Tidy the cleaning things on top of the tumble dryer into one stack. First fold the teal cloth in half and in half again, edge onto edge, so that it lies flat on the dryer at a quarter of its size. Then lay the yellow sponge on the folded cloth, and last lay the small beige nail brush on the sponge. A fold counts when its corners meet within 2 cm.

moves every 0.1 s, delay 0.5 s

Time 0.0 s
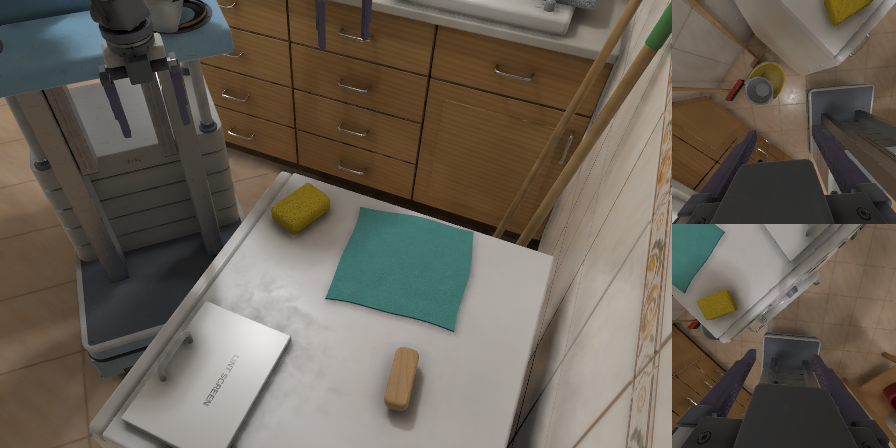C549 R429644425500600500406500465080e374537448 L503653504500600500406500465080e456533499

hold
R500502500 L500502500
R500508500e500508500 L500508500e500508500
R500517500e500517500 L500517500e500517500
R500526500e501525500 L500526500e501525500
R500532500e503528499 L500532500e504528500
R500530500e502527499 L500530500e503528500
R500529500e501527499 L500528500e502527500
R500526500e500526500 L500526500e500526500
R500525500e499526500 L500525500e500526500
R500524500e499525500 L500525500e499526500
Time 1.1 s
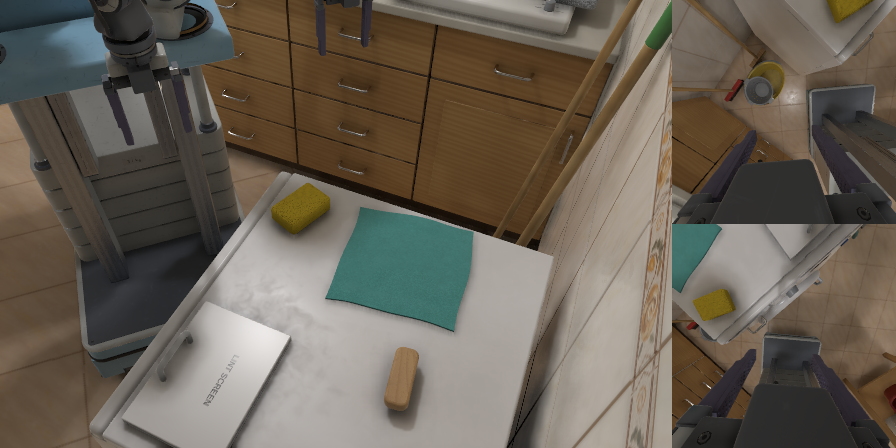C549 R429650425500600500406500465080e375544448 L503660504500600500406500465080e457540499

R500523500e498525501 L500523500e498525500
R500519500e497524501 L500519500e495524500
R500512500e497517501 L500512500e495516500
hold
hold
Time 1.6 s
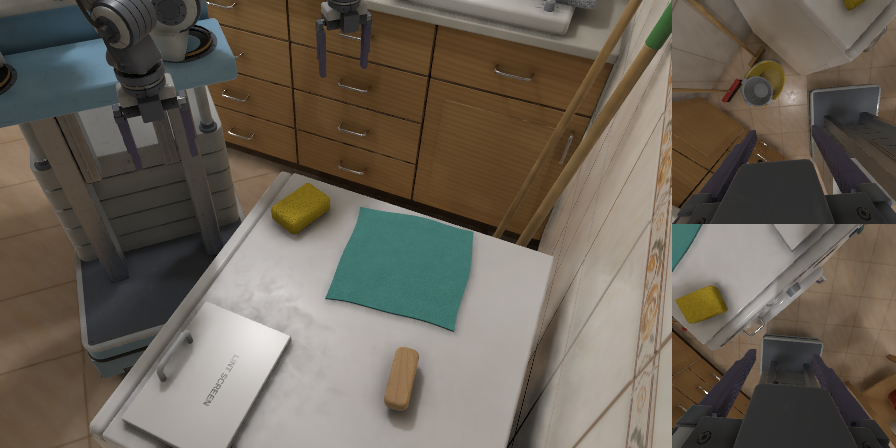C549 R429663425500600500406500465080e375556448 L503672504500600500406500465080e458552499

hold
hold
hold
R505501497499498499500 L503500489499498499500
R511502494498496498494 L507500476499495498494
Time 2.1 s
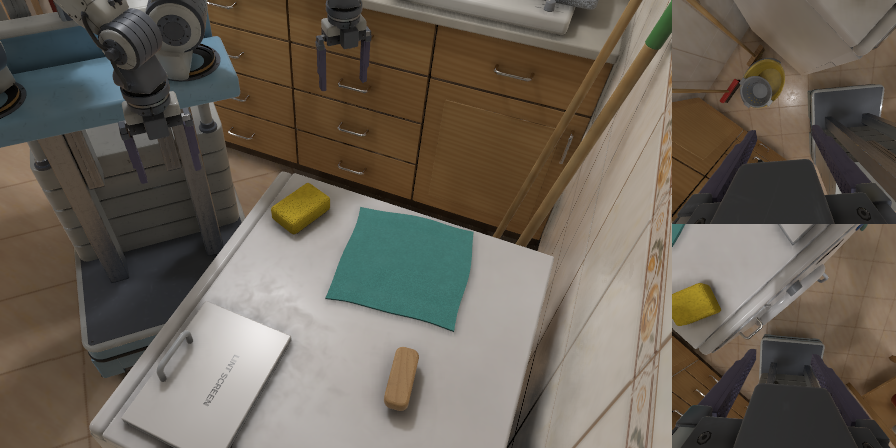C549 R429668425500600500406500465080e374562448 L503678504500600500406500465080e456558499

R519502489497493496500 L512499459498492496500
R524503486497490495495 L515499449497490495489
R529502482496488494500 L517498442496489495500
R532503481496487494495 L518498439495488495496
R533503480495487494500 L519498437495488495500
R533504480495487493496 L518498437495488494495
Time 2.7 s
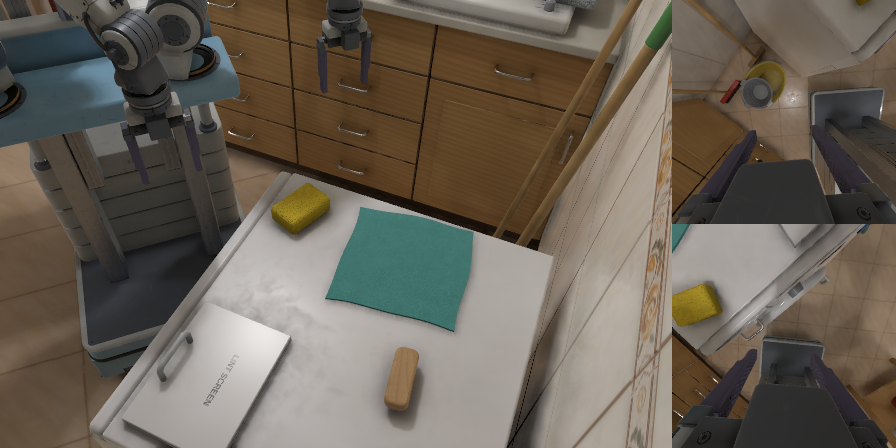C549 R432669423502600498408501461074e376563448 L505678497502600499408502461074e456558497

R534504480495487493500 L519498437496488494500
R534503480495487493495 L518498438496488494496
R534503481495487493500 L518498438496488494500
R534503481496487493495 L518498438495488494496
R534503481496487493500 L519498438495488494500
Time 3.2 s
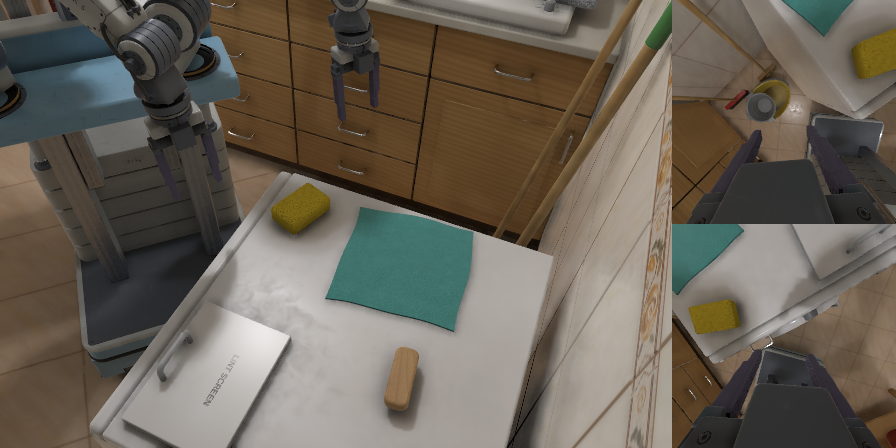C549 R444670416510599494416506446060e382567444 L512677474509599495416505447060e459560487

R534503481495487493495 L519498438495488495496
R533503481495487493500 L519498438496488495500
R534503481495487493496 L518497438496488494495
R534503480495487493500 L518498439496488494500
R534503481495487493495 L518498439495488494496
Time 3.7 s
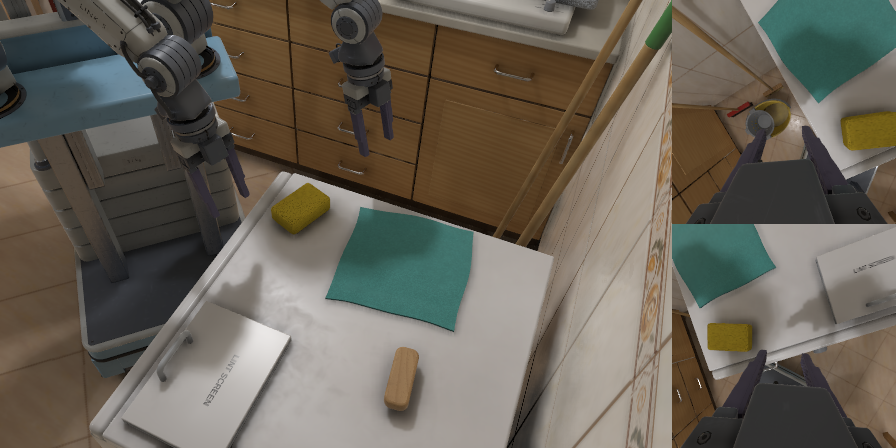C549 R459672407522597491429509430050e388573440 L521676447520598492427509432052e462564475

R535504481495487493500 L519498439495488494500
R535506480495487493497 L519498438495488494496
R536510480496487493500 L519498439496488494500
R536514479496488494500 L518501439496488494497
R535519481497490495500 L518507440496489494500
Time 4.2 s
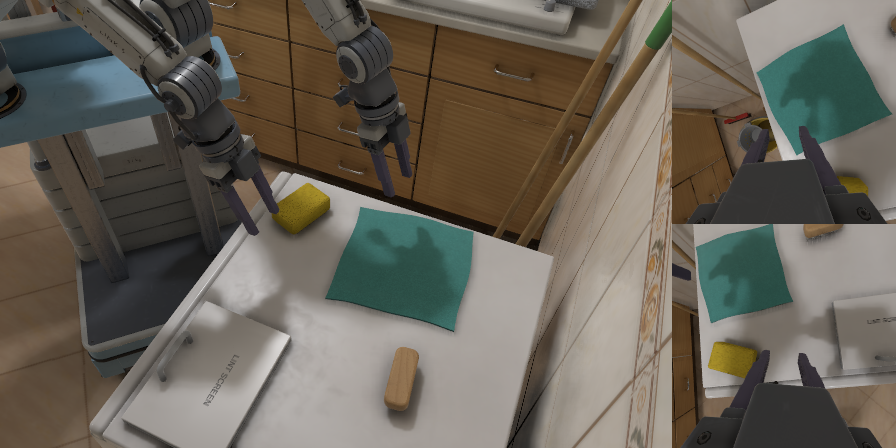C549 R473673399533594489445510417036e394581435 L529675420529595491442510419039e465572462

R533523482497493496500 L517514442496490495500
R529524484498495496500 L516523447497491495500
R524523486498496497500 L514529454497493496500
R518518489 L511528464498495497500
R513513493499498499500 L508522474498497498500
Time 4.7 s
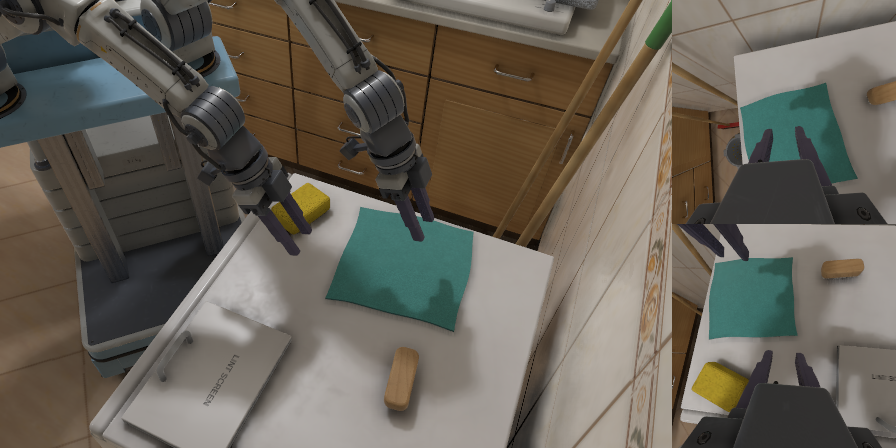C549 R489677390544589491463509408033e402596429 L537675393538592492458510410032e469586446

R508507496 L505512485
L502505493499499499500
L501501498
hold
hold
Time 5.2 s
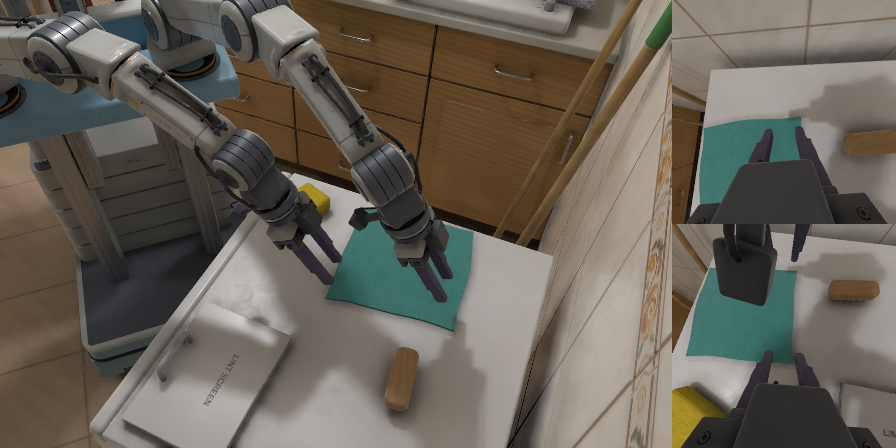C549 R500686384548587492470508405033e408614424 L543686373544589494470508405032e472611433

R500511499500500499500 L500511499499500499500
R500522498500499499500 L501521499499500498500
R499529497500499499500 L500528499
R500526497 L501526498
R500520499 L500521499500500499500
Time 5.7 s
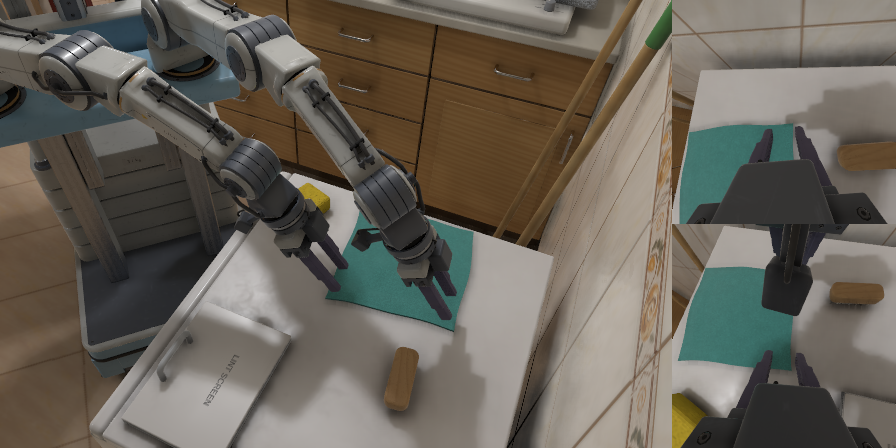C549 R501688383548587492471507405033e408617424 L544688370545589493471508405032e473615432

R500516500500500499500 L501516499
L500509500
hold
R500503500
hold
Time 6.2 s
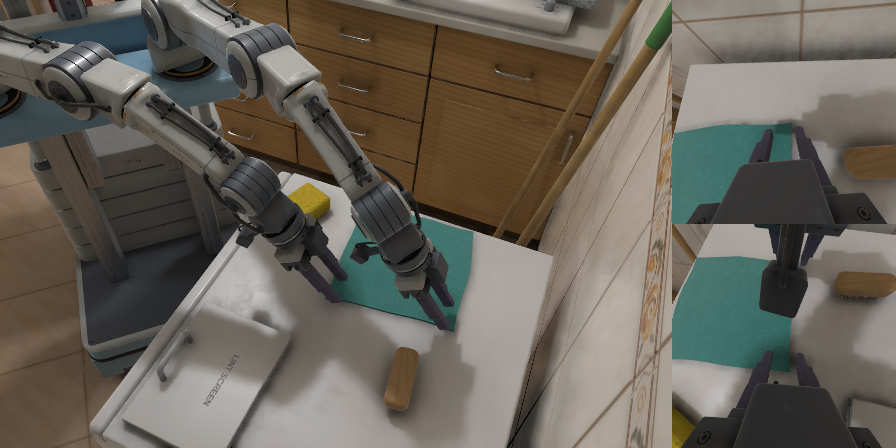C549 R501697382549587492472508404033e409623423 L544697370547588493471507405032e473620431

hold
hold
L501504500
R500503500500500500492 L501505501500500500492
R501503502501500500500 L502505502
R501503503502500500493 L502505504502500500486
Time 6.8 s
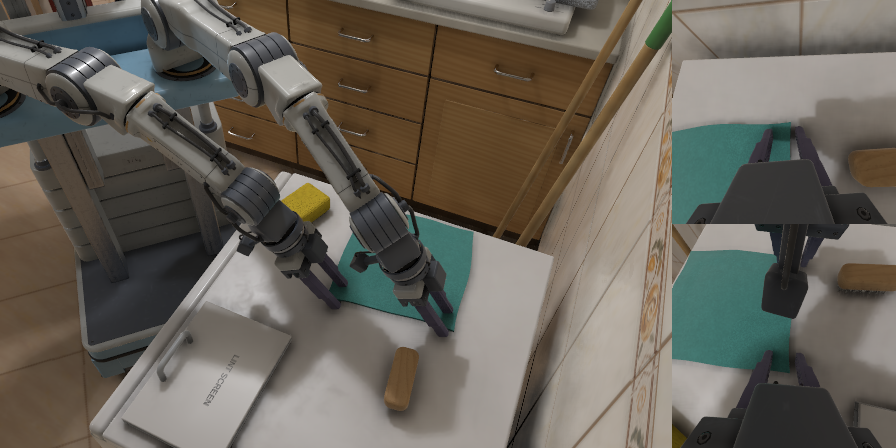C549 R501699383550586492472508404033e409623423 L544699370548588493471508405032e473621431

R501503505503500500500 L502505505503499500500
R501504506504500500491 L501505506504499500491
R501503506505500499500 L501505507505500499500
R501504506506500499495 L501505507506500499494
R500504504504499499495 L501506506505500499494
hold
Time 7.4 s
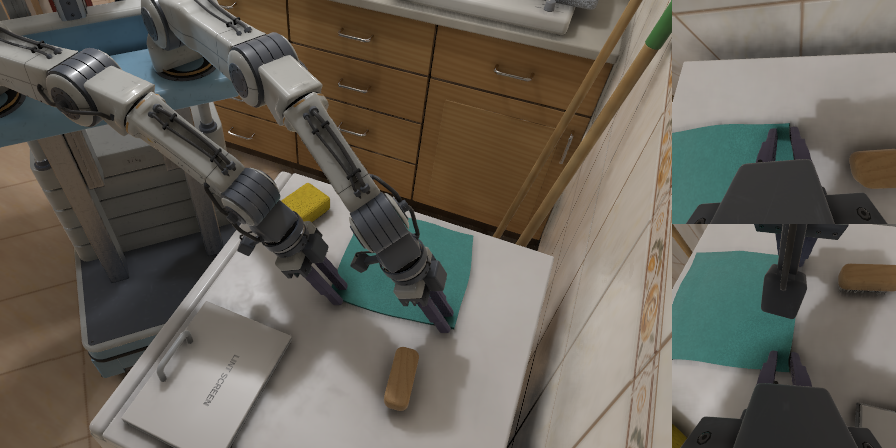C549 R502699383551586494472510405019e409623423 L545699370548587494471509405019e473622430

hold
R499505502501500501500
hold
hold
hold
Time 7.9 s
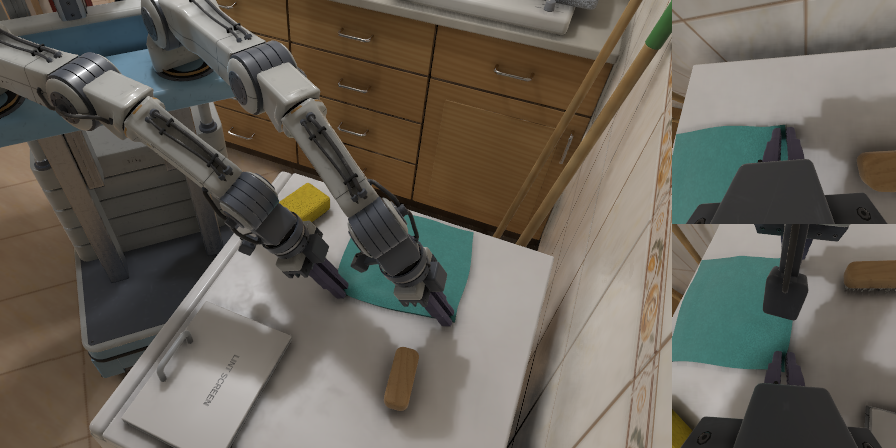C549 R502699385553585498472516405007e408624422 L545699372550587499472515405008e472624430

L500507502
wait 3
R499506501
hold
R499505502
hold
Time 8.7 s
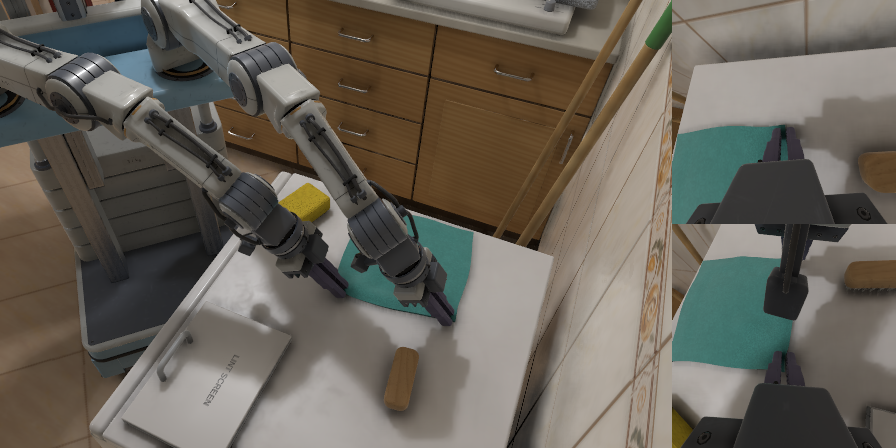C549 R502699385553585499472516405007e408625422 L546699372550586499472516405008e472625430

hold
hold
hold
hold
hold
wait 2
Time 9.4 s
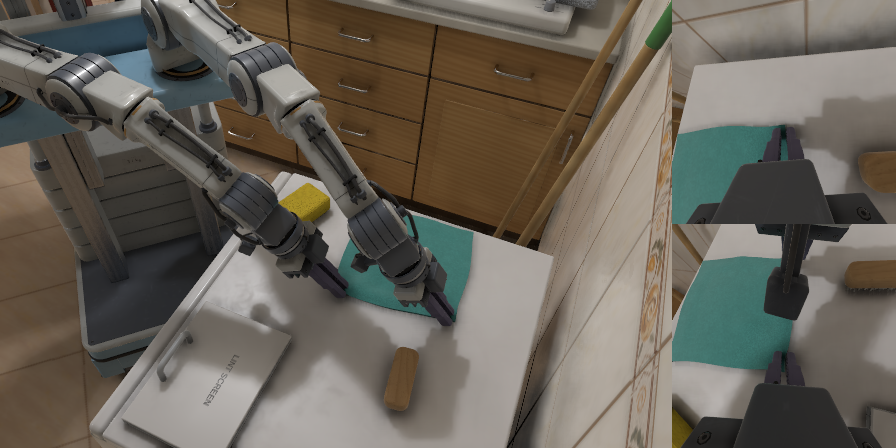C549 R503699385553585499472516405007e408625422 L546699372550586499472516405008e472625430

hold
R499506501
hold
R499505501
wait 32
R498500501 L501503503
R499495502 L501497503
R499486503 L501489504
R500479504 L501480504
R501475504 L501476504
R501476504 L501476504500500500495
R501485503 L501484503
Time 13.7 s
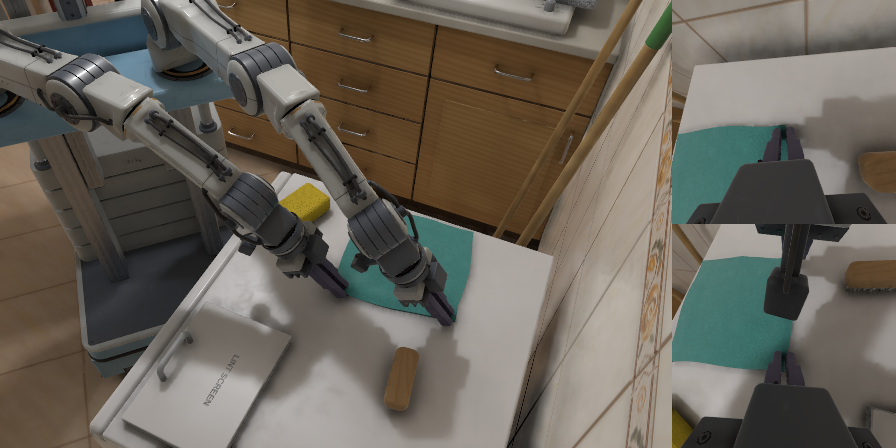C549 R502698385553585499472516405006e408624422 L546699372550587499472516405007e473624430

R500492501
hold
R500499500
hold
hold
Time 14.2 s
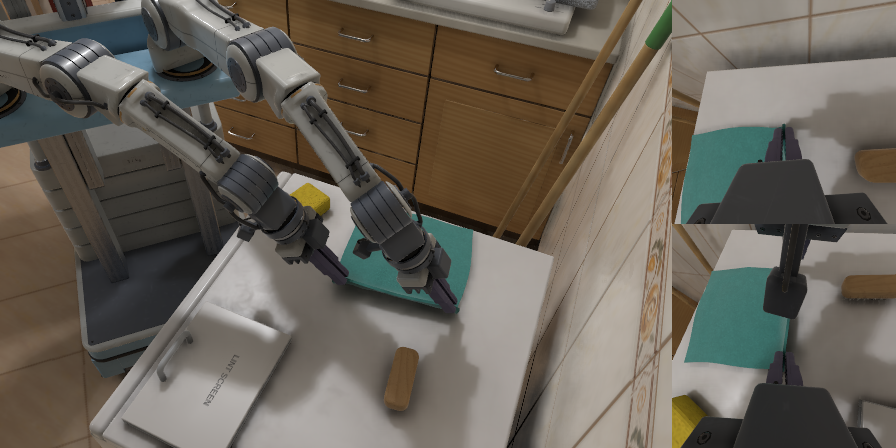C549 R503690386552585499472516405003e408618423 L546691373550587500472516405002e472617431

hold
R498490500499499501500 L498489502499499501500
R496479500498498501500 L496477503498498501500
R494464501496497501500 L494462506496497501500
R492457501495496501500 L493455507495496501500
R490453500494494501500 L491451509494494501500
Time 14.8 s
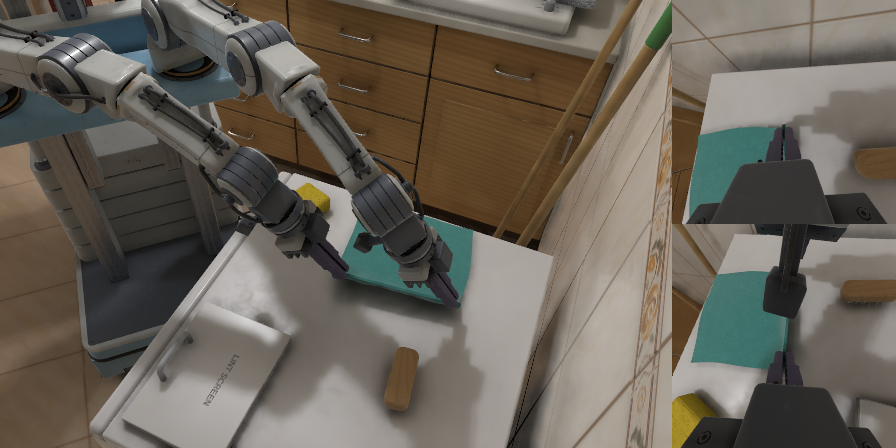C549 R503689386552585499472516405003e408617423 L546690374550587500472516405002e472617431

R488452498493492502500 L490450510494491502500
R486455494493489502500 L488453511493489502500
R485457491492487501500 L487456512492486501500
R484461489492485501500 L486459513492485501500
R483462488491484500500 L485462513492484500500
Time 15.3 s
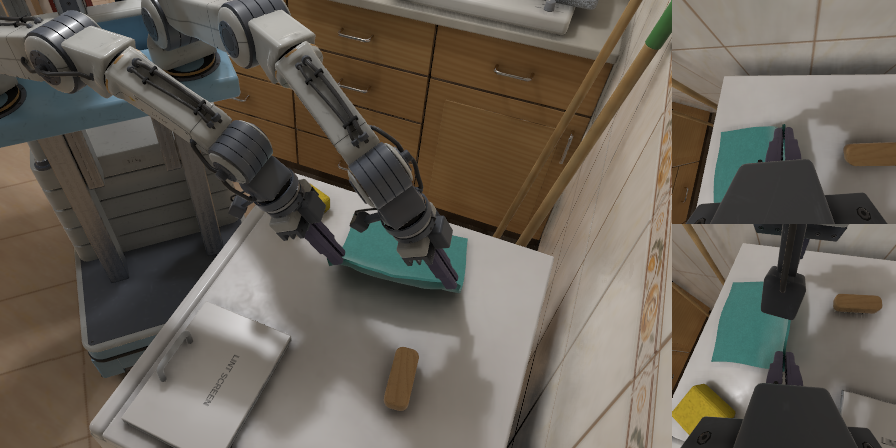C549 R500672387551586497478509403003e405606425 L543673376549587497477509403002e470602435

R484464488492484501500 L485464513492484501500
R485466487492484500500 L484467512492484500500
R486471486492484500500 L484472511492484500500
R486478485492484499500 L482478510492484499500
R485483484493484499500 L481483509493484499500
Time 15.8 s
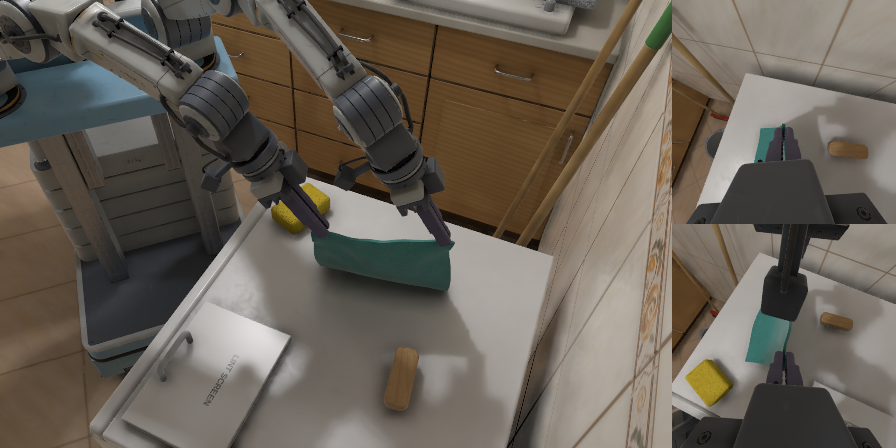C549 R493655382551586496498497400003e400596425 L538654382548588496498497400002e465587442

R486486484493484498500 L480486507493484499500
R488489486494486499500 L483489507494485499500
R490491489495488499500 L486491505495488499500
R494494493497493499500 L491494504
L495498502499496500500
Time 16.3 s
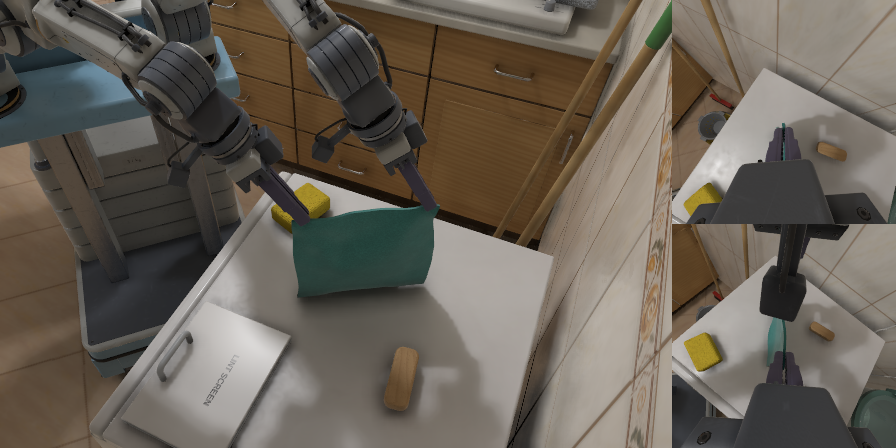C549 R487644377552586498520486403003e396593422 L531644386550587497519486403002e458577447

hold
L500500500
hold
hold
hold
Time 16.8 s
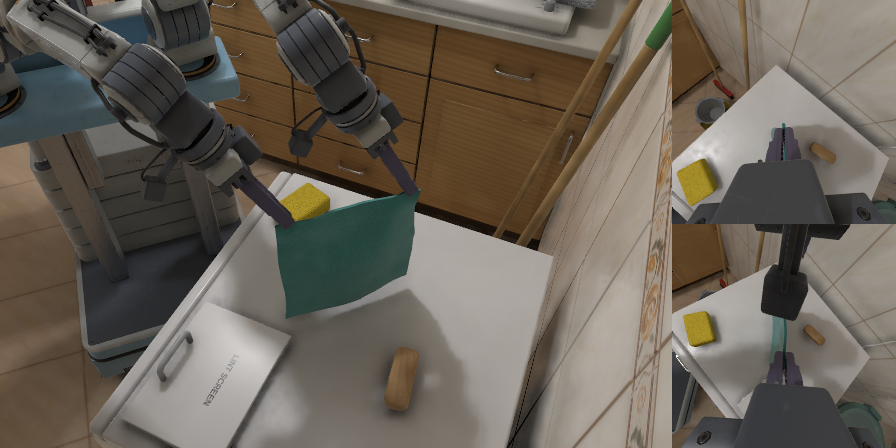C549 R484641372553585501534480408003e393594418 L525641388551586499533480408002e454573449

hold
hold
hold
hold
hold
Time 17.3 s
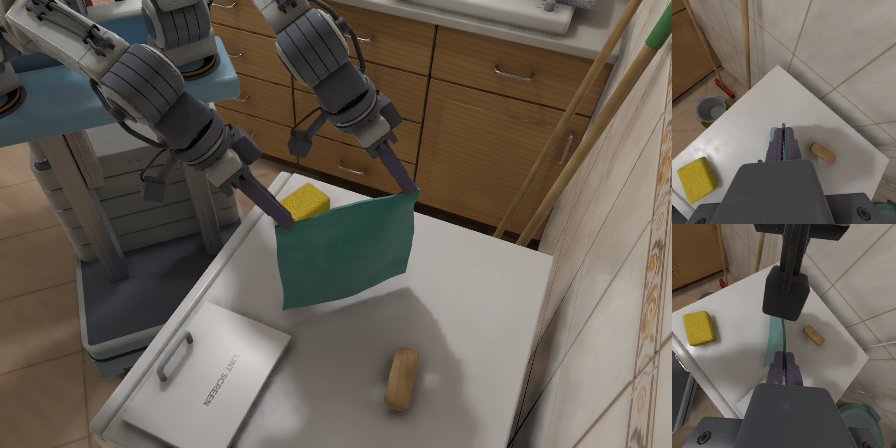C549 R484641372553585501534480408003e393593418 L525641388551586500534480408002e454574449

hold
hold
hold
hold
hold
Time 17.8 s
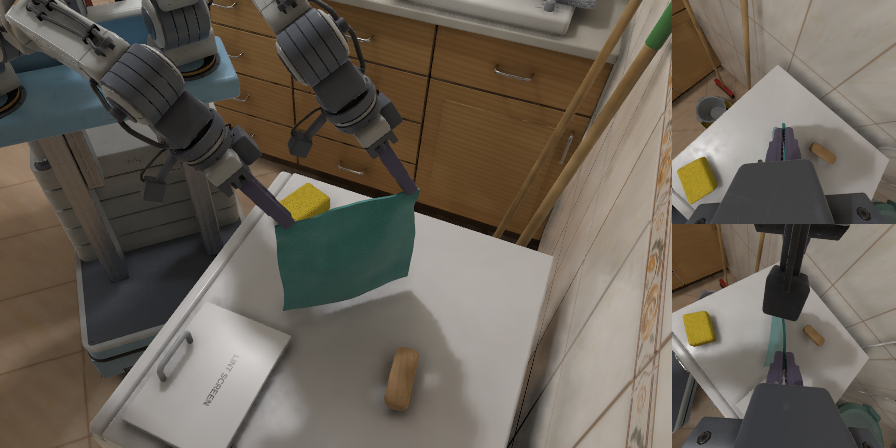C549 R484641372553585501534480408003e393593418 L525641388551586500534480408002e454574449

hold
hold
R496506509 L496506510
R492513520501500501500 L492513520
R488519532502500501500 L488519532502500500500
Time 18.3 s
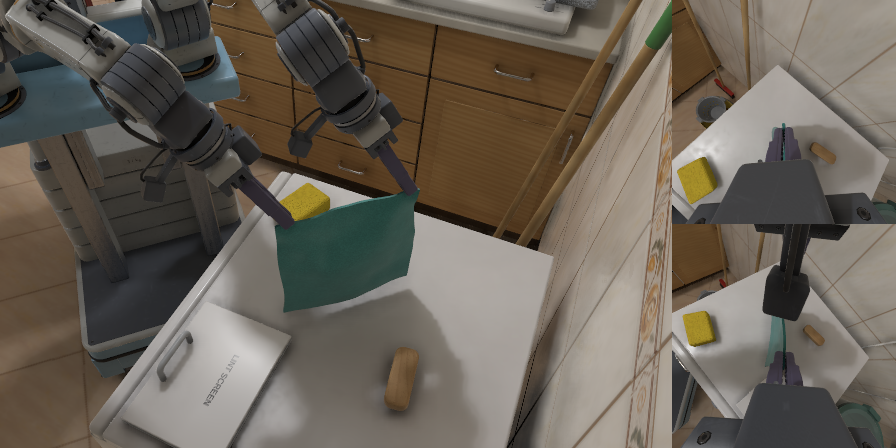C549 R484641372553585501534480408003e393593418 L525641388551586500534480408002e454574449

R485522538503500502500 L486522538503501501500
R484525540504500502500 L485525540504500502500
R484527540505500502500 L485527541504500502500
R485530539505500502500 L485530539505500502500
R485532537506500502500 L486532538506500502500
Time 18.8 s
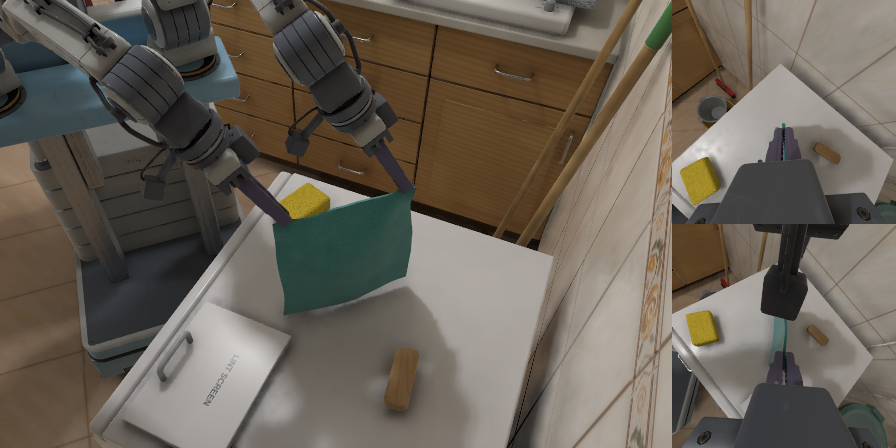C549 R481645380553585502534481408003e391586422 L523645395551586501534481408002e453570453

R486532536506500502500 L487532536507500503500
R487533535506499503500 L487533535507499503500
R487534534506499503500 L488534533507499503500
R487533532506500503500 L488533532506500502500
R489529528506500502500 L490530528505500502500
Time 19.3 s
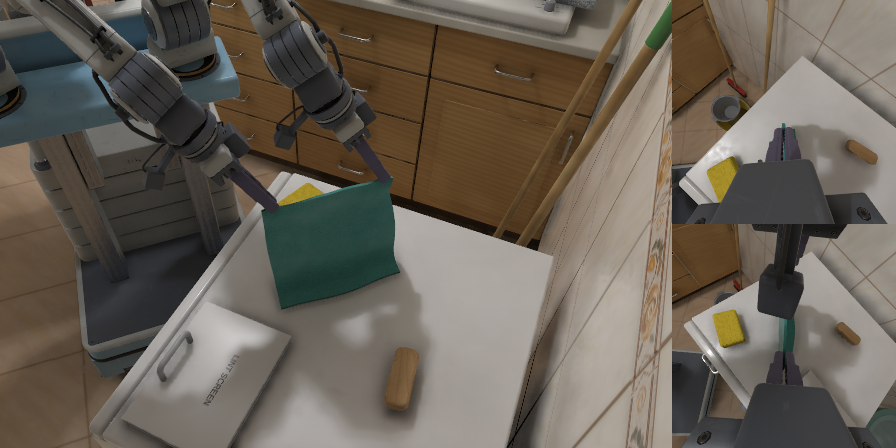C549 R474658396550586508534489407003e386577430 L516658412549587506534488407002e450565460

R491523522505500502500 L491523523504500502500
R494515514 L494514514
hold
L499502501501500500500
L500500500
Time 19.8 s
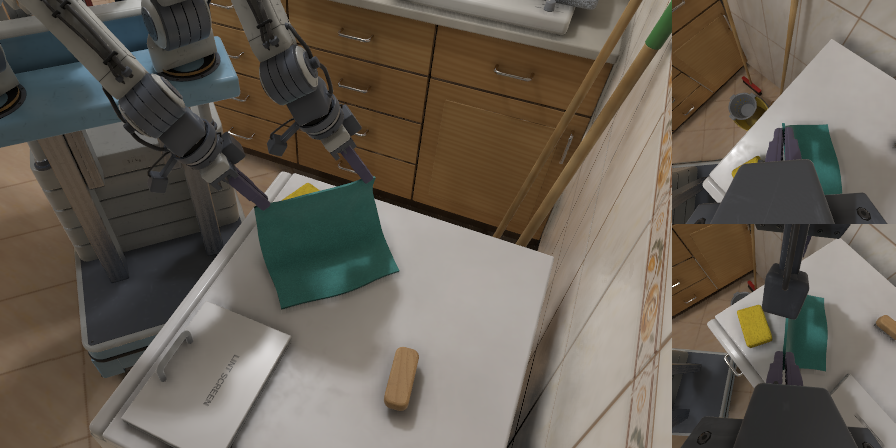C549 R470670409548587515535497406003e387576433 L512671425546588514534497406002e451565460

hold
hold
hold
R505506492504498501500 L504506496504498501500
R510512484508496503500 L507512491509495503500
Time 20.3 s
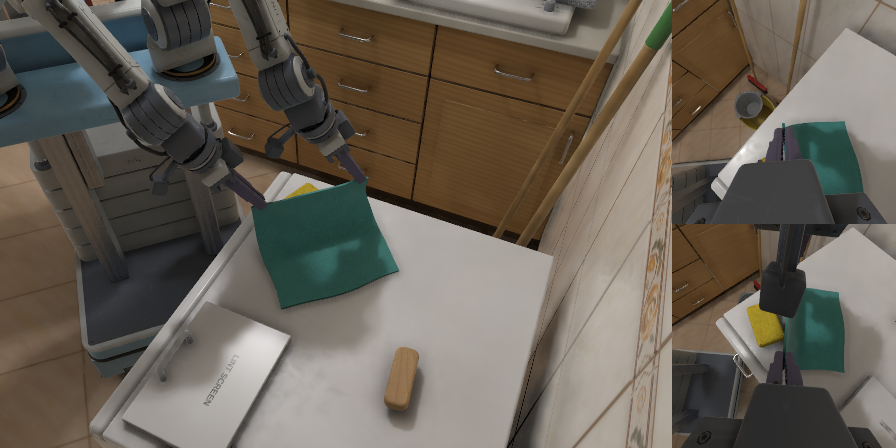C549 R468674412547587518535500406003e388576433 L510674428545588516534500406002e452566459

R515518474512494504500 L510518483512494505500
R516519469512494504500 L512519478512494505500
R517517467510495504500 L513518474510495504500
R517517466507496503500 L514518471507496503500
R516517467 L514517471
R515517469500498499500 L513518473500498500500
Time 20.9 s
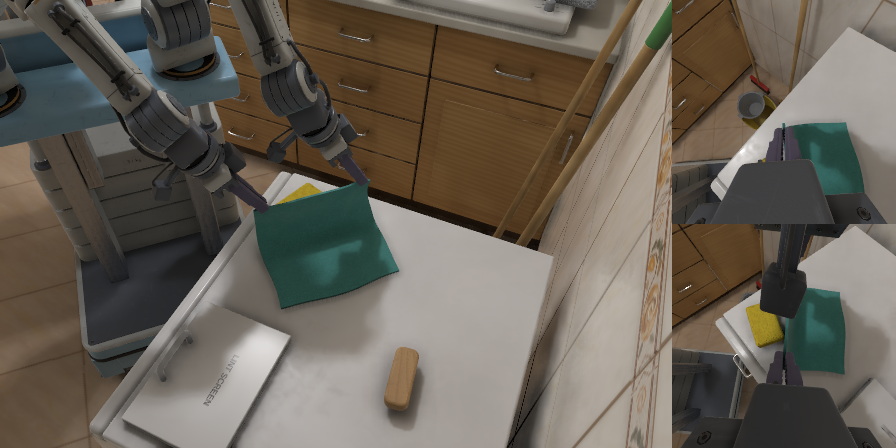C549 R470677409544587524537506408003e392584427 L512677426542588523537506407002e455571453

R514518471496498497500 L512518475496498498500
R513518474493498496500 L511518477493498496500
R512517478491498495500 L510516480491499495500
R510514481491499495500 L508515483491499495500
R507509487 L505510489493499497500
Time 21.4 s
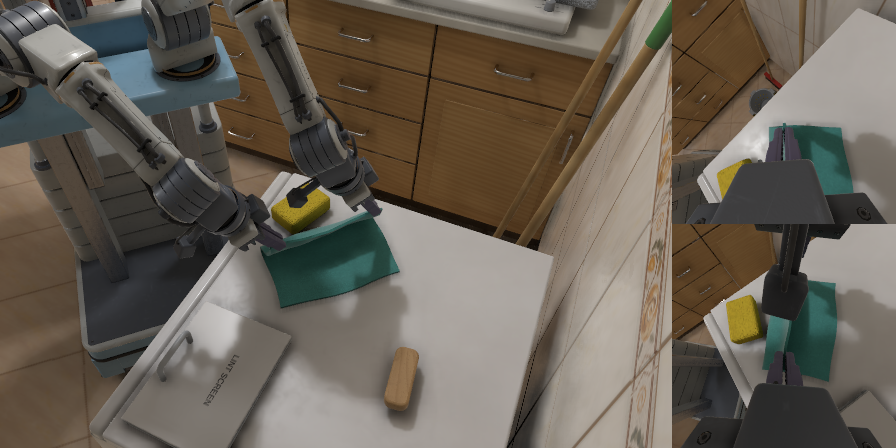C549 R477685395538585537543519412003e399610415 L518684415536586535542519411002e462587440

R503504494496500498500
hold
hold
L500499500
R501499499 L500499499
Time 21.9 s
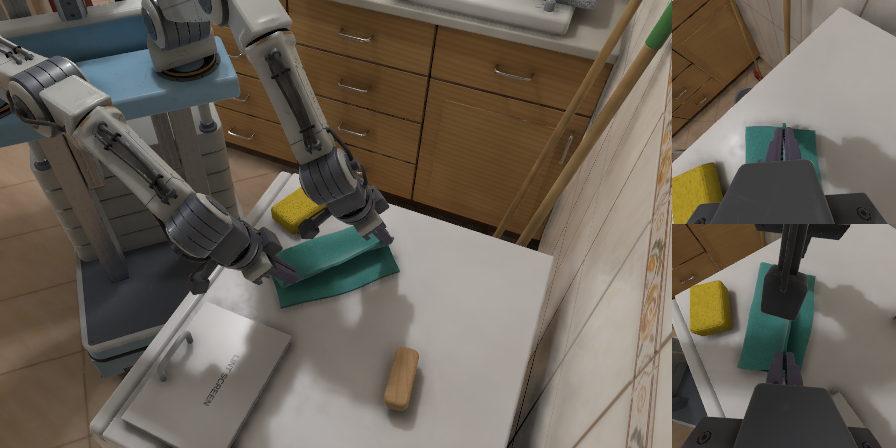C549 R482692385542586529546508412003e401621412 L522692406540587528545507411002e464592437

R501499496500502500500 L502499494499501499500
R502500492499503500500 L503500490499502499500
R501500493 L503500491
L501500495
hold
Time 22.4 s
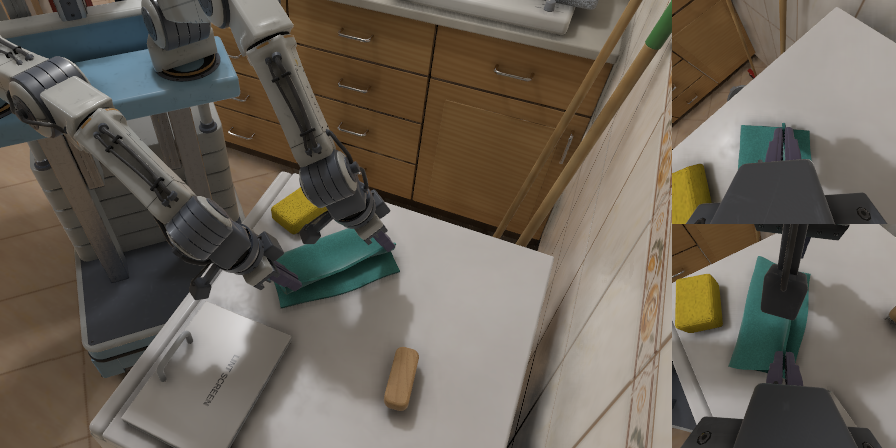C549 R483692384543586527546505412003e401620412 L523692405540588526546505411002e464592437

hold
hold
R500490500500500500530 L500489500500500500531
R498480501500501500533 L499479500500501500534
R491468504500504501500 L495470499500505501500
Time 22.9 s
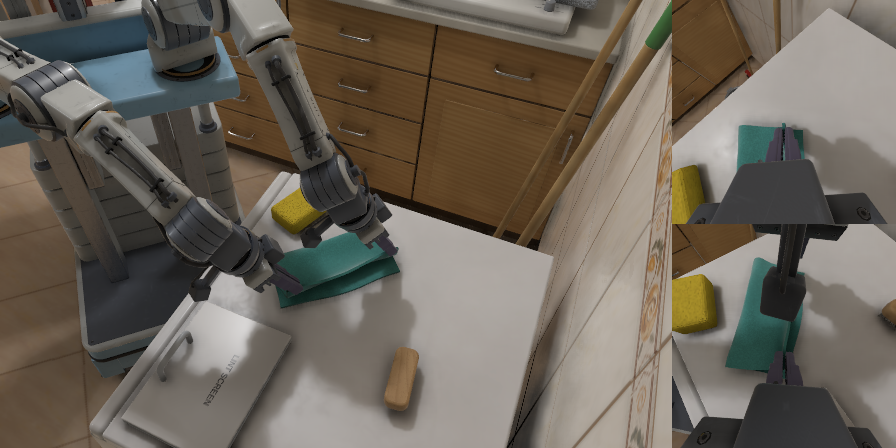C549 R483692382543586525544504410003e401621412 L523692402541588524544504410002e464594436

R480463508500507503500 L490471498501511502500
R467467512500512506500 L485479495502516504500
R456473515499515508500 L483488493503519505500
R450479517499518510500 L482496492504521505500
R447481518499519510500 L481498492504522505500
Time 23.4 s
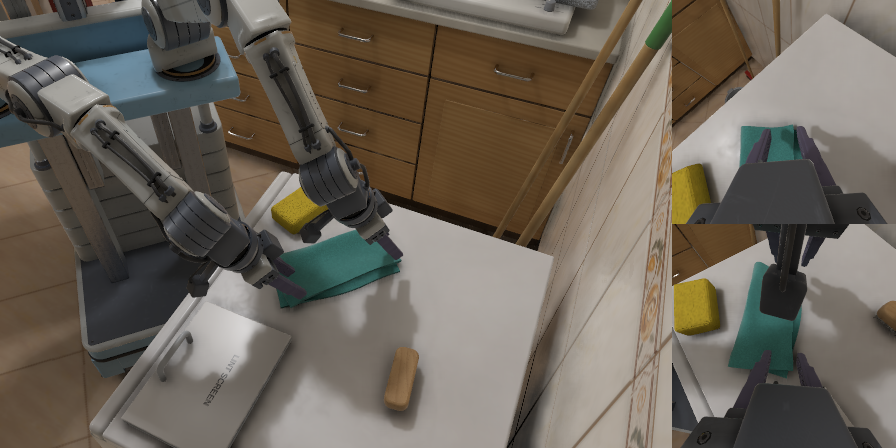C549 R483687382544587525543504410036e400616413 L523687402542588524542504410036e463590438

R447482518500519510500 L480498492504522505500
R447482517500519510500 L480498492503521505500
R447481517500518510500 L481498492503521505500
R447481518499518511500 L481498491503522506500
R448481518499518511500 L480498492504522506500
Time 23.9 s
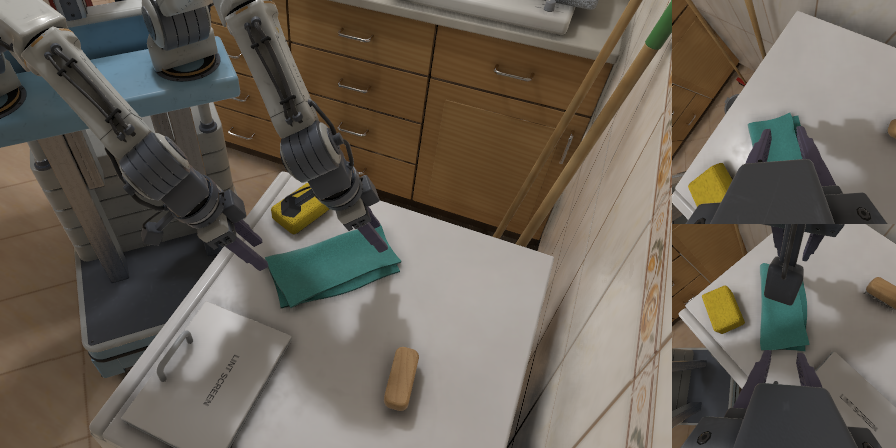C549 R463674389538592513518507402036e389586422 L515681399541590515512511401036e458583441

R448482518500519510500 L480498492503522506500
R448481518500519510500 L480499492503521505500
R447481518500519510500 L479501492503521505500
R449482517499518510500 L478503492504521505500
R452483516499517510500 L477505491503522505500
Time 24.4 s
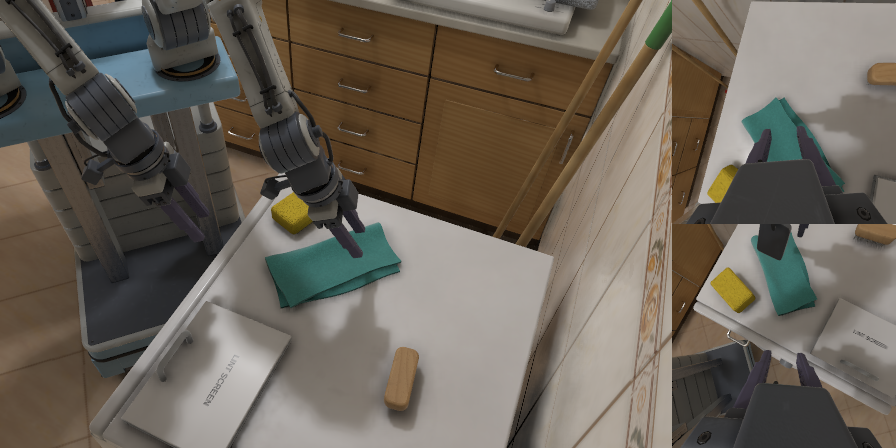C549 R442667396528596504492506401036e376568433 L508680395538592507482515403036e454579443

R461486513500514508500 L477506491503522505500
R471489510500510506500 L476508492503522506500
R483494506500506504500 L476509491504521506500
L475510492504521505500
L475510492503521505500
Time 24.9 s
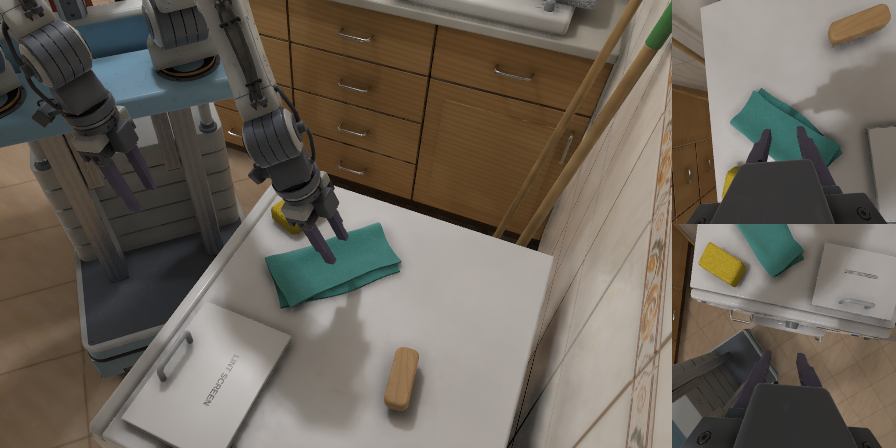C549 R420659403515599497464502407036e362558445 L498681392532595501451517415036e451577444

L475509492503522505500
L476508492503521506500
L478508492503520505500
L482506494503517504500
L486505496502513503500
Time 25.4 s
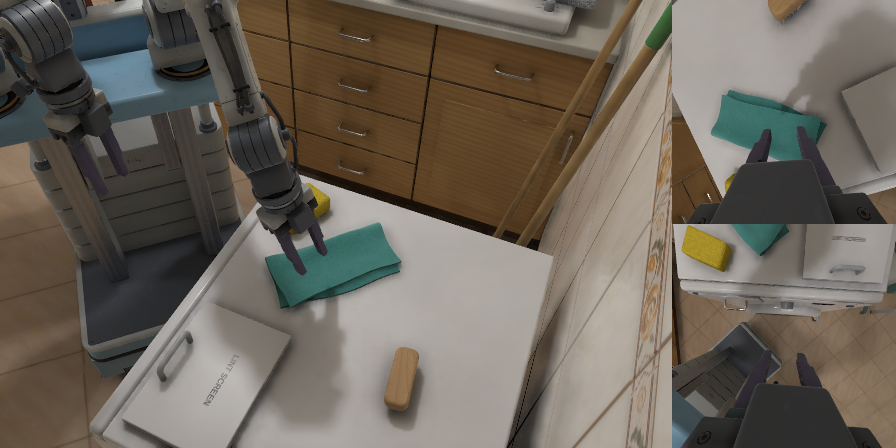C549 R412656406509599495455500411036e357556449 L488685388524597497425517436036e449577442

L492503498
hold
hold
hold
L500511500
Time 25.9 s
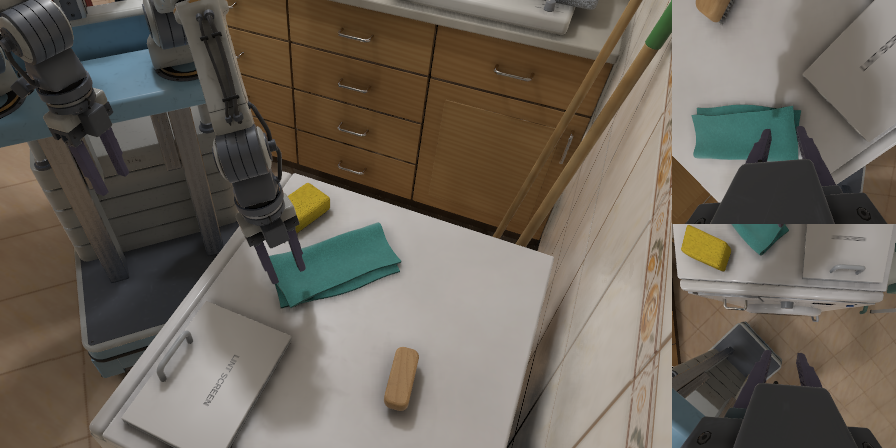C549 R412656406509599495455500411036e357556449 L478688385516599495409513461036e447578440

L500522501
L500529501
L501527500
L501521500500500500500
L500516500
hold
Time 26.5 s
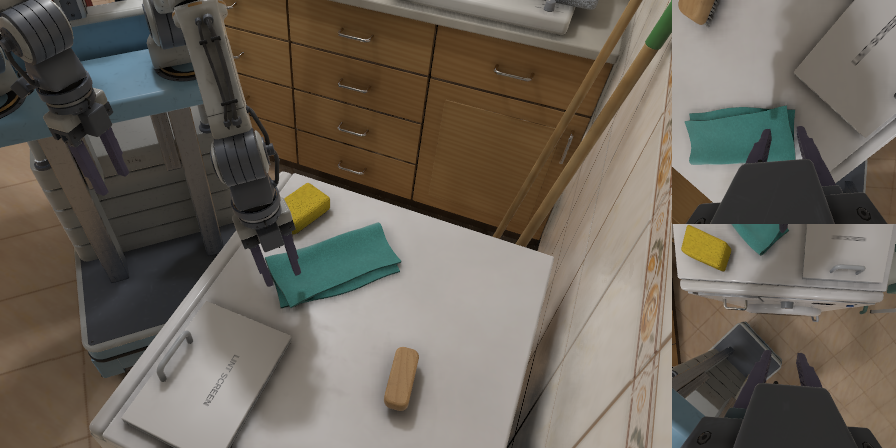C549 R412656406509599495455500411036e357556449 L478692385515599495408513462036e448580439

hold
hold
hold
hold
L500503501500500500494
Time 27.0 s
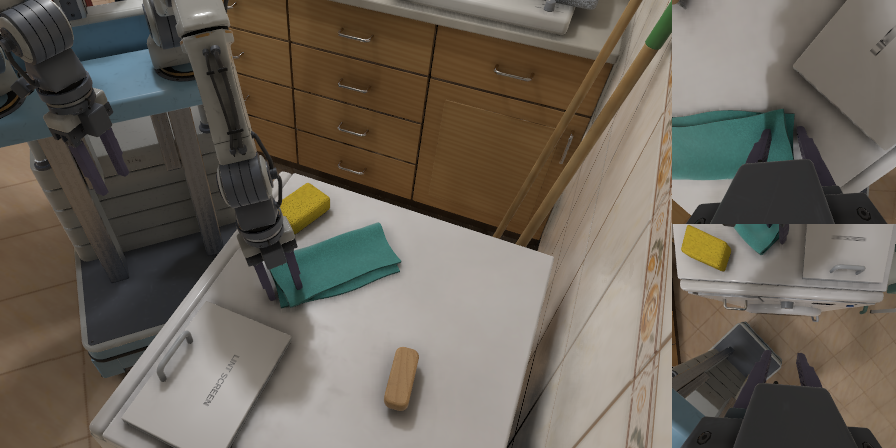C549 R412656406509599495455500411036e357556449 L478700385516599495408513462036e449584435

L501503501501500499500
L503503502501500498492
L504503502502500497500
L504503503502500496492
L505502503502500495500
L505503503503500494491
L505503503503500494500
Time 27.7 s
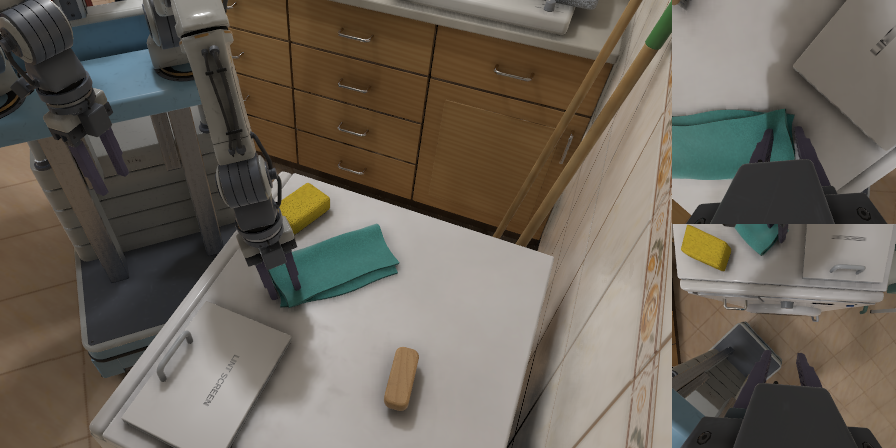C549 R412656406509599495455500411036e357556449 L478700385517599496408514462024e449584435

L504503502503500494494
L503503503502500496494
L501503502501500498495
L500503502500500500495
L500503501500500500495
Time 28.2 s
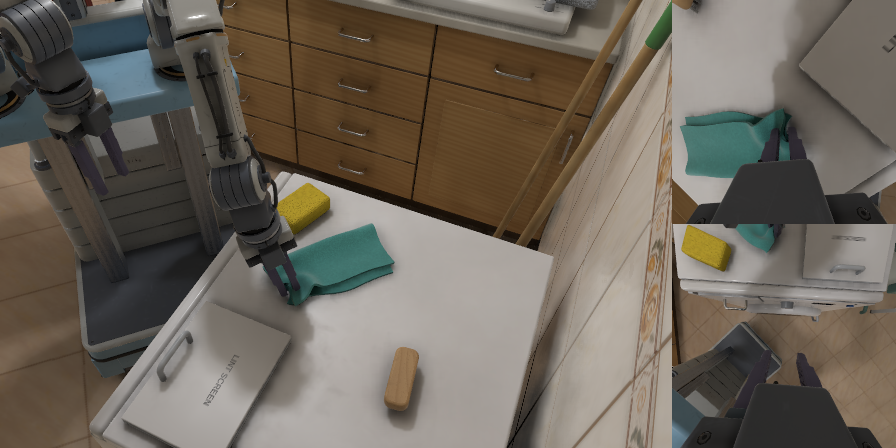C549 R412656406509599495455500411036e357556449 L480699386524597499410522463012e447585434

hold
hold
hold
L503497503498500506500
L506490504495500512500
L510483505493500517500
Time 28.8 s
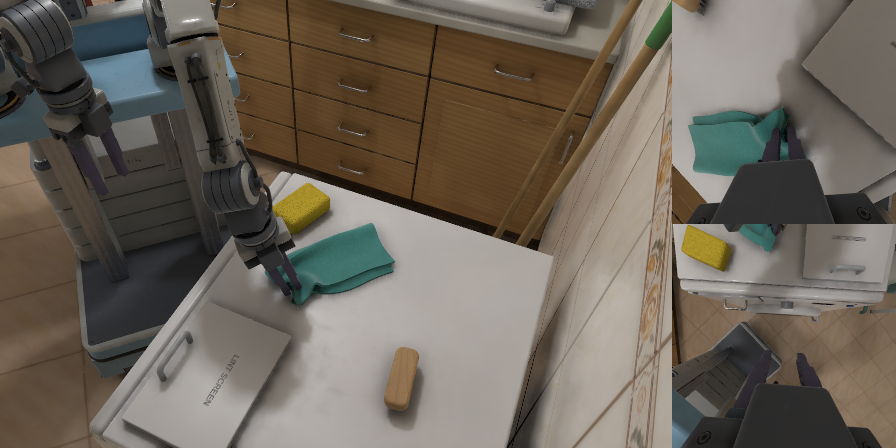C549 R412656406509599495455500411036e357556449 L481699386528596500411526464009e447585434

L512478505491500519500
L516474505490500520500
L520473508489499520500
L525474510488500519500
L529476513488500517500
L533482515489500516500
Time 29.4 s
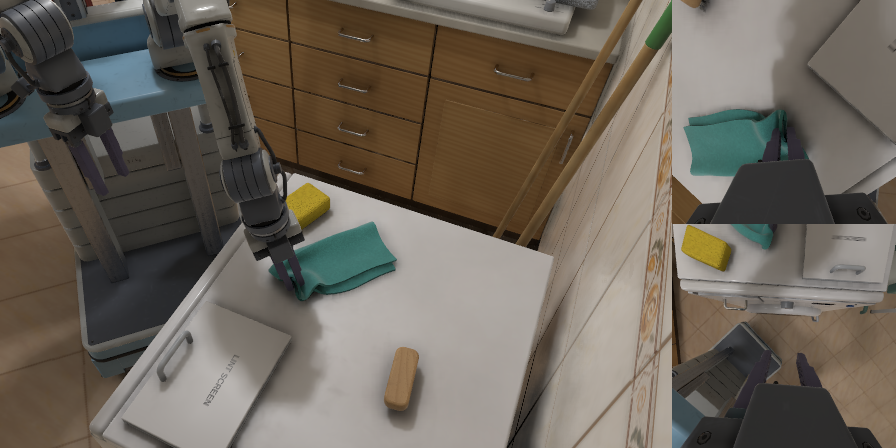C549 R412656406509599495455500411036e357556449 L483696388515599495408512463008e453581440

L535489517491499516500
L535499517492499517500
L534505517493499516500
L531511517493498515500
L528514516493498513500
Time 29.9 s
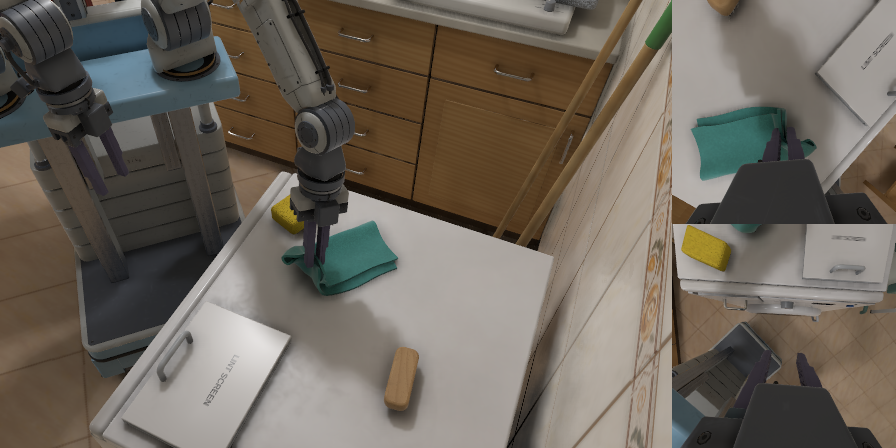C549 R412656406509599495455500411036e357556449 L495684392485596477410477463008e465579451

L524515513494497510500
L520514510494497507500
L512509506496498504500
hold
L501501501
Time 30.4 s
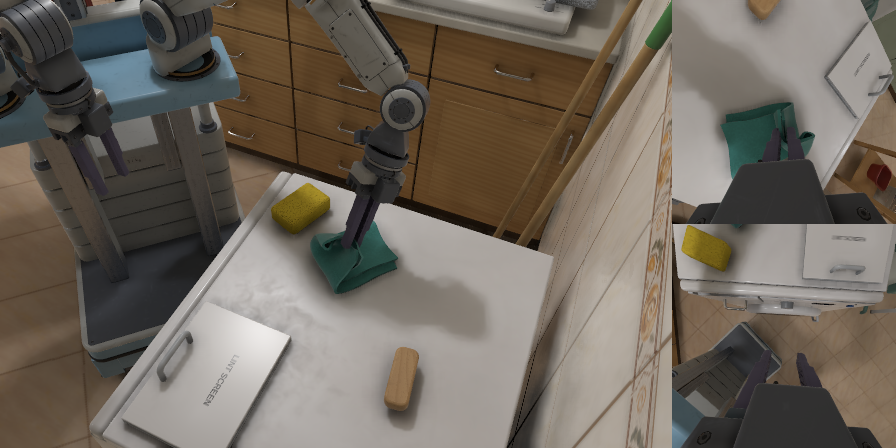C549 R412656406509599495455500411036e357556449 L508685399466588467418455465008e482590456

hold
hold
L504501501498501507500
L507501503495503513500
L510503504493504518500
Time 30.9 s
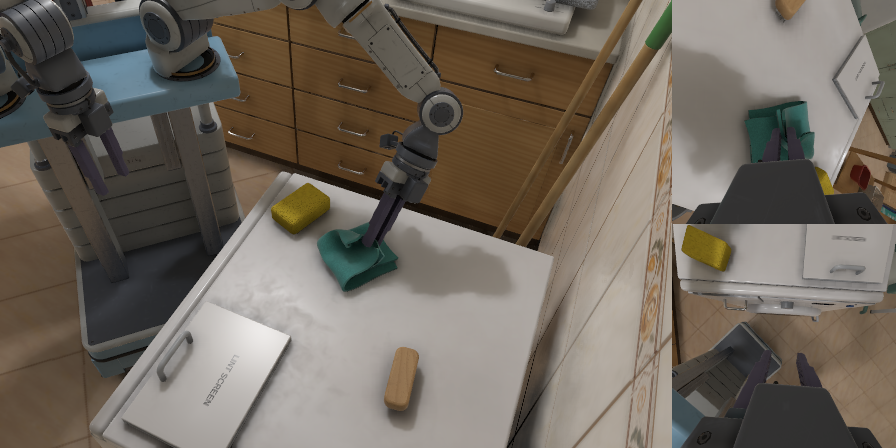C549 R412656406509599495455500411036e357556449 L514690402459582460423446466008e488597459

L509501504492504518500
L506501503494503512500
hold
L501500501499501502500
hold
hold
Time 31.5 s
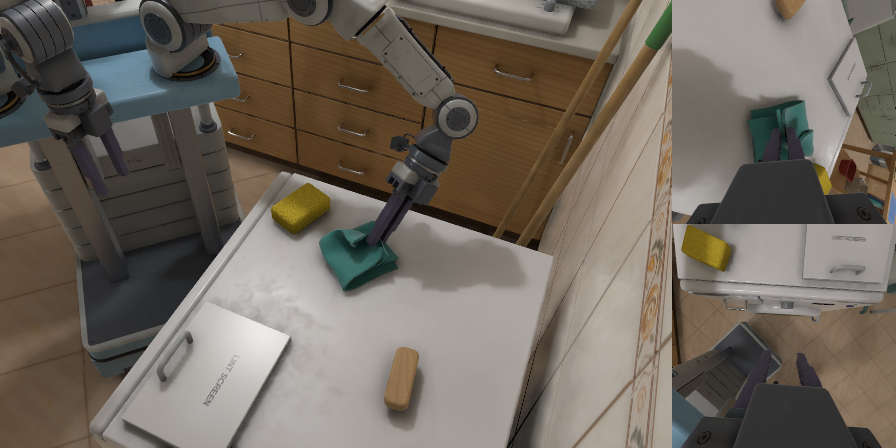C549 R412656406509599495455500411036e357556449 L517690404444571458433431473008e495610460

hold
L505494502501500497522
L511488504501500495523
L516479506503500490500
L517475507505500486500
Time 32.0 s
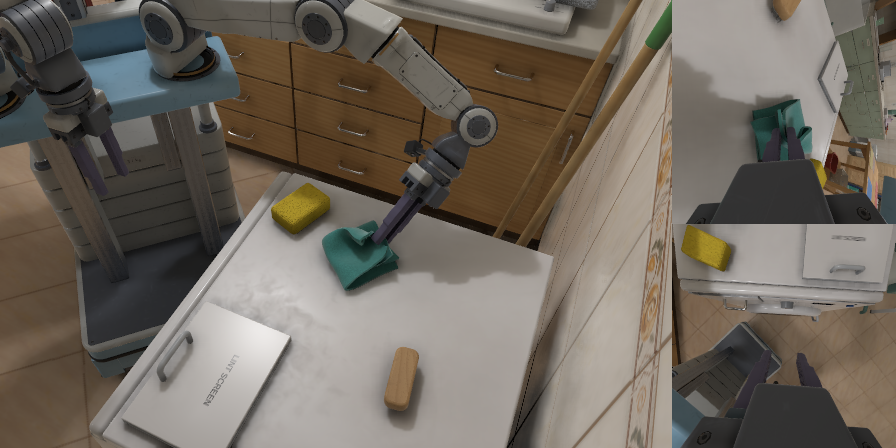C549 R412656406509599495455500411036e357556449 L518691404440567457436427476008e497616461

L511474506508501483500
L503477506509501481500
L497480505510501481500
L495481504509502481500
L496484503508502484500
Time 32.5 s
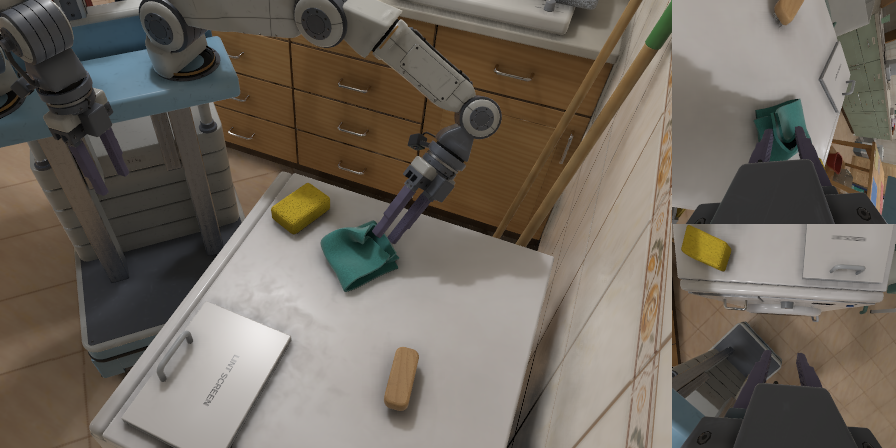C549 R413656406509599495455500411036e357556449 L522686406445572458431432474031e496610462

L497488502506501488500
L498493502
L499497500502500497500
L500499500
hold
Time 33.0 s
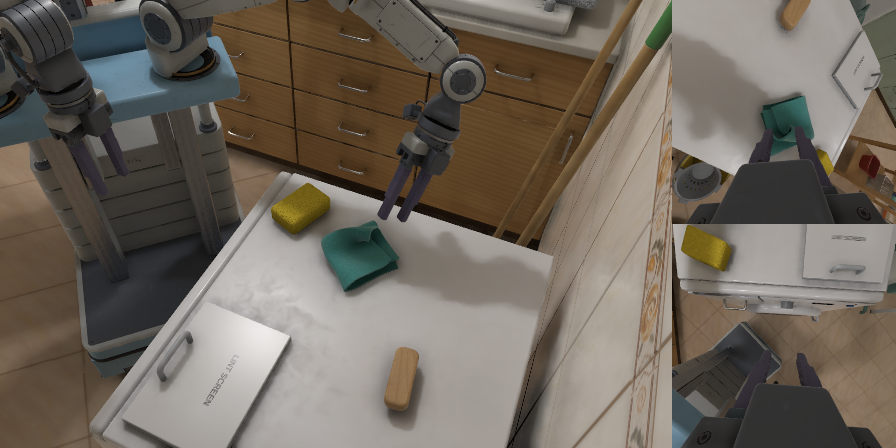C549 R412656406509600495455500411036e357556449 L523677408467589469415457468031e484590461

hold
L499501500501497500503
L498502500503492500504
L496504500505487499500
L496504500506483499503
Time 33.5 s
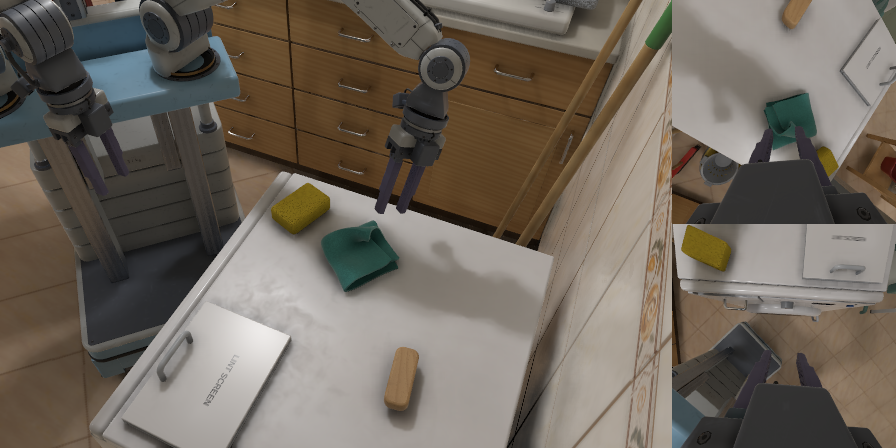C549 R412656406509599495455500411036e357556449 L522674408474593474412466467031e481586461

L495505500507481498500
L495505500507480498503
L495505500507480498500
L495505501507480499500
L495505501507480499500
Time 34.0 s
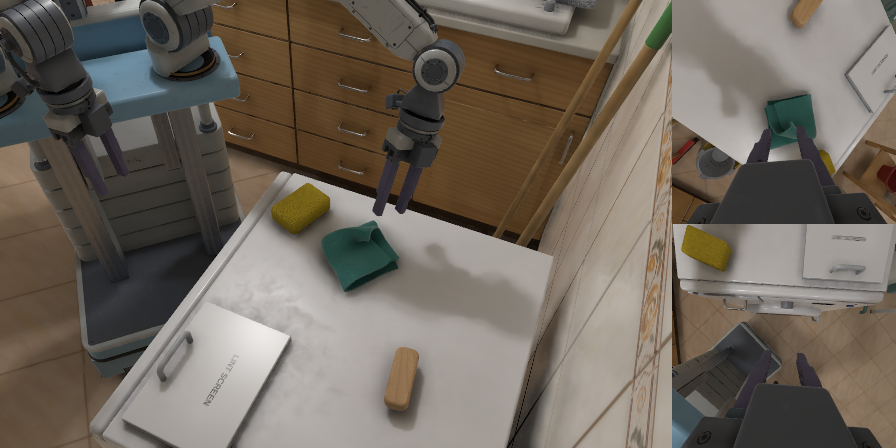C549 R412656406509599495455500411036e357556449 L521675408478594475417469454038e479584460

L495505501507480498505
L495505500507480498500
L494505500508480498503
L495505501508479499500
L494505501508479498500
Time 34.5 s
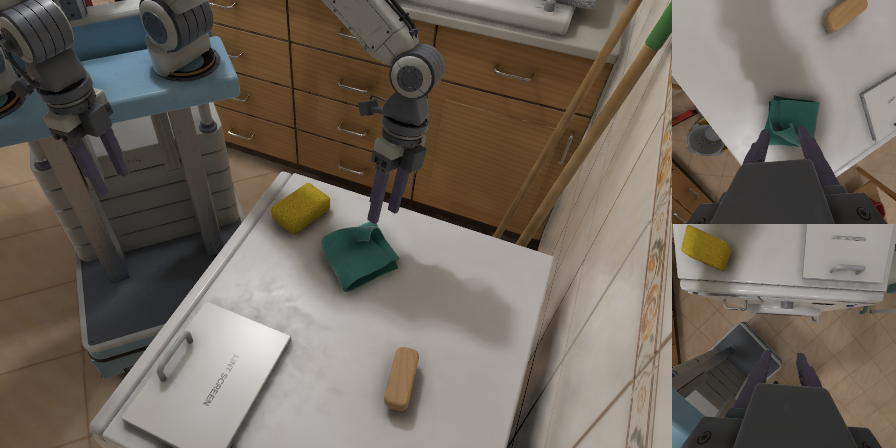C549 R412656406509599495455500411036e357556449 L519678408487597480434476429041e475581459

L494505501507479498500
L494505501507480498505
L494505501507480499500
L495506502507480499500
L495514501506483499500
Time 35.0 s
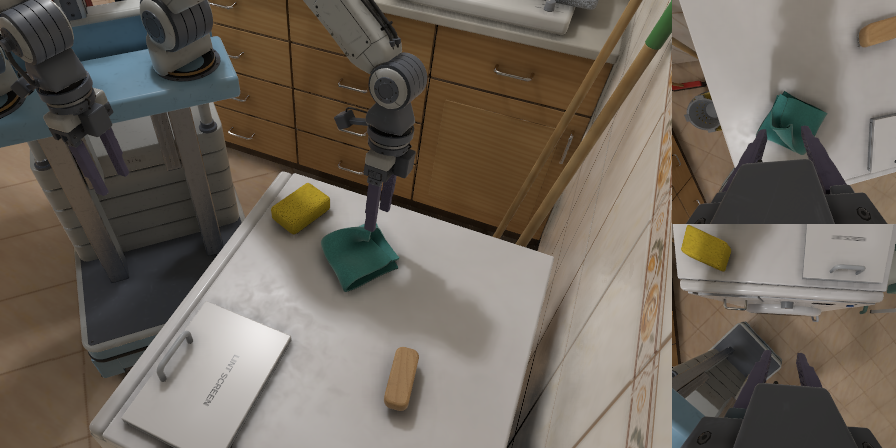C549 R412656406509599495455500411036e357556449 L517680409495599489459487410049e472580457

L496522501504488499500
L497527500503493499500
L499524501501497499495
L500516502
L500507504500500500488
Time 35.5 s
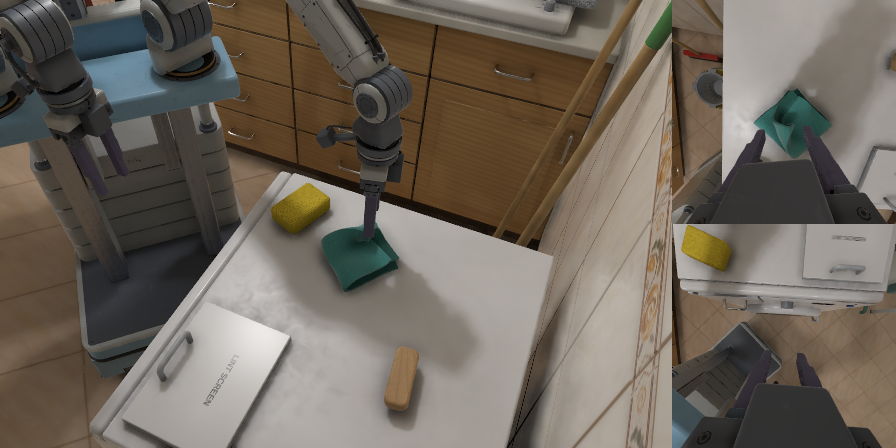C549 R412656406509599495455500411036e357556449 L514684409499600499489498401054e470580453

L500500506
L500497506500500500489
L501495506
L501494505500500500490
L500494505
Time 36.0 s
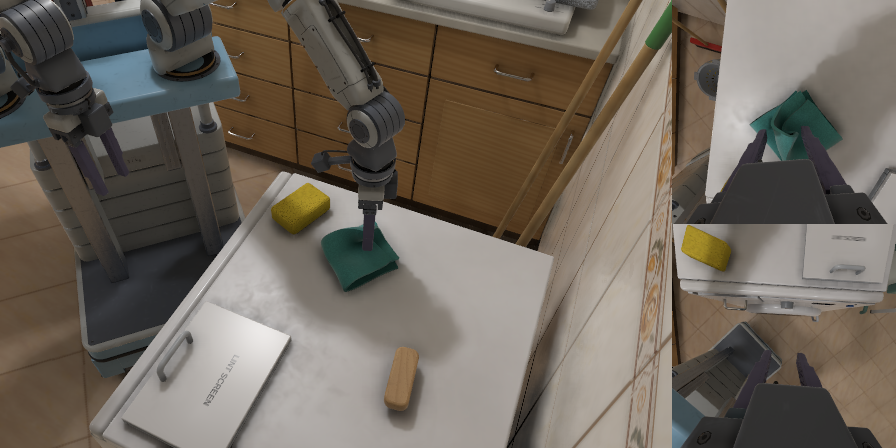C549 R412656406509599495455500411036e357556449 L514692410500600500493500400041e472584451

L500494505500500500490
L500495505
L501496505500500500495
L500497504500500500495
L500498503
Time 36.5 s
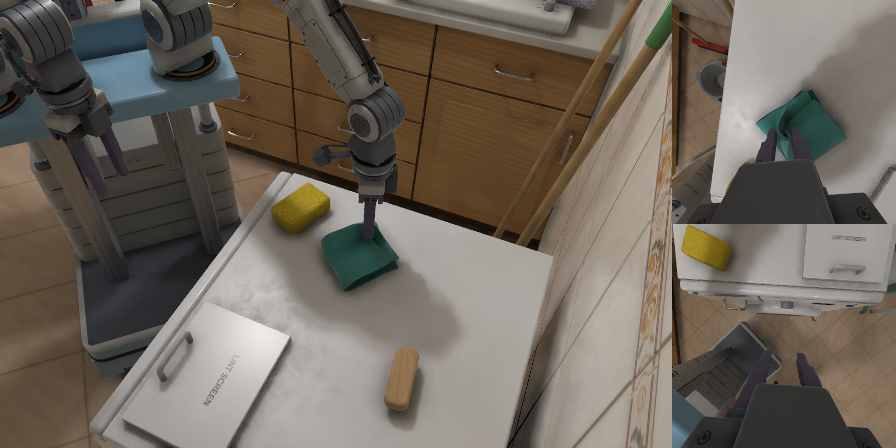C549 R412656406509599495455500411036e357556449 L514690412500600500493500400020e471582452

hold
hold
L500500500500500500490
hold
hold
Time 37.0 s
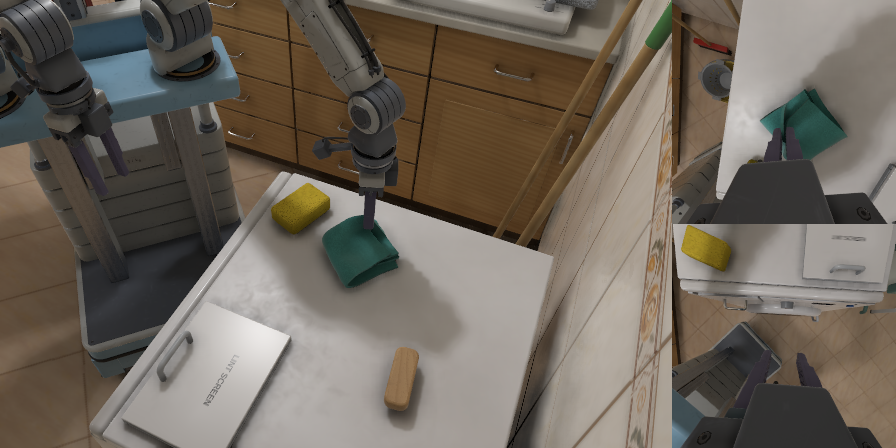C549 R412656406509599495455500411036e357556449 L514688414500600500493500400005e471581454

hold
L500500501496500501500
L501501501492500501500
L502501501486500501500
L502502501483500501500
L503502501480500501500
L503502502479499502500
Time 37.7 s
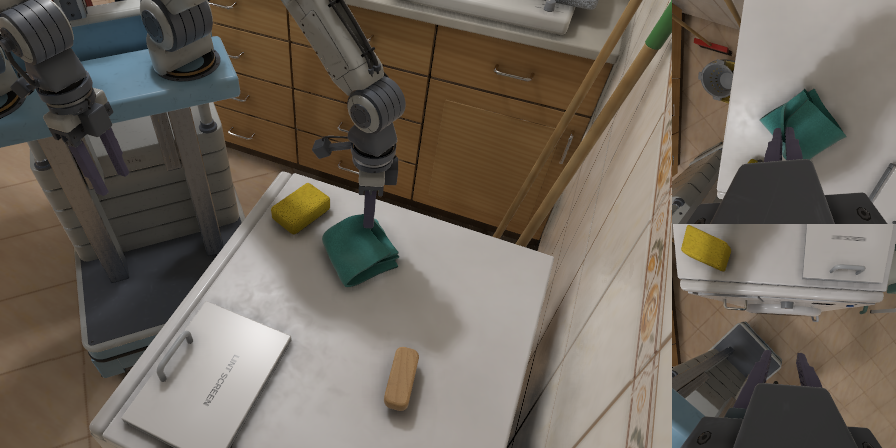C549 R412656406509599495455500411036e357556449 L514688414500600499493499400005e471581454

L503502502479499502500
L503501502479500501500
L503502501479500501500
L503502501478500501500
L503503501478500501500
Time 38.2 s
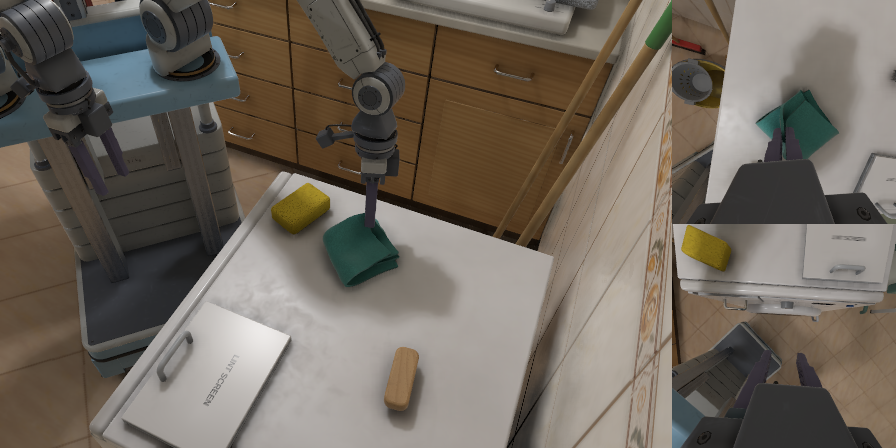C549 R412656406509599495455500411036e357556449 L515689415498597475493475403005e473577462

L503502501478500501500
L503502501479500501500
L503501501480500501500
L502501501484500501500
L502500501488500500500
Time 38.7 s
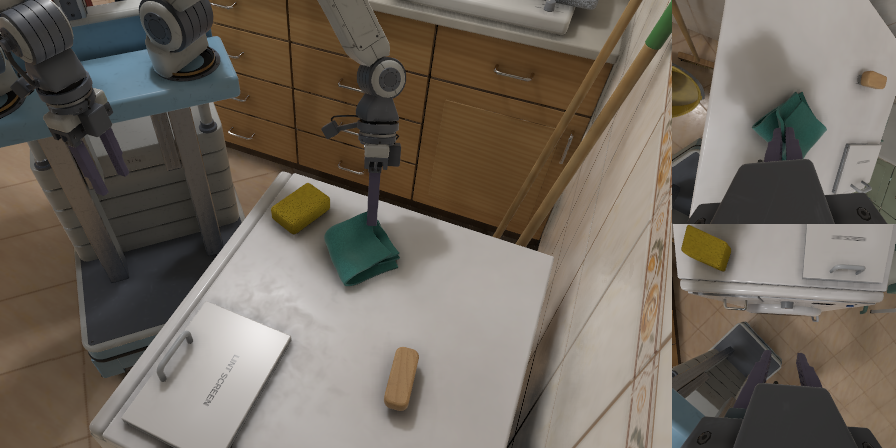C549 R412656406509599495455500411036e357556449 L516690415496584446495446416005e479578469

L501500501493500500500
hold
L500500500
hold
hold
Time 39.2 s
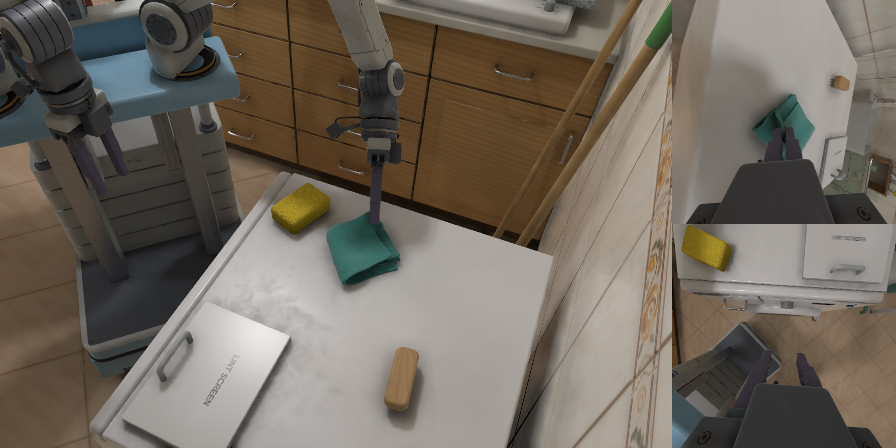C549 R412656406509599495455500411036e357556449 L517691416495567426496426433005e486584475

L503501496498500500500
L505502493496500500500
L505502493496500500500
L503501496497500500500
hold
hold
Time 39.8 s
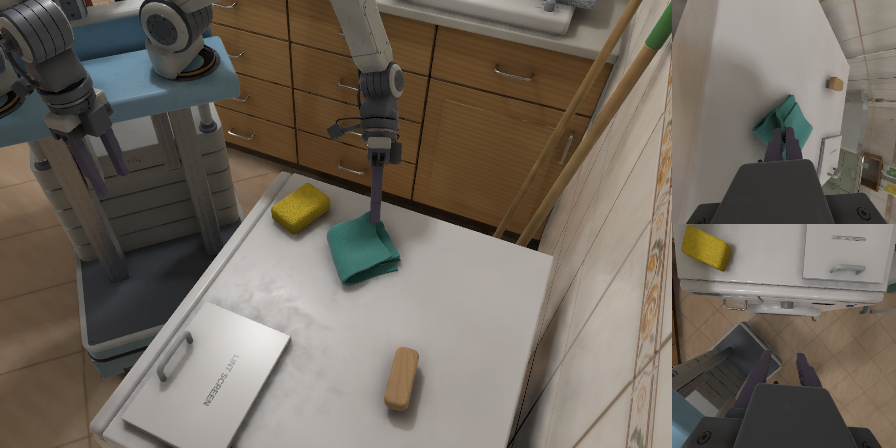C549 R412656406509599495455500411036e357556449 L517691416495565424496424435005e487585475

L500499500
hold
hold
hold
hold
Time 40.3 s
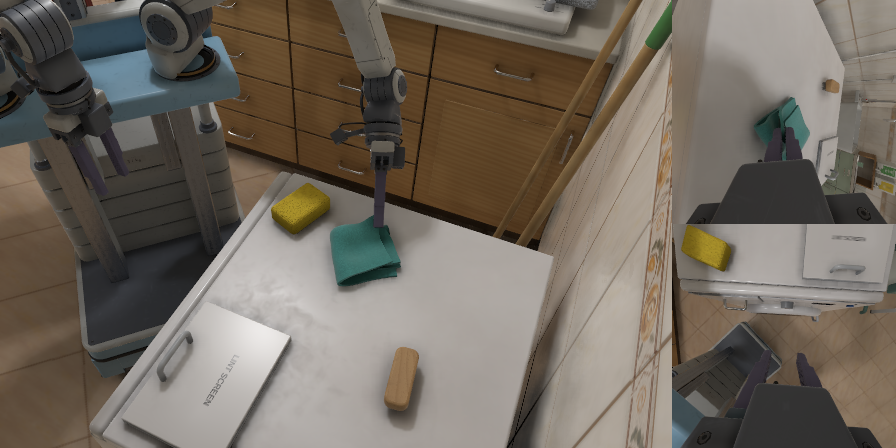C549 R412656406509599495455500411036e357556449 L518692414495562422496422438005e489587475

L499499500
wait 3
R510504503499501498497 L500500499504500500500
R522508506498502496500 L500499498509500499500
R538514510496502494495 L499498497515500499500
R548517513495503492489 L499498497519500499500
R555519515494503490500 L499497497522500499500
R558520516494503490495 L500497498523500498500
R559520516494503489500 L500497498524500498500
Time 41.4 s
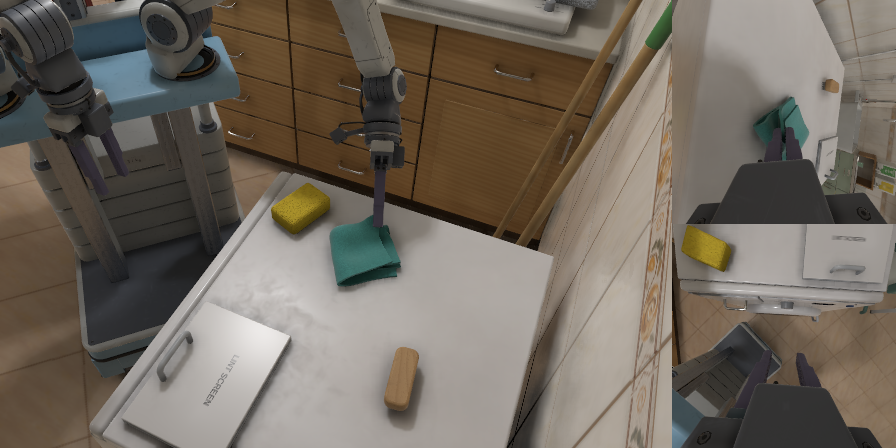C549 R414656406510599495455500411033e358556449 L518691414495564423496423436005e487586474

R559520516494504489495 L500497497524500498500
R559520516494504489500 L500497496524500498500
R559520516494504489496 L500497496524500498500
R559520516494503490500 L500498496524500498500
R559520516494503490500 L500499497524499498500
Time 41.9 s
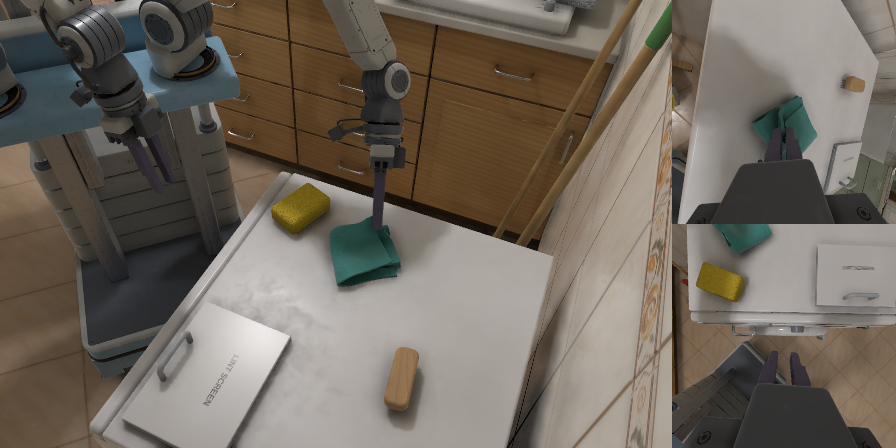C549 R436664412521597486451498413017e371560448 L518690413496583445494445417005e479579468

R559520515494503490500 L500499497523499498500
R559520513494503490493 L500498497522499498500
R559520510494503490500 L500498498519500498500
R560519506495503491500 L500498498514500498500
R561519501495503492500 L500499500509500499500
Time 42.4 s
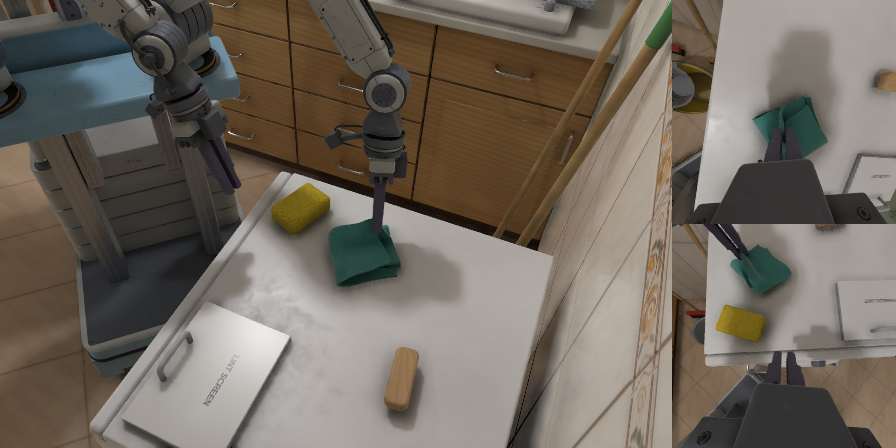C549 R461673419534591476446498416007e387569450 L517689411498597477493477403005e474580458

R560518498496503493500
R559518495496502493500
R555516495497502494500
R545514494497502495500
R533510496
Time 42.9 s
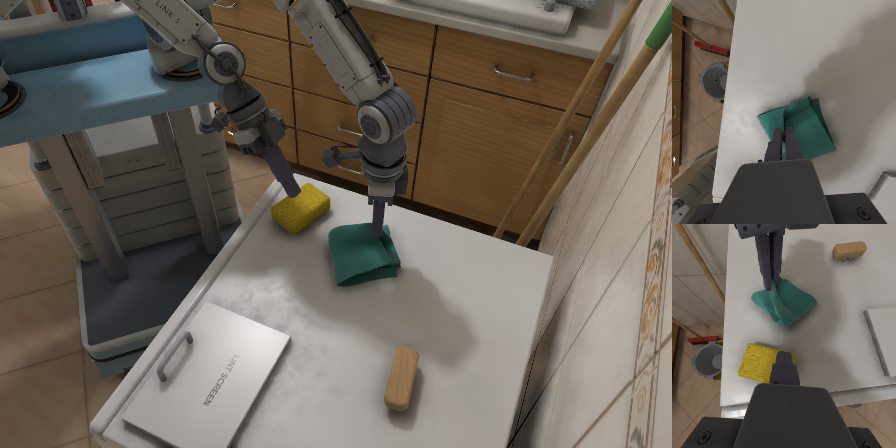C549 R487682424545583467442499419000e403585454 L518689410500600505493505400005e473586450

R519505497498500498500
hold
hold
hold
hold
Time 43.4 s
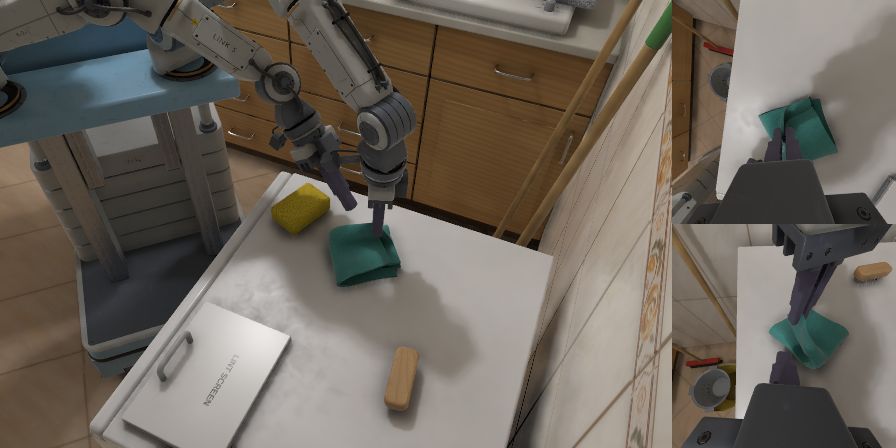C549 R510689423550578462439500421000e415606455 L518689410501600507493507400005e473587449

hold
R507504493
R514509488500501500500
R516515485
R514516487
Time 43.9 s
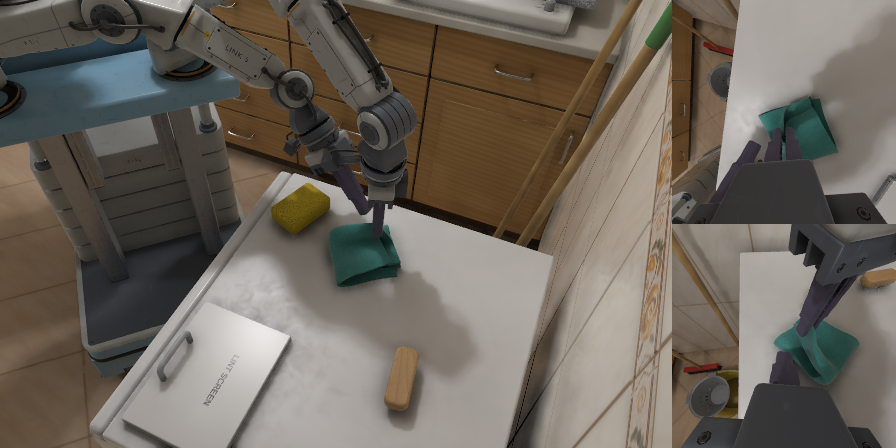C549 R513690422551577461439500421000e416608455 L518689410500600507493507400005e473587449

R509516491500500499500
R506515495 L500500499
R503510498 L502500498499500500500
L504500497
L506500497
L506499497499500500500
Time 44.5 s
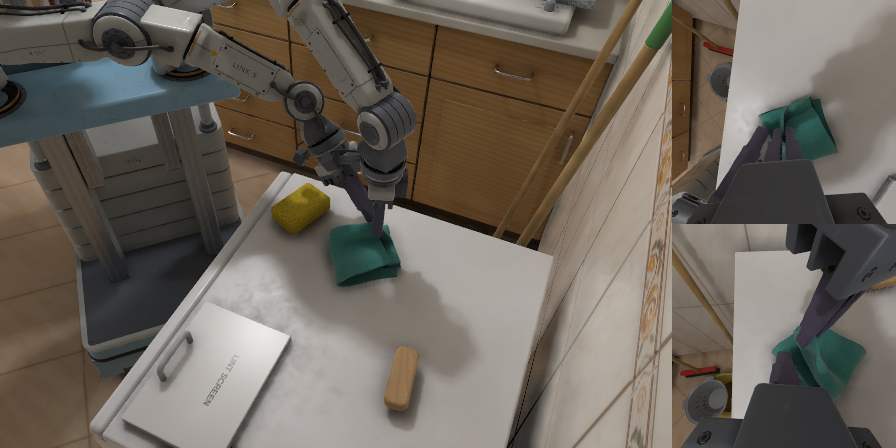C549 R519696417551577461439500421000e419621452 L518689410500600507493507400005e473587449

L505499497
hold
hold
hold
L502500499499500500500
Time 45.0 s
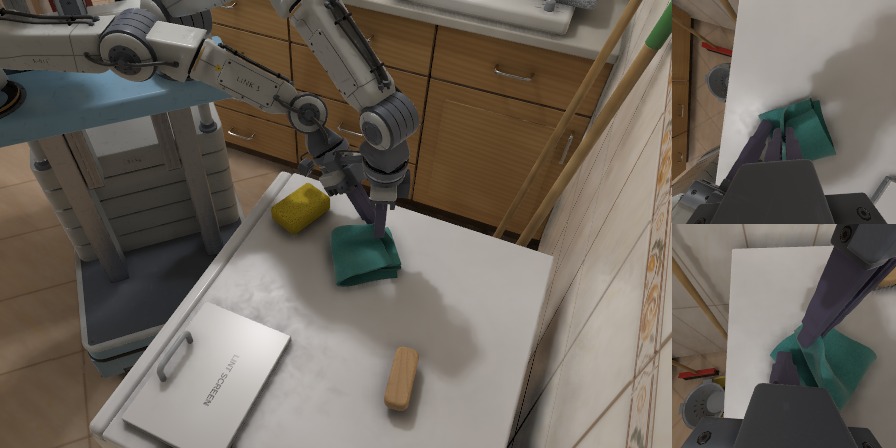C549 R520698417551576461439501421000e419623452 L519689409500600506493506400005e474588449

R499500501 L504500498
R494494503500500501500 L505500498
R486486507
R473479510500500501500 L501500500
R460477512
R447478510501499502500
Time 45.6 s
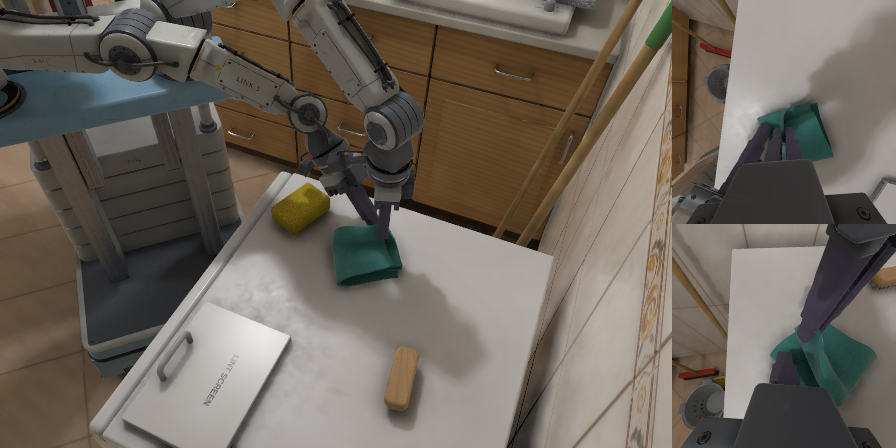C549 R520698417551576461439501421000e419623452 L520688408500600504493504400005e474588449

R439480506502499503500
R434481503503499504500
R433482501503499505510
R433482500504499506507 L500500501497500500500
R432482499505499507509 L500501501493500500500
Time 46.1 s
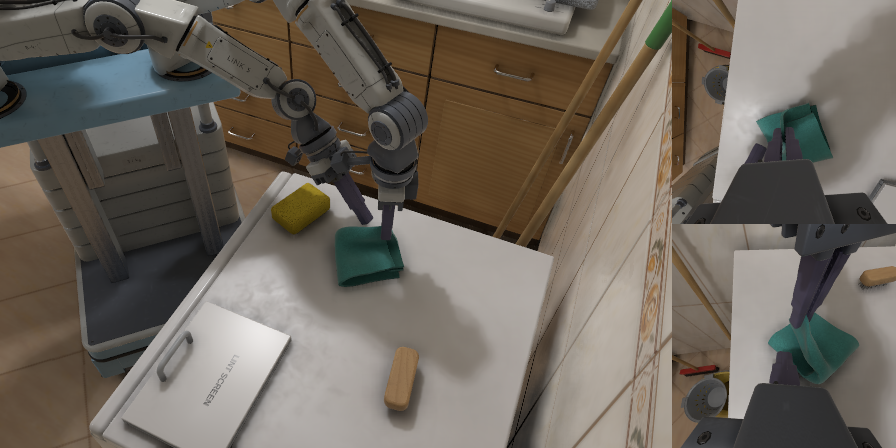C549 R510691420551576460439500421000e413602454 L521688408500600504493504400005e475589449

R432483497505499509500 L500502502487500501500
R432483497506498510506 L500502503482500502500
R432484496507497511500 L500502504479500502500
R432483496507497511505 L501501505478500502500
R432483496507497511500 L501501505477500501500
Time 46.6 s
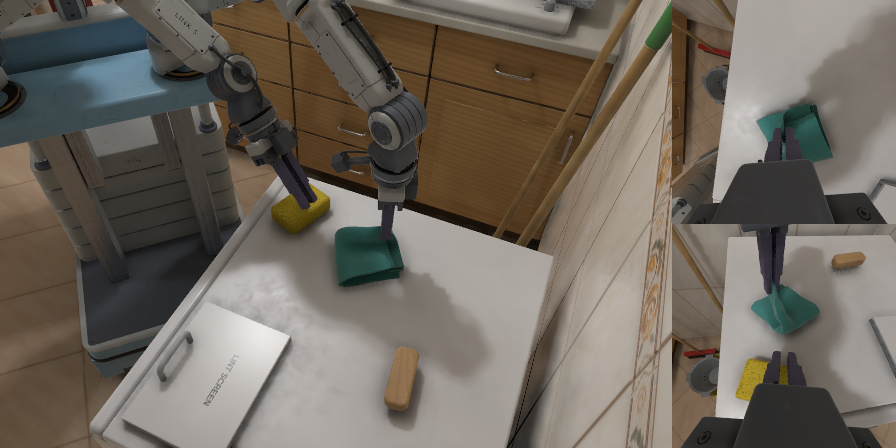C549 R482683421547581465441500419005e398579453 L521689408500600502493502400005e475588450

R432483497507497511505 L501501505477499501500
R432483497508497511500 L501502504477499501500
R433483497508497511505 L501502503478500501500
R433482496508497511500 L501503503478500501500
R433482496507497512505 L501503503477500502500
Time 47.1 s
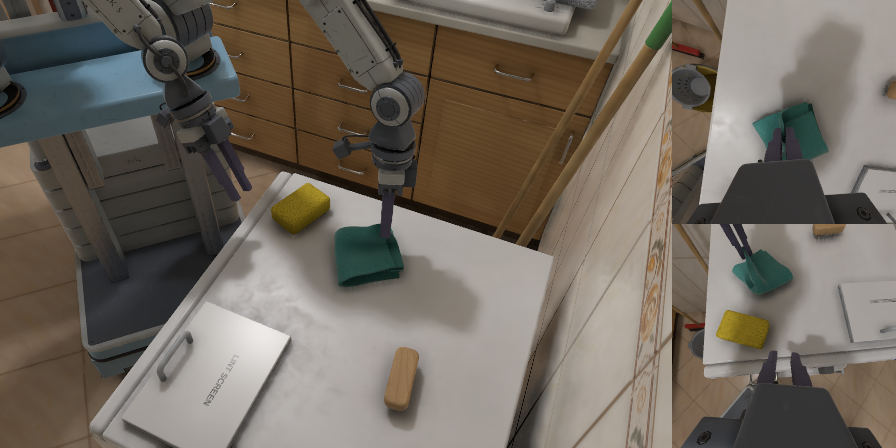C549 R450674419535590475444499417019e379564451 L521690409497596472493472404005e477582460

R434481496507497512500 L501502503477500502500
R436482497507497511500 L501502502478500501500
R446484498506498509500 L501501502482500500500
R458488498505498507500 L501501502486500500521
R475493499503499505500 L502498507491500500500
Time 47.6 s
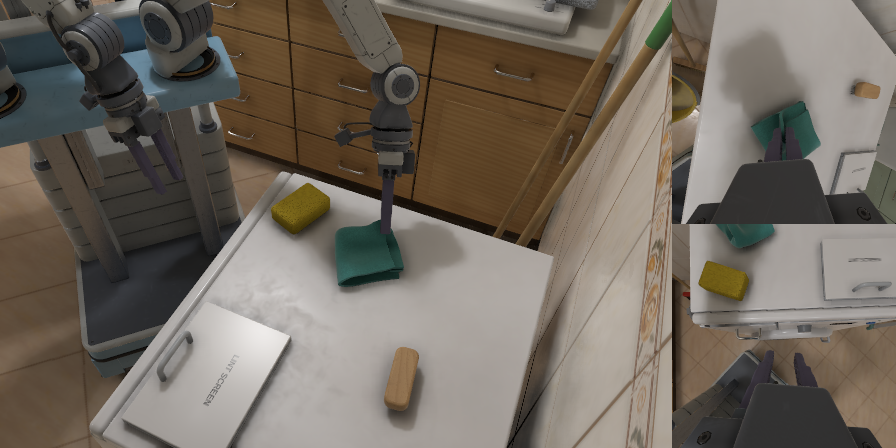C549 R423668418523596485447499415034e359556452 L521691411496584445495445417005e482582468

R488497499502499503503 L501496513496500500523
L499493521500499501500
R499499499 L496490525503497502508
L491488522508492503500
L484487515512489505507
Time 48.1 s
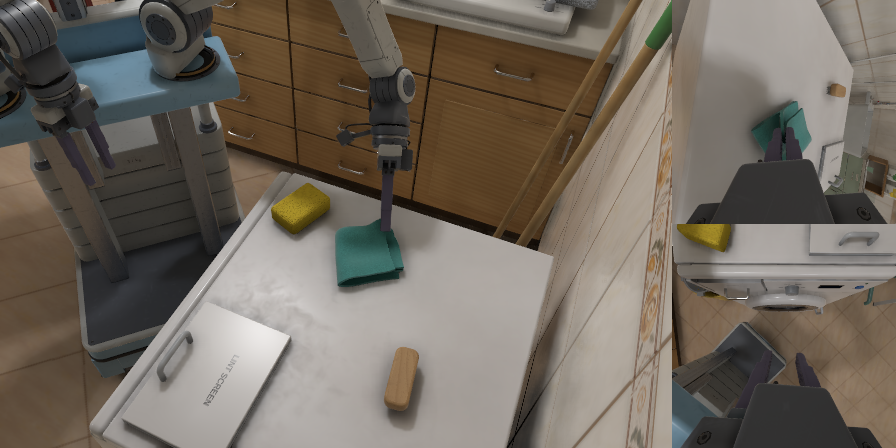C549 R400661417510599494451500413034e347553457 L522692412495566425496425435021e489588474

L479487509515486505500
L477487506516485506508
L477487506517485506500
L477487506517485507507
L477488507516485506500
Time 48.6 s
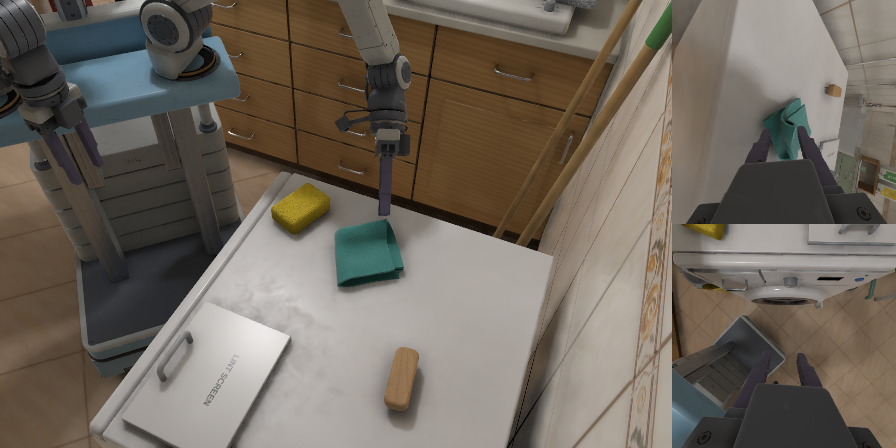C549 R398661417508600495451500413037e347553457 L520688421498568427501427432046e484580478

L477488507516485506506
L476490507516484506500
L475493507516484506504
L473498507516484506500
L472502507516484507504
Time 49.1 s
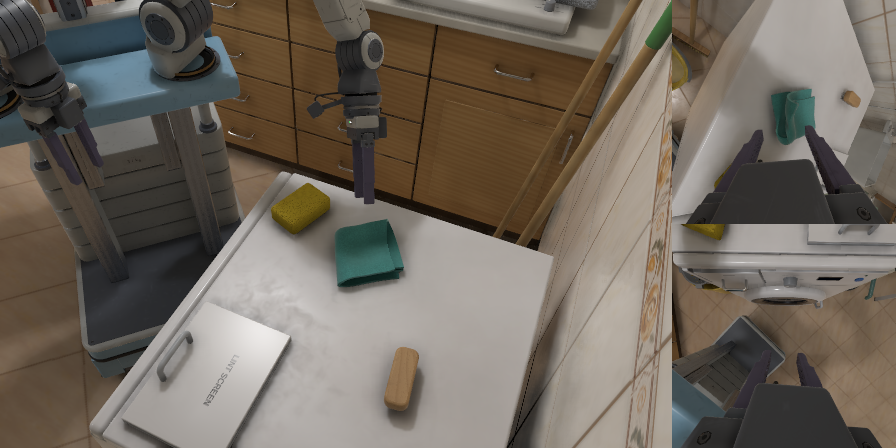C549 R398661416508600495451500413037e347553457 L509682424505585447526448419060e468567476

L472504507516484507500
L471505508516484506504
L472505508516485506500
L472505508516485506500
L477504507514487505500
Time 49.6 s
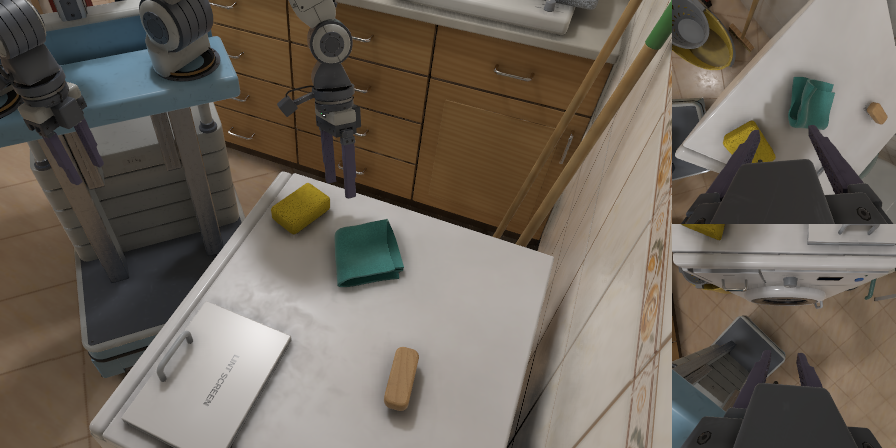C549 R398661416508600495451500413037e347553457 L499679426507594468547468417074e456562473

L481503506511490504500
L489502504506494502500
L495501502503497501500
hold
hold
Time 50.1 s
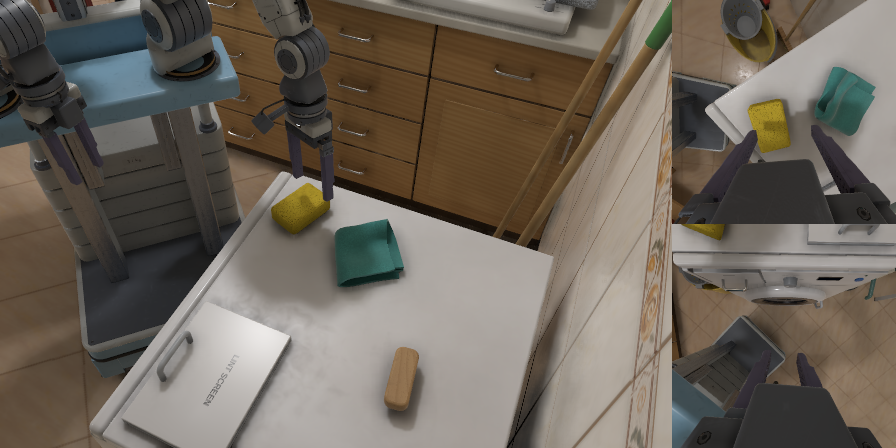C549 R398661416508600495451500413037e347553457 L487681429502600492566492426078e452562468

hold
hold
hold
L500501500
hold
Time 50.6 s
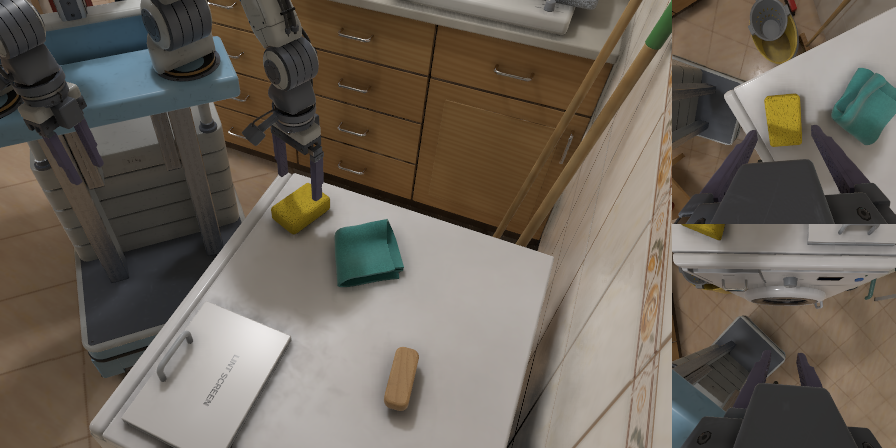C549 R398661416508600495451500413037e347553457 L483682431500600500572500430078e451562466

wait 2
L500509500
L500520500
L500530500
L500533500
L499530501
L499525501
L500516500
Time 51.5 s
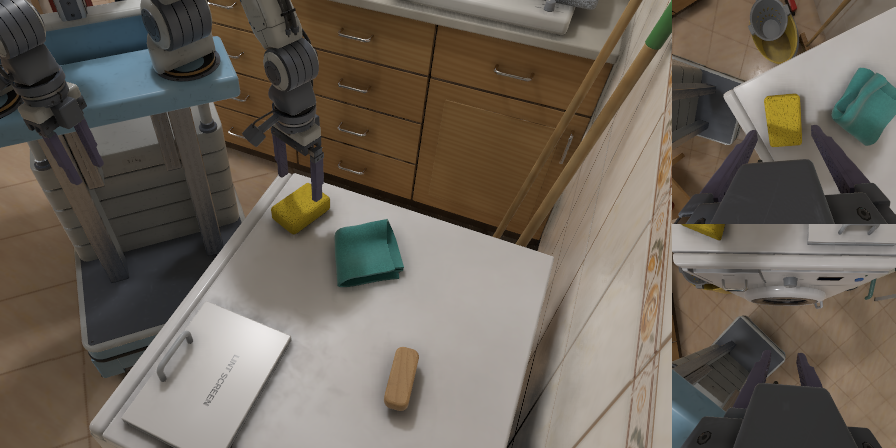C549 R398661417508600495451500413037e347553457 L483684431500600500572500430078e453564465

hold
L500502500
hold
hold
L500499500500501501496
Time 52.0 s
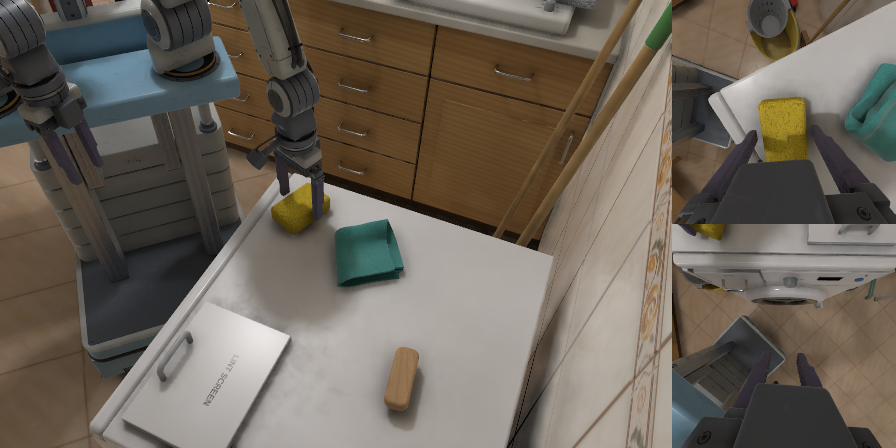C549 R398661417508600495451500413037e347553457 L483696431500600500572500430078e458570458

hold
L500500500500500500496
L500500500
L500500500500500500496
hold
L500500500500500500496
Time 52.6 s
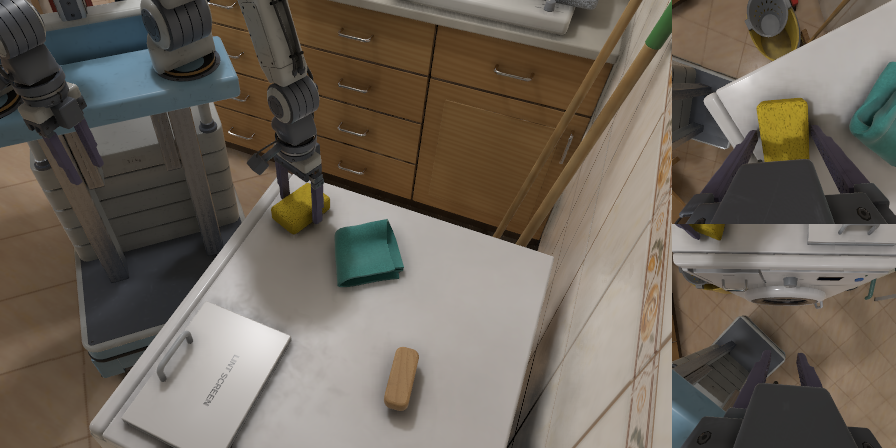C549 R398661416508600495451500413037e347553457 L483697431500600500571500430074e459570458

hold
L500500500500500500496
hold
L500500500500500500496
hold
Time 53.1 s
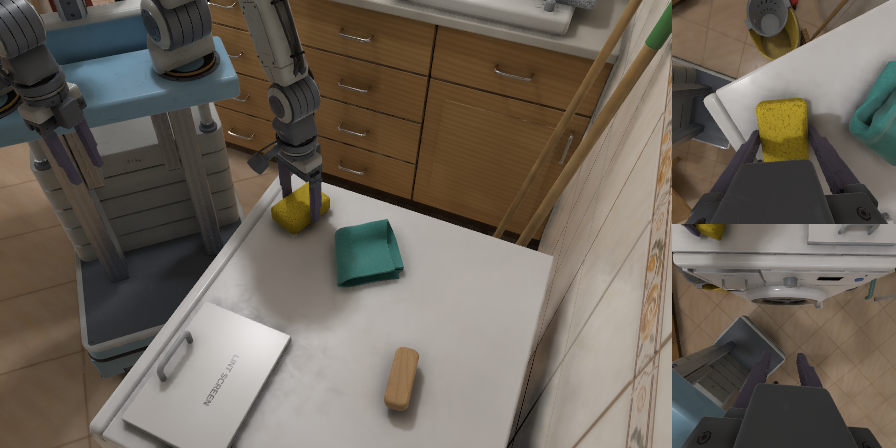C549 R398661416508600495451500413037e347553457 L483697431500600500571500430063e459570458

L499500500500500500496
hold
L500500500500500500496
hold
L500500500500500500496
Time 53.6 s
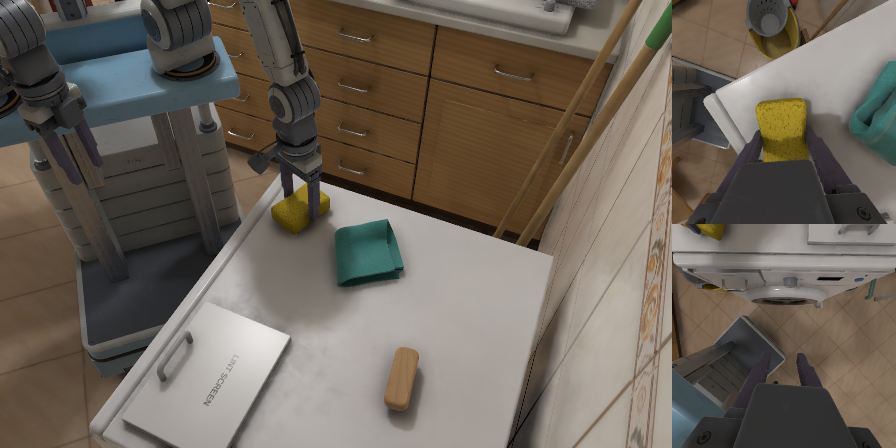C549 R398661416508600495451500413037e347553457 L483697431500600500571500430057e459570458

hold
L501496500500500500496
L502488499
L503479498500500500496
L504472497
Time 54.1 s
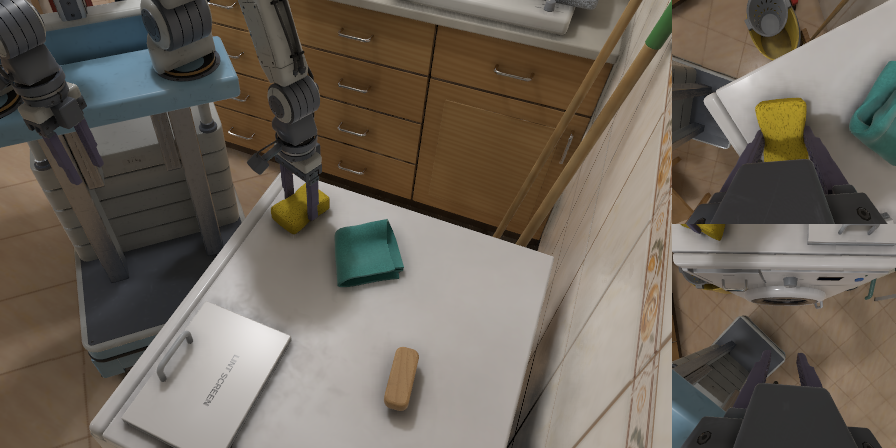C549 R398661416508600495451500413037e347553457 L483697431500600500571500430050e459570458

L504470496500500500496
L504474497
L503482498500500500496
hold
hold
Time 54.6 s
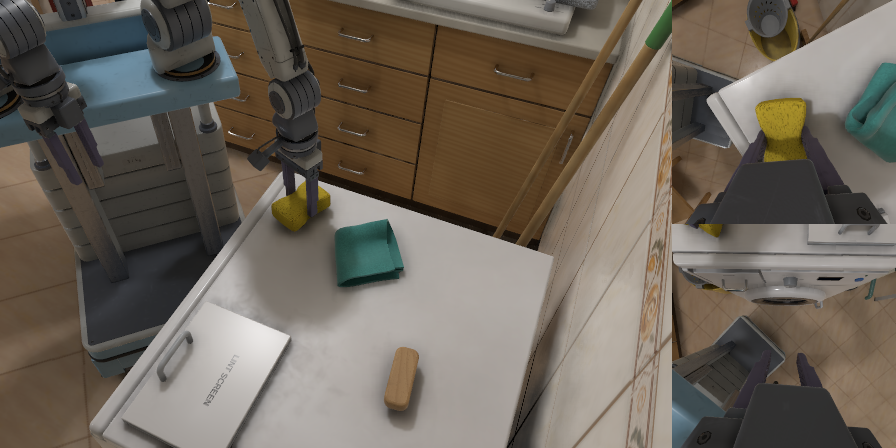C549 R398661416508600495451500413037e347553457 L484693430500600500571500430047e456567461

hold
L500500500500500500496
hold
hold
L504499496500504500500
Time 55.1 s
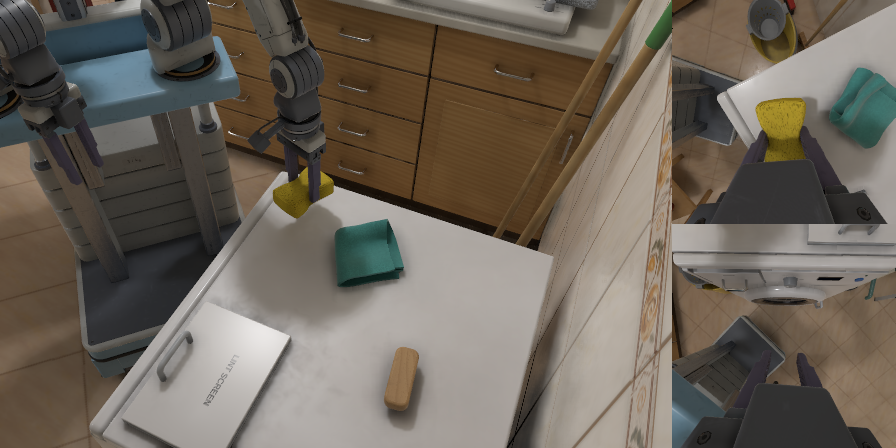C549 R398661416508600495451500413037e347553457 L485684429500600500571500430043e454564464

L509497492500508500496
L515496488500513500500
L519495485500517500500
L522495480500520500500
L525495475500521500496
L529497470500521500500
L532499465500521500500
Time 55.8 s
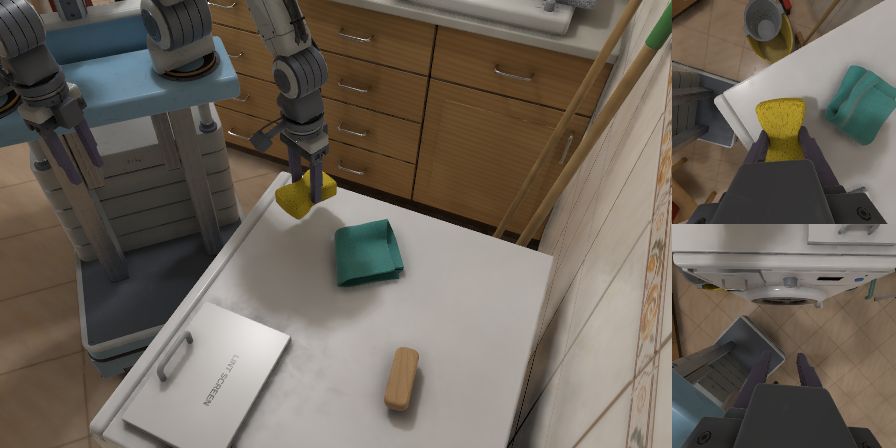C549 R398661417508600495451500413037e347553457 L488683427500600500564500423041e455565463

L535500462500521500500
L535501460500521499496
L532505465499519499500
L526510472499516499506
L516515487499510500500
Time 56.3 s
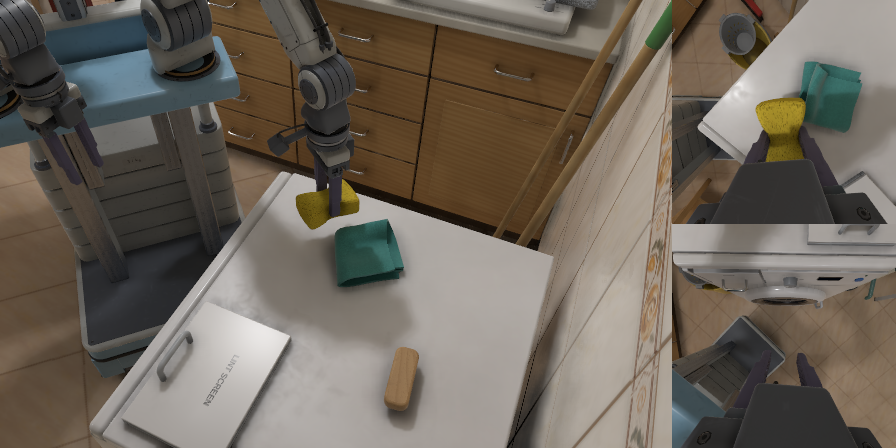C549 R398661416508600495451500413037e347553457 L500682414499600500537501407040e461571457

L507517500500505500506
L501517508
L499516511
L499515511500500500506
L499513511
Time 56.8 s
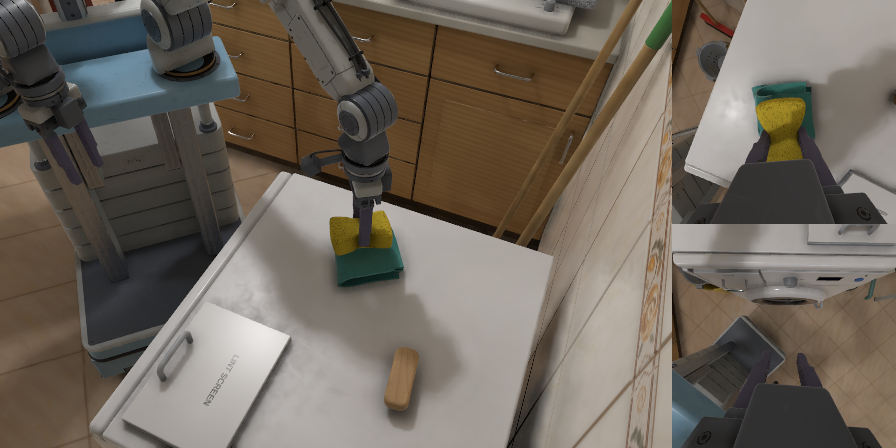C549 R398661416508600495451500413037e347553457 L512685403500600500514500401038e469583449

hold
L499504504
hold
hold
hold
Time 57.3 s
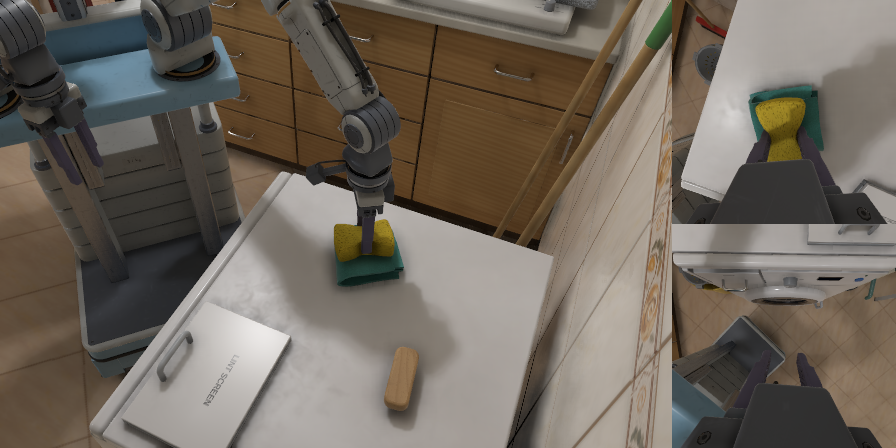C549 R398661416508600495451500413037e347553457 L512692407500600500513500401036e471585449

L500500500500500500536
hold
hold
hold
L500498500
L500488500
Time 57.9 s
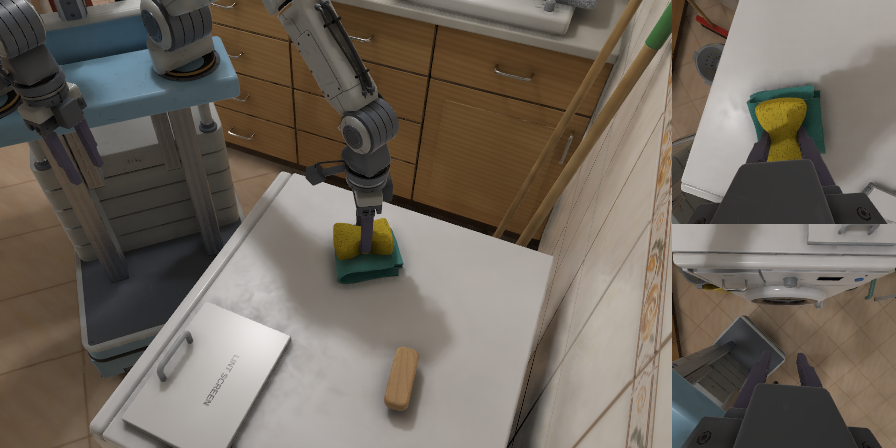C549 R398661416508600495451500413037e347553457 L511693408500600500513500401036e471585449

L500476499
L501463496500502499500
L502457493499505498500
L503466486498511497500
L505479479497516495497
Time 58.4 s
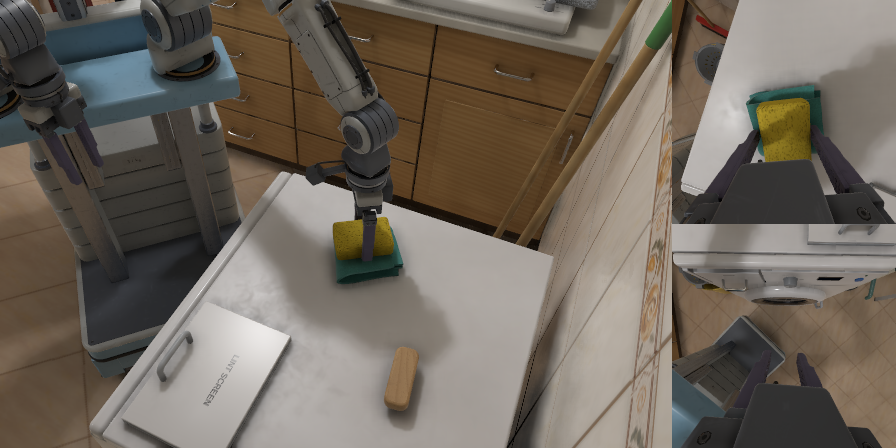C549 R398661416508600495451500413037e347553457 L512692408500600500513500401072e470584450

L506491474496519494500
L507495472495521493500
L507495472495521493500
L507496471495521493500
L506496472496521493500
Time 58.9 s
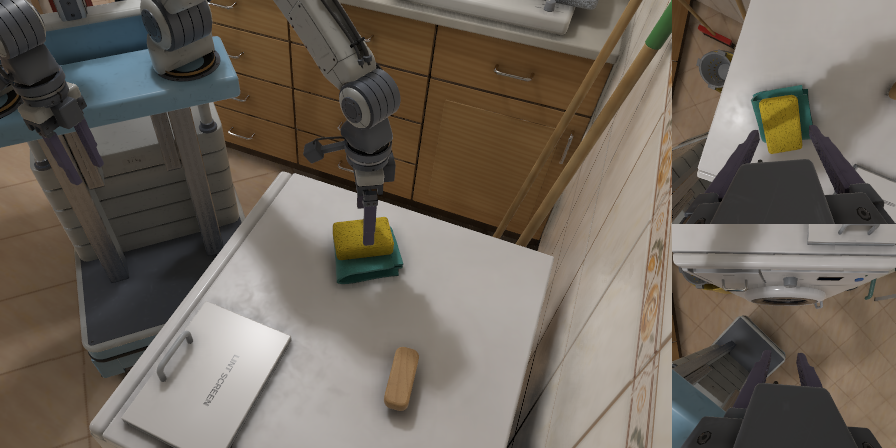C549 R398661417508600495451500413037e347553457 L512678404503600498505498400072e466579452

L506496472495521493500
L506496472495521493500
L506495472495521493500
L506497471496521493500
L506497471495521493500
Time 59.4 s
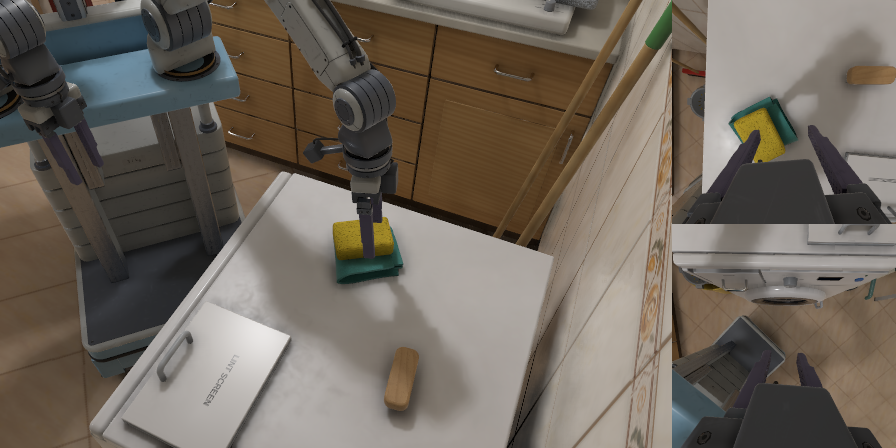C549 R398661417508600495451500413037e347553457 L515676392511599490474493404069e465581449

L506500471495521494500
L506501471495521494500
L505504470495521493500
L505505469495521493500
L505507469495521493500
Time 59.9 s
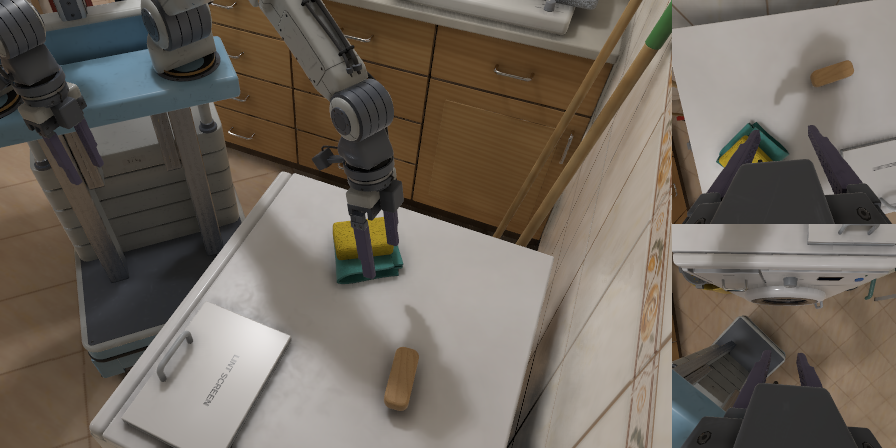C549 R398661416508600495451500413037e347553457 L518674380516596479444491418069e466584446

L506508469495520493500
L506508470495520493500
L505508470495521493500
L505508470495521493500
L505508470495521493500
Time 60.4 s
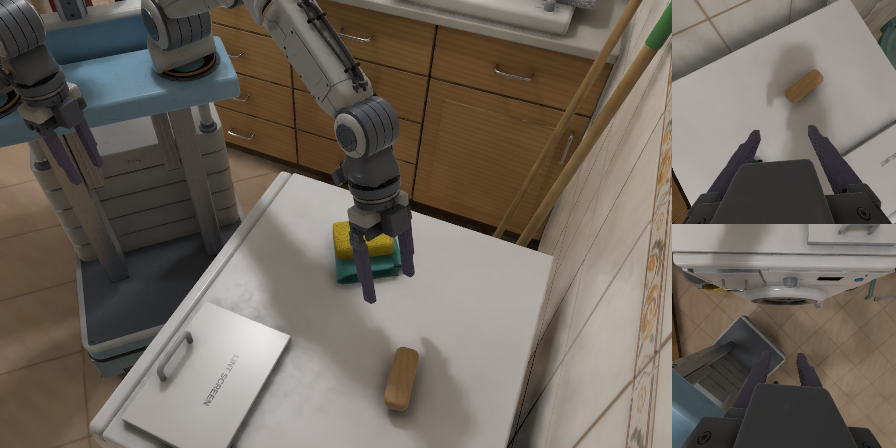C549 R398661417508600495451500413037e347553457 L520675367516593467420493440069e468590441

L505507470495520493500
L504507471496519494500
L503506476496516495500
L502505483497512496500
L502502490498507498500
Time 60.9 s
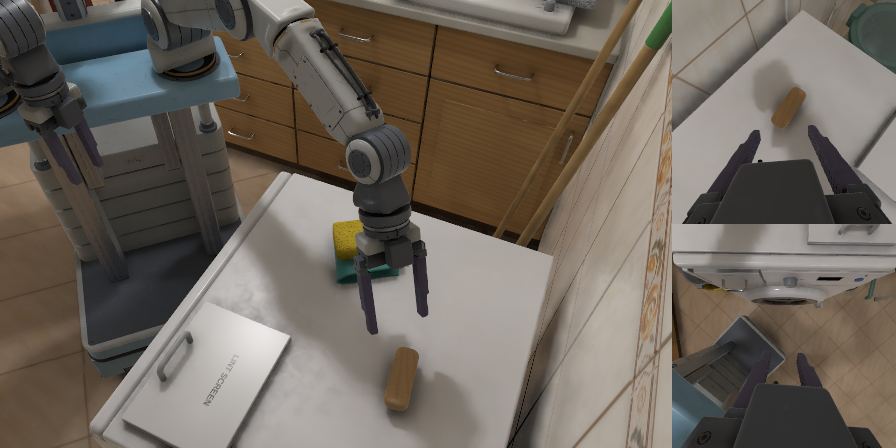C549 R398661416508600495451500413037e347553457 L523679354514589456405499468069e471602437

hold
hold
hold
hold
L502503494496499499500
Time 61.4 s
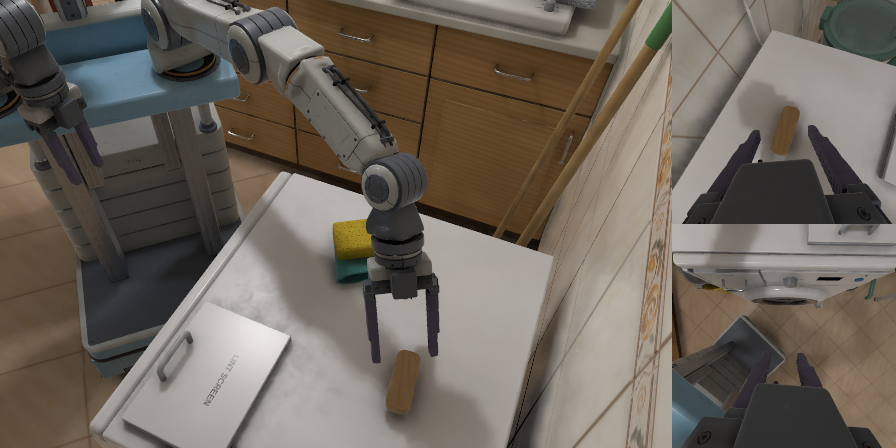C549 R398661416508600495451500413037e347553457 L524681343509585449400506492069e474615433

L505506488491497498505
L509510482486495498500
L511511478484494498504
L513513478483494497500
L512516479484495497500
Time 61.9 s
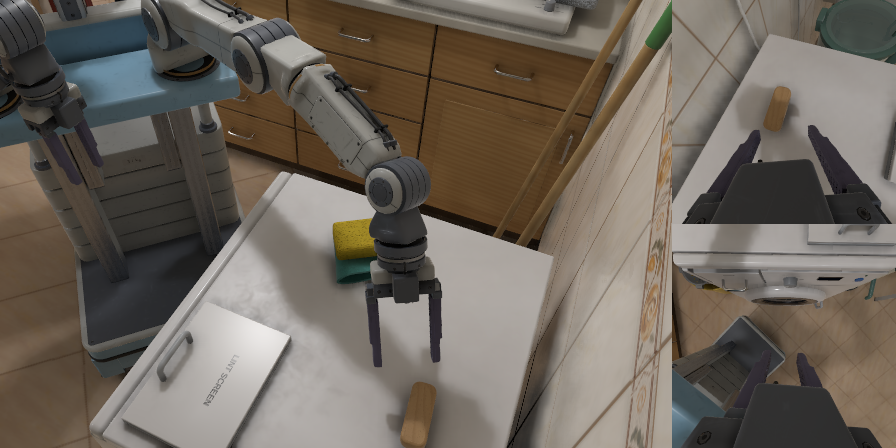C549 R398661416508600495451500413037e347553457 L525682342509585447400506493069e474616433

L509520485489496498500
L505524491494498499500
L502523494
L500520496
L500513498
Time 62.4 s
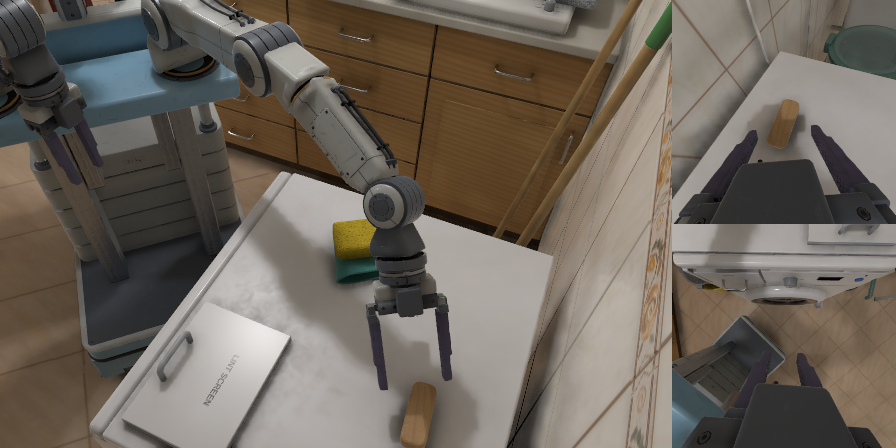C549 R398661416508600495451500413037e347553457 L528686334515572432401507485078e475620433

L500507499
hold
hold
hold
L500499500500500500460
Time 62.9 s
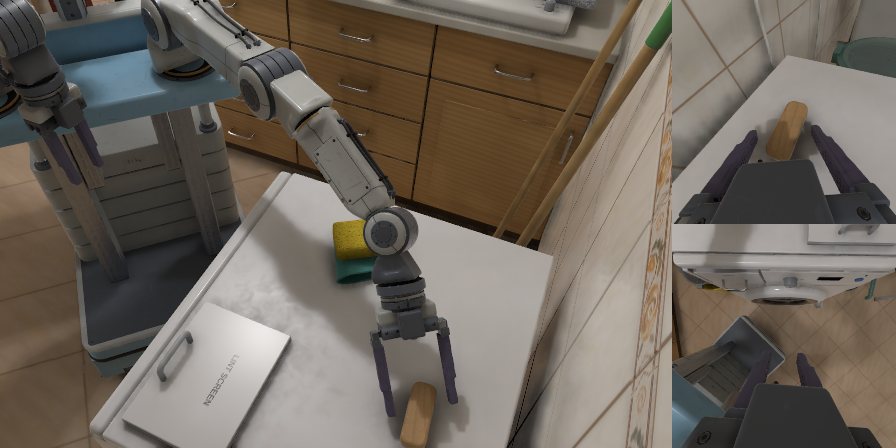C549 R398661416508600495451500413037e347553457 L530696331518567428402507482078e476630432

L500499500500500500460
L500499500500500500460
L500500501500499500490
L500500501500499500490
L500500500500500500490
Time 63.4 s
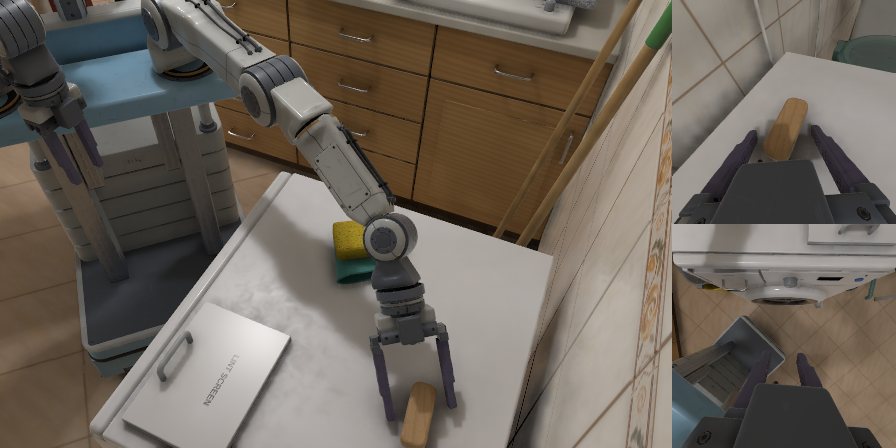C549 R398661416508600495451500413037e347553457 L530697331518567428402507482058e476631432

L500498500500500500490
L500488502
L500475505
L499462509
L498456513
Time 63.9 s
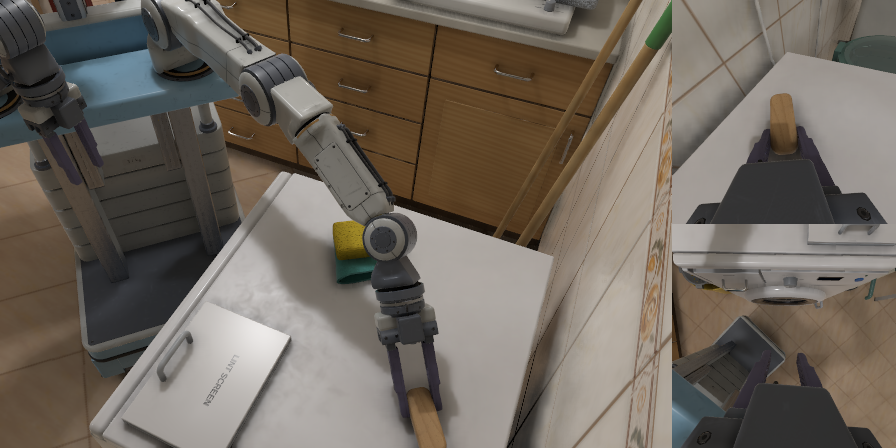C549 R398661416508600495451500413037e347553457 L530696331518567428402507482035e476630431

L498459514
L499467512
L499480508
hold
hold
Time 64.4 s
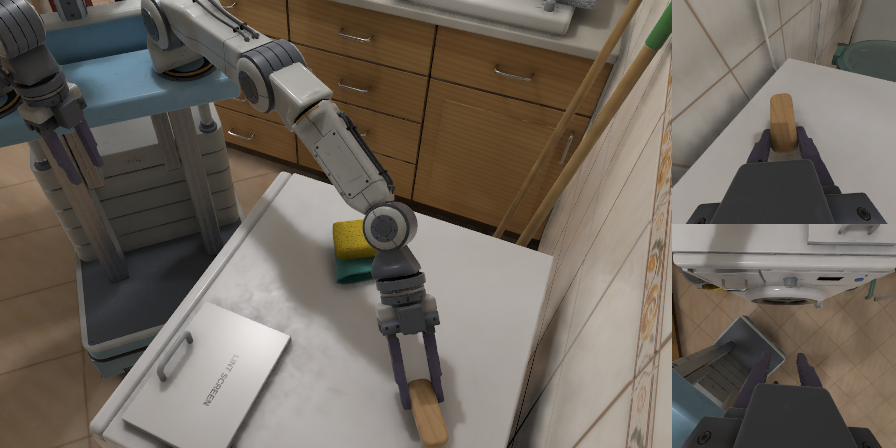C549 R398661416508600495451500413037e347553457 L530688333518566428402507482035e475618433

hold
L498498499499497501500
L496497498497493503500
L494495498495488505500
L493494499495484506500
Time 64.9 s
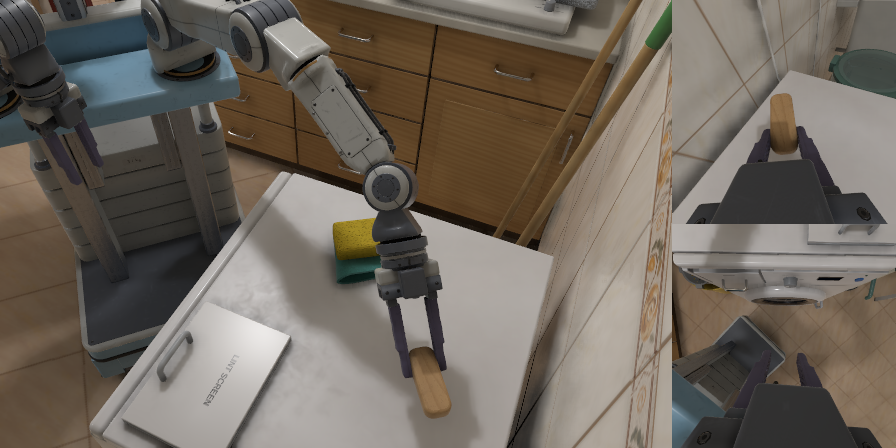C549 R398661416508600495451500413037e347553457 L530677337518567428402507482035e474609436

L492494501495481507500
L492493504495480507500
L491495509495480507500
L492495514496479506500
L492496517497479506500
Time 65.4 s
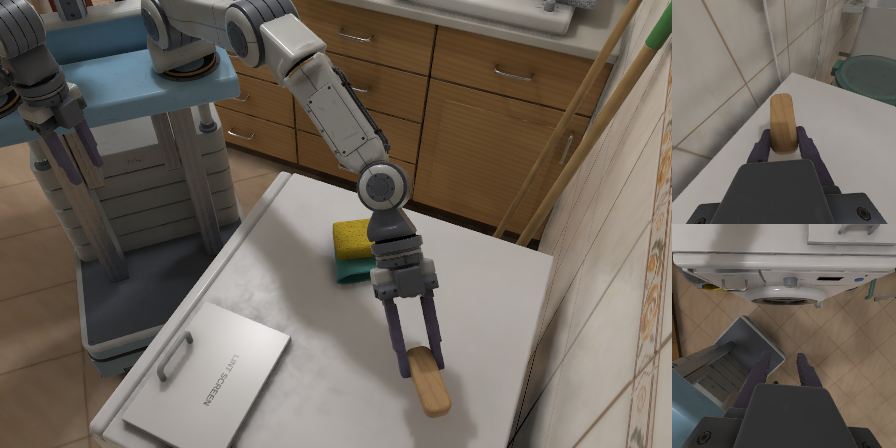C549 R398661416508600495451500413037e347553457 L528676336524564427405501470035e472605435

L492496521497479505500
L492497524497479505500
L491498528498479504500
L491499532499478504500
L490500537499478504500
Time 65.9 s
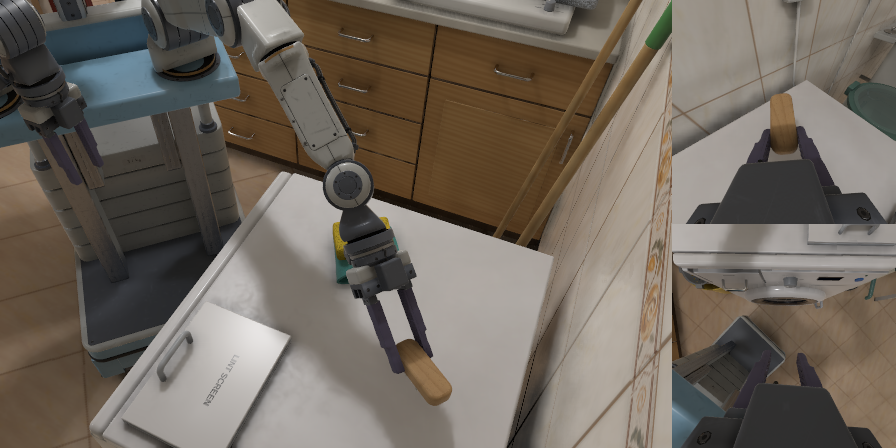C549 R398661416508600495451500413037e347553457 L525674339537563432417490445035e465596435

L490500541500478503500
L489501543501478503500
L488501546502478502500
L487503549502478502500
L487503553503478501500
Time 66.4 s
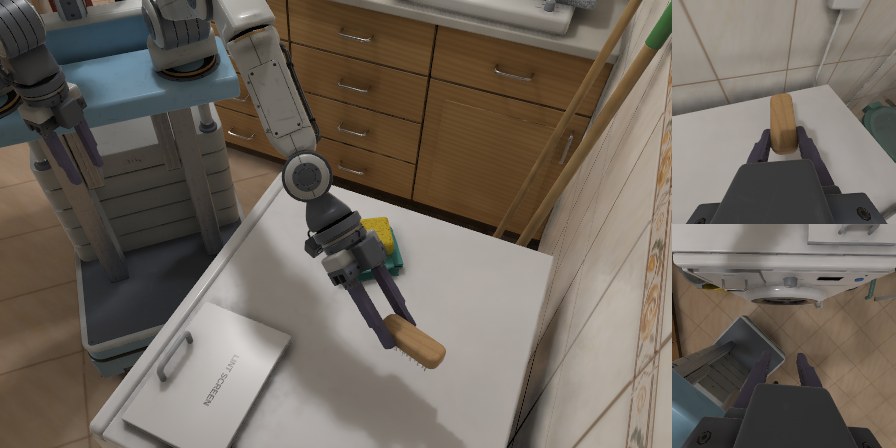C549 R398661416508600495451500413037e347553457 L521672350553563444439482422035e458587437

L486504555504478500500
L485504558505479499500
L484505560506479499500
L484506560507480498500
L484508557507481498500
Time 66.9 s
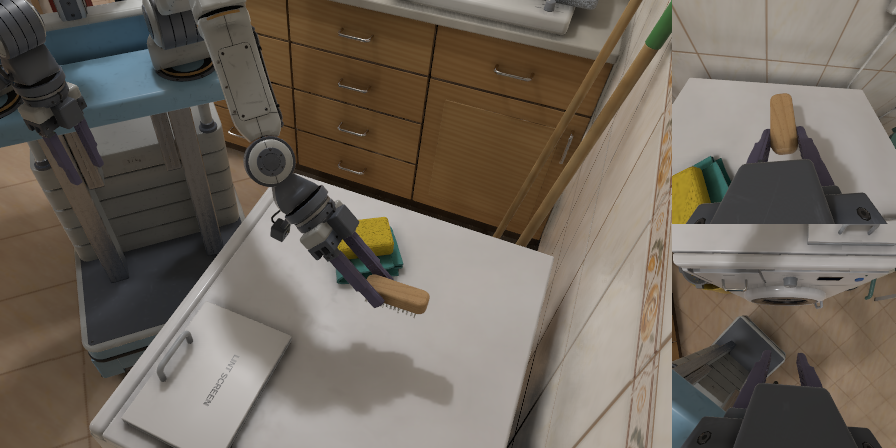C549 R398661416508600495451500413037e347553457 L516673370566566464468481407035e451579441

L487513544506485498500
L491517529504490499500
L496520514
L498518506
L500512502
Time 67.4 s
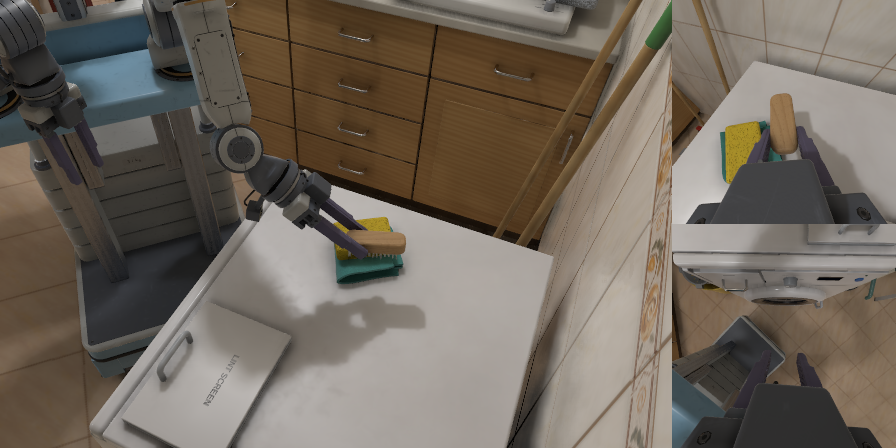C549 R398661416508600495451500413037e347553457 L510675395574567491498489401035e445575443

hold
L500501500
hold
hold
L500500500500500500519
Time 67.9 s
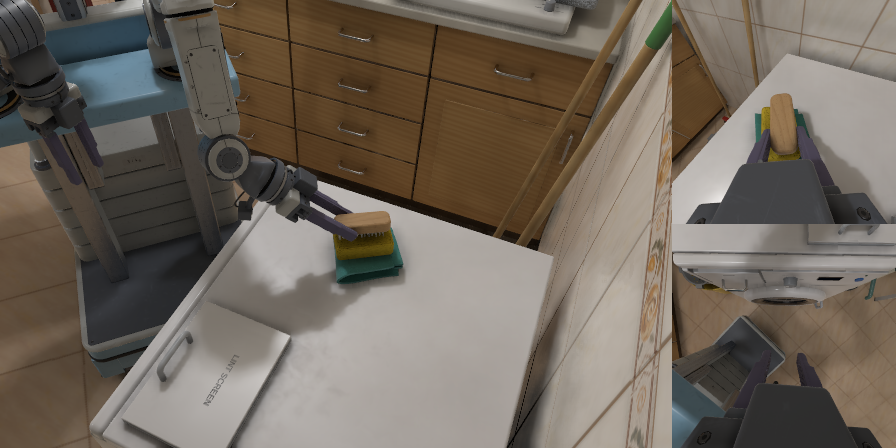C549 R398661416508600495451500413037e347553457 L507682405575566503510494401035e445578440

hold
hold
hold
L499494500
L497484500
L494472501
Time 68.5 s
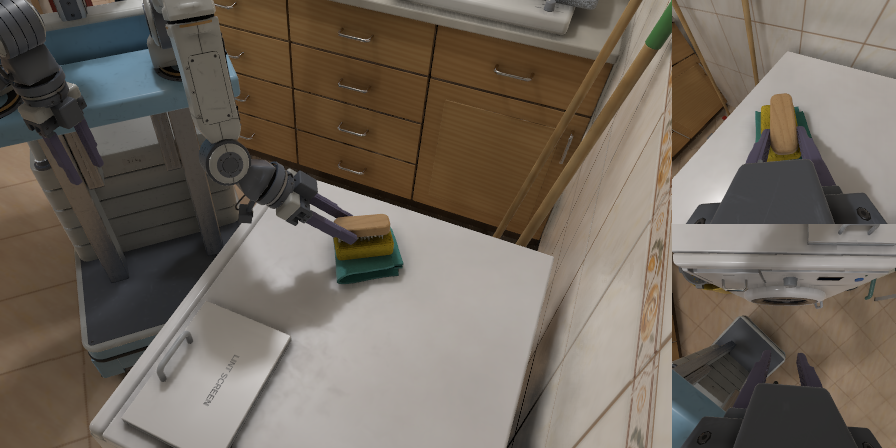C549 R398661416508600495451500413037e347553457 L507683405575566503509494401054e445578440

L492463504
L490458512
L489457524
L489459534
L489462539
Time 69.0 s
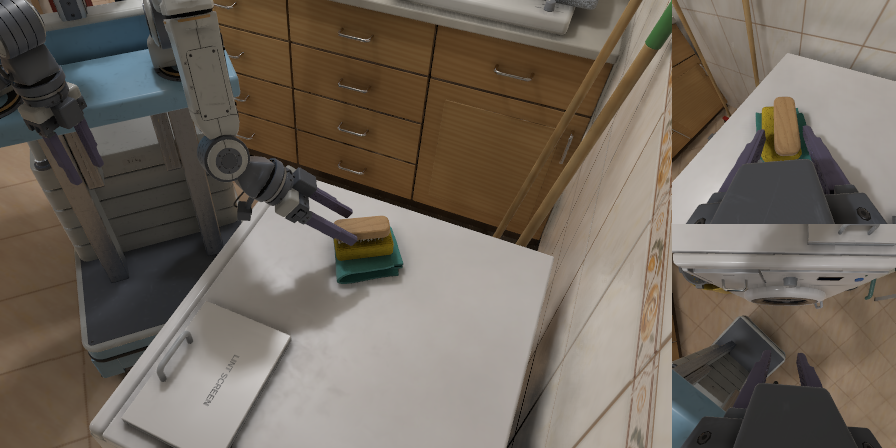C549 R398661416508600495451500413037e347553457 L505677405575566503509494401054e444575442

L491468537
L492475530
L495484520
hold
hold
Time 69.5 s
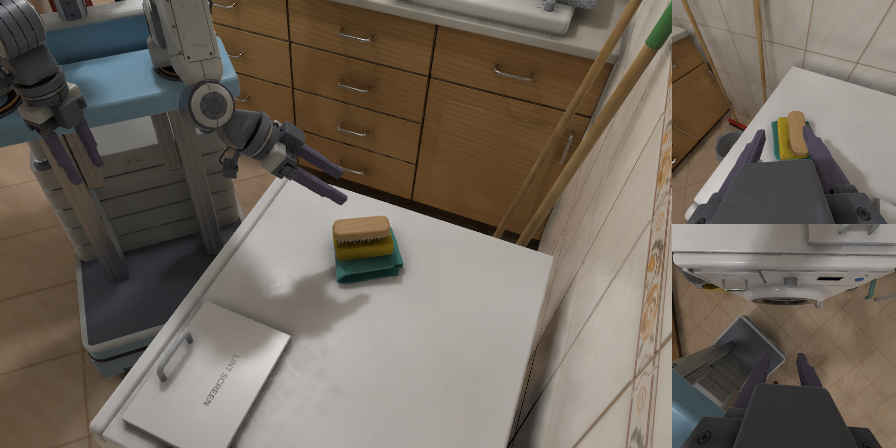C549 R398661416508600495451500413037e347553457 L501659417575566502509493401054e438562458

hold
hold
hold
hold
hold
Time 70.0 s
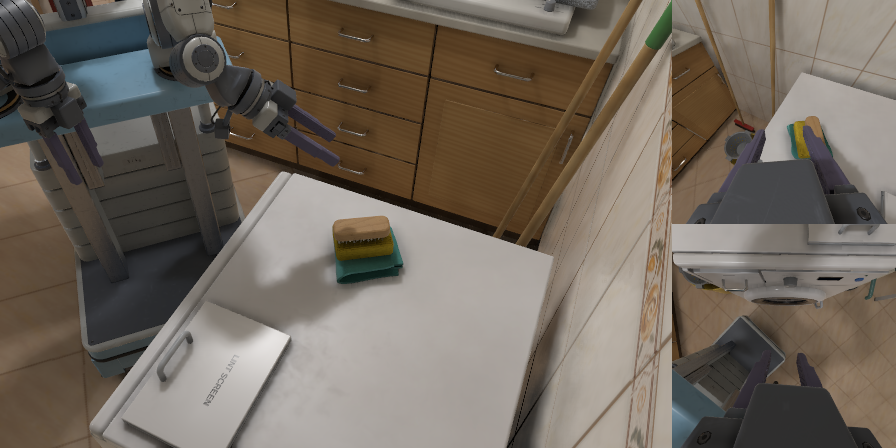C549 R398661416508600495451500413037e347553457 L499654423575566503509493401054e435557468

hold
hold
hold
hold
hold
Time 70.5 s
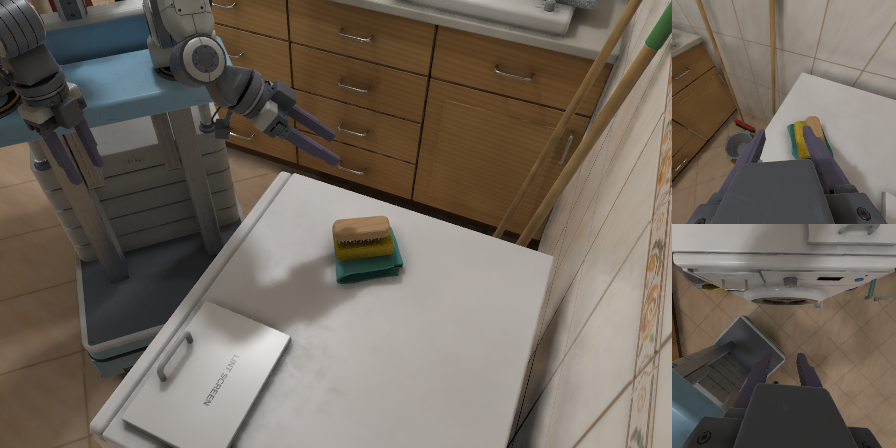C549 R398661417508600495451500413037e347553457 L499654423575566503509494401054e435558468

hold
hold
hold
hold
hold
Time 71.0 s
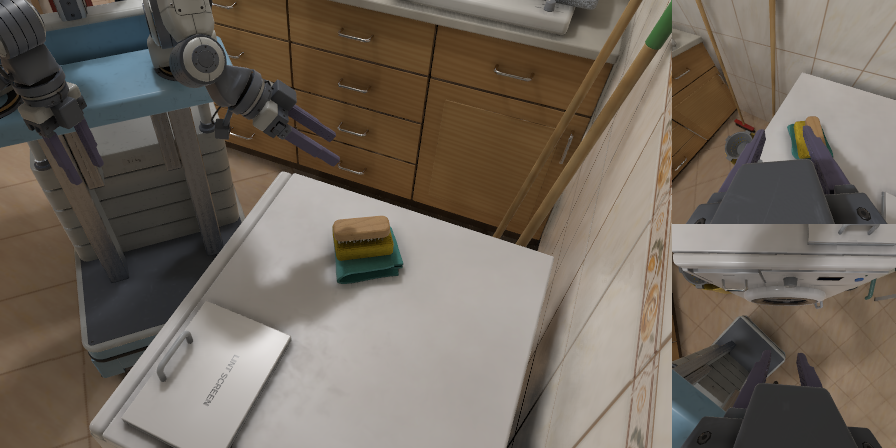C549 R398661417508600495451500413037e347553457 L499654423575566503509494401054e435558468

done
